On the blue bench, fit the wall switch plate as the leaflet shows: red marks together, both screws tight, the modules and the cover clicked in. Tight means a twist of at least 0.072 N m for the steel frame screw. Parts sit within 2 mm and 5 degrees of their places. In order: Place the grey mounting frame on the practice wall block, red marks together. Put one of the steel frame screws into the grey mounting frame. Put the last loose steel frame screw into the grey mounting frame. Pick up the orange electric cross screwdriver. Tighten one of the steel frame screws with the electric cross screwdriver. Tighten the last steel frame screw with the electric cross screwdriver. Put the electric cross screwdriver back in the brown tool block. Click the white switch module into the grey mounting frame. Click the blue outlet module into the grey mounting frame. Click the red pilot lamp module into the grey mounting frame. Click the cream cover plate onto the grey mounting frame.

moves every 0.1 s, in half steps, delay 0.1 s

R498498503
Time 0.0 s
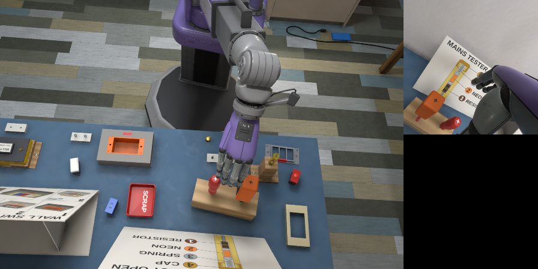C564 R532683323500600500478500402093t515490622i521603619m504605623r487605619l472601598e533644373

R498494503
R499486502e502486501
R499474502e503476500
R499462502e500464500
R498452503e500456500
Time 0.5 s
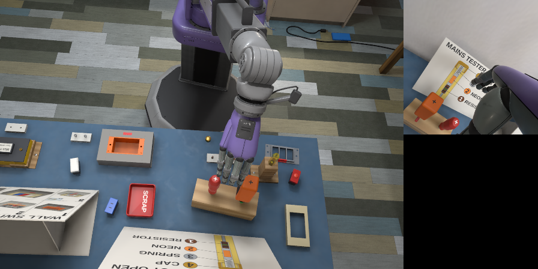C564 R533678323500600500478500402093t515490622i521603619m504605623r487605619l472601598e533640373

R498454503e497456500
R498454503e500456500
R499452502e500454500
R499458502e498460499
R499462502e500462500
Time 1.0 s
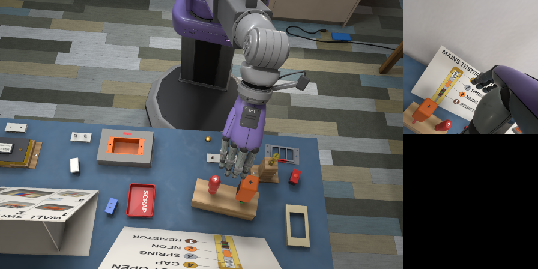C564 R533667323500600500478500402093t515490622i521603619m504605623r487605619l472601598e533630373

R498454503e500456500
R498450503e500452500
R498452503e500454500
R496452502e500454500
R498452503e500454500
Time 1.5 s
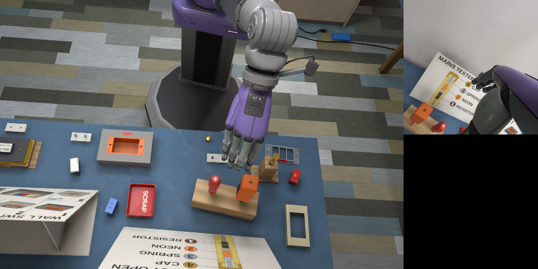C564 R533656323500600500478500402093t515490622i521603619m504605623r487605619l472601598e533619373

R498452503e500454500
R499452502e500454500
R499458502e498460499
R498460503e500462500
R498458503e500458500
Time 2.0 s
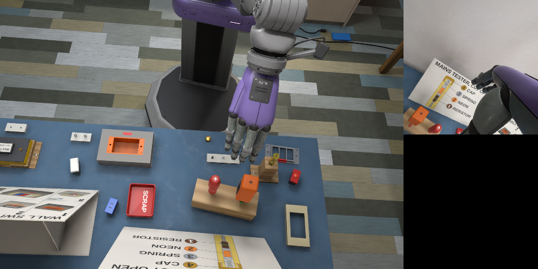C564 R533645323500600500478500402093t515490622i521603619m504605623r487605619l472601598e533607373

R498458503e500460500
R499466502e500466500
R498478503
hold
hold
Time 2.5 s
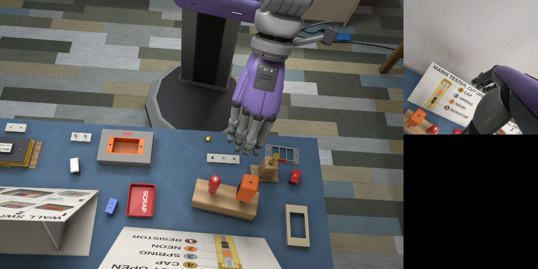C564 R533637323500600500478500402093t515490622i521603619m504605623r487605619l472601598e533598373

hold
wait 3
Ri501500500r500490503l500497501
Ri502500500m501500500r500466500l501481506
Rm502500500r502439482l505453501
Rm502500500r503442465l509439479
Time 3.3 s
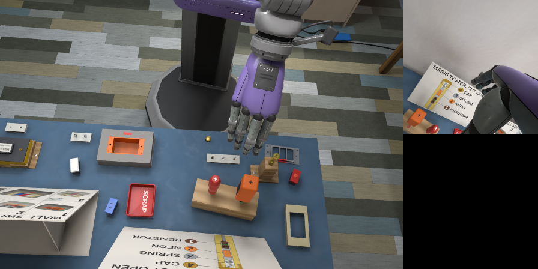C564 R533637323500600500478500402093t515490622i523603619m504605623r487583622l472590603e533598373

Ri501500500r505461460l509452470
Rr503485473l507476472
Rl503494486
Rr500499495
Rl501499497 B497503500
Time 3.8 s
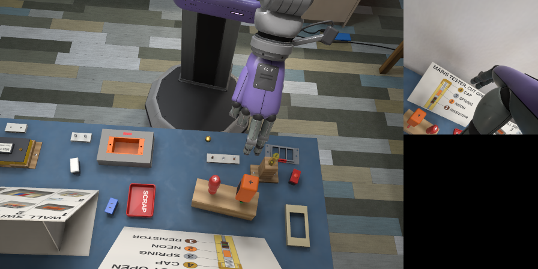C564 R533637323500600500478500402093t515490622i524603619m506605623r491532580l481533574e533598373

B491511500
B483520500
B476529500
R503498502 B470536501
B466542501
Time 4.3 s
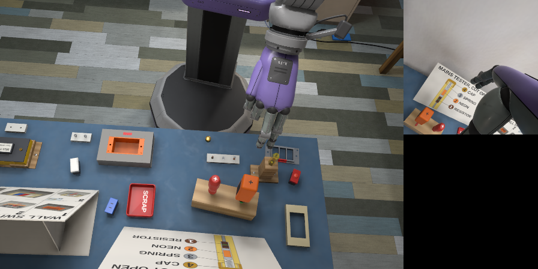C564 R541637327500600500478500402093t515490622i524603619m506605623r491532579l481532571e541598378

B465543500
R499498502 B464543500
B466540501
B471535501
B477528500
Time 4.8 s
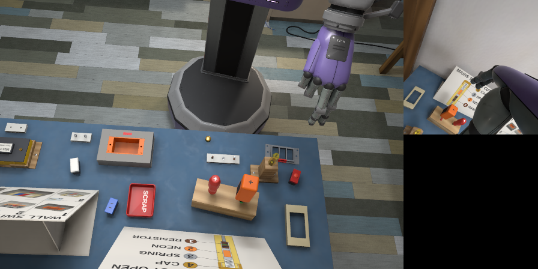C564 R569637341500600500478500402093t515490622i524603619m506605623r491532579l481532571e571598392

B484520500
B492510500
hold
hold
hold
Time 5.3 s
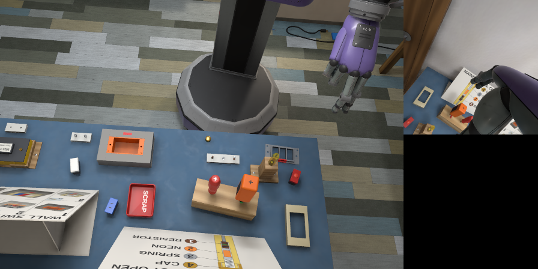C564 R576637345500600500478500402093t515490622i524603619m506605623r491532579l481532571e576598395

hold
hold
hold
hold
R500526507500514500500t500503500i500498501m500497500
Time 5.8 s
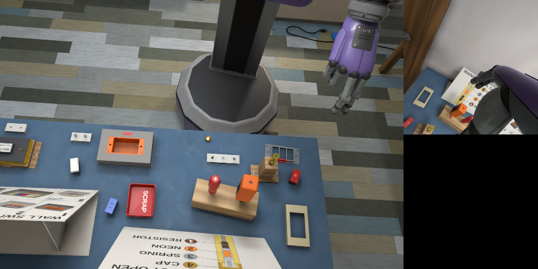C564 R577637345500600500478500402093t515490622i524603619m506605623r491532579l481532571e577598395

R502558514500530500500t500506500i500495502m500494500
R504590521500546500500t500509500i500492502m500491500
R503610525500558500500t500511500i500490503m500489500
R504618528500562500500t500511500i500491502m500489500
R505618526500560500500t500511500i500493502m500489500
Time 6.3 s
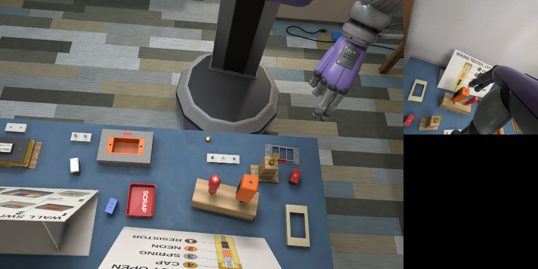C564 R578661350501600500440501420075t515503622i524592622m506592623r491532578l481532571e587619398

R506618522500558500500t500510500i500492501m500489500
R507622520502554501500t500508500i500491500m500489500
R508622519502550501500t500506500i500489500m500489500
R508620519500548500500t500505500i500490500m500489500
R508620519500546500500t500505500m500495500
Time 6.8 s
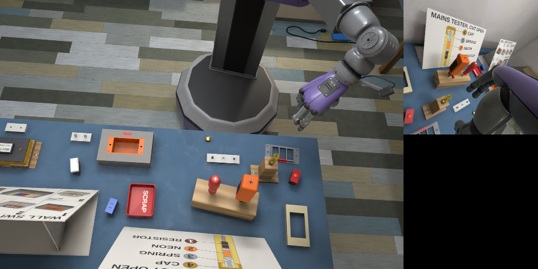C564 R580693355500600500410500457047t515515622i524578623m506575623r491532578l481532571e597646395

R509622522500544500500t500506500i500495500m500496500
R507620520500540500500t500507500i500496500
R508620519500540500500t500504499i499494500m500494499r500499498l501500499
R508620516501540498500t500497500i500498500m500499500r500499499l501501500
R506618512501538498500t500498500m500501500
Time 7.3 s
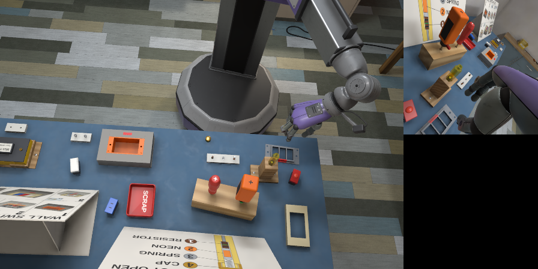C564 R583726360500600499400500494034t515521622i523570623m506569623r491531578l482532570e603674390

R504612511501534498500t500502500
R504600511502526501500
R504578508500516500500
R502556504500508500500
R499528504
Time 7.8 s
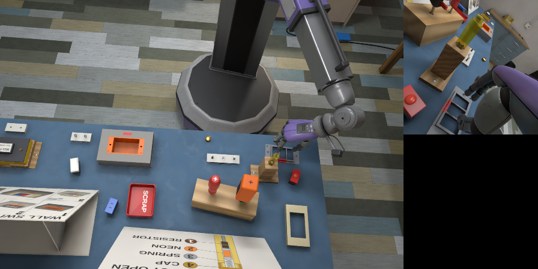C564 R584750361500600500401500514034t515523622i524571623m506572623r491531578l482532571e605694385

R499508502
hold
R499498502
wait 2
R498496503
hold
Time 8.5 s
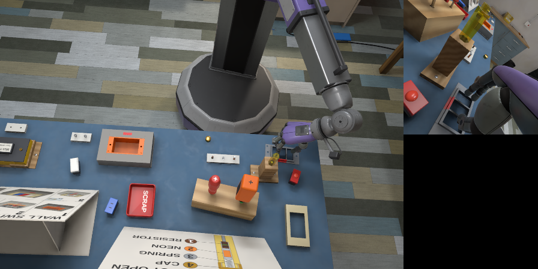C564 R584751362500600500401500514034t515523622i524571623m506572623r491531578l482532571e605695385

R498496503
hold
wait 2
R497516500
R497532500501498498500
R497538500
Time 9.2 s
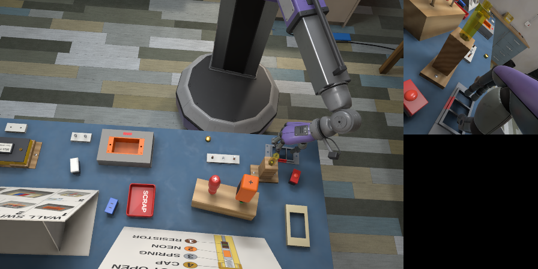C564 R584754362500600500401500514034t515523622i524571623m506572623r491531578l482532571e605698385

R499530502
R498516503
R499504502
hold
R499500502
Rt500501500i500497500m500498500
Rt500505500i500494500m500495500
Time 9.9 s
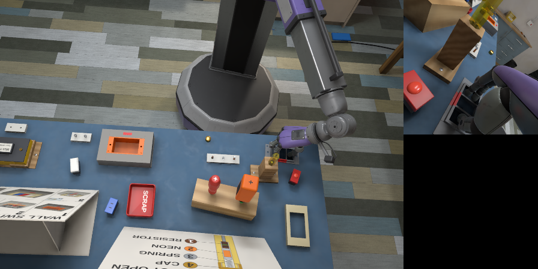C564 R584759362501600500401500513034t515523622i524571623m506572623r491531578l482532571e604702385

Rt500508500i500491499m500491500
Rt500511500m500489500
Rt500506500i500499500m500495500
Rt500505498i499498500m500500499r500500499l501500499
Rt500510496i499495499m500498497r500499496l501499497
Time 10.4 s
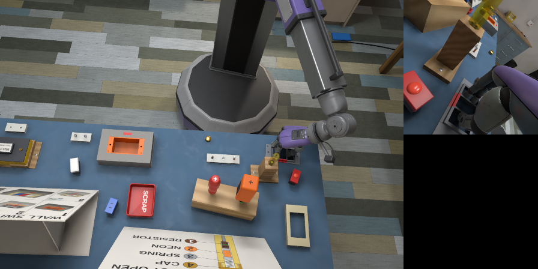C564 R584758362501600500401501513025t515525623i524566623m506565624r491531578l482532570e604701385

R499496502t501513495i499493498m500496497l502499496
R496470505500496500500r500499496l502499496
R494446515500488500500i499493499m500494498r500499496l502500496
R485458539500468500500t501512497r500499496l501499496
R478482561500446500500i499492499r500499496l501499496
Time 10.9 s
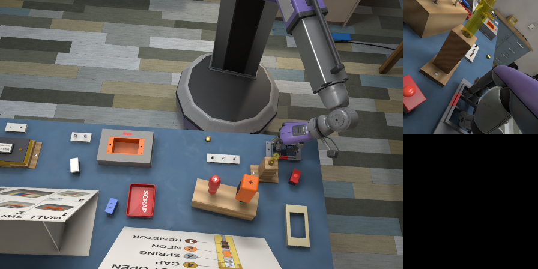C564 R582751365501600501400501503011t516535619i523560622m506562621r492530573l483531564e603695391

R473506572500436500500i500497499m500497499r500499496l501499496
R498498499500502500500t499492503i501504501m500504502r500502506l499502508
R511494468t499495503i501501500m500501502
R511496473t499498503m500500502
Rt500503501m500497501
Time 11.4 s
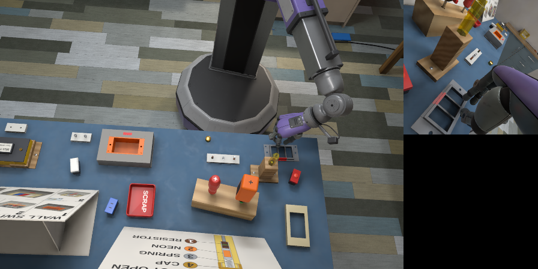C564 R581751368500600501400501492013t515533622i524559622m506561622r492531578l482532569e601695397

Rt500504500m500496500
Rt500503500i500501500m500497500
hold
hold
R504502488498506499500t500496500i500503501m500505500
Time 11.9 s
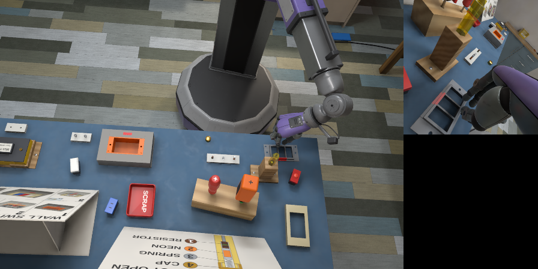C564 R581751368501600501400501492007t515537622i524560622m506558623r492532578l482532570e601695397

R508506476497512500500i500502501m500504500
R508512473499512502500t500493500i500505501m500507500
R506518479499510502500t500492500i500507500m500508500
R503520490t500490500i500510500m500509500
R500520497t500493500i500508500m500507500
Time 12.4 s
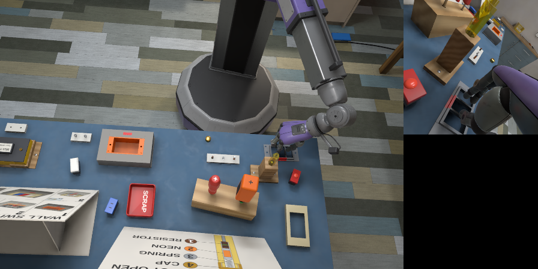C564 R583755363500600500400500501026t515528622i524568624m506568623r492532578l482532570e604699390

R499518502i500504499
R499516502i500501500
R499508502
hold
hold
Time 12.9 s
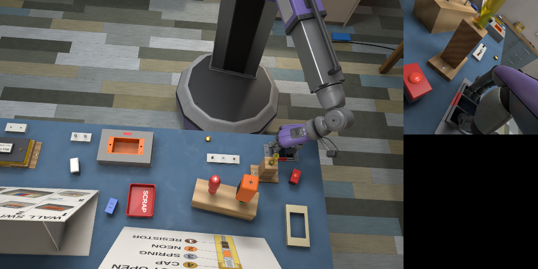C564 R583759363500600500400500500033t515524622i524572623m506572623r492532578l482532570e604702390

hold
R497500500499500494500
R496502502499500492500t500501500i500496500m500499500
R496502502500500493500t500505500i500493500m500495500
Rt500509500i500490499m500493500
Rt500511500i500492499m500490500
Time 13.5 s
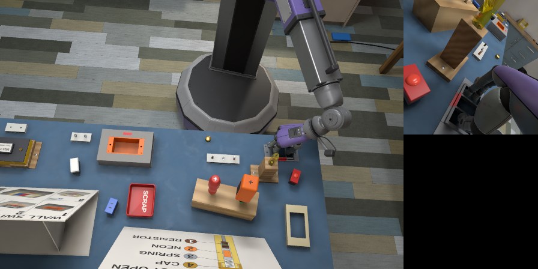C564 R583758363504600500400504501028t515526622i524567623m506570622r492532578l482532570e602701390

R502502501t500499500i500497500m500489501
Rt501505498i499496499m500501500
Rt501510496i499494499m500499498r500499496l501500498
Rt502517495i499493499m499499497l501499496
Rt501514496m500497499r500499496l502499496
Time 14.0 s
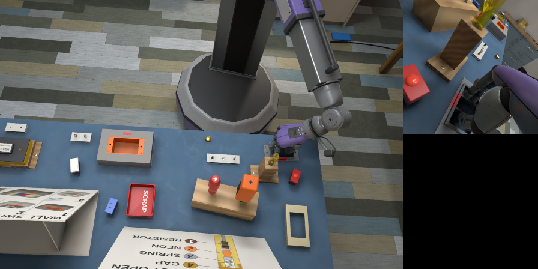C564 R583759363504600500400504501025t515527622i524565623m507567622r492531577l482532569e602701390

Ri498491498m500495498r500499496l502499496
Rr500499496l501500496
Rt502513496r500499496l501499496
Rm499496499r500499496l501499496
R500496500r500499496l501500496
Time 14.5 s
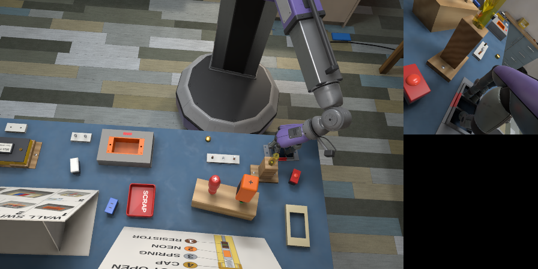C564 R583759363504600500400504501024t515528622i524565623m507567622r492530571l484531562e602701390

R499476502r500499496l500500497
R498454506r500499496
R492446534500490500500r500500496l500500498
R486452565500478500500
R478468596500466500500
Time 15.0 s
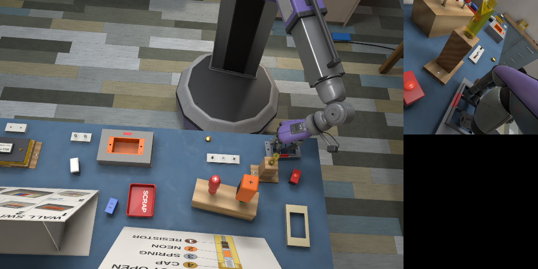C564 R582750367504600500400504496024t515528622i524566623m506567622r492529566l483530557e600692398

R472486609500458500500r499500497
R473494595500450500500
R478494561500442500500
R476494509500438500500
R465494463500436500500
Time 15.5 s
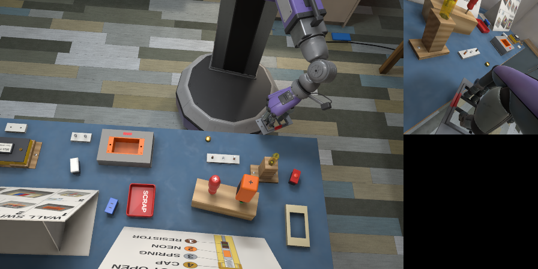C564 R576747388504600502412504453024t515528622i524565623m506567622r492528564l483531556e589689427

R439494444498436499500
R414494448498436499500
R395492460498434499500
R389490471497434500500
R400488482497436500500
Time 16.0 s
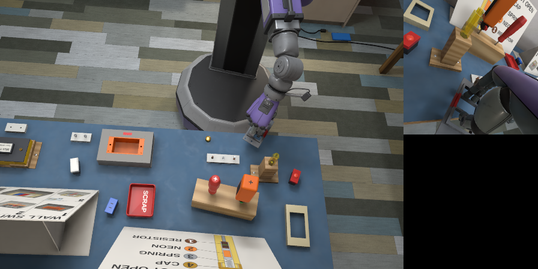C564 R557746376503600505453505412024t515528622i524566623m506567622r492528564l483530556e562688424

R423488489497440500500
R444490481497454500500
R463492472497470500500
R481496478498484499500
R493498492
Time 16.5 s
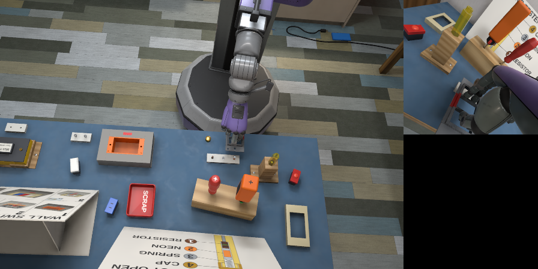C564 R541743370501600504493504400024t515528622i524566623m506567622r492528564l483530556e544687420

hold
hold
B503497500
B512489500
B524478500
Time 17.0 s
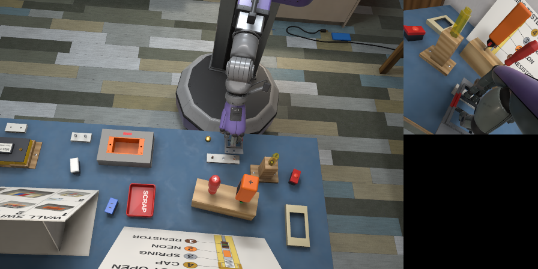C564 R540743369501600503494503400024t515528622i524565623m506567622r492528564l483530556e541687418

B531472500
B529473500
B522480500
hold
hold
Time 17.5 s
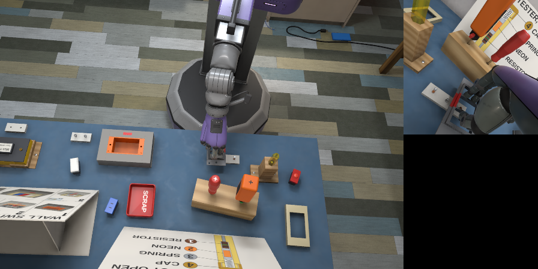C564 R526744359501600504494504400024t515528622i524566623m506567622r492528564l483530556e529687409

R505496504
hold
hold
hold
hold
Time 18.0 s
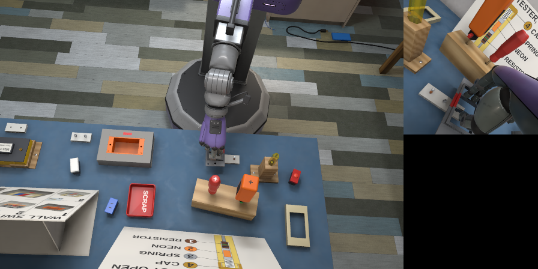C564 R526744358501600504494504400024t515528622i524566623m506567622r492528564l483530556e528687409

R476498505500486500500
R450498507500470500500
R423496509500454500500
R407494510500442500500
R399490511500436500500
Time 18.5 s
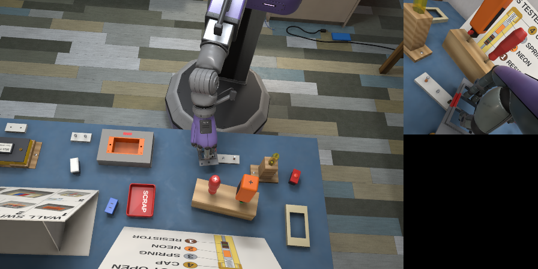C564 R514743360500600504518504402024t515528622i524566623m506567622r492528564l483530556e510687407

R394490510500436500500
R393490512500436500500
R395492513500436500500
R397492510500434500500
R396492509502434501500
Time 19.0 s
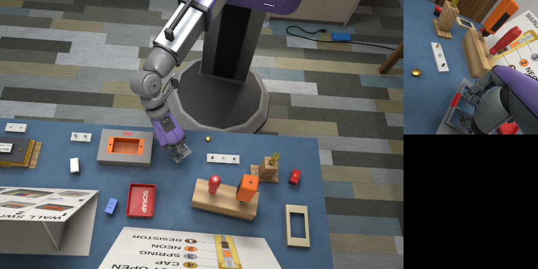C564 R487741362498600502569503428024t515528622i524565623m506567622r492528564l483530556e476686398

R394490507503436500500
R396492509503436500500
R400500507502438501500
R411512505502444501500t501513497
R441526505502464501500
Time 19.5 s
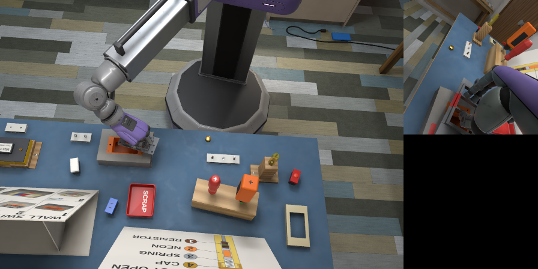C564 R463740363497600501596503472024t515528622i523565623m506567622r492528564l483530556e452686387

R471534505503482502500
R492524504
hold
R502500501
hold
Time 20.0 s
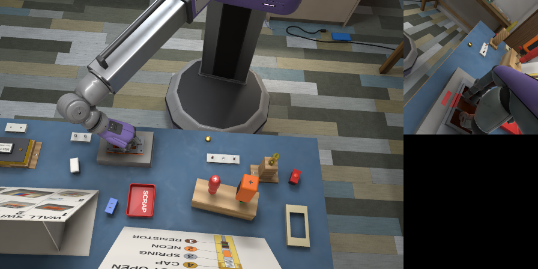C564 R455746364496600501599504489024t514528622i523565623m506567622r492528564l483530556e444691381

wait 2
R501500498
R501500496503500500500
R500502497
R500502500
R500502503
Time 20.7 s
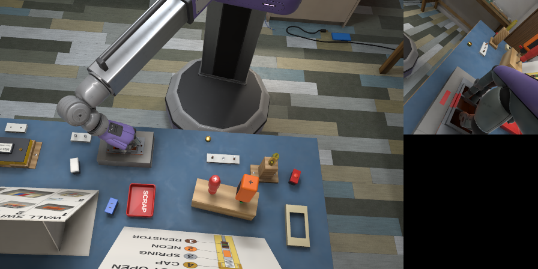C564 R455747363496600503599504489024t514528622i523565623m506567622r492528564l483530556e444692380

R502502504
hold
R500500503
hold
hold
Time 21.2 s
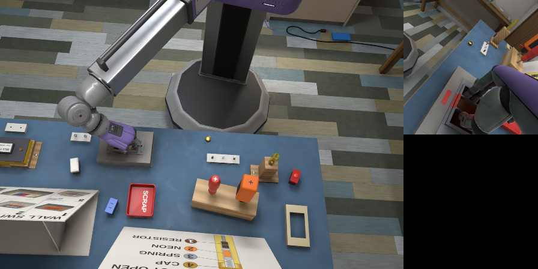C564 R455748363496600503599504489024t514527622i523565623m506567622r492528564l483530556e444692380

Rt502510497i500494499m500497499
Rt501503499i500498500m500499500r500500499
Rt500499500i500501500m500501500r500500499
Rr499500500
Rt500499500i500501500m500501500r499500500
Ri500502500m500501500r500500499
Rt500497500i500503500m500503500r500500499
Rt500496500i500504500m500504500
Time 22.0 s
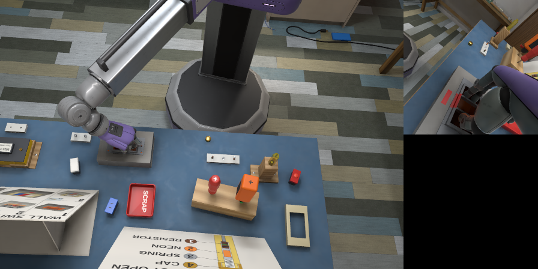C564 R455748363496600503599504489029t513525622i524568624m506569622r492528565l483530556e444692380

Rm500502500r500500501l500500502
Rt501499499i500503499r500501505l500499505
Rr500501506l499501507
R500492503t501501500i500501500l500500508
R500486503t501501500r500501503l500502508
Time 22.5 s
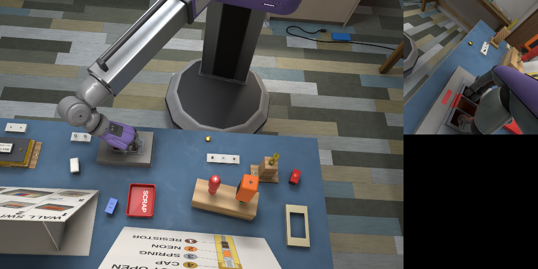C564 R455747363496600503599504489035t514522622i524572623m506571622r492529571l482531563e444692380

R499476502r500501503
R498466499i500499500r500501503l500502505
R500458500r499501503l500501502
R502456501r499501503l500501502
R500470503l500501502
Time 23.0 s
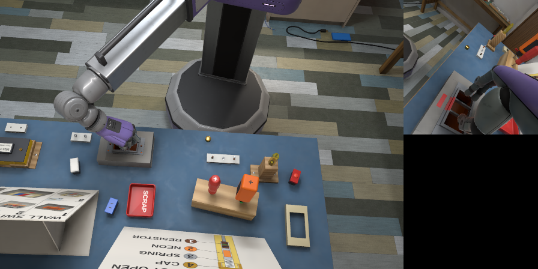C564 R455739363496600503599504489034t515523622i524572623m506571622r491531577l482532569e444685380

R500488503
hold
Rl501500501
hold
Rt500497501i499505500m500497499
Rt500487502i497516499m499486492
Rt500475502i496525498m499473479
Rt500473500i495526496m500471469
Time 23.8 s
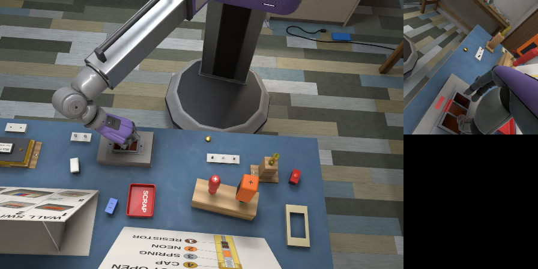C564 R455738363496600503599504489041t515516623i522581623m505562618r491532578l482532570e444683381

Rt500480499i494517496m501480473
Rt501489498m501492488
Rm501497494
hold
R499498502500502500500t500501500i500499501m500499497
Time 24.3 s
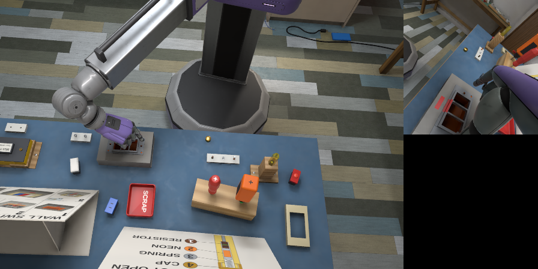C564 R455738363496600503599504489064t515491622i515603619m506537589r491532578l482532570e444683381

R488500506498514499500
R473502512496530499500t499507501i500494502m500499497r500499498l501500499
R455506516494546501500t500502500i500498501m500500499r501500500l501500500
R443506519493556502500t500504499i500496501
R437506520493560502500t500505499i500495501m500500501l500500501
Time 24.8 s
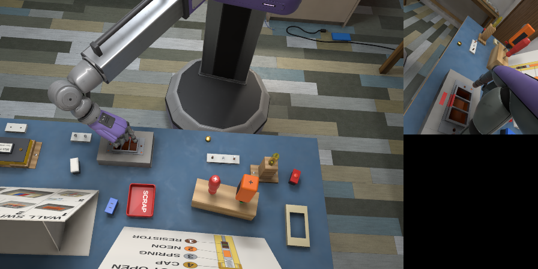C564 R448739365497600501594503465058t515495623i515599620m506536586r492531578l482532570e438685391

R439506521492562504500t500509500i500492502m500500501r499500500
R439508521492564504500t500509497i500491498
R439508521492564504500t500511489i500490492
R440510520492564507500t500509488i500490487
R440510520494564508500t500508489i501490486
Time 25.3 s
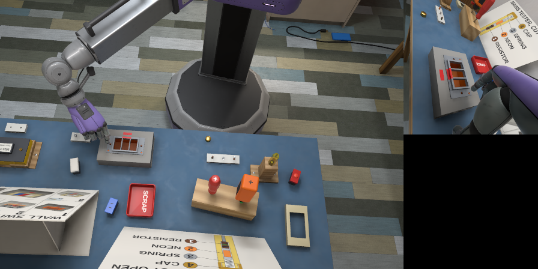C564 R431741370494600498560501420037t515509616i515586617m506536587r491531578l481532570e433687409

R440510520496564509500t501508493i501490491
R438512518497564508500t501510494i501490495
R441518518497562508500t501510496i501491499
R447526517497556508500t501511497i501491499
R463534512498538509500t501511499i501495500
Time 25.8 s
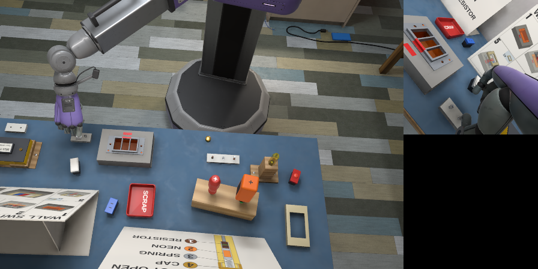C564 R415745374488599500508501400016t517522605i517571606m506536587r491531578l481532570e435691417

R482538507501520506500i501495499
R496526502t500498500i500498499
Rt500497499i501495498m500499498r500499497l501500498
R503500502499500502500t500497500i500498500m500501500r500500499l501500500
Rt500503500m500500501
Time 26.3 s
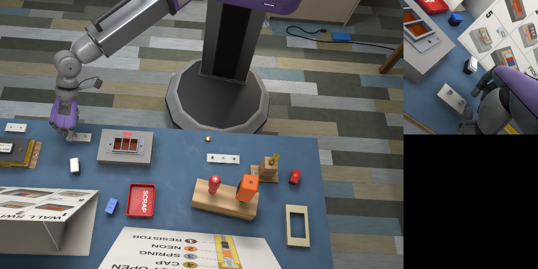C564 R411752375486599501494501400008t517528604i518565604m506536586r491531578l481532570e436696418

R502498501t500504500m500501501r500500501
Rt500501499i500498499
Rt501503498i501495498m500499497r500499497l501500499
Rt500501500i500500501m500500501r500500499l500501501
R500498500t500502500i500499500m500499500l500501500
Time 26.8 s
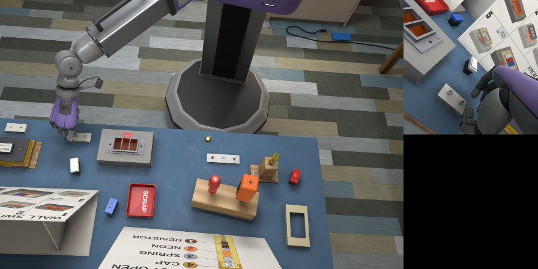C564 R411752375485599501494500400002t518531603i519561604m506536585r491531577l482532569e436696418

Rt499500501i499503501m500501502r500500501l500501502
Rt500500501
Rl501500501
hold
R502502497
R500508490
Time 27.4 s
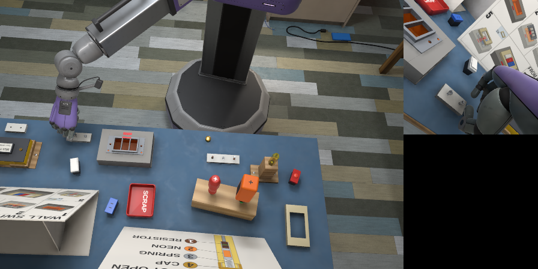C564 R411752375485599501494500400003t518532604i518564605m506537587r491531579l482532570e436696418

R500512490
R498514496
R500516500
R500520503
R502516501
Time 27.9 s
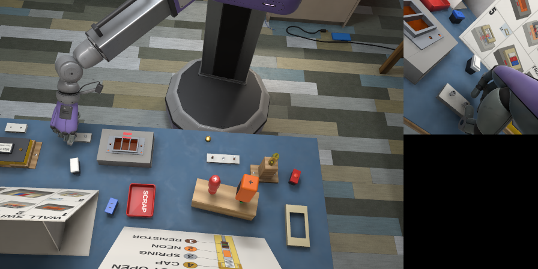C564 R411757373485599501494500400003t518532604i518564605m506537587r491531579l482532570e436700416

R502510501
R502504501
hold
hold
R500500500
hold
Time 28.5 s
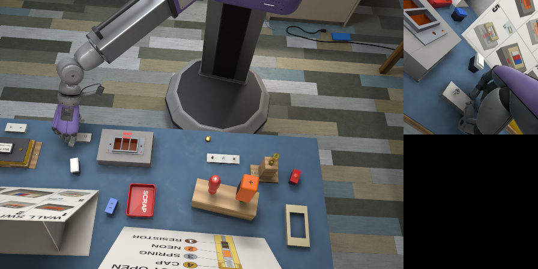C564 R411758373485599501494500400003t518532604i518564605m506537587r491531579l482532570e436702416

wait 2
Rt500504500i501497500
Rt500505499i501495499
Rt500505500
Ri501495499
Ri501495499
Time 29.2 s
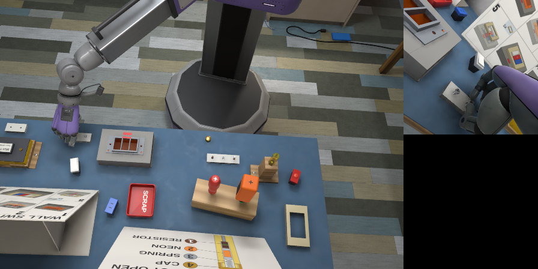C564 R411758373485599501494500400000t518537604i519559604m506537587r491531579l482532570e435702416

Rt500501500
Rt500498499i500499499m500500499
Rt500501498i499499499m500498496r500499497l501500498
Rr500499496l501499496
R500496503t500503499i500497499m500498496r500499496
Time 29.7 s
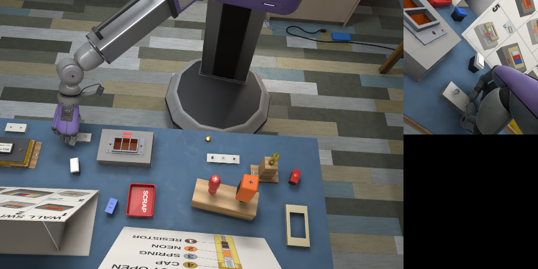C564 R411758373485599501494500400000t518537603i519556603m506536585r491531578l482532569e436702416

R500490503m500498496r500499496l501499496
R502482501m500498496r500499496l501500497
R500472500m500499496r500499496l501500497
R502458501r500500497
R502450501r500500497l501500500
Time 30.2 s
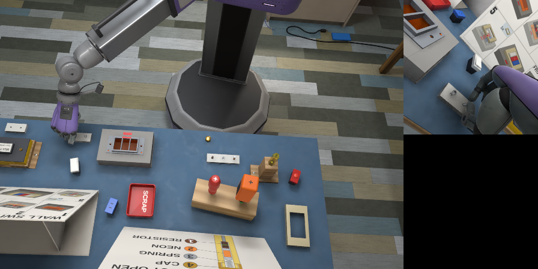C564 R411755373485599501494500400000t518538604i519555603m506533580r491529572l483531564e436699416

R501448498
R500458497
R500478500
hold
hold
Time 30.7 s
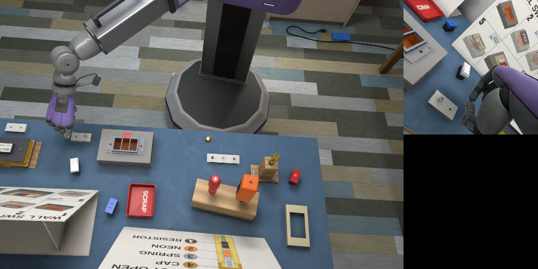C564 R411745373485599501494500400000t518538604i519555603m507534579r492529571l483531563e436690416

hold
R525494494
R552492484
R577488475
R589488472500498500500
R596490470
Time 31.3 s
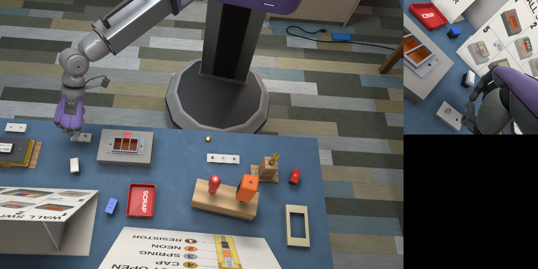C564 R423743369485599501494500400000t518538604i519555603m507534579r492529571l483531563e449689413

R591496473
R570506480
R547514488
R522512494t500502498
hold
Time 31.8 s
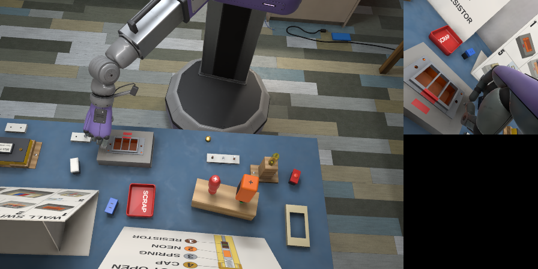C564 R441745364485599501495500400000t518538604i519555603m507534579r492529571l483531563e463690410

hold
hold
R503502500
R505506496
R505508496
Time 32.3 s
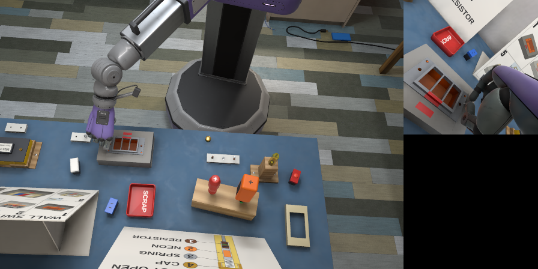C564 R441746364485599501495500400000t518538604i519555603m507534579r492529571l483531563e463691410

R501506498
hold
hold
hold
R500500503
R500502503
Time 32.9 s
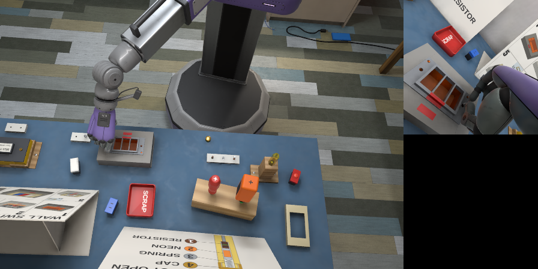C564 R442747363485599501495500400000t518538604i519555603m507534579r492529571l483531563e463692409

R500504503
R500504503
hold
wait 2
R502500501
R500502503
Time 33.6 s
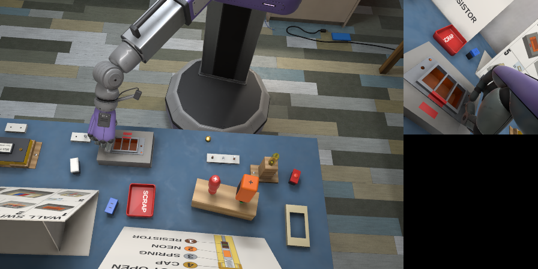C564 R442748364485599501495500400000t518538604i519555603m507534579r492529571l483531563e463693410

R499502502
R497500500
R497500498
R498500496
R502500497
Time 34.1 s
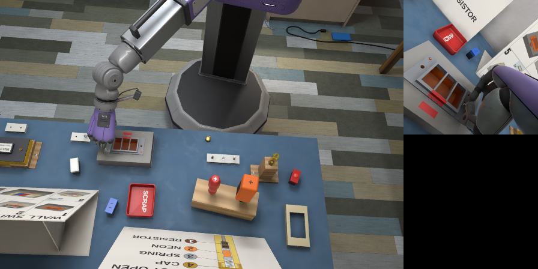C564 R441749363485599501495500400000t518538604i519555603m507534579r492529571l483531563e462693409

hold
R503498502
R504500505
hold
R499500504
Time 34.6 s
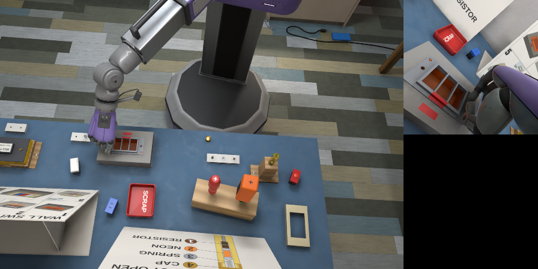C564 R442749363485599501495500400000t518538604i519555603m507534579r492529571l483531563e463693409

hold
R499500502
R500500500
hold
hold
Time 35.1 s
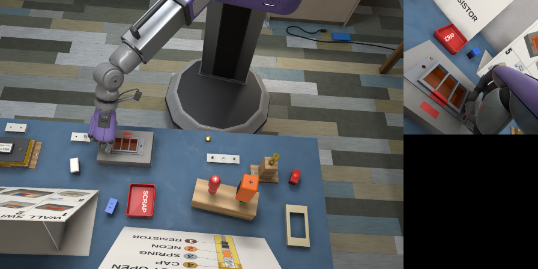C564 R442749363485599501495500400000t518538604i519555603m507534579r492529571l483531563e463694409

Rt500501499r500500499
Rt500501500i500499500
Rt500499500i500501500r499500500l500500499
Rr499500500l500500499
Rt500499500i500502500r500500499l500500501
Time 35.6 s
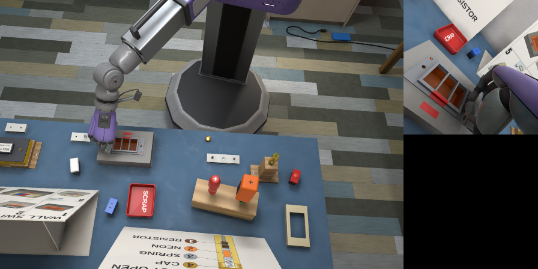C564 R442749363485599501495500400000t518537604i519556603m507534579r491529571l482531562e463694409

Rt500496500i499505501m500501503r500501503l500501502
Rt500493501i499508501m500501505l500501504
Rt500495501i499506501m500501505r500501503l500501504
Rt500498500m500501503r500501503
Rm500501503r500501503l500501502
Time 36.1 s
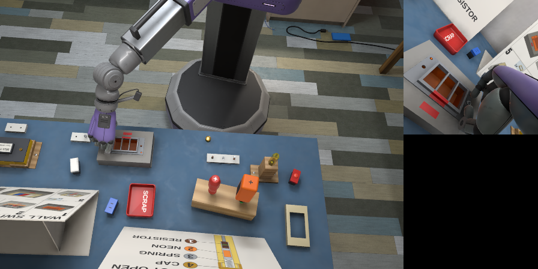C564 R442749363485599501495500400003t518532604i518563605m507535584r491531575l482532566e463694409

R500498500m500501503l500501502
R500492500m500501502l500500504
R502486501r500500501
R502476501l500500502
R500470500
R499478502
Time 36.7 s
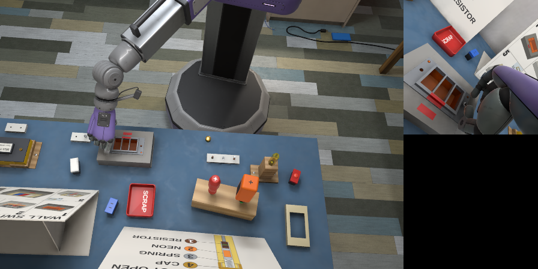C564 R442746363485599501495500400003t518532604i518563605m507536586r491531578l482532570e463691409

hold
hold
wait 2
R484488508
R464480518
R439490527
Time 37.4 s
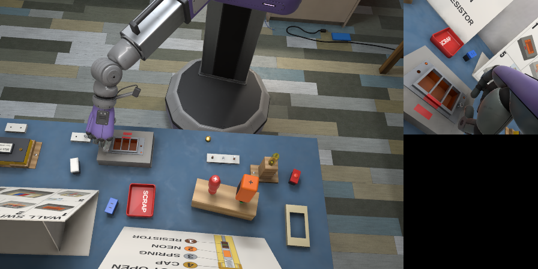C564 R439743364485599501495500400003t518532604i518563605m507536586r491531578l482532570e460688411

R422506534
R418520536
R427530530
R451536521
R476536512
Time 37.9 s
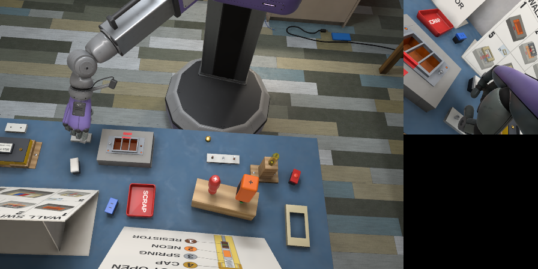C564 R420747371486599501495500400003t518532604i518563605m507536586r491531578l482532570e443693416

R494522505500498503500
hold
hold
hold
R502512501
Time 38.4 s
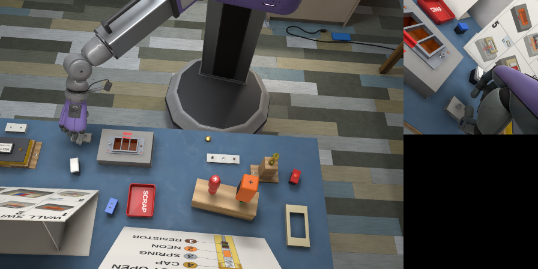C564 R419751372485599501496500400003t518532604i518563605m507536586r491531578l482532570e442696416

R503524502
R503528502
R502522501
R502516501
R502508504
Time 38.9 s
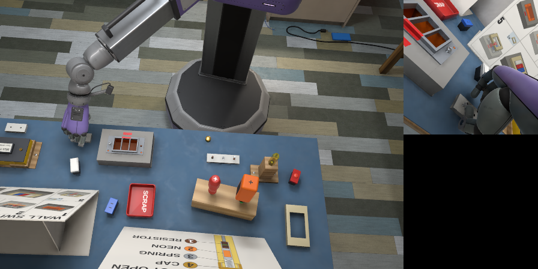C564 R419757373485599501496500400003t518532604i518563605m507536586r491531578l482532570e443701416

hold
hold
R500498500
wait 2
R500500500
R500502500
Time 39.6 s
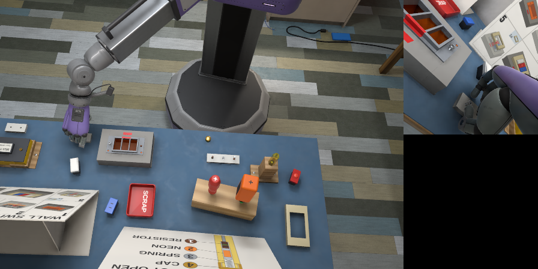C564 R419758373485599501496500400003t518532604i518563605m507536586r491531578l482532570e443701416

hold
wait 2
Rt500503500i500497499
Rt500505500i501495499
hold
Rt500503500i501496499
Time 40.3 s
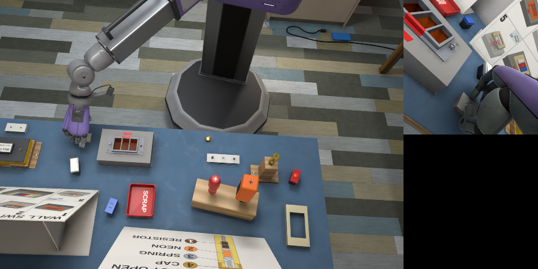C564 R419758373485599501496500400000t518536604i519559604m507536586r491531578l482532570e443702416

Rt500502500i500496499
Ri500496499
Ri500498500
Rt500500498i500499499m500500499r500500498
Rt500501498m500499496r500499496l501499497
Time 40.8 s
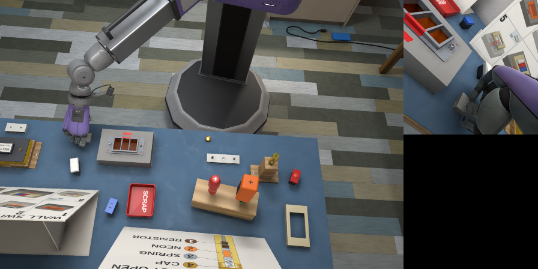C564 R419758373485599501496500400000t517537604i519556603m507536586r491531578l482532570e443702416

Rt500503498i500497499m500498496l501499496
R502498501m500498496r500499496
R502494501m500498496r500499496l501500497
R500490503m500499496r500499496l501500497
R500484503t501503499i501497498r500499496
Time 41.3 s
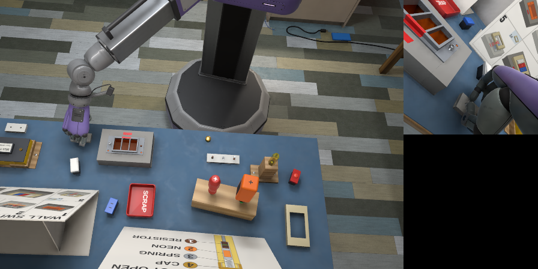C564 R419757373485599501496500400000t517538603i519555603m507533580r491530573l483531564e443701416

R500474503m500500498r500500496
R500462500t500502499
R500452500i500498499r500500498
R500448500
R500460503
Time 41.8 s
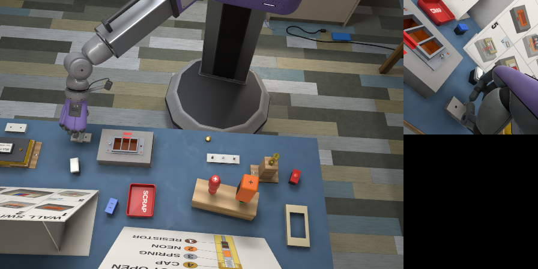C564 R419748373485599501496500400000t518538604i519555603m507534578r492530570l483531563e443693416

R499478502
hold
hold
hold
R530492493
R562486484
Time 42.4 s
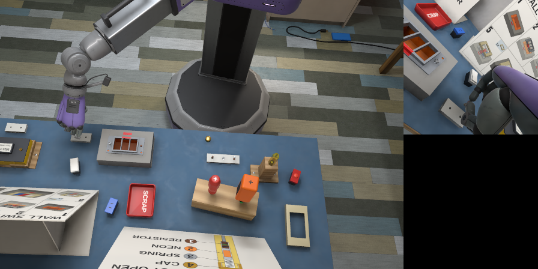C564 R419745373485599501496500400000t518538604i519555603m507534578r492530570l483531563e445690416

R590484478
R604486476
R611486476500502497500
R611488476
R611496476
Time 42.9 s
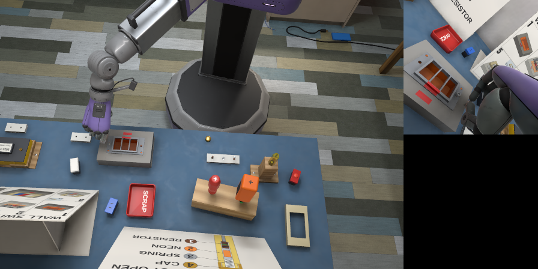C564 R444742367485599501495500400000t518538604i519555603m507534578r492530570l483531563e468687413

R607504475t500503499
R582514482t500503498
R554520488m500500499r500500498
R526514495
hold
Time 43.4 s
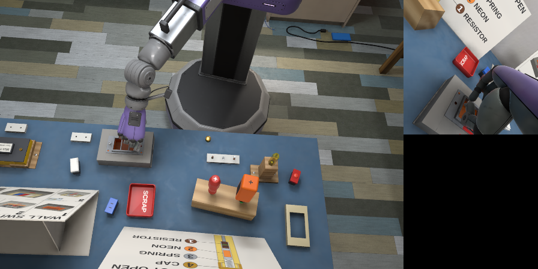C564 R466745362485599501495500400000t518538604i519555603m507534578r492530570l483531563e485689410

hold
hold
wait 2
R499500502
hold
hold
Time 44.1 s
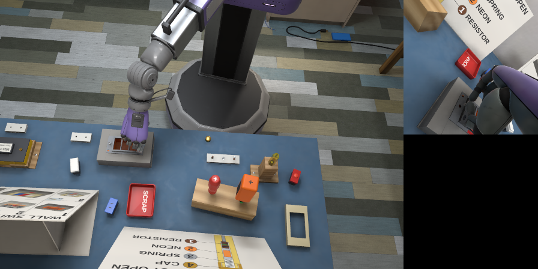C564 R466745362486599501495500400000t518538604i519555603m507534577r492530570l483531563e484690410

hold
R502502501
R504506501
R504506501
R502506501
hold
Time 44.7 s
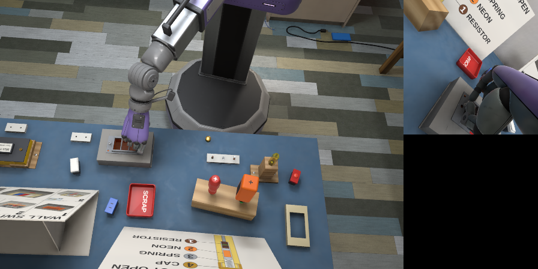C564 R466746362486599501495500400000t518538604i519555603m507534577r492530570l483531563e485691410

hold
hold
R500500500
R502502501
R502504501
R499504502
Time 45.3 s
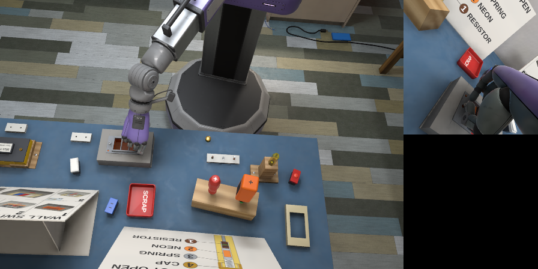C564 R466747362486599501495500400000t518538604i519555603m507534577r492530570l483531563e485691410

hold
R499500502
hold
hold
R500500503
hold
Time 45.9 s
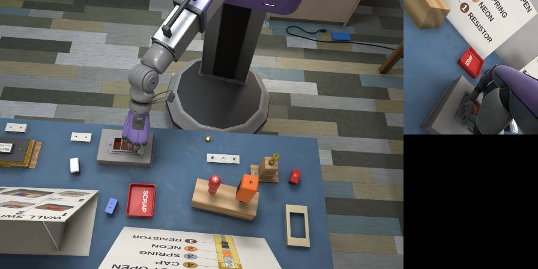C564 R466748362486599501495500400000t518538604i519555603m507534577r492530570l483531563e485692410

R499500502
R498500499
R498500499
hold
R502498501
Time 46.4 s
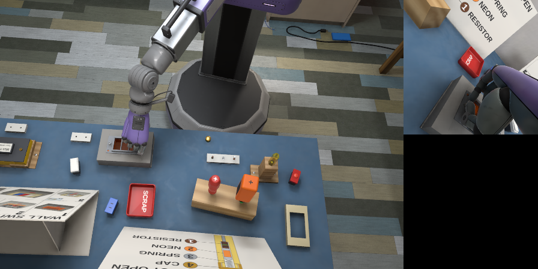C564 R466748362486599501495500400000t518538604i519555603m507534577r492530570l483531563e484692410

R504498501
R503500502
R502500504
R499500504
R498500503
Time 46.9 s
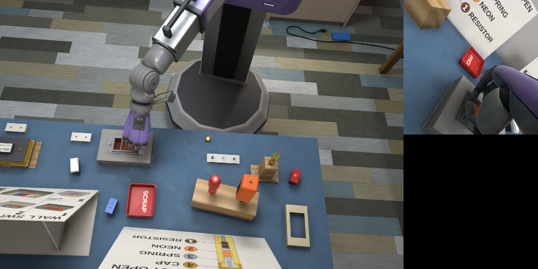C564 R467749362486599501495500400000t518538604i519555603m507534577r492530570l483531563e485693410

R496500502
R498502499
hold
hold
hold
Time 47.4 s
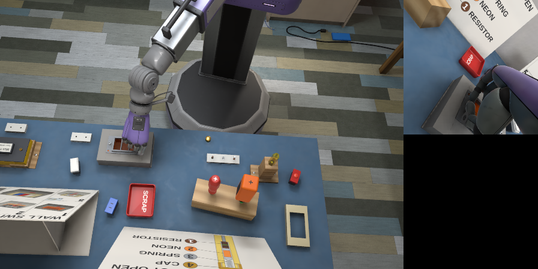C564 R466749362486599501495500400000t518538604i519555603m507534577r492530570l483531563e485693410

Rt500501499i500499499m500500501r500500499
Rt500500499i500501500m500500501r500500501l500500501
Rt500499500m500500499r499500500l499500500
Rm500500499r500500499l500500499
Rt500497501i499503501m500500502r500500501l500500502
Rt500494502i499507502m500501505r500501503l501500504
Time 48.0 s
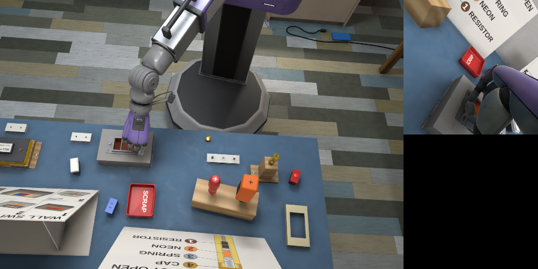C564 R466749362486599501495500400000t518537604i519556603m507534577r492530571l482531562e485693410

Rt500494500i499507501m500501506r500500505l500500505
Rt500497500i499505501m499501505r500501504l500500504
Rm499501503r500501503l500501503
Rm500501503r500501502l500501502
R499494502m500501503l500501502
R499488502m500501502r500500501l500501502
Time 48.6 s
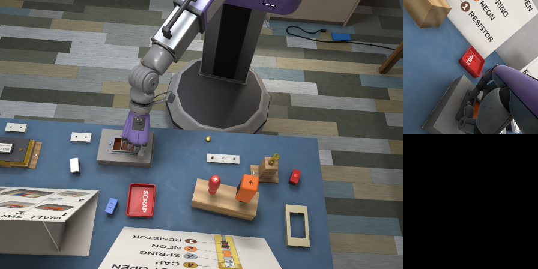C564 R466749362486599501495500400003t518532604i518563605m506535585r492531577l482531568e485693410

R499482502t500497500i500503500l500501502
R502474501t500494500i499506500
R502466501t500493501i499506500
R502460501t499496500
R500466503
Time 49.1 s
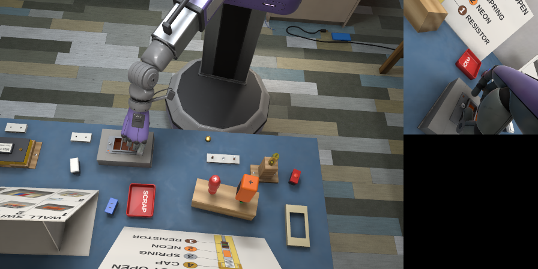C564 R466743362486599501495500400012t518526605i517569605m506536587r492531578l482532570e485687410

R500482503t500500499
hold
R500498500
hold
Rt500499501i500502502m500501501
Rt501495506i499509509m499505509
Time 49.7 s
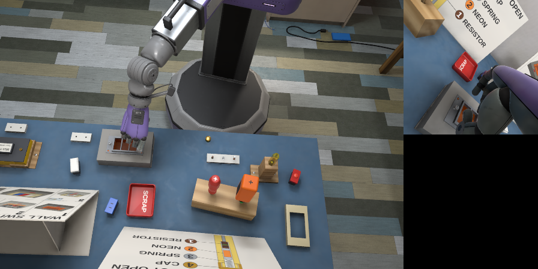C564 R467740362486599501495500400013t517525604i517570605m506536587r492531578l482532570e485685410

Rt501484514i502520514m498525528
Rt499473517i505528512m498545535
Rt498472511i506523505m500555525
Rt497480504i505511501m502546510
Ri503505499m502528501
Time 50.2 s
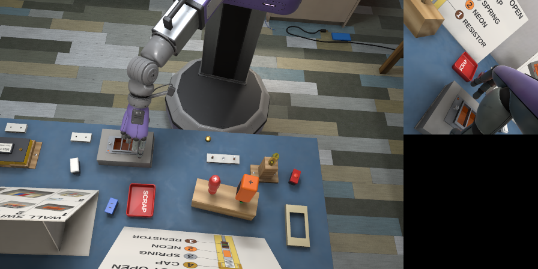C564 R467740362486599501495500400088t516494622i522601620m505593624r492531578l482532570e485685410

Rt499496500
hold
R509490494t500504501i500498501m500499500
R528476483500502500500t500509501i500496501m500495500r500499497l501500498
R549460469500504497500t500503500i500498501m500497500r499500500l500500501
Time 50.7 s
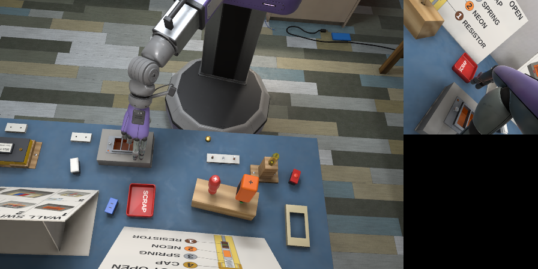C564 R469738360486599501494500400093t515494623i524601620m506603623r492531578l482532570e487683409

R564450456498504496500t500503499i500497501m500496499
R571444449499504494500t500502499i500496501m500496499l500500502
R574442448501504496500t500504500i500497501m500496500
R576442450500504497500t500505500i500495501m500494500
R576442452498506496500t500505500i500494501m500494500
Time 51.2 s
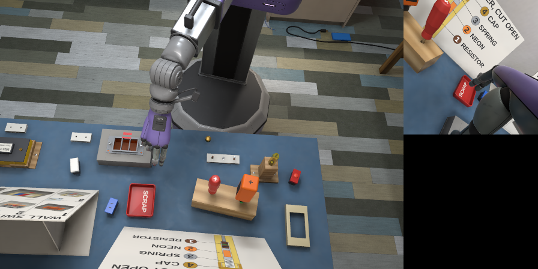C564 R487724348489599502490501400082t515500622i524596621m506597623r491531578l481532571e502672398

R578442454499506494500i500491502m500495500
R579440452499504494500t499504500i500494501m500495500
R581442453499504494500t499504500i500495501m500495500
R581446453496504495500i500497500m500495500
R585448454496506495500t500503500m500495500
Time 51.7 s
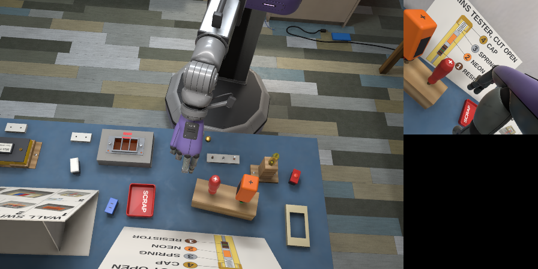C564 R509709335493600501486500401067t515506622i524586623m506588623r491531578l481532571e519660387

R587452455499506494500t500503500i500499500
R588452456499504494500t500503500
R588456456499504494500t500506500i500496500m500497500r500500499l501500499
R585462457496506495500t500499500i500500499m501500500l501500500
R585468457496506495500t500502500i500501500m500499500
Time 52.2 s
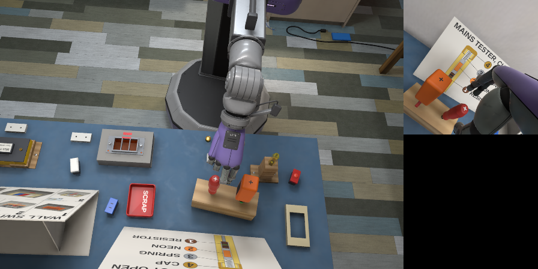C564 R532698324497600501480500402058t515511622i524583623m506584623r491531578l482532570e537650376

R572486464498504496500t500499500i500502500m500501500
R543512480500502497500
R519524492
hold
R499502502
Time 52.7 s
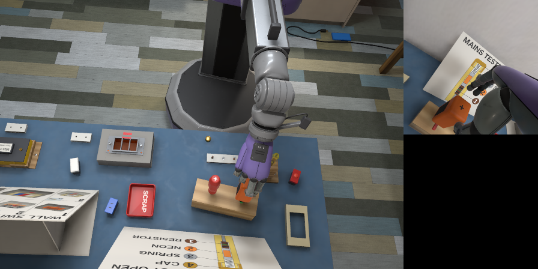C564 R543699318499600500478500402060t515510622i524585623m506585623r491531578l482532570e546651371

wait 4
R498498503
hold
hold
R497522500
R497546500500502497500
R497552500
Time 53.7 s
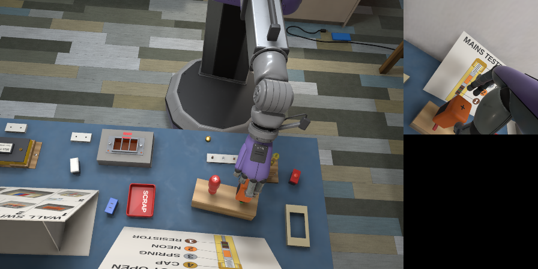C564 R543701318499600500478500402060t515510622i524585623m506585623r491531578l482532570e546653371

R499542502
R499524502
hold
hold
Rt500502500i500499500m500498500
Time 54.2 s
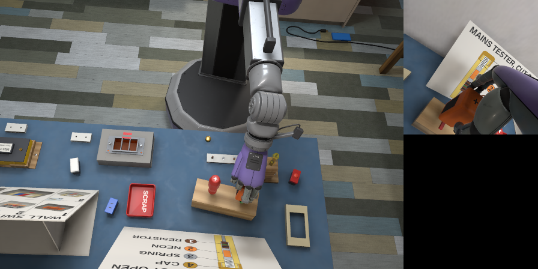C564 R543710318500600500477500403060t515510622i524585623m506584623r491531578l482532570e546661371

Rt500505500i500495500m500495500
Rt500509500i500492500m500492500
Rt500511500i500490500m500490500
Ri500489500m500489500
Rt500505500i500489500m500489500
Rt500498499i500497499m500498499
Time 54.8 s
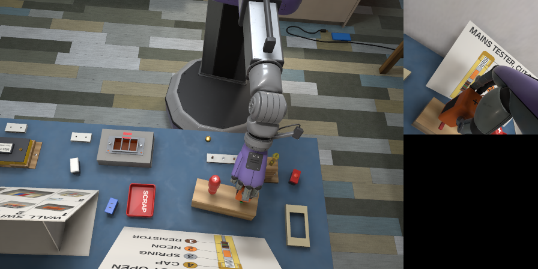C564 R543710318500600500477500403039t515520622i524574623m506574623r491531578l482532570e546661371

Rt502515495i499493498m500493497r500499496l501500498
Rt503530489i498487497m499487494l502499496
Rt504533488i498483497m499484494r501499496
Rt503533488i498481496m499481494r501499496l502500496
Rt503534487i498478495m500480493r500499496l502500496
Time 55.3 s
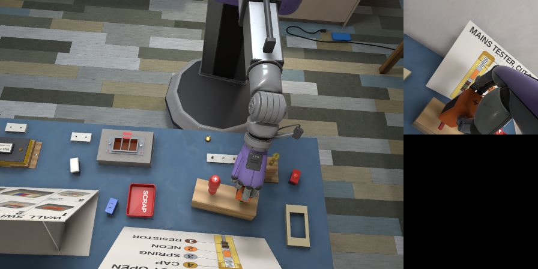C564 R543710318500600500477500403036t516521621i523572623m506572622r492530574l483531566e546661371

Ri498479495r500499496
Rt503535486r500499496l501499496
hold
R498492503m499481493r500499496l500500497
R498468503r500499496l500500497
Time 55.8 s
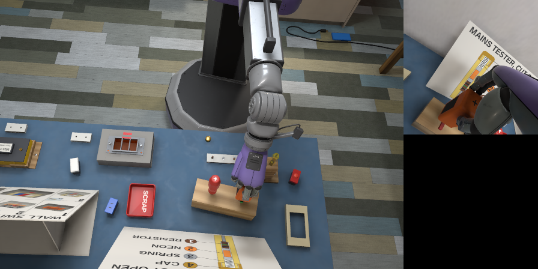C564 R543710318500600500477500403036t515520622i524571623m507571623r492529569l484530560e546661371

R498440503
R500414503r500500496l500501498
R500398503
R480400513
R455416526r500501498
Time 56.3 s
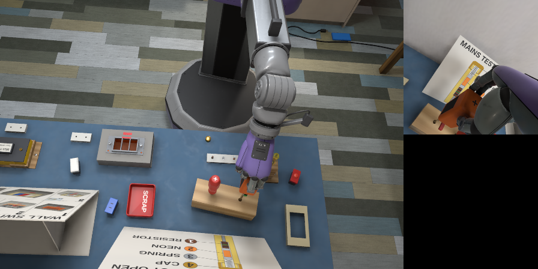C564 R542690318500600500477500403036t515520622i524571623m507571623r492528565l483531557e545643372

R429450541
R410480552
R402500559
R402502559
R402502559
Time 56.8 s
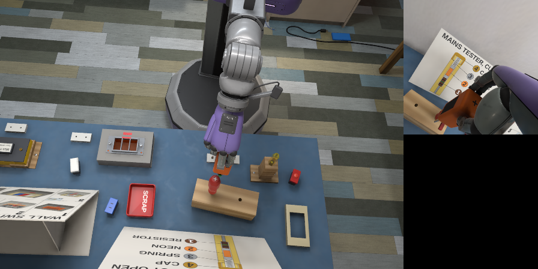C564 R520685331501600500478500403036t515520622i524571623m507571623r492529564l483531557e526639383

R402502559503500500500
R403502562
R403502562
R403504562
R403506562
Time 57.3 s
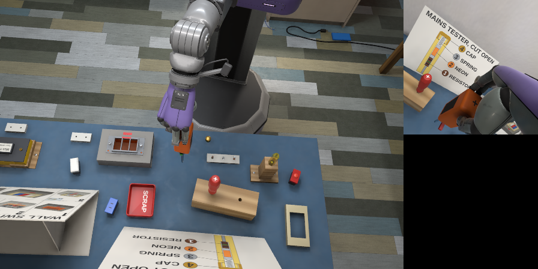C564 R494686346501600501478501403036t515520622i524571623m507571623r492529564l483531557e505641396

R404504560
R407504560
R411510555503500500500
R418520548
R442532534
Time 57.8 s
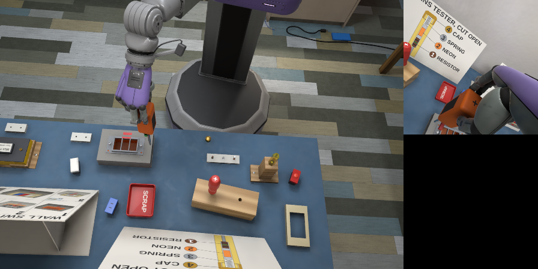C564 R470690359502600502478502403036t515520622i524571623m507571623r492529564l483531557e485644408

R468536519
R490524507
R498506503
hold
hold
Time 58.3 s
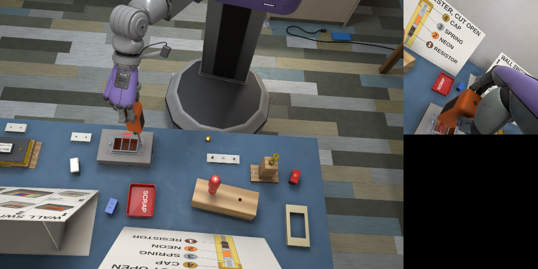C564 R466696362501600502478502403036t515520622i524571623m507571623r492529564l483531557e482648409

R502496501t505536486r499500498
hold
R503496500
hold
hold
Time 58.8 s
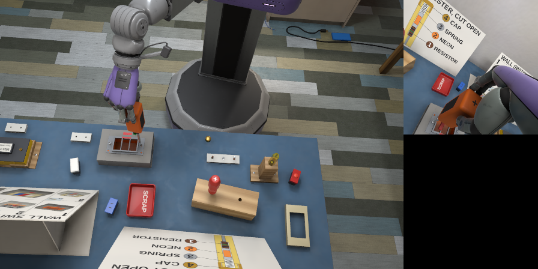C564 R466696361501600502478502403036t516520622i524571623m507571623r492529564l483531556e482648409

R502496501
hold
hold
R500502503
R500506503
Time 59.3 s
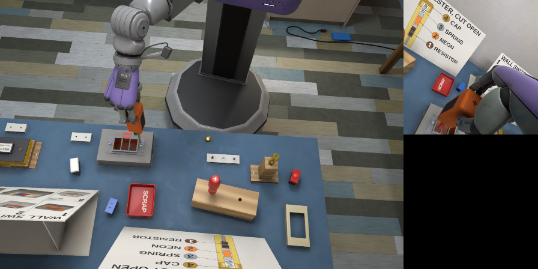C564 R467696361501600502478502403036t516520622i524571623m507571623r492529564l483531556e482648409

R500508503
R500506503
R499506502
R500504500
hold
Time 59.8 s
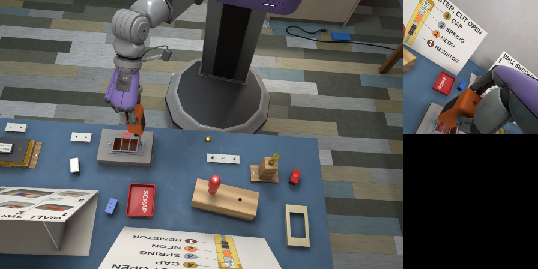C564 R466699361501600502478502403036t516520622i524571623m507571623r492529564l483531556e482651409

hold
R500496503
hold
hold
hold
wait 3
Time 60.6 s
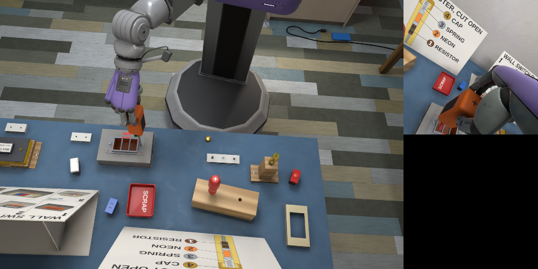C564 R466699361501600502478502403036t516520622i524571623m507571623r492529564l483531556e482651409

R498498503
R499502504
R500506503
R502508501
hold
hold
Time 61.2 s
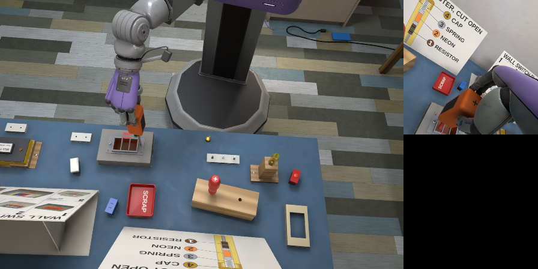C564 R466699361501600502478502403036t516520622i524571623m507571623r492529564l483531556e482651409

hold
hold
hold
hold
R499508502
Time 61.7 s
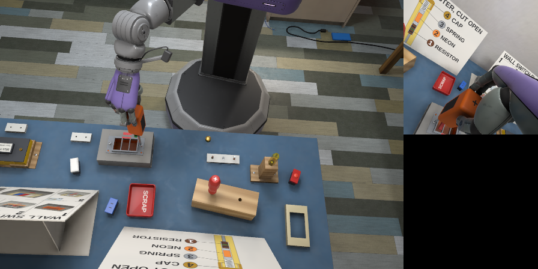C564 R466699361501600502478502403036t516520622i524571623m507571623r492529564l483531556e482651409

hold
R500508503500502500500
hold
hold
hold
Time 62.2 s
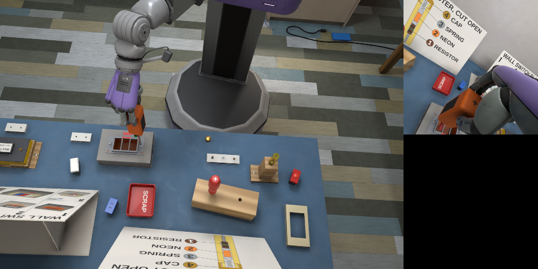C564 R466700362501600501477502403036t516520622i524571623m507571623r492529564l483531556e483652409

hold
hold
hold
R500508500t503536486i498481496r500500499
hold
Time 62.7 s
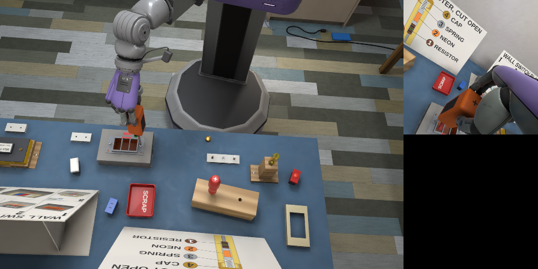C564 R466700362501600501477502403036t516520622i524571623m507571623r492529564l483531556e483652409

hold
hold
hold
hold
R499508502
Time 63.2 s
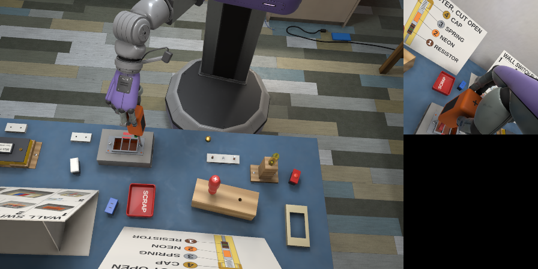C564 R466700361501600501477502403036t515520622i524571623m507571623r492529564l483531556e483652409

hold
hold
R500508503
R500508503500502500500
hold
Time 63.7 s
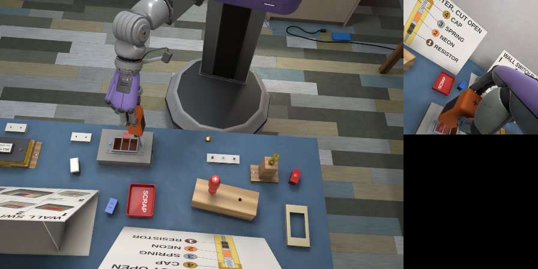C564 R466700361501600501477502403036t515520622i524571623m507571623r492529564l483531556e483652409

hold
hold
R499508502
hold
hold
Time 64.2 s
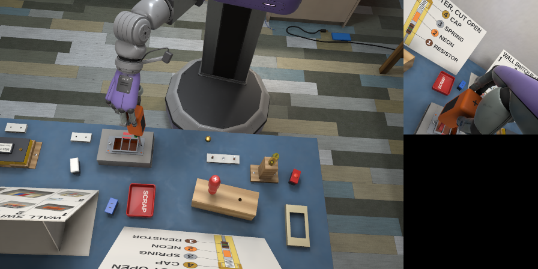C564 R466700361501600501476501403036t515520622i524571623m507571623r492529564l483531556e483652410

hold
R500508500
hold
R500508503
R500508503
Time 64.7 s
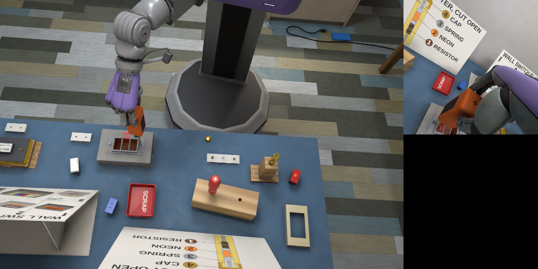C564 R466700361501600501476501403036t515520622i524571623m507571623r492529564l483531556e483652409

Rt505535486
R499508502503502500500
hold
hold
R499508502500500500500
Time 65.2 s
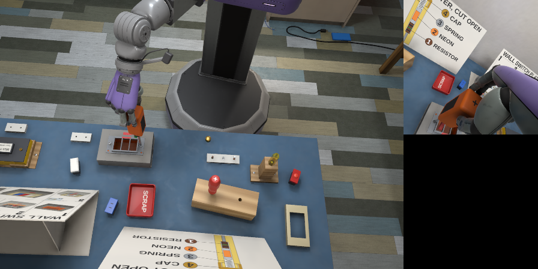C564 R466700361501600502475502403036t516520622i524571623m507571623r492529564l483531556e483652409

hold
R500508503
hold
hold
R499510502
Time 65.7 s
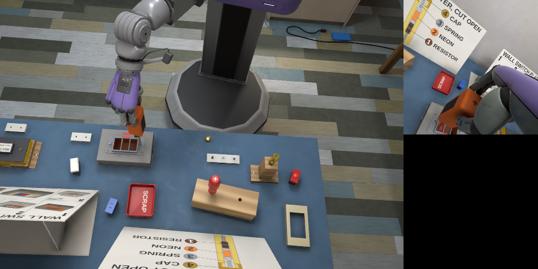C564 R467700362501600501475502403036t514520622i524570623m507571623r492529564l483531556e483652409

R499498502500500500500t508535487m498480493
Rt513535487i498484496m497478492
Rt514537486
Rm499482493
hold
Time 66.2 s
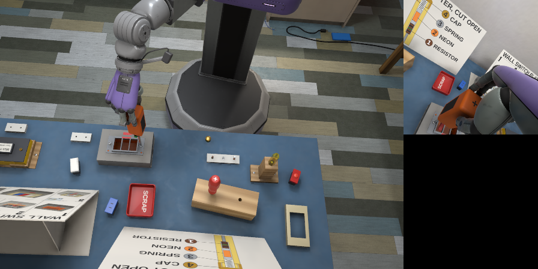C564 R466700362501600501476501403036t517519622i524570623m505569623r492529564l483531556e483652410

R500498500t502537485i498482495
R499482502
R496458502
R469450504
R432466506500498500500t501537486
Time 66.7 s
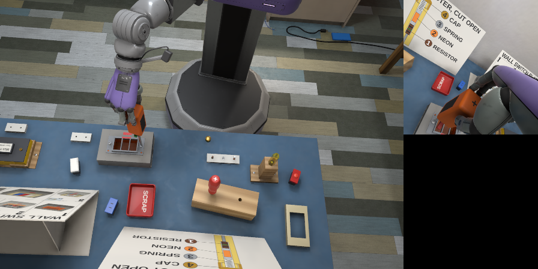C564 R466695361501600501476502403036t518519622i524571623m505570623r492529564l483531556e481647409

R407484507501498498500
R402492506501498498500
R421506505
R448518506
R476518505
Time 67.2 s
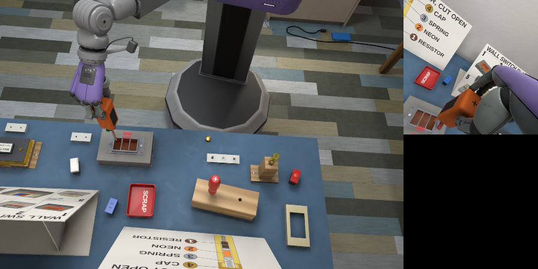C564 R444694362502600502477503403036t517520622i524571623m505570623r492529564l483531556e461647408

hold
R500498503
Rt501536486
hold
R500500500
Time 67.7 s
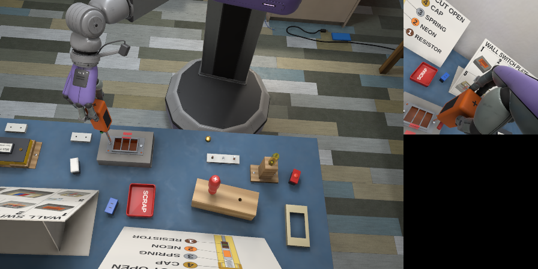C564 R442696363502600502477503403036t516520622i524571623m505570623r492529564l483531556e461648408

R498504499500500503500
R498506499
R500504500
R502504501
R502504501
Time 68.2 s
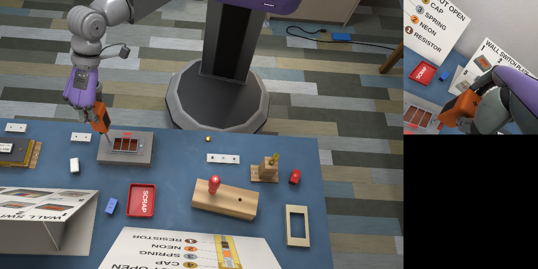C564 R442698362501600503477503403036t515520622i524571623m505570623r492529564l483531556e461650408

R500502503
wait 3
R502500501
R502502501
R500504500
R500506500
Rt502535487
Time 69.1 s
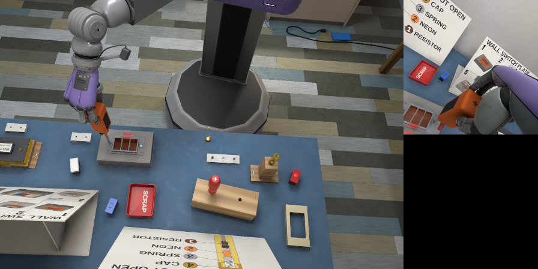C564 R442699362501600502477503403036t515520622i524570623m505571623r492529564l483531556e461651408

R500506503
hold
hold
R500508500
hold
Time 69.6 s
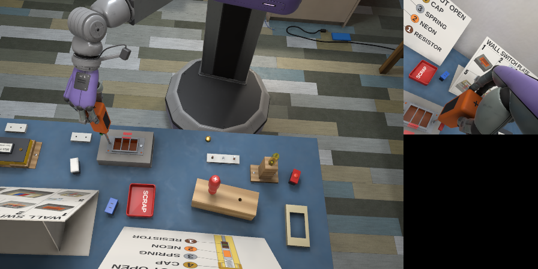C564 R442699362501600502477502403036t513520622i524570623m505571623r492529564l483531556e461651408

hold
hold
R500508503500502500500
Rt505535487i498482496m500481492
hold
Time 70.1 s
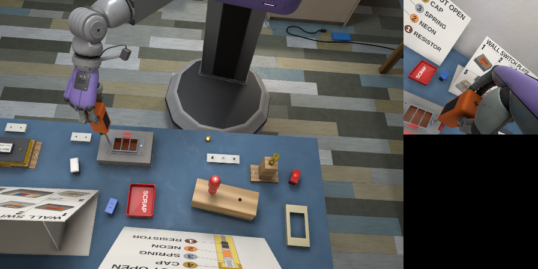C564 R442699362501600502476502403036t513520622i524570623m505571623r492529564l483531556e461651408

R500506500
R500508500
hold
hold
hold
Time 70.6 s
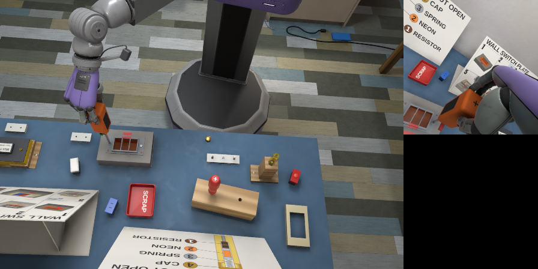C564 R442699362501600502476502403036t514520622i524570623m506571623r492529564l483531556e461651408

hold
hold
R499508502t506535487
hold
hold
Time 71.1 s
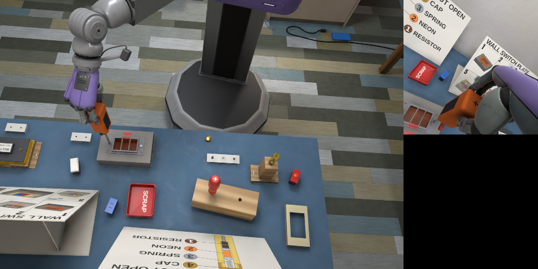C564 R442700362501600502476502403036t515520622i524570623m506571623r492529564l483531556e461651408

hold
hold
R502508501500502500500
hold
hold
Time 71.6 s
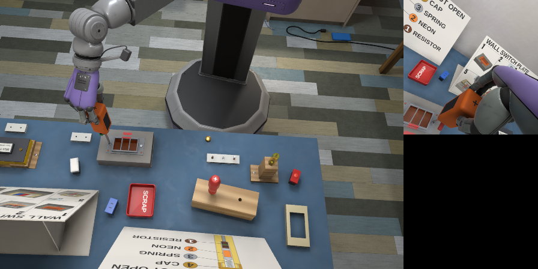C564 R442700362501600502475502403036t515520622i524571623m506571622r492529564l483531556e461651408

hold
hold
R499508502
hold
hold
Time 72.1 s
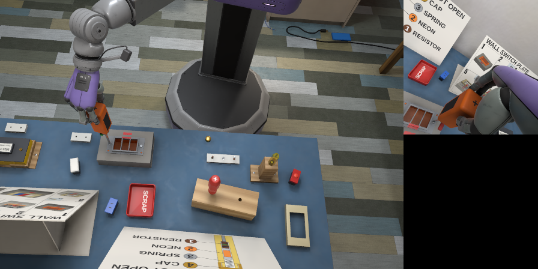C564 R442700362501600502475502403036t515520622i524571623m506571622r492529564l483531556e461652408

hold
hold
hold
hold
R499508502
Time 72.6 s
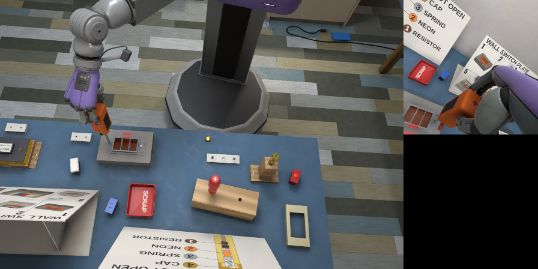C564 R442700362501600502475502403036t515520622i524571623m506571622r492529564l483531556e461652408

R499508502502502501500
hold
hold
hold
hold
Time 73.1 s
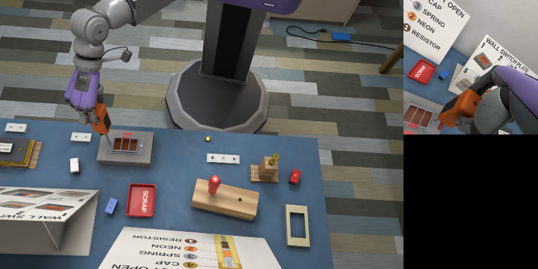C564 R442700362500600503474503403036t516520622i524571623m506571622r492529564l483531556e461652408

R500508500
hold
hold
hold
hold
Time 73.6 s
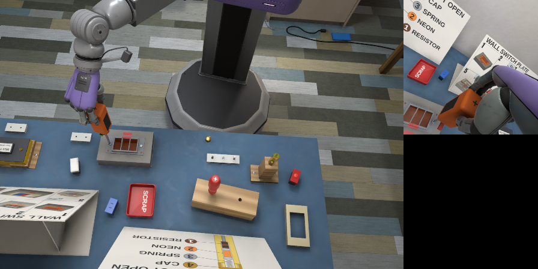C564 R442700362500600503474503403036t516520622i524571623m506571622r492529564l483531556e462652407

hold
R500508503t503536486i498481495
hold
hold
Rt503534487
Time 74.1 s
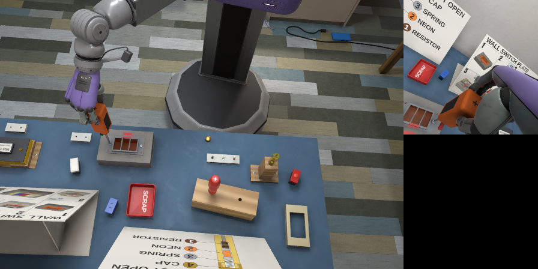C564 R442700362500600503474503403036t515520622i524570623m506571622r492529564l483531556e462652408

R499508502500502500500
hold
Rt505536487
hold
R499498502t514535488i497485497
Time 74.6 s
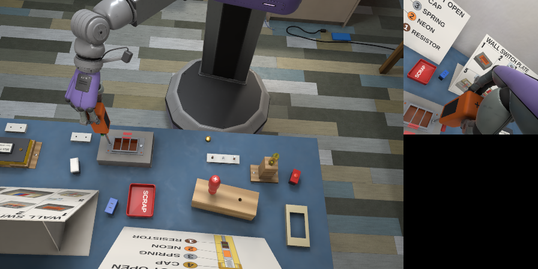C564 R442701362500600502474502403035t505519621i524567622m507571622r492529564l483531556e462652408

R499498502t518536487m498480493
Rt511538486i498484496
Rt505537486i498482495m499482493
hold
hold
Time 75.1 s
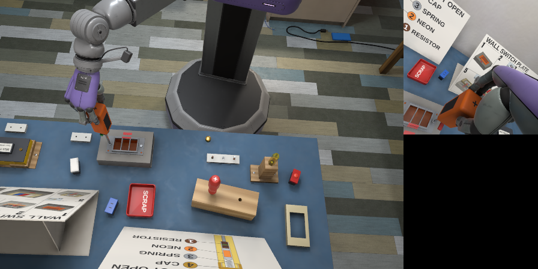C564 R442700362500600503474503404036t515519622i524570623m505570623r492529564l483531556e462652408

R502492501
R502486501
R500476503
R500470503
R502474504t503536486i498480495m500481493
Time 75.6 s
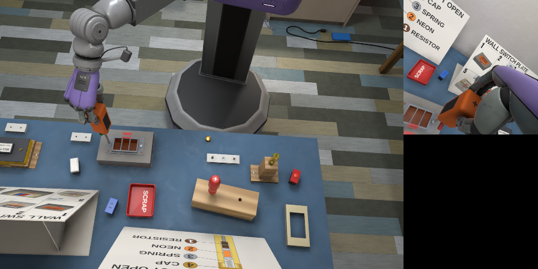C564 R442698362500600503474503404036t516519622i523570623m505570623r492529564l483531556e462651408

R502490501
hold
hold
R510472503500502500500
R526448502500504500500
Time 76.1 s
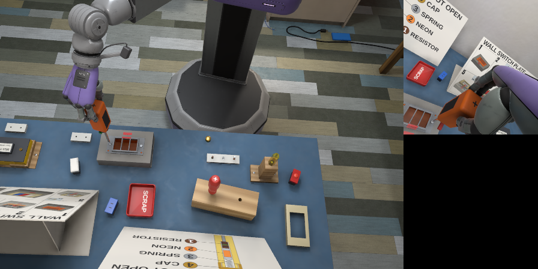C564 R442695362500600503473503404036t515519622i524570623m505570623r492529564l483531556e463647408

R560446500500510500500
R590462498500514500500
R608480497500516500500
R614488499500516500500
R615492497500516500500
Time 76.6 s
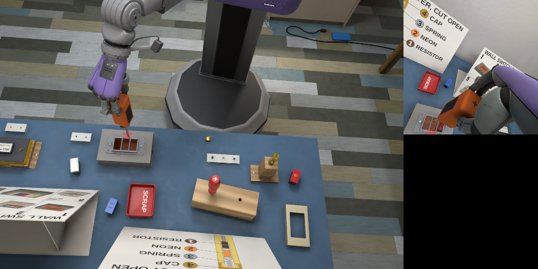C564 R465687362500600503462502408036t515519622i524570623m505570623r492529564l483531556e485641408

R611492496500516500500
R610494493500518500500
R609494495501518498500
R610492493501516498500
R606488493500516500500
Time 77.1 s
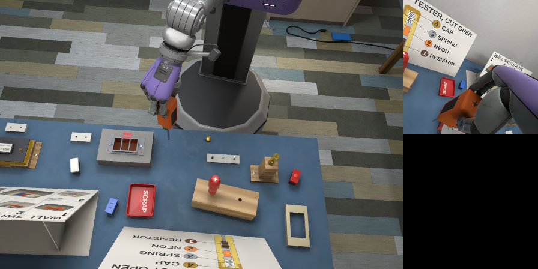C564 R491686360501600503449503414036t515519622i524570623m505570623r492529564l483531556e508641408

R586490495500512500500
R564492498501510498500
R532494501
hold
R499496502
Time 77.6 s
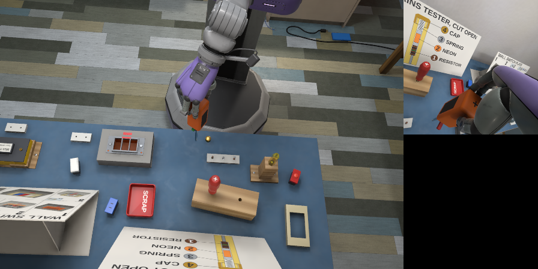C564 R508685360501600503441503419036t515519622i524570623m505570623r492529564l483531556e526639407

hold
B501499500
B506494500
B516484500
B527473500
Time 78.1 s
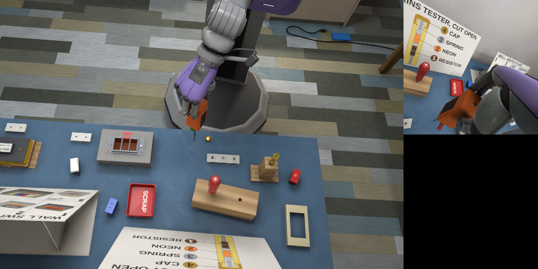C564 R506684358501600503441503419036t515519622i524570623m505570623r492529564l483531556e523639404

B536465500
B539462500
B538463500
B533468501
B525476501
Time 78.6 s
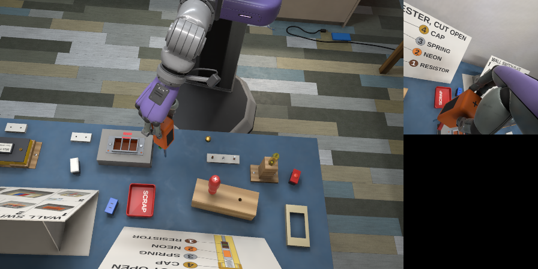C564 R482685343501600503441503419036t515519622i524570623m505570623r492529564l483531556e501639390

B513487500
hold
hold
hold
hold
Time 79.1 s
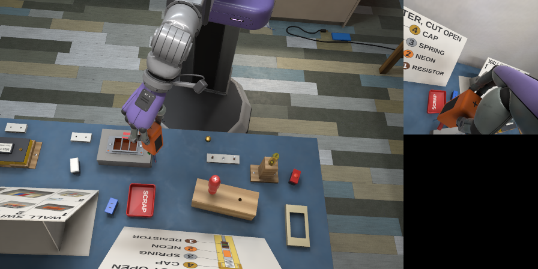C564 R479684341501600503441503419036t515519622i524570623m505570623r492529564l483531556e497639388

hold
hold
R526496502500498500500
R553496500500494500500
R580496498500492500500
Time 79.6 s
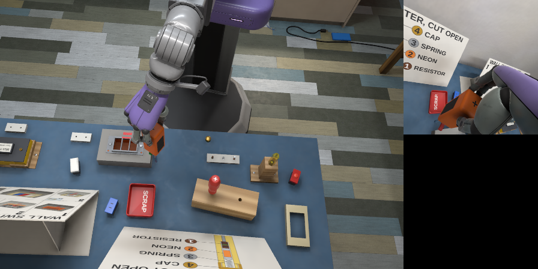C564 R484685340501600503443503418036t515519622i524570623m505570623r492529564l483531556e501639388

R594498496500490500500
R604498496500488500500
R608500494498488499500
R606500490500488497500
R603500483500486497500
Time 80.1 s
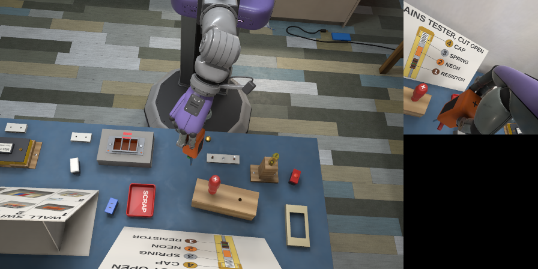C564 R511685339500600503451503413036t515519622i524570623m505570623r492529564l483531556e521640388

R601498476501484498500
R599496469500484500500
R587494455498482499500
R573494440500478497500
R558500426500476497500
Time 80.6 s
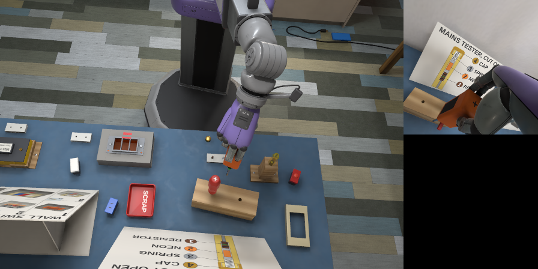C564 R536685328499600503466503406036t515519622i524570623m505570623r492529564l483531556e538639379

R546510427498476499500
R527524448498484499500
R509530474498492499500
R499522492
hold
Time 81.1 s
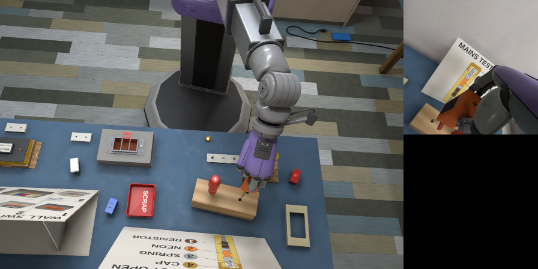C564 R543691317499600503478503403036t515519622i524570623m505570623r492529564l483531556e541644368

hold
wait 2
R498496503
R495496504
hold
hold
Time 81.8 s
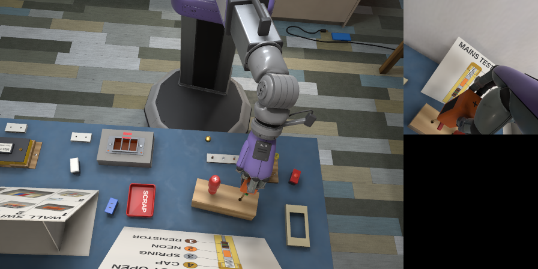C564 R542691317500600503477503403036t515519622i524570623m505570623r492529564l483531556e541644368

hold
R499500502
R499504502500502500500
R498510503
R498514503
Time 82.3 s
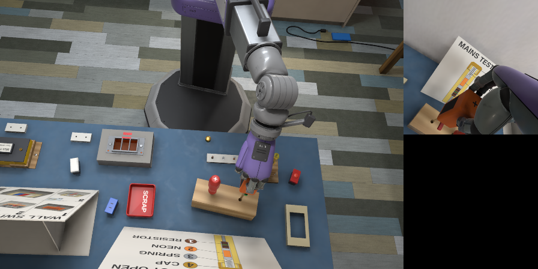C564 R542692316500600503477503403036t515519622i524570623m505570623r492529564l483531556e541645368

R498520503
R498526503
R500536503
R500544503
R500544503t505536486m500481492
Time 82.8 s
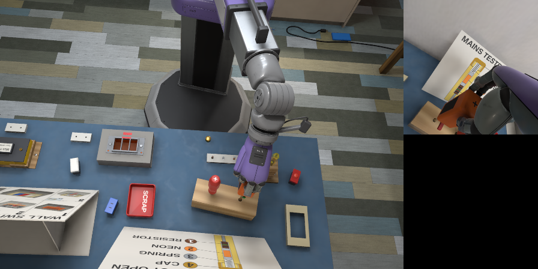C564 R542701317500600503477503403036t515519622i524570623m505570623r492529564l483531556e541653368

R498540503
R498530503
R498518503
R499506502
hold
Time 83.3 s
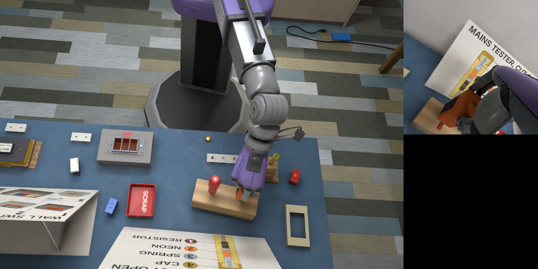C564 R542710317499600503477503403036t516519622i524570623m506570623r492529564l483531556e541660368

hold
R498496503
R498498503t502528492i498485497m500485495
Rt501510498i499495499m500495498r500500499
Rt500499500i500501500m500501500r500500499
Rr499500500
Ri500501500m500501500r499500500
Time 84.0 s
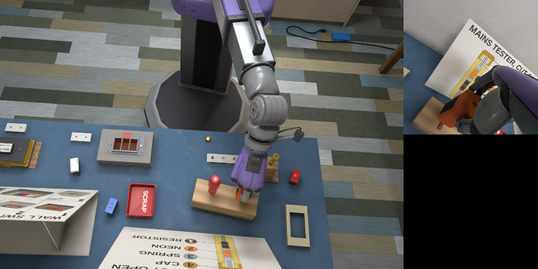C564 R542710317500600503477503403041t516517622i524572623m506572623r492529564l483531556e541660368

Rt500500499i500501500m500501500r500500499
Rt500498500i500503500m500503500r500500501l500500501
Rt500496500i500507500m500507500r500500503l500499504
Rt500494500i500509500m500509500r500499506l500500508
Rt500493500i500510500m500510500r500501509l500500506
Rt499495500i500508500m500507500l500501508
Rl500501505
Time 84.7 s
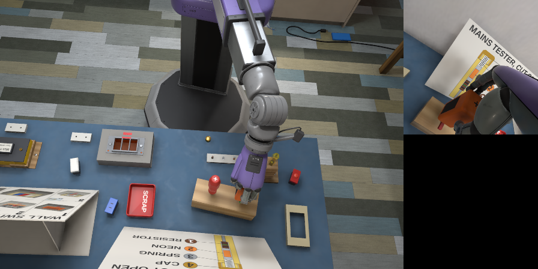C564 R542710317500600503477503403058t516510622i524583623m506583623r492529572l482531563e541660368

Rm500502500r499502504l500501506
hold
hold
R498468503l500501502
R494438505500502500500t500501500
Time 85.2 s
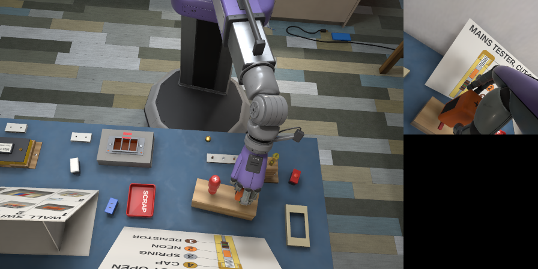C564 R542710317500600503477503403063t515509622i524586623m506586623r491531578l482532570e541658368

R470424510500508500500t500503500m500498500
R442434514500516500500t501509499i499496500m500495499r500499497l501500499
R417468523498522499500t500501500i500498500m500499500r501500500l500500501
R404506528500524500500t500505500i500498500m500497500r500500499l501500500
R399530531500526500500t501512498i500494500m500493499r500499496l501499498
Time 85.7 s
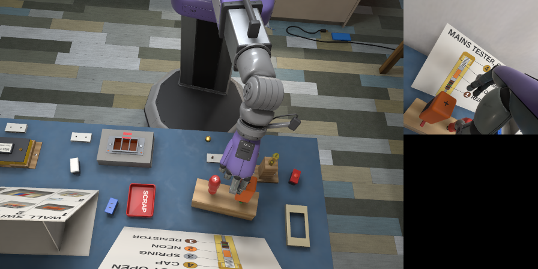C564 R529697320501600502465502406055t515513622i524584623m506583623r492531578l482532570e531649372

R397536533499528502500t500499500i500499500m500499500r499500500l500500501
R396536531499528502500t500501500i500499500m500498500l500500501
R394536530499526502500t499493501m500502501r500501502
R394538527500526500500t500498500i500501500m500499500
R397538527500528500500t500505500i500497500m500496500r500499498l501500499
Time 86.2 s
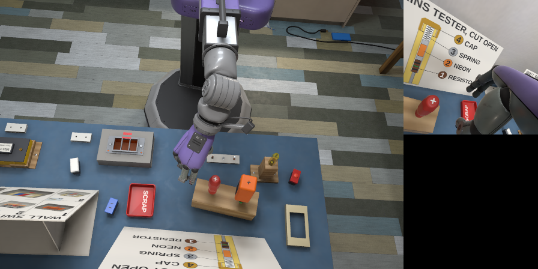C564 R502706327501600501444502417051t515516622i524582623m506580623r491531578l481532570e514658377

R395540529500528503500t500500501i500499500m501500500r500499500l501501501
R393538532500526503500t500502500i499500500m500498500
R393538532500526503500t501511498i499496500m500494499r500500497l501500499
R391536531499528502500t500500499i500499500m500499500r500501500l500500501
R395538529499528502500t500498500i501499500m500501500
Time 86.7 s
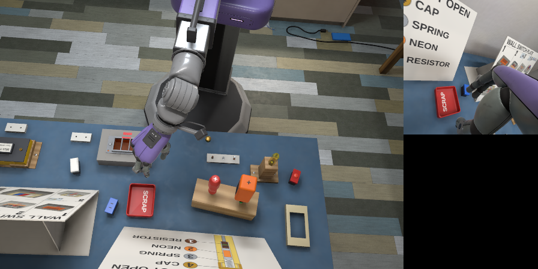C564 R475717334501600501425502433040t516522621i523579623m506575622r491531577l482532569e496666380

R397538527499528502500t499495501i501499500m500502501r500500501
R398538528500526503500
R397536527500526503500t500501500m500499500
R395536529500528503500t500502500i500497500m500498500
R395536529499528502500i500497500
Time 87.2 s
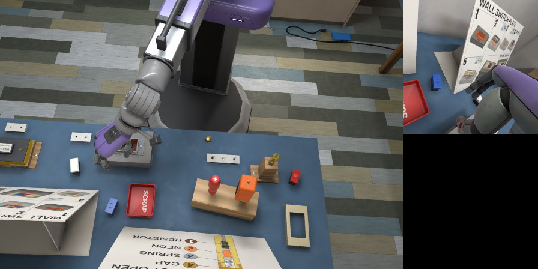C564 R448727341501600500411501453044t515519622i524578623m506576623r491531579l482532570e477675380

R397536530500526500500t500504500i500496500m500497500r500500499
R400536529502526501500t500509499i499494500m500495499r500499496l501500498
R405542526500526503500t500501500i500499500m500499500r500500499l501500500
R417550523500522503500
R444552515499516502500
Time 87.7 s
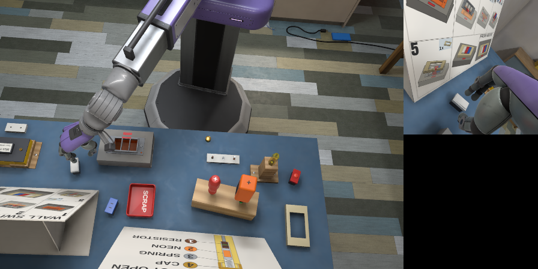C564 R422737347501600500403501476033t515524621i524572623m506572623r491531577l482532569e458684379

R471548508l500501501
R490528503
R499510502502502501500
hold
hold
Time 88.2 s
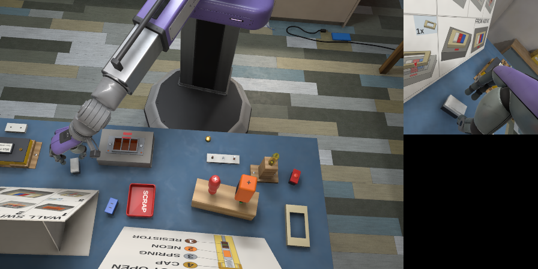C564 R416746349501600500402501481037t515521622i524574623m506573623r491531578l482532570e455690379

hold
hold
R502498501
R503498500
hold
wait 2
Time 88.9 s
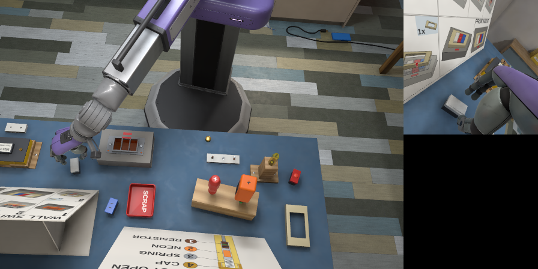C564 R416746348500600500402500481038t515521622i524574623m506573623r491531578l482532570e455690379

R499516494500498500500
R497532488
R497540488
R499536494
R500522500499500502500
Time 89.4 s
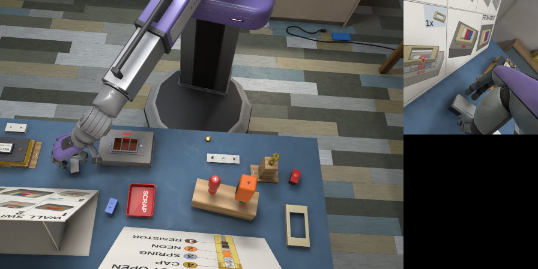C564 R416753346501600500402501481038t515521622i524574623m506573623r491531578l482532570e455697376

hold
hold
Rt500502500i500495500m500498500
Rt500505500i500492500m500494500
Ri500492500
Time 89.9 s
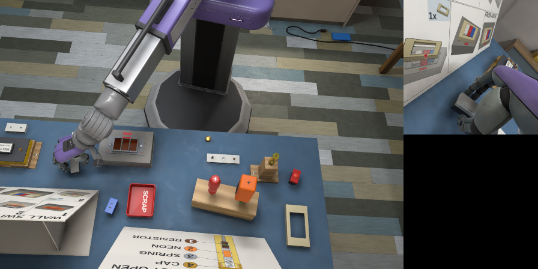C564 R416754346500600500402500480033t515523622i524570623m506571623r491531578l482532570e455698376

Rt500504500i500492499m500494500
Rt500504500i500492499m500494500
Rt500504500m500494500
Rt500499500i500501500m500494500
Rt501507498i499498499m500497498
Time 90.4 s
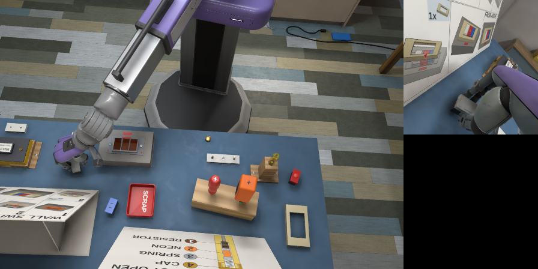C564 R416754346500600500402500480022t515526622i524562623m507563624r491531578l482532570e455698376

Rt502521493i498491498m499491496r500499496l501499498
Rt504534485i497484495m499485492l501499496
Rt504536483i497481494m499482491r500499496l502499496
R500492500500498500500i497480493m499481491r500499496l502500496
R503468500500496500500r500499496l502500496
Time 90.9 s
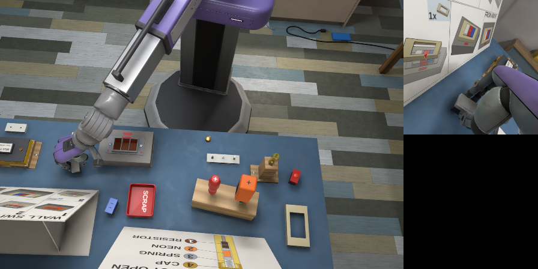C564 R416754346500600500402500480018t515529621i524562623m507563623r492530574l483531565e455697376

R507444498500488500500r500499496l501499496
R519448492498466499500r500499496l501499496
R530468487498444499500i496482494r500499496l500499496
R536486485500432500500
R536496482499430502500r500499496l500500498
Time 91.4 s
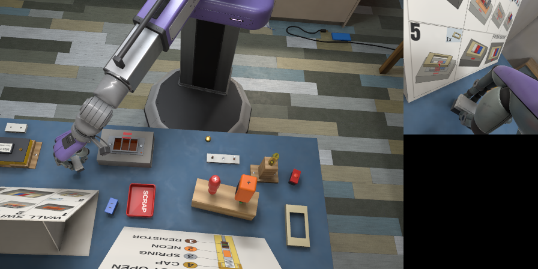C564 R422744343500600500415500447018t515529622i523562623m507562623r492529569l483530559e456689382

R535500484497430500500
R535502484498430499500i497481494r500500496l500501498
R536502485498428499500
R538502483498428499500
R536500485498428499500r500500497
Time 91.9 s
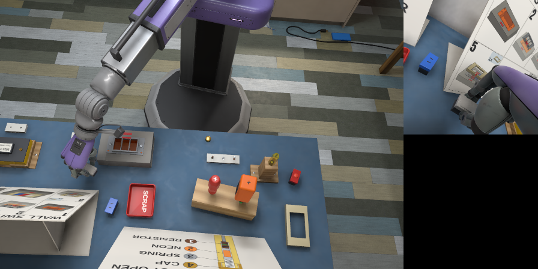C564 R431745339499600500463500407018t515529622i522562623m507562623r492529565l483531556e452690387

R535500484498430496500
R536500482498428496500
R535500484500428497500
R538496493498428499500
R539492505500430497500
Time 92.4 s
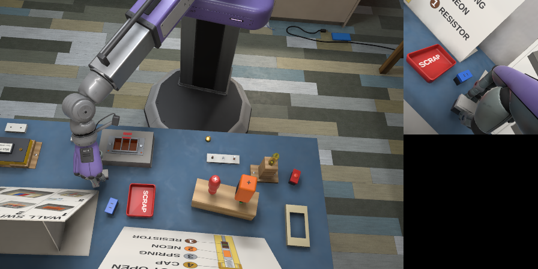C564 R441745335500600500526500403018t515529622i522562623m507562623r492528564l483531556e444690382

R539486522500430497500
R539482535500430497500
R541476551501428498500
R543472563502428497500
R541468569502428497500
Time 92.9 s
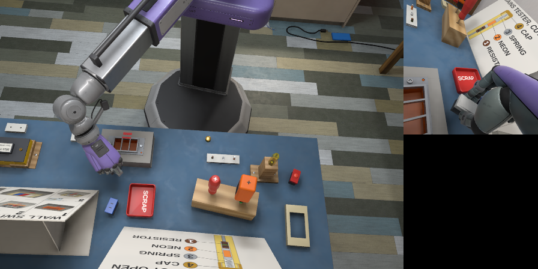C564 R450741343500600500574500432018t515529622i522562623m507562623r492528564l483531556e442687380

R541468569502430497500
R540474566501432498500
R537484561503436500500
R526510545504454498500
R513532525504474498500
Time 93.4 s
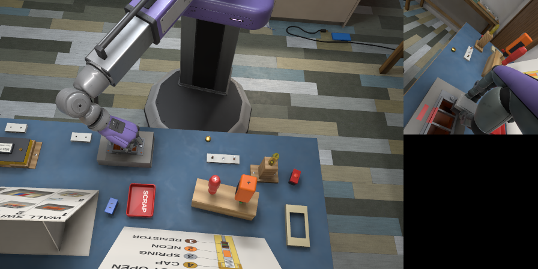C564 R461736361501600500599499488018t515529622i522562623m507562623r492528564l483531556e446683381

R506530512
hold
hold
hold
R499500502503500500500
R499502502506498499500
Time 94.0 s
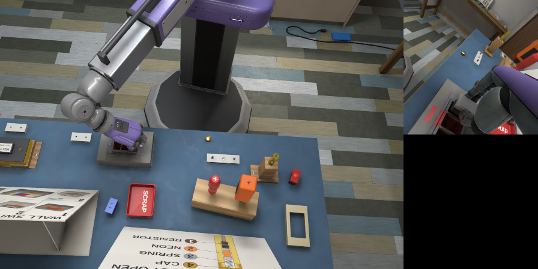C564 R461740362501600502600499492018t515529622i522562623m507562623r492528564l483531556e447686380

R500504503504498501500
R500506503
R500504503
R499504502
hold
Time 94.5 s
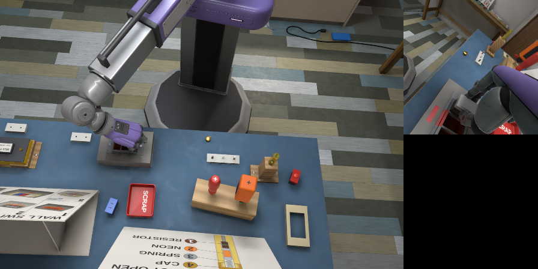C564 R461741362501600504600500493018t515529622i522562623m507562623r492528564l483531556e447687379

R499502502
hold
hold
Rt503535483i499482494l501500501
hold
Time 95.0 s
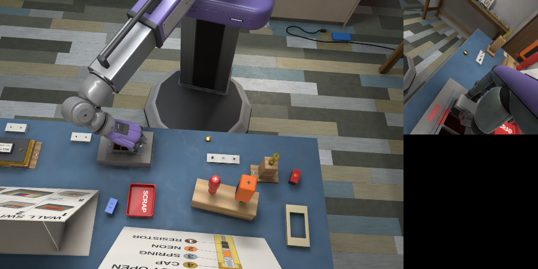C564 R461742362501600504600500493018t515529622i522562623m507562623r492528564l483531556e446688379

R502500501
R502506501
R502510501502500501500i497483495
R500512500
R499512502
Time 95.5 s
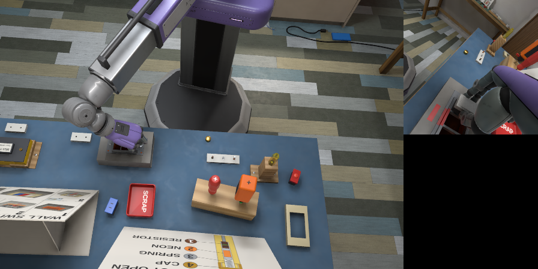C564 R461744362500600505600500493018t515529622i525561623m507562623r492528564l483531556e447689379

R499512502500498500500
R499508502
hold
hold
Rt503527489i497488497m498486494
Rt501510497i499496499m499495498r500500499
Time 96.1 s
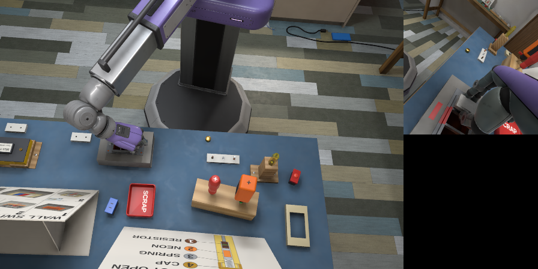C564 R461746362500600505600500493018t515529622i525561623m507562623r492528564l483531556e447691378

Rt500499500i500501500m501500500r500500501l500500501
Rm501501500r499500500l500500499
R500500503i500501500r500500499l500500499
Rt500500499m500501499r500500499l501500500
Rt500498499i500502500m500503499l500500501
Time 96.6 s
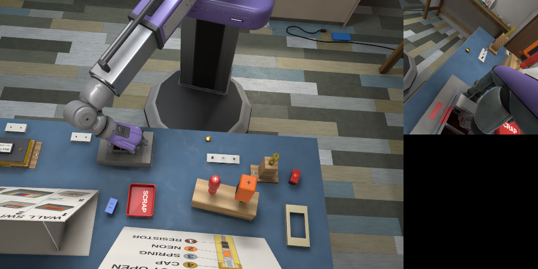C564 R461746362500600505600500493023t515526622i525563623m507564623r492528564l483531555e447691379

R500498500t500497500i500506500m500505500r500501504l500500505
R500496500t500499500i500505500m499504500r500501506
R500488500t500501501i499503500m499501501l500500507
R499480502i499496499m499498500r499502510l499501512
R498476503t500505500m500496500
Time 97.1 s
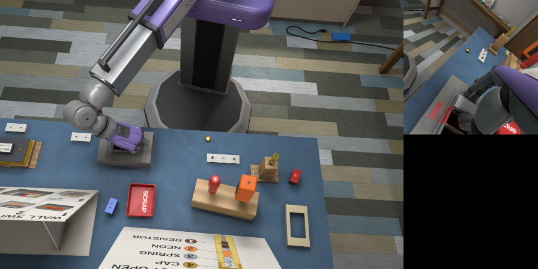C564 R461745362500600505600500493029t515525622i524568623m506568623r492529570l483531562e447689378

R496476502t500502500i500498500m500499500
R497484500t501511497i499495499m500495498r500501500l501501501
R499494502t500501500i500500501m500499500r500501500l501501501
Rt500502500i500499500m500499500
Rt501509497i500495499m500495499r500499498l501500499
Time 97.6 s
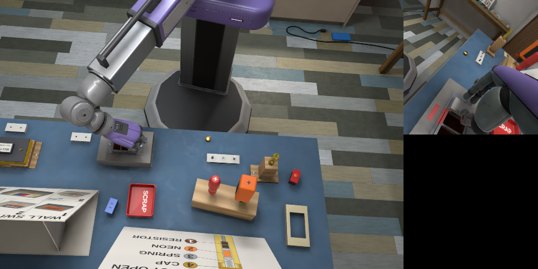C564 R461741362500600505600500493017t515532621i523563623m506564622r491532578l482532570e446687379

Rt500499501i500499500m500500501r500499500l500500501
Rt500501501i500497500m500497501
Rt499499502m500497501
Rt500503500i500497499m500495500
Rt500504500i500496499m500494500
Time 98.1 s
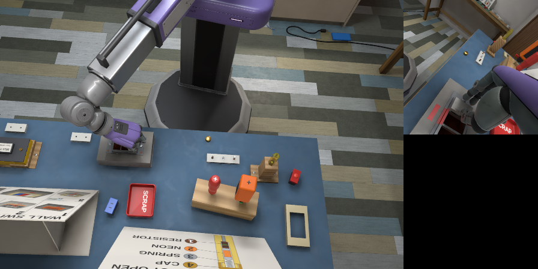C564 R461741362500600505600500493011t515534622i524560622m506560623r491531578l482532570e446687379

Rt500504500i500498499m500495500
Rt500504500i500501500m500495500
Rt500504500m500495500
Rt500504500i500503501m500497500
Rt499504500
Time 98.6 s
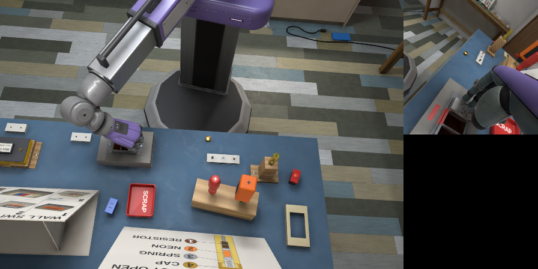C564 R461741362500600505600500493000t516540622i524559622m506552623r491531578l482532570e446687379

Rt499504500i500501500
R500500500i500499500
R500504500t500502500
R500508500
R500506503i500498500
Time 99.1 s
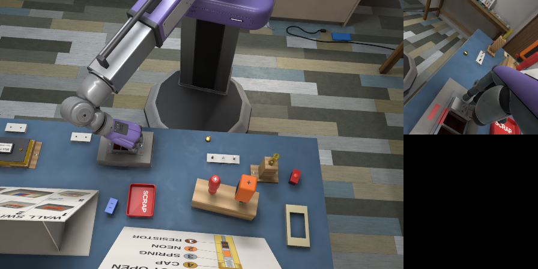C564 R461742362500600505600500493000t515543622i524559622m506552623r491531578l482532570e446688378

R500506503i500496499
R499508502i500496499
R499510502i500496499
Ri500497499
Ri500497499
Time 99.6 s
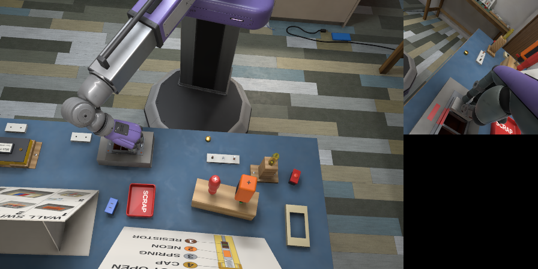C564 R461742362500600504600500494000t515542623i524554621m506551622r491531578l482532570e446688378

Rt501514494i499496499m499495498r500500498l501500499
Rt503526486i497490497m499488494r500499496l501499497
R497492498500504500500t503522488i498492497m499491495r500499497
R496462492500508500500t501507495i499499500m500500498r500499499l501500500
R494448478496524499500t500497500i500502500m501504500r500501502l500501502
R487462460492546501500t500489501i500507501m501510501
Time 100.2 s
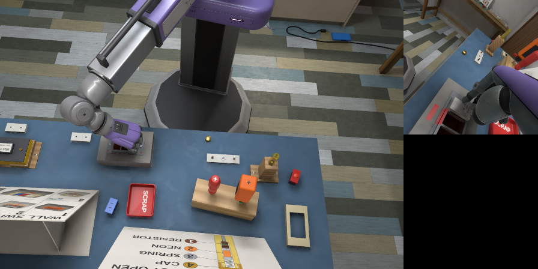C564 R460737361501600504599500489000t515546620i523554621m505551622r492530576l482531568e446683379

R483484447489562502500t500493502i501503501m501505502l500501502
R480498440486568502500t500492501i501505501m501506501
R482504441486568502500i500502500
R483504442486570505500t500494500i500505501m500506500
R485502441487570508500t500498500i500501500m500502500
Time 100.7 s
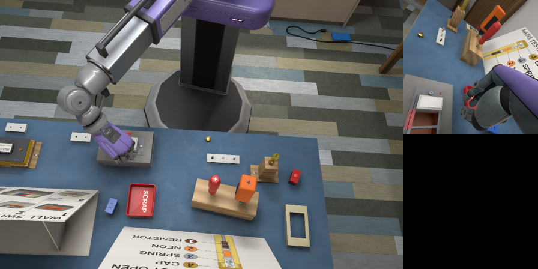C564 R456735346499600495579498438009t515536622i524560622m506559623r492532578l482532570e448682384

R485502441488570509500t500496500i500504501m500504500
R486504439490570510500t500497500m500503500
R485506441490568513500t500494500i500506500m500506500
R486506439492570514500t500498500i500502500m500502500
R486506436492570514500t500496500i500504500m500504500
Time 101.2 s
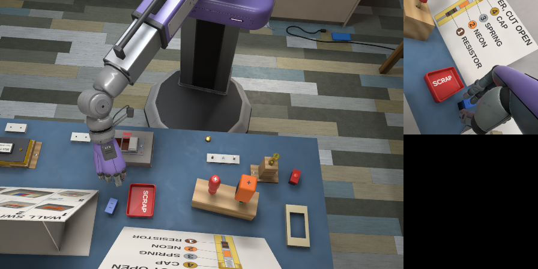C564 R452737330486599492528496404021t515530622i524565623m506566623r492532578l482532570e461684380

R487508435495568514500t500498500i500502500m500501500
R486514436496566515500t500495500i500505500m500505500
R489524449496552512500t500498500i500502500m500502500
R495538471496530509500t500495500i500504500m500504500
R500538490498514506500t500493500i500506500m500506500
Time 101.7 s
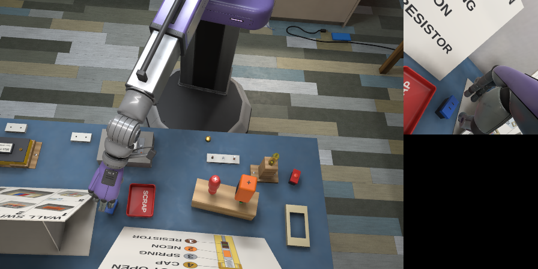C564 R448741315474597500476493403030t515526622i524570623m506570623r492532578l482532570e473690366

R500522500t500490500i500509500m500509500
Rt500489500i500511500m500511500
Rt500491500i500509500m500509500
hold
hold
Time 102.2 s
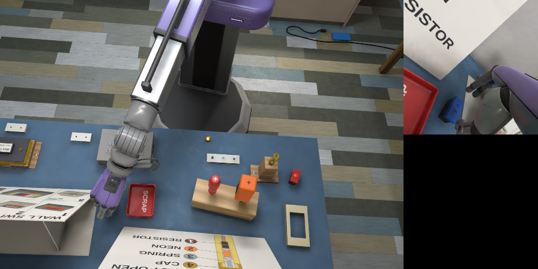C564 R448745314472596500472492404056t515512622i524583623m506583623r492532578l482532570e475693365

hold
hold
hold
R498516503500502500500
R498534503
R499538502
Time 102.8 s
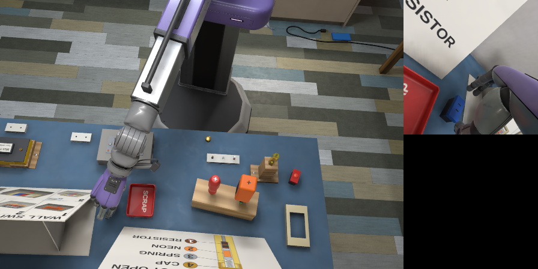C564 R448749314472596501472493404058t515511622i524584623m506584623r492532578l482532570e474696365

R500528500
R502518501
R500506503
hold
Rt500501500i500501500m500498500
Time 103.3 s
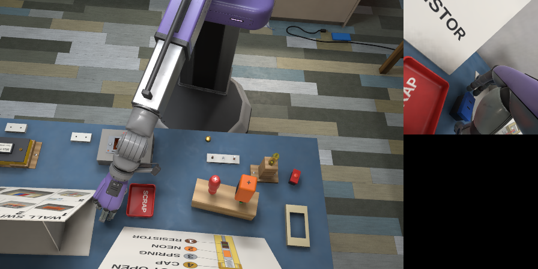C564 R448754314472596501472493404058t515511622i524584623m506584623r492532578l482532570e475700365

Rt500505500i500498500m500495500
Rt500508500i500494500m500491500
Rt500510500i500491500m500489500
Rt500508500i500492500m500489500
Rt500499500i500493500m500495500
Rt500494500i500492500m500500499
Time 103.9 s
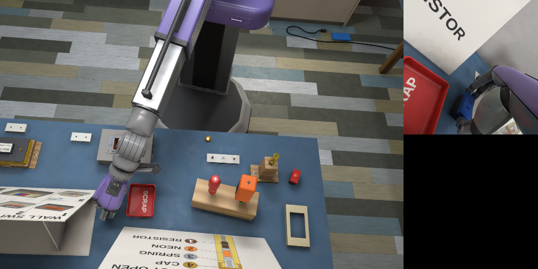C564 R448753314472596501472492404043t515518622i524576623m506575624r492532578l482532570e475700365

Rt501509498i499491499m500492498r500499498l500500499
Rt503527492i499487497m500486495r500499496l501499497
Rt504539486i498484496m499481493l502499496
Ri498484496r500499496l502500496
R500494503t504538486i498480495m499479492r500499496l502500496
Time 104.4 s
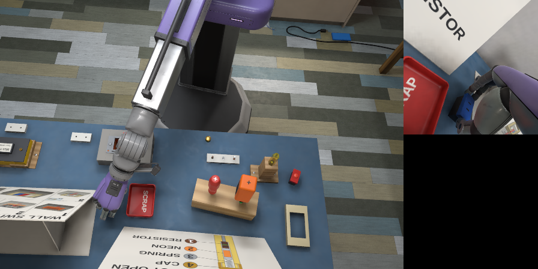C564 R448754314472596501472493404040t515517622i524572623m507572623r492531575l482531567e475700365

R500470507t504537486r500499496l501499496
R497448518500498500500r500499496l501499496
R494448551500494500500r500499496l500499496
R486462582500492500500
R466476592501490498500r500499496l500500498
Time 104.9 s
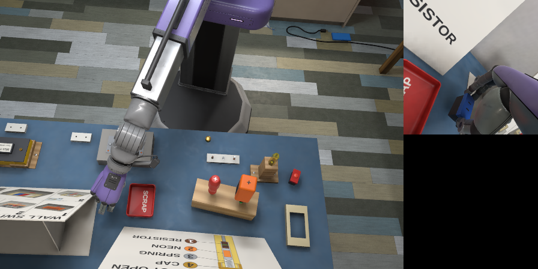C564 R447745321472596500474492404039t515518622i525571623m507572623r492529570l484530560e473692375

R441480581501490498500
R418478558501490498500r500500496l500501498
R407476540500492500500
R416478522500494500500
R439482511r500500497
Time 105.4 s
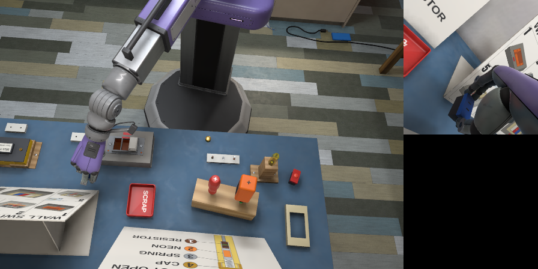C564 R429739337473596498482493402039t515518622i525571623m507572623r492529566l483531557e455687387

R466490505
hold
hold
hold
hold
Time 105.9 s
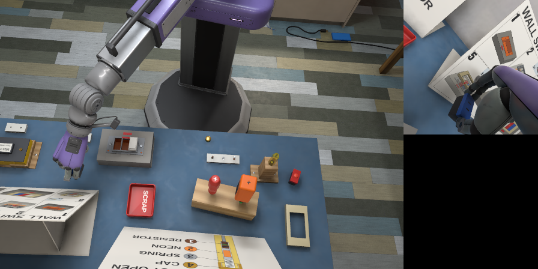C564 R423738338473596498483493402039t515518622i525571623m507572623r492529564l483531557e451686387

hold
B499508500
B497522500
B495538500
B494549500
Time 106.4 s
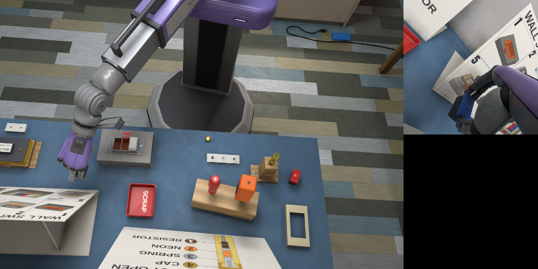C564 R431738337473596498483493402039t515518622i525571623m507572623r492529564l483531557e460686387

B493556499
B493558499
B493555499
B494546500
B495534500
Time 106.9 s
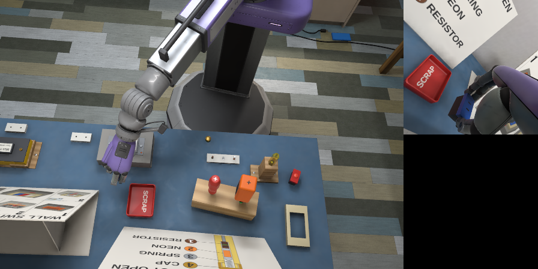C564 R459738334473596498483493402039t515518622i525571623m507572623r492529564l483531557e487686384

B497519500
hold
hold
hold
hold
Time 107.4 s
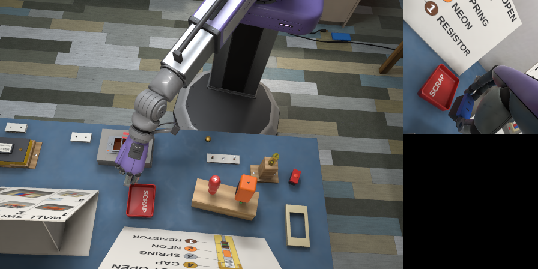C564 R463738334473596498483493402039t515518622i525571623m507572623r492529564l483531557e492686384

R488492526500496500500
R472488554500494500500
R458484581500490500500t505537486
R452482594501488498500
R450486595501488498500
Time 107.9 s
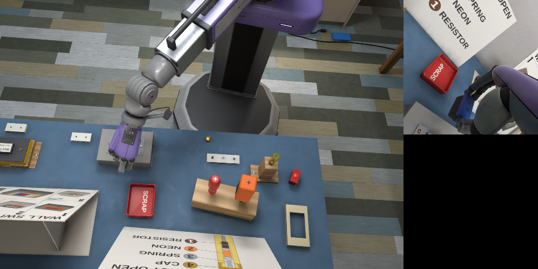C564 R456735349473596496489493401039t516518622i525571623m507571623r492529564l483531557e485684397

R452496589501488498500
R466514565502492501500
R479528537502496501500
R492524514
hold
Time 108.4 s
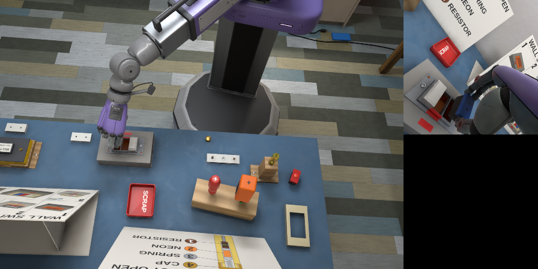C564 R448739363474596495496494400039t516518622i525571623m507571623r492529564l483531557e477686410

hold
hold
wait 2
R503498500
hold
hold
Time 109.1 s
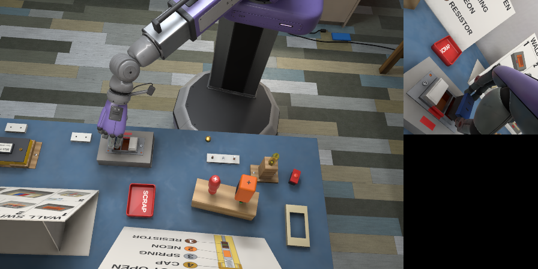C564 R448739363473596495496494400039t516518622i525571623m507571623r492529564l483531557e477686409

hold
R501502498502496501500
R501504496502494504500
R501506496
R501504498
R502504501
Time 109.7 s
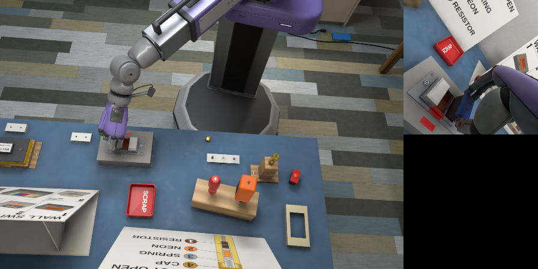C564 R448740362472596496498495400039t516518622i525571623m507571623r492529564l483531557e477687409

R502504501
R500506500t502537486
R500504500
R500504500
R500504500
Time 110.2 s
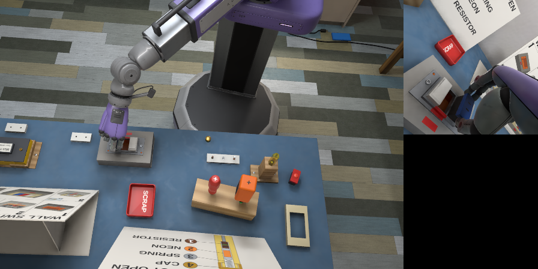C564 R448741362472596496498495400039t515517622i525571623m507571623r492529564l483531557e477689408

hold
hold
hold
R500504500
R499510502498502499500
R499514502
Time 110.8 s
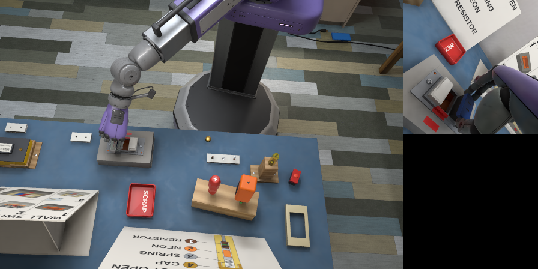C564 R448743362472596495498495400039t515517622i525571623m507571623r492529564l483531557e477690409

R502516501
R502512501
R500508500
hold
Rt504537486i497478495m499479493
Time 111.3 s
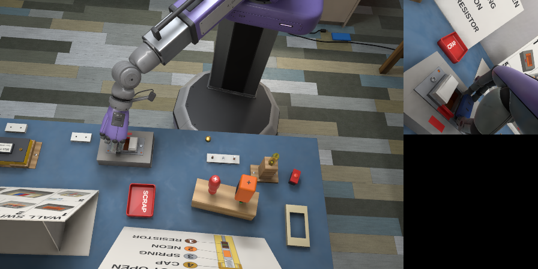C564 R448746362472596495497494400034t515520621i524568622m507568622r492529564l483531557e477692408

hold
Ri497478494m498479492
R500500500t505538484i496476493m498481492
Rt505539484i496475493m499481492
Ri496476493m500481492
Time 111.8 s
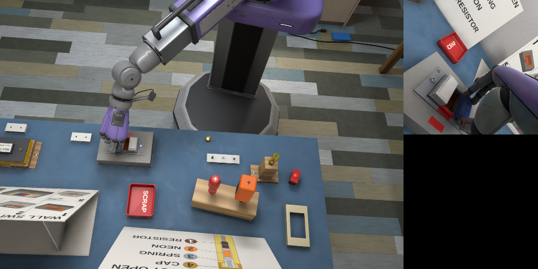C564 R448745362472596495497494400030t515521622i524568623m506563622r492529563l483531557e477692409

Ri497475493
hold
hold
R500498500500500500500
hold
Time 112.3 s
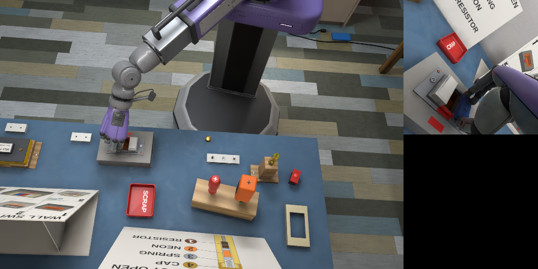C564 R448745362472596494497493400031t514519622i524568624m506562622r492528564l483531557e477692409

hold
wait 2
Rt502523494i499487497m499491496
Rt500501500i500499500m500499500
Rt500500499i499500500m500501500
Rt500501499i499500500
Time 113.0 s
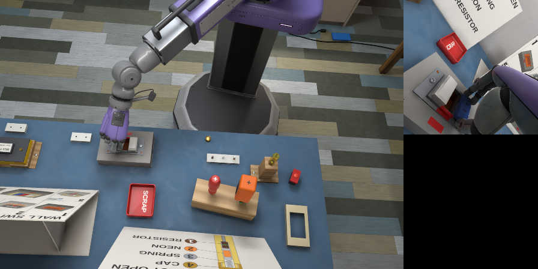C564 R448745362472596495497493400037t514515623i524571624m506563622r492528564l483531557e477692409

Rt500502500m500502500
Rt500501500i500500499m500503501
Rt500499500i500506500m500507501r500500501l500500501
Rt501499499i500508499m500515501r500500503l500500502
Rt501497499i500509499m500521500r499501509l500500505
R500502500i500505499m500522500l500501507
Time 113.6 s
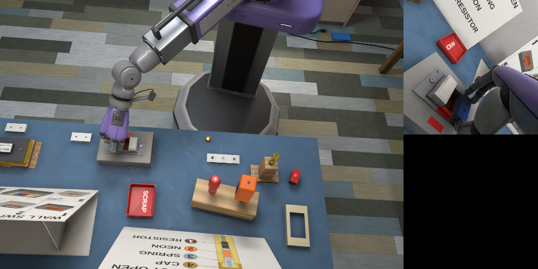C564 R448745362472596495497494400046t515513622i524577623m506571622r492528566l482531558e477692409

Rt500499500i500502500m500509500l500501510
Rt500502500m500499500r500502506l500501509
Rt500503500i500499500m500494500l500500505
Rt500503500m500495500l500501504
Rr500501501
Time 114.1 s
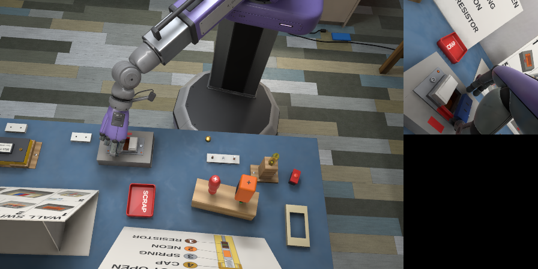C564 R448745362472596495497494400053t515513622i524580623m506582622r492531577l482532569e477692409

hold
R500492500501500496500
R499484502503500490500t500502500
R499478504503500482500t500499500i500496500m500497500
R500476507504500475500i500494500m500496500
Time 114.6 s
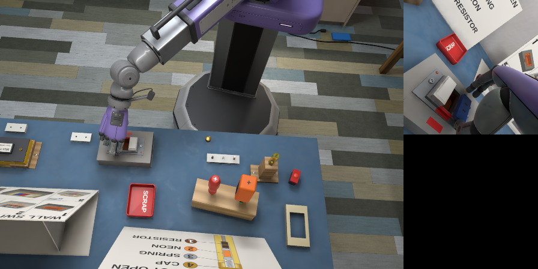C564 R448743362477597496497495400050t515515622i524580623m506580622r492532578l482532570e474689408

R500480507505500471500i500492500m500493500
R498488503505500471500i500491500m500491500
R497500500504500478500i500489500m500490500
R497506500i500489500m500489500
R500510500t500506500i500500499m500499500r500499499
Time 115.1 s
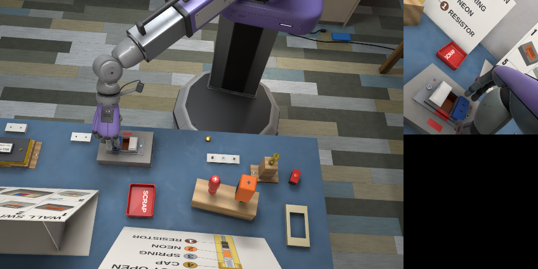C564 R448741363498600500496500400039t515513622i524566623m506568622r492532578l482532570e465687406

R502510501t501520497i499496499m500496498r500499497l501499498
R502508501t500502500i500498500m500499500r500499500l500500501
R500508500t500500501i500498501m500497501l500500501
R500506500t499498501i501499500
Rt500506500m500498501
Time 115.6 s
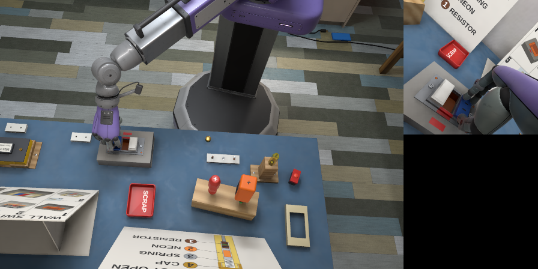C564 R448743363499600500497500400028t515520622i523562623m506563622r492531578l482532570e465688406

Rt500510500i500499500
Rt500508500
Rt500506500
R504490501t500501499i500507500m500507499
R512464501i500507500m500508499
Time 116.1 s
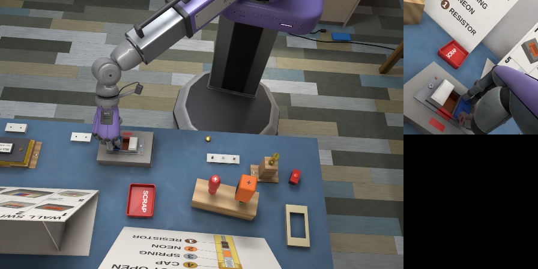C564 R448743363498600500497500400021t515527623i524561623m506563623r492531578l482532570e465688406

R533440503t500500499i500504500m500505499
R568430504499502502500t500496500i500504499m500503500
R597434501499504502500t500497500i500503500
R614442499500506503500t500494500i500506500m500505500
R616446490502506501500t500497500i500503500m500503500
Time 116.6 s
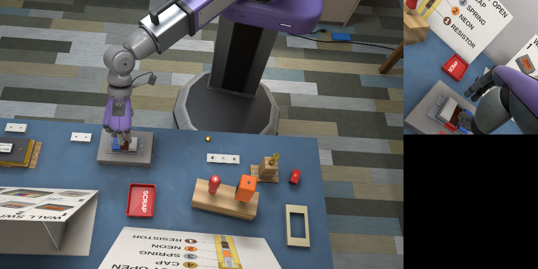C564 R464728363497600500494499400030t515525622i524570623m506570622r492531578l482532570e485674409

R611444476500504500500t500495500i500505500m500504500
R604442459500504500500i500503500
R594448446500504500500t500496500i500504500m500503500
R590450438500504500500t500497500m500503500
R592448439500504500500t500497500i500503500
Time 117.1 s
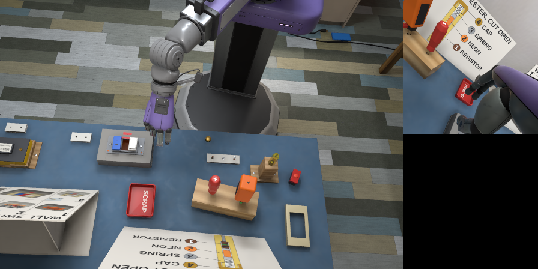C564 R492714354495600501490500401041t515520622i524576623m506575622r492531578l482532570e509663401

R598450444499504502500t500497500i500503500m500503500
R603454447499504502500i500502500
R608454454500504500500t500497500i500502500m500503500
R613454460500504500500
R617456471500504500500i500502500m500502500
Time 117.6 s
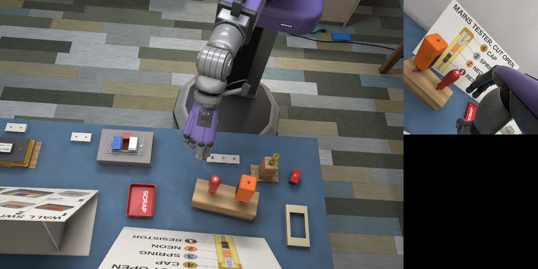C564 R518702340494600501486500401049t515516622i524579623m506580623r492531578l482532570e532653391

R621456479499504502500
R618460487t500498500i500502500m500502500
R618462494498504499500
R619470502500504500500t500498500i500502500m500502500
R620478508500504500500
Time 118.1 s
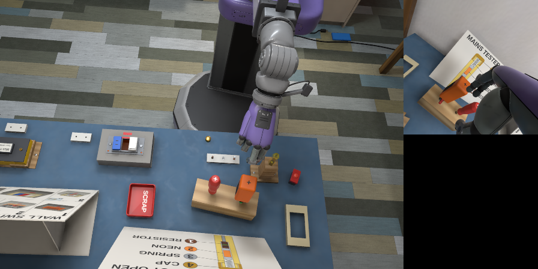C564 R547692336492600501482500402053t515514622i524581623m506582622r492531578l482532570e554646388

R620496511502506501500t500498500i500502500m500502500
R616516515502508501500
R604544516502510501500
R585574514502512501500i500501500
R559598512500512503500
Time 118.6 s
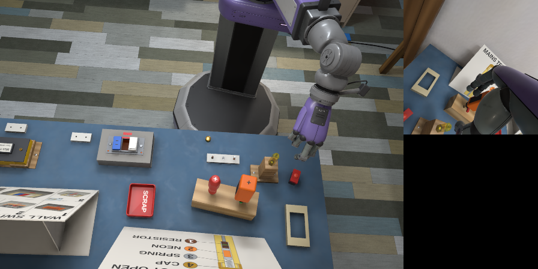C564 R580696340490599503474500403057t515512622i524583623m506584622r492531578l482532570e584651390

R533610513500512503500
R519618512503514502500
R517620510503514502500
R519616502500512503500
R517604490500508503500
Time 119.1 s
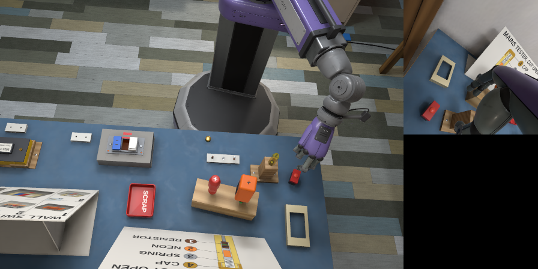C564 R588726342487599506463500407058t515512622i524584623m506584622r492531578l482532570e594676390

R514588485502506501500
R508570489
R504542495
R500518500
hold
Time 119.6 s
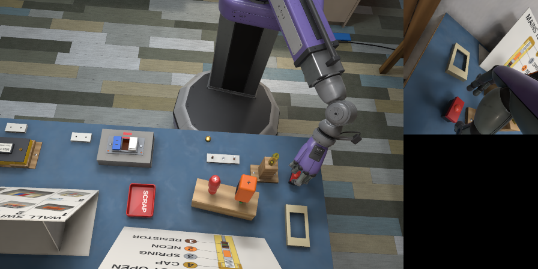C564 R591745339486599507459500409058t515512622i524584623m506584622r492531578l482532570e597689386

hold
hold
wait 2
R497496500
hold
hold
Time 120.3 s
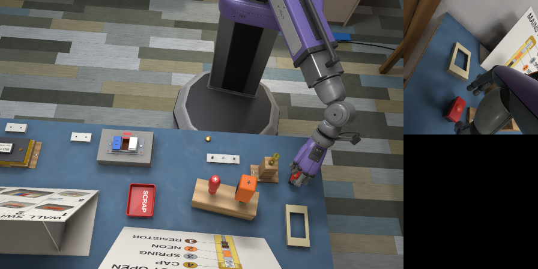C564 R591745339487599506459500409058t515512622i524584623m506584622r492531578l482532570e597689386

hold
R499516502
R496534502
R496540502
R496534502
R499520502
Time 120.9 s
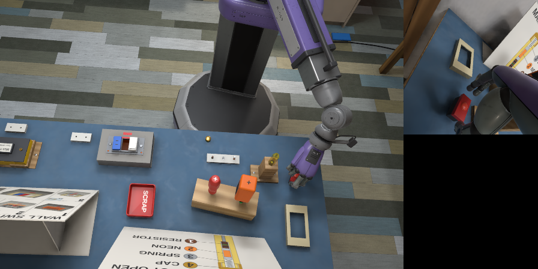C564 R590752340487599507459501409058t515512622i524584623m506584622r492531578l482532570e597695386

hold
hold
Ri500497500m500499500
Rt500504500i500494500m500495500
Rt500507500i500490500m500492500
Rt500510500i500489500m500489500
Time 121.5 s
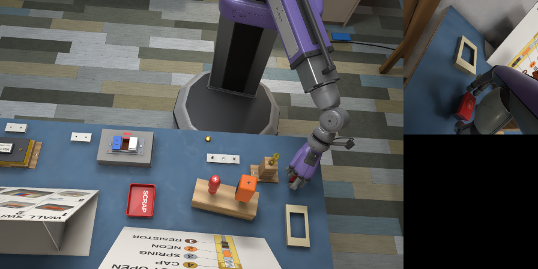C564 R590754340487599506459500409053t515513622i524580623m506581623r492531578l482532570e597696386

Rt500509500i500489500m500489500
Rt500496500i500497500m500489500
Rt501509498i499495499m500496499r500500498l501500499
Rt503525493i498489498m499492496r500499496l501499497
Rt504539487i498484496m499488494l502499496
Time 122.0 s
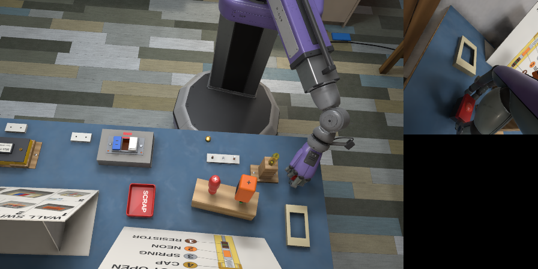C564 R590753340487599507459500409042t515516622i524572623m506572623r492531578l482532570e597696386

Rt504535488i498483496m499486494r500499496l502499496
Rt504536487i498478495m500481494r500499496l502500496
Ri498477495r500499496l501499496
Rt503536487r500499496l501499496
R499494502i498478495r500499496l501499496
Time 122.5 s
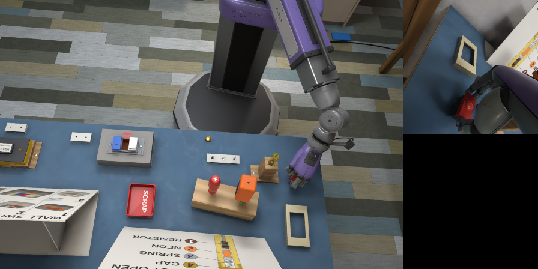C564 R590753340487599506459500409039t515518622i524572623m507572623r492529572l484530563e597696386

R498470503t504537486r500499496
R497440508i497479495r500499496
R496408519500502500500r500499496l500501499
R494388528
R494374531500504500500
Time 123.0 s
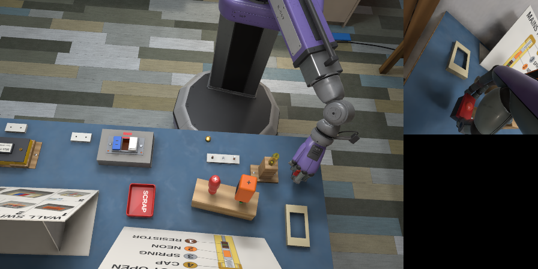C564 R590739342487599507459500409039t514518622i524572623m507572623r492528568l484530559e596682390

R493370525500504500500r500500497l500501499
R487372510
R474376495500498500500
R444398481500490500500
R413422469501482498500
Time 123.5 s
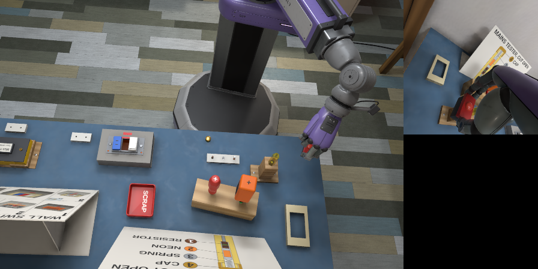C564 R586707345487599506458500409039t514518622i523572623m507572623r492528565l483531557e591656392

R389458464501476498500
R378484465498474499500
R370498477497474500500t505537486r499501498
R368504488497476500500
R367510500500478500500
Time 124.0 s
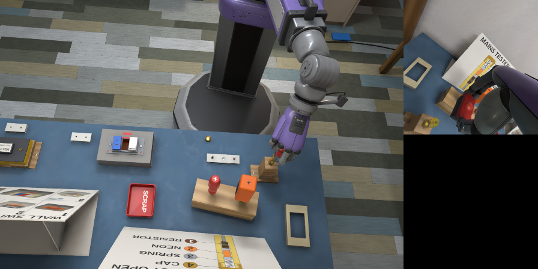C564 R557700336487599504479501402039t514518622i523572623m507572623r492528565l483531557e561652387

R370514507500482500500
R371516518499484502500
R374516527499486502500
R375522539500490500500
R377526543500492500500
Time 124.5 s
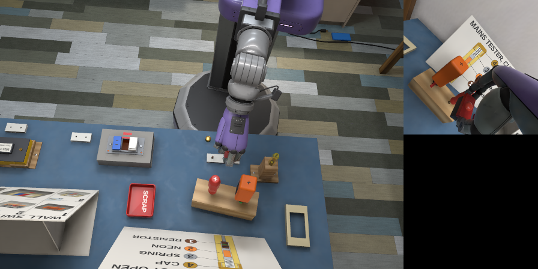C564 R523704339487599502495501400039t515518622i523572623m507572623r492528564l483531557e531656391

R382532546
R385536549500498500500
R391538555
R391540561502502501500
R394544563500504503500
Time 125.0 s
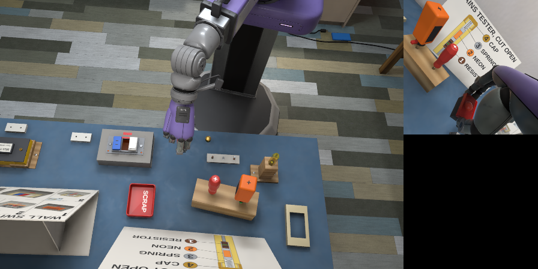C564 R493713352488599501498501400039t515518622i523572623m507572623r492528564l483531557e506664402

R397546560499504502500
R392542543500504500500
R389542524502504501500
R398542508502504501500
R414546505502504501500
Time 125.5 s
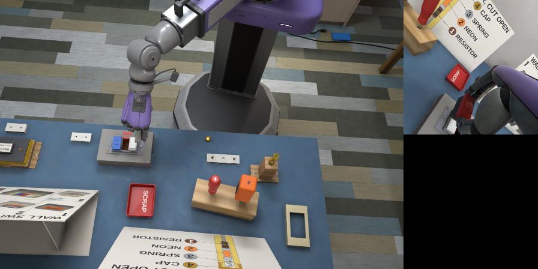C564 R464725362488599501495501400039t515518622i523572623m507572623r492528564l483531557e483674407

R443546502
R472544501
R493526500
R500508500
hold
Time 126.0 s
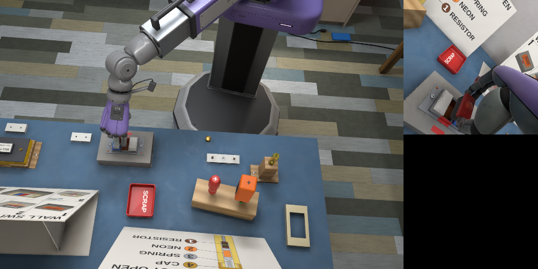C564 R454735362488599502494501400039t515518622i523572623m507572623r492528564l483531557e476681406

hold
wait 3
R503498500
hold
hold
hold
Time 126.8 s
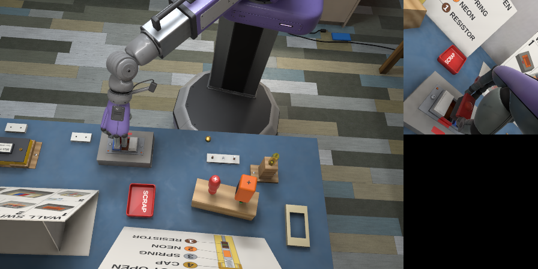C564 R454735362488599502493501400039t515518622i523572623m507572623r492528564l483531557e477681406

R500508500501502498500
R501516498
R503518500
R503518500
R502514501
R500510500
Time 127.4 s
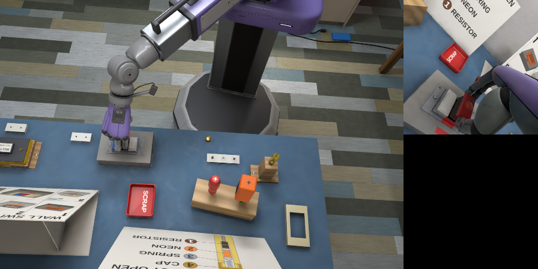C564 R454739362488599503493502400039t515518622i523572623m507572623r492528564l483531557e477685406

R500506500
R503504500
R502504501
R500504500
R500504500
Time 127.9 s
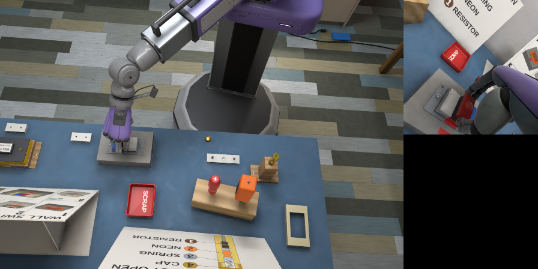C564 R455741362488599503493502400039t515518622i523572623m507572623r492528564l483531557e477686405

R502502501
hold
hold
hold
R499504502498500493500
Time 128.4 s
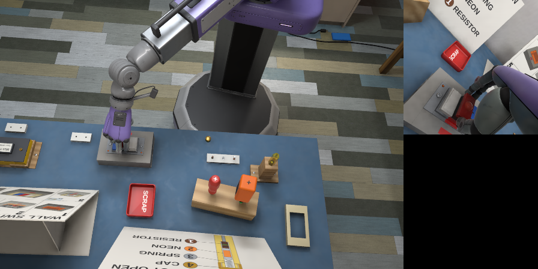C564 R455742362488599503493502400039t515518622i523572623m507572623r492528564l483531557e477686405

R496508502497500490500
R496512502498500493500
R499516502
R499514502
R499514502
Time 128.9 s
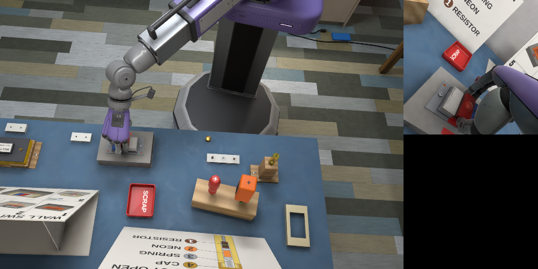C564 R454745362493600501493500400039t515518622i523572623m507572623r492528564l483531557e474689406

hold
R499502502t504537485i498478494m498479493l501500500
Rt504539484i498478494m498480493
hold
Rt505539484i498481495m499480492
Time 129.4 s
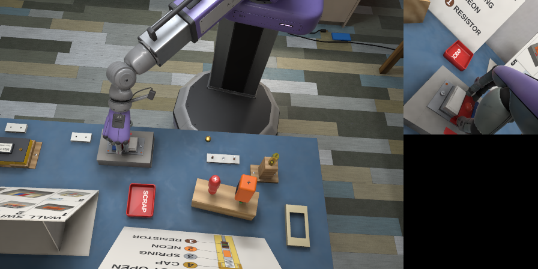C564 R455746362493600500493500400033t514520622i523567623m506568622r492528564l483531557e474690406

Rt504536487m499483493r500501500l500500502
Rt502519496i499495499m500496498r500500503
Rt501501499i500508500m500508500r499502512l500501512
Rt500496499i500512500m500512500r499502512l500501510
Ri501511500m500511501l499502508
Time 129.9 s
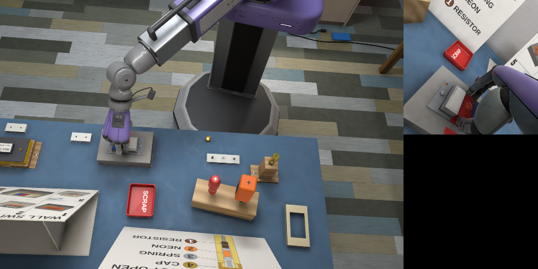C564 R454746362493600501493500400042t515518622i523574623m506575623r491530574l483531566e474690406

Rt500496500i500506500m500505500r500501504l500501505
Rr500501502
Rl500500501
R502492501l500500501
R502482501i500501500
R503476502t500503500i500498500m500497500
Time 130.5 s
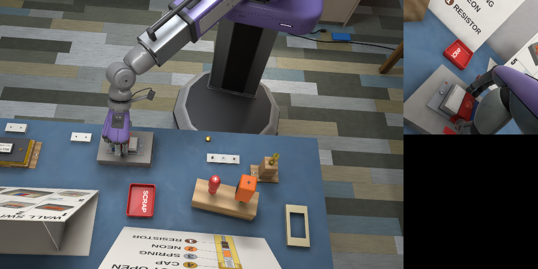C564 R454745362493600501493501400051t515515622i524580623m506580623r491532579l482532570e474689406

R502476504t500504500i500496500m500495500
R502482504
Ri500496500m500497500
Rt500502500i500497500
Rt500503500i500496500m500497500
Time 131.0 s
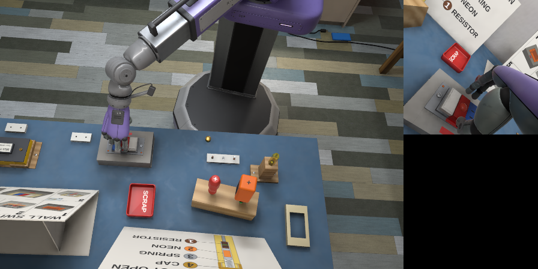C564 R454741362493600501493501400042t515519622i524576623m506575623r491532579l482532570e475686406

Rt500506500i500494500m500494500
Rt500509500i500491500m500491500
Rt500511500i500491500m500490500
Rt500510500i500493500m500496500
Rt500503500i500495499m500495500
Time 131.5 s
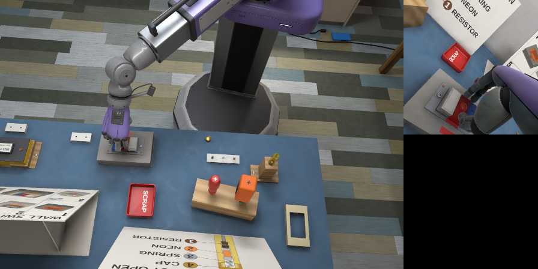C564 R454741362493600501493501400021t515529622i524565623m506565623r491532579l482532570e475686406

Rt500503500
Rt500503498i500497499m500497499r500500499
Rt502515494i499492498m499493497r500499496l501500498
Rt500501500i500500501m500500501r500500499l500500501
Rt501506498i499500500m500497499r500499498l501500500
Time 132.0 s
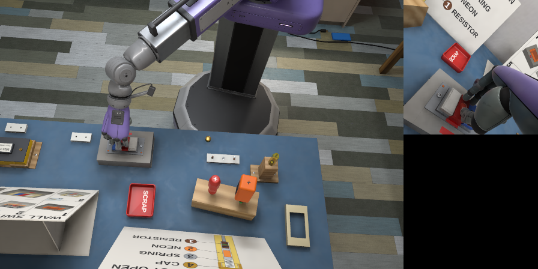C564 R454741362493600501493501400008t516536620i523559622m506560622r491531578l482532570e475686406

Rt501513495i499496499m500492497r500499496l501499498
Rt499496502i501502500m500502500r500500501l500500501
R500504500t500500501i501500500m500499500r500500499l500500501
R500508500t499489505i501504501m500506503r500501502
R500510500l500501502
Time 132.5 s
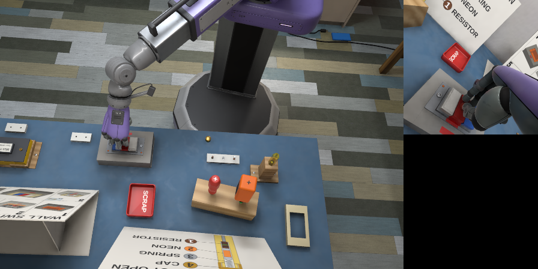C564 R454742362493600501493501400003t516541620i524559622m506557621r491531577l482532569e474687406

R502508501t499494502
R500508503m500502500
R500510503t499496501
R499510502t500494501
R500510500
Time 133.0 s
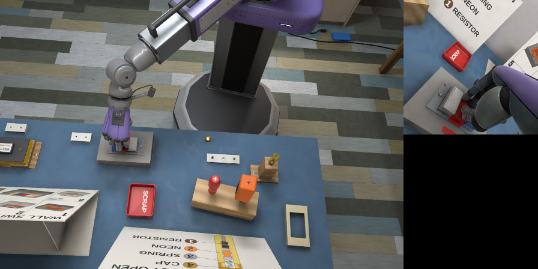C564 R455743362493600501493500400009t515537620i524561622m506561622r491532578l482532570e474688406

Rt500493502
Rt500496501i500502500
R502502501t500499501i500502500m500499500r500499499l501500500
R509474502500502500500t500496501i500503500m500502500
R527440501500504500500t500495501m500503500
R564424498500510500500t500491501i500506501m500507501
R596424492500518500500t500496501i500502501m500503501l500500501
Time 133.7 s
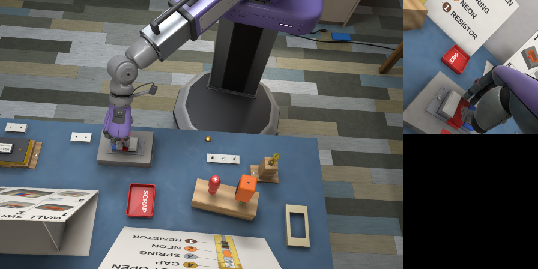C564 R458736362493600501490500400015t515533621i523563622m506563622r491531578l482532570e481680407

R613430483500522497500t500495500i500505500m500505500
R612436472500522497500t500499500i500501500m500501500
R605438451500522497500t500495500i500504500m500504500
R598438436498524499500t500499500i500501500m500501500
R598444434498522499500t500496500i500504500m500504500
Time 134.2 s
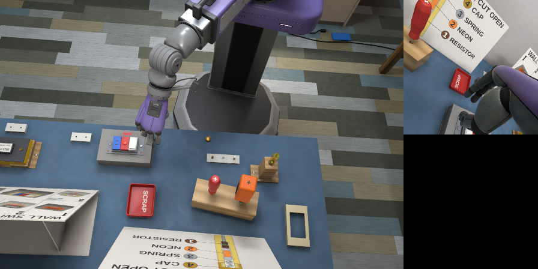C564 R484720356494600502473500404026t515528622i524568623m506568623r491531578l482532570e505668404

R605448441500522497500t500499500i500501500m500501500
R610450451500520497500t500496500i500504500m500504500
R610452458498520499500t501498500i500501500m500501500
R614456466498520499500t501495500i500504500m500504500
R621462473500520497500t500499500i500501500m500501500
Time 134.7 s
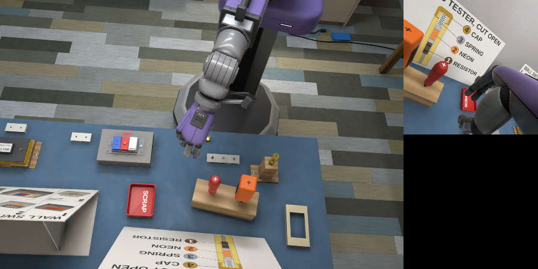C564 R514705341495600503453500412034t515523622i524572623m506572623r491531578l482532570e536656389

R625474484498524496500t500496500i500504500m500504500
R626490495498528496500t500499500i500501500m500501500
R626510510498536499500t500496500i500504500m500504500
R621528516500544497500t500499500i500501500m500501500
R606552500500550497500t500496500i500504500m500504500
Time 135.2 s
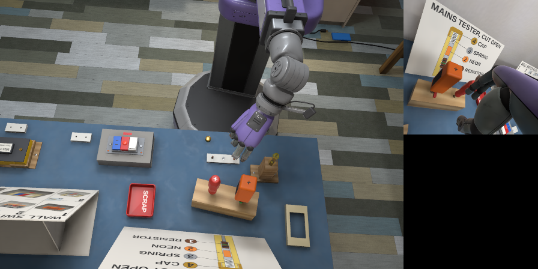C564 R547703340497600502431499427042t515519622i524576623m506576623r491531578l482532570e568656386

R585572474500552497500t500493500i500506500m500506500
R570580440500550497500t500490500i500509500m500509500
R562576419500548497500t500489500i500511500m500511500
R560572410498546499500t500489500i500511499m500511500
R560570410498544499500t500491500i500508499m500509500
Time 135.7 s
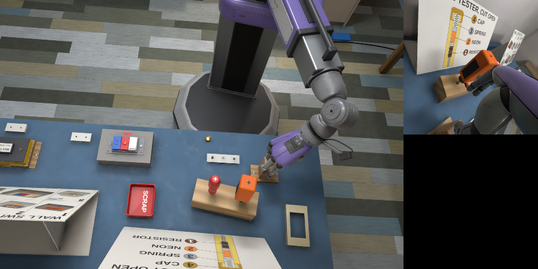C564 R569721327499600502406500465065t515508622i524588623m506587623r491531578l482532570e590671361

R562570414498542499500
R562574419498542499500
R556574427498538499500
R542570439498532499500
R526564462498520499500
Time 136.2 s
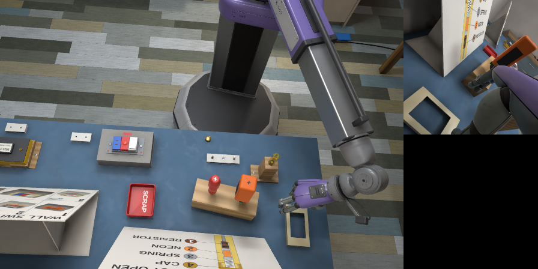C564 R585741306500600501400500502078t515501622i524593622m506594623r491531578l482532570e607689331

R513552482498510499500
R505530496
hold
hold
hold
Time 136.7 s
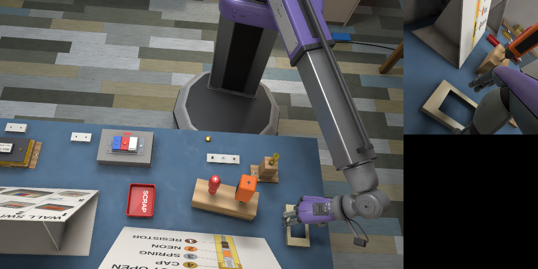C564 R588750302500600500400500509078t515501622i524593622m506594623r491531578l482532570e609695327

hold
hold
R498496503
R496496505
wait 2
R499502502
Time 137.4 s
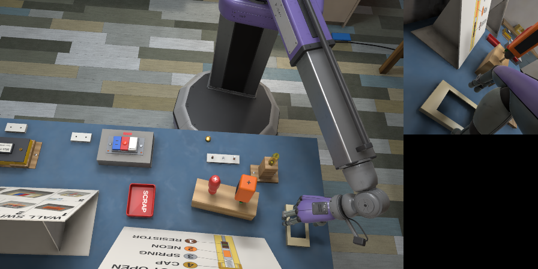C564 R588750302500600500400500509078t515501622i524593622m506594623r491531578l482532570e608695327

R498516499
R499532494500498500500
R500538497
R500534500
R499518502
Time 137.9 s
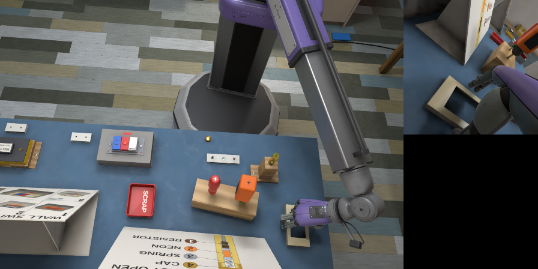C564 R588758301500600500400500508078t515501622i524593622m506594623r491531578l482532570e609702326

R499506502
hold
Rt500503500i500497501m500498500
Rt500507500i500493501m500494500
Rt500510500i500490501m500491500
Rt500511500i500489500m500489499
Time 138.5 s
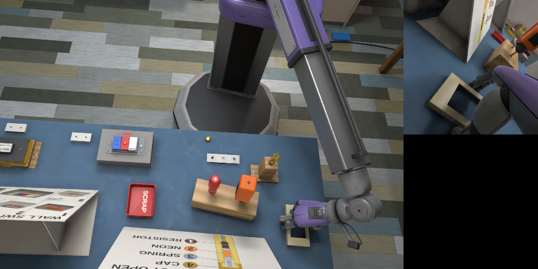C564 R588759301500600500400500508068t515505622i524587623m506589623r491531578l482532570e609703326

Ri500489500m500489499
Rt500498500i500499500m500496500
Rt500507500i499497501r500500498l501500499
Rt501518499i499494500m500495499r500499496l501500497
Rt501525497i499489500m500490498l502499496
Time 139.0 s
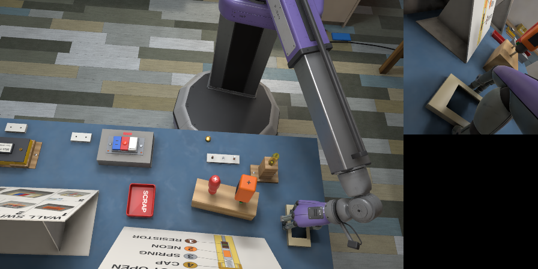C564 R588759301500600500400500508064t515506622i524584623m506584623r491531578l482532570e608703326

Rr500499496l502499496
Rt501524496i499486499m500486497r500499496l502500496
Rr500499496l501500496
Rm499487498r500499496l501499496
Rr500499496l501499496
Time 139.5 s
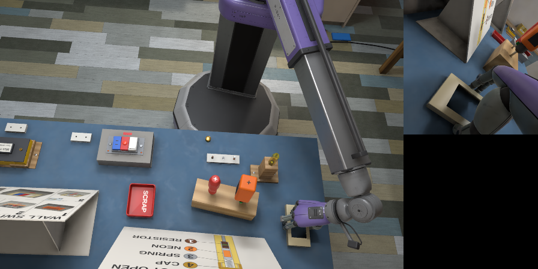C564 R588758301500600500400500508062t515507622i524584623m507584623r492529572l483531562e608702326

Rr500499496l501500496
R498482503r500499496
R496454505500498500500r500499496
R488422513500492500500r500500496l500501498
R471398525500486500500
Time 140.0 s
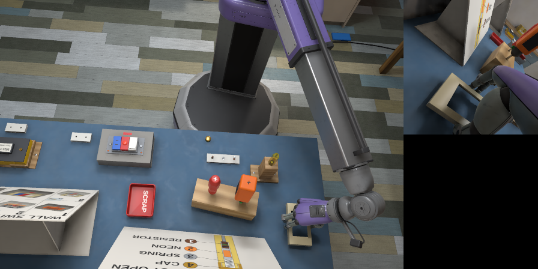C564 R587750302500600500400500506062t515508622i523584623m506584623r492528567l484531558e607695328

R457388537500480500500
R452388544500474500500r500500497
R449388547500472500500
R445388546500472500500
R445388546500472500500
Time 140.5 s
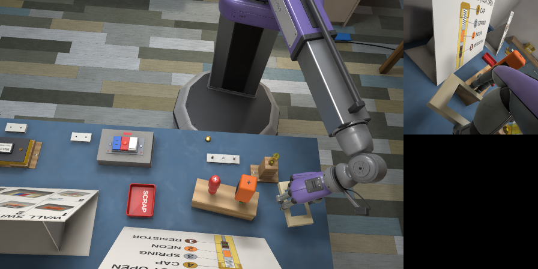C564 R576724311501600500401501486062t515508622i523584623m506584623r492528564l483531556e598675342

R445388546500472500500
R441392548500472500500
R433400552500470500500
R421418555500466500500
R404438558499462502500
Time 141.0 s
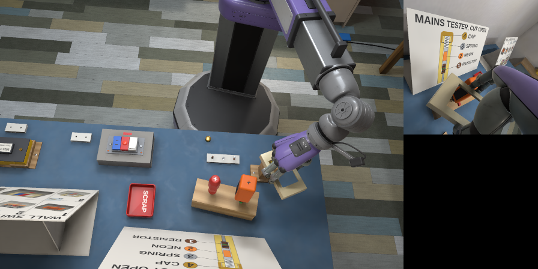C564 R558695325501600501410501457062t515508622i523584623m506584623r492528564l483531556e577648365

R391466558499462502500
R385498553500462500500
R383524549500464500500
R383544545500466500500
R384554540499468502500
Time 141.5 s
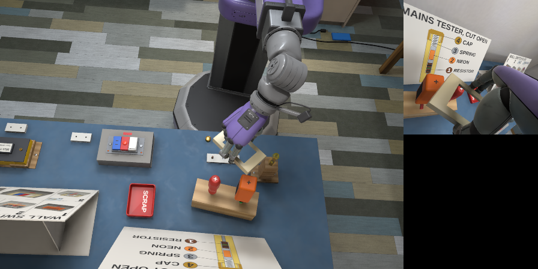C564 R528696337501600501430502429062t515508622i523584623m506584623r492528564l483531556e548649384

R388558535499470502500
R388558535500470500500
R387556537500468500500
R387554540499468502500
R387554543499468502500
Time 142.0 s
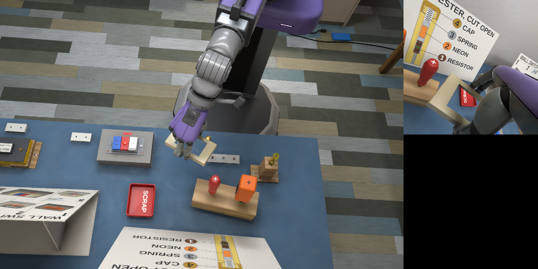C564 R499711346501600501453501412062t515508622i523584623m506584623r492528564l483531556e519661395

R388554545500468500500
R387556543500468500500
R387558540500468500500
R390560539502468501500
R398560538500470503500
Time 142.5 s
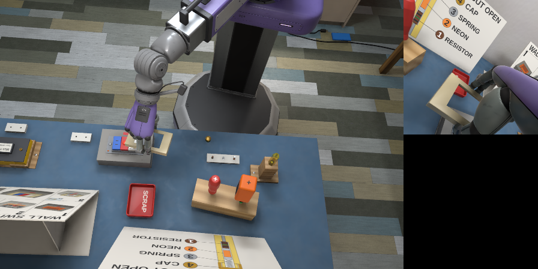C564 R470726357501600501480502402062t515508622i523584623m506584623r492528564l483531556e488674403

R413560532499474502500
R436558524500482500500
R461554515502490501500t500524496m500487498
R482538507
R496516502
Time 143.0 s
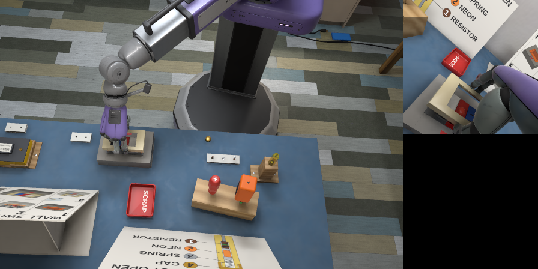C564 R455741362501600501495501400062t515508622i523584623m506584623r492528564l483531556e471686405

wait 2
R502498501
hold
R503498500
hold
R502500501
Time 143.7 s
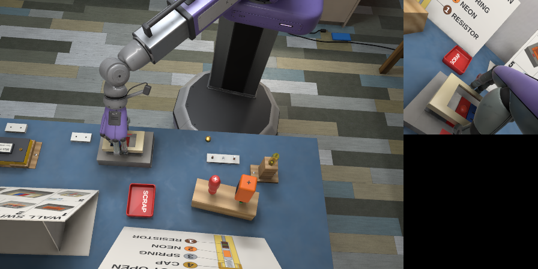C564 R455741361500600501494501400062t514508622i524584623m506584623r492528564l483531556e471686405

hold
hold
R500506503500500503500
R501512506499500504500
R502516504499500504500
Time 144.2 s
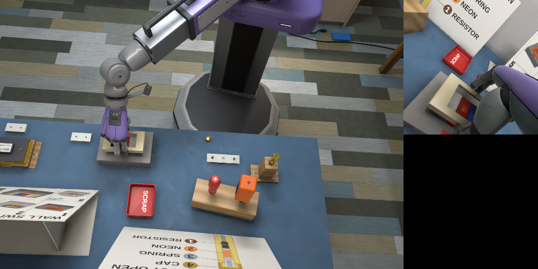C564 R455742362499600502494501400062t514508622i524584623m506584623r492528564l483531556e472687406

R500514503
R500510500
R500506500
hold
hold
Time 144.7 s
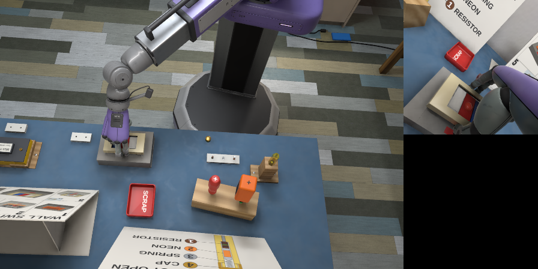C564 R455746362498600501494501400062t514508622i524584623m506584623r492528564l483531556e472690406

hold
R502500501
R502502501
R500504500501500498500
R499504502
R499504502
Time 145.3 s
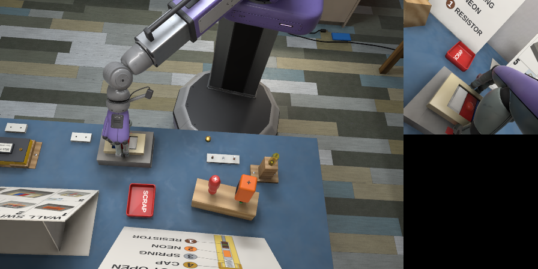C564 R455746362498600502494502400062t514508622i524584623m506584623r492528564l483531556e472690406

Rt502524496
hold
R502500501
hold
hold
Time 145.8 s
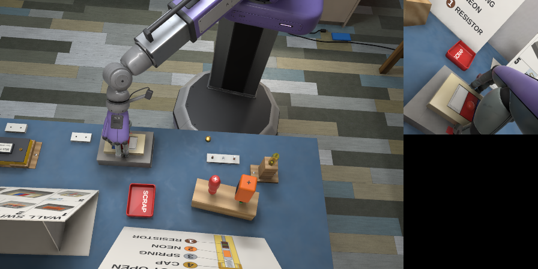C564 R455747362498600502494502400062t514508622i524584623m506584623r492528564l483531556e472691406

Rt502518498i500489500m500490499
Rt500506500i500496500m500497500r500500499
Rt500499500i500501500m500501500r500500501
Rr499500500
Rt500499500i500501500m500501500r500500499
Rr500500499
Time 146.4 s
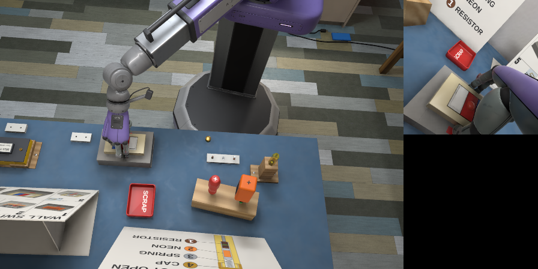C564 R455747362498600502494502400066t515506623i524586623m506586623r492528565l483531556e472691406

Rt500497500i500503500m500503500
Rt500495500i499507500m500505500r500500503l500499504
Rt500497500i500505500l499500505
Rt500500499i500502500m500502500r499502507l499500509
R500496500t501502499r499501506l500500505
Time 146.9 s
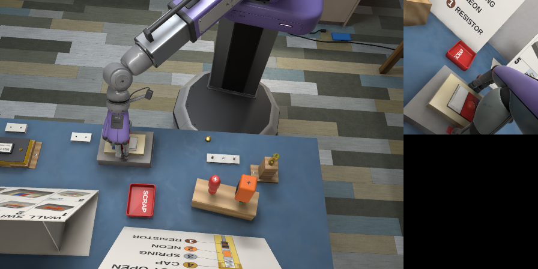C564 R455747362498600502494502400075t514502622i524592622m507591623r492528569l482531561e472691406

R499488502r500501505l500501508
R499478502t500502500i500498500m500499500r500502506l500502507
R499474502t500504501i500495501m500495500
R499474502t500504500
Rt500504500
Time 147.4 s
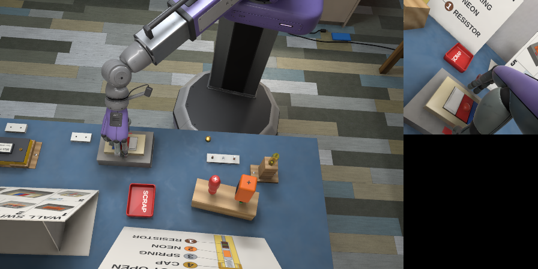C564 R454742362498600502494502400067t515506622i524588623m506587623r492531578l482532570e472687406

Rt500501500m500499500l500500501
R502498501t500507500i500496500m500496499r500499498l501499499
Rt499500500i500501500m500497500r499500500l500500501
Rt500503500i500498500m500494500
Rt500504500i500496500m500495500
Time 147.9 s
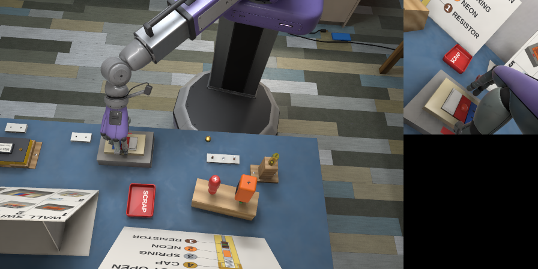C564 R455742362498600502494502400059t515511622i524586623m506584623r491531578l482532570e472686406

Rt500509500i500491500m500495500
Rt500509500i500492500m500495500
Rt500501500i500494500m500495500
Rt500499500i500501500
Rt500499500i500499500
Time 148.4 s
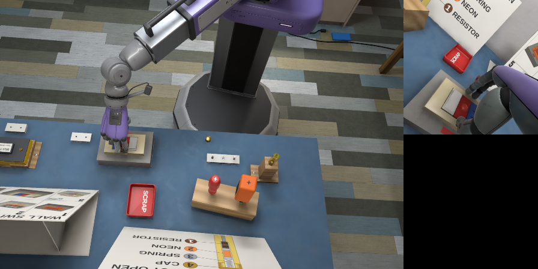C564 R455742362498600502494502400044t515517622i524577623m506575623r491531579l481532571e472686406

Rt500502500i500499500
Rt500504500
R500502500
R500508500
R502510501
R502508501
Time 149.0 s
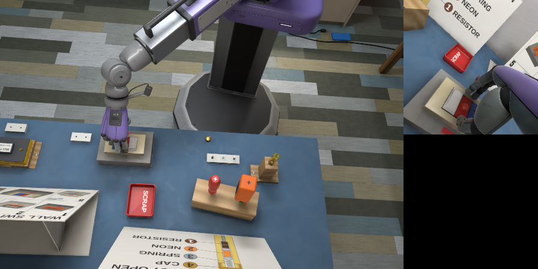C564 R455743362498600502494502400040t515521622i524575623m506575623r491531579l481532571e472687406

R502506501
R500508500
hold
hold
R500478503t500499499i500500499m500501500
R501446506m500502500
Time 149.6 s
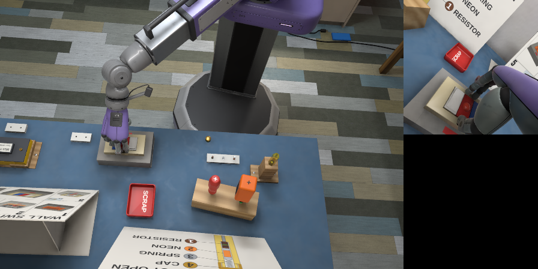C564 R455744362498600502494502400039t515521622i524575623m506574623r491531579l481532571e472687406

R509414514t500495500i500504500m500505500
R517400523t500498500i500502500m500502500
R524398531t500495500i500505500m500504500
R527406538t500498500i500502500m500501500
R528422536t500495500i500505500m500504500
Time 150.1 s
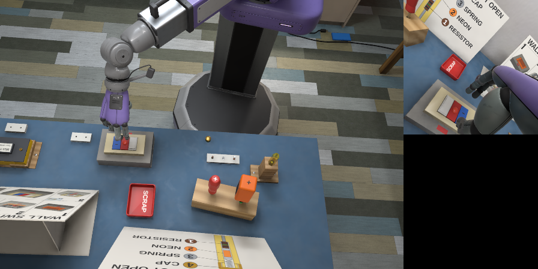C564 R458721367498600502494501400048t515517621i524579623m506579623r491531579l481532571e477667412

R524444528t500493500i500507500m500507500
R514470515t500490500i500509500m500510500
Rt500489500i500510499m500511500
Rt500489500i500510498m500511500
Rt500489500i500510498m500511500
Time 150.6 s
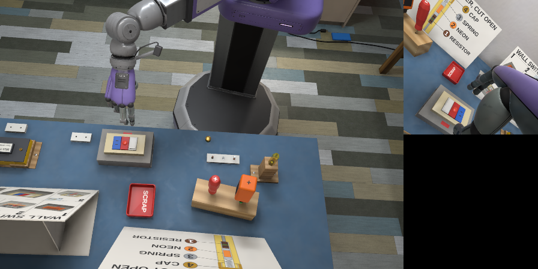C564 R462711372498600502494502400072t515504622i524590623m506591623r491531579l481532571e480661416

R502498501
Ri500504499
hold
hold
hold
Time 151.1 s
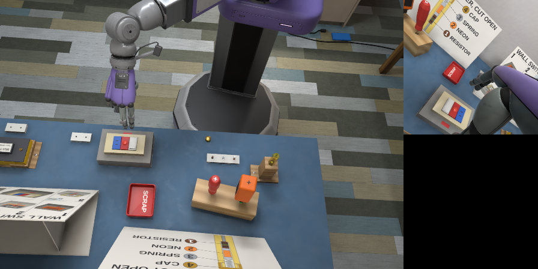C564 R462711372498600502494502400089t515496622i524599621m507600623r491531579l481532571e480661416

hold
hold
hold
hold
hold
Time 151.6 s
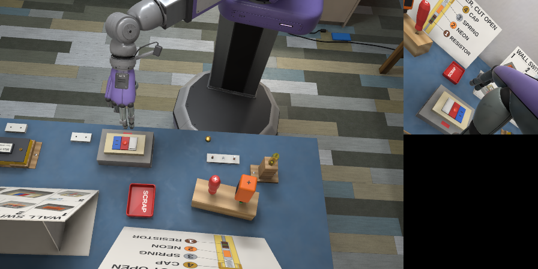C564 R462711372498600502494502400089t515495622i524599621m507600623r491531579l481532571e480661416

done
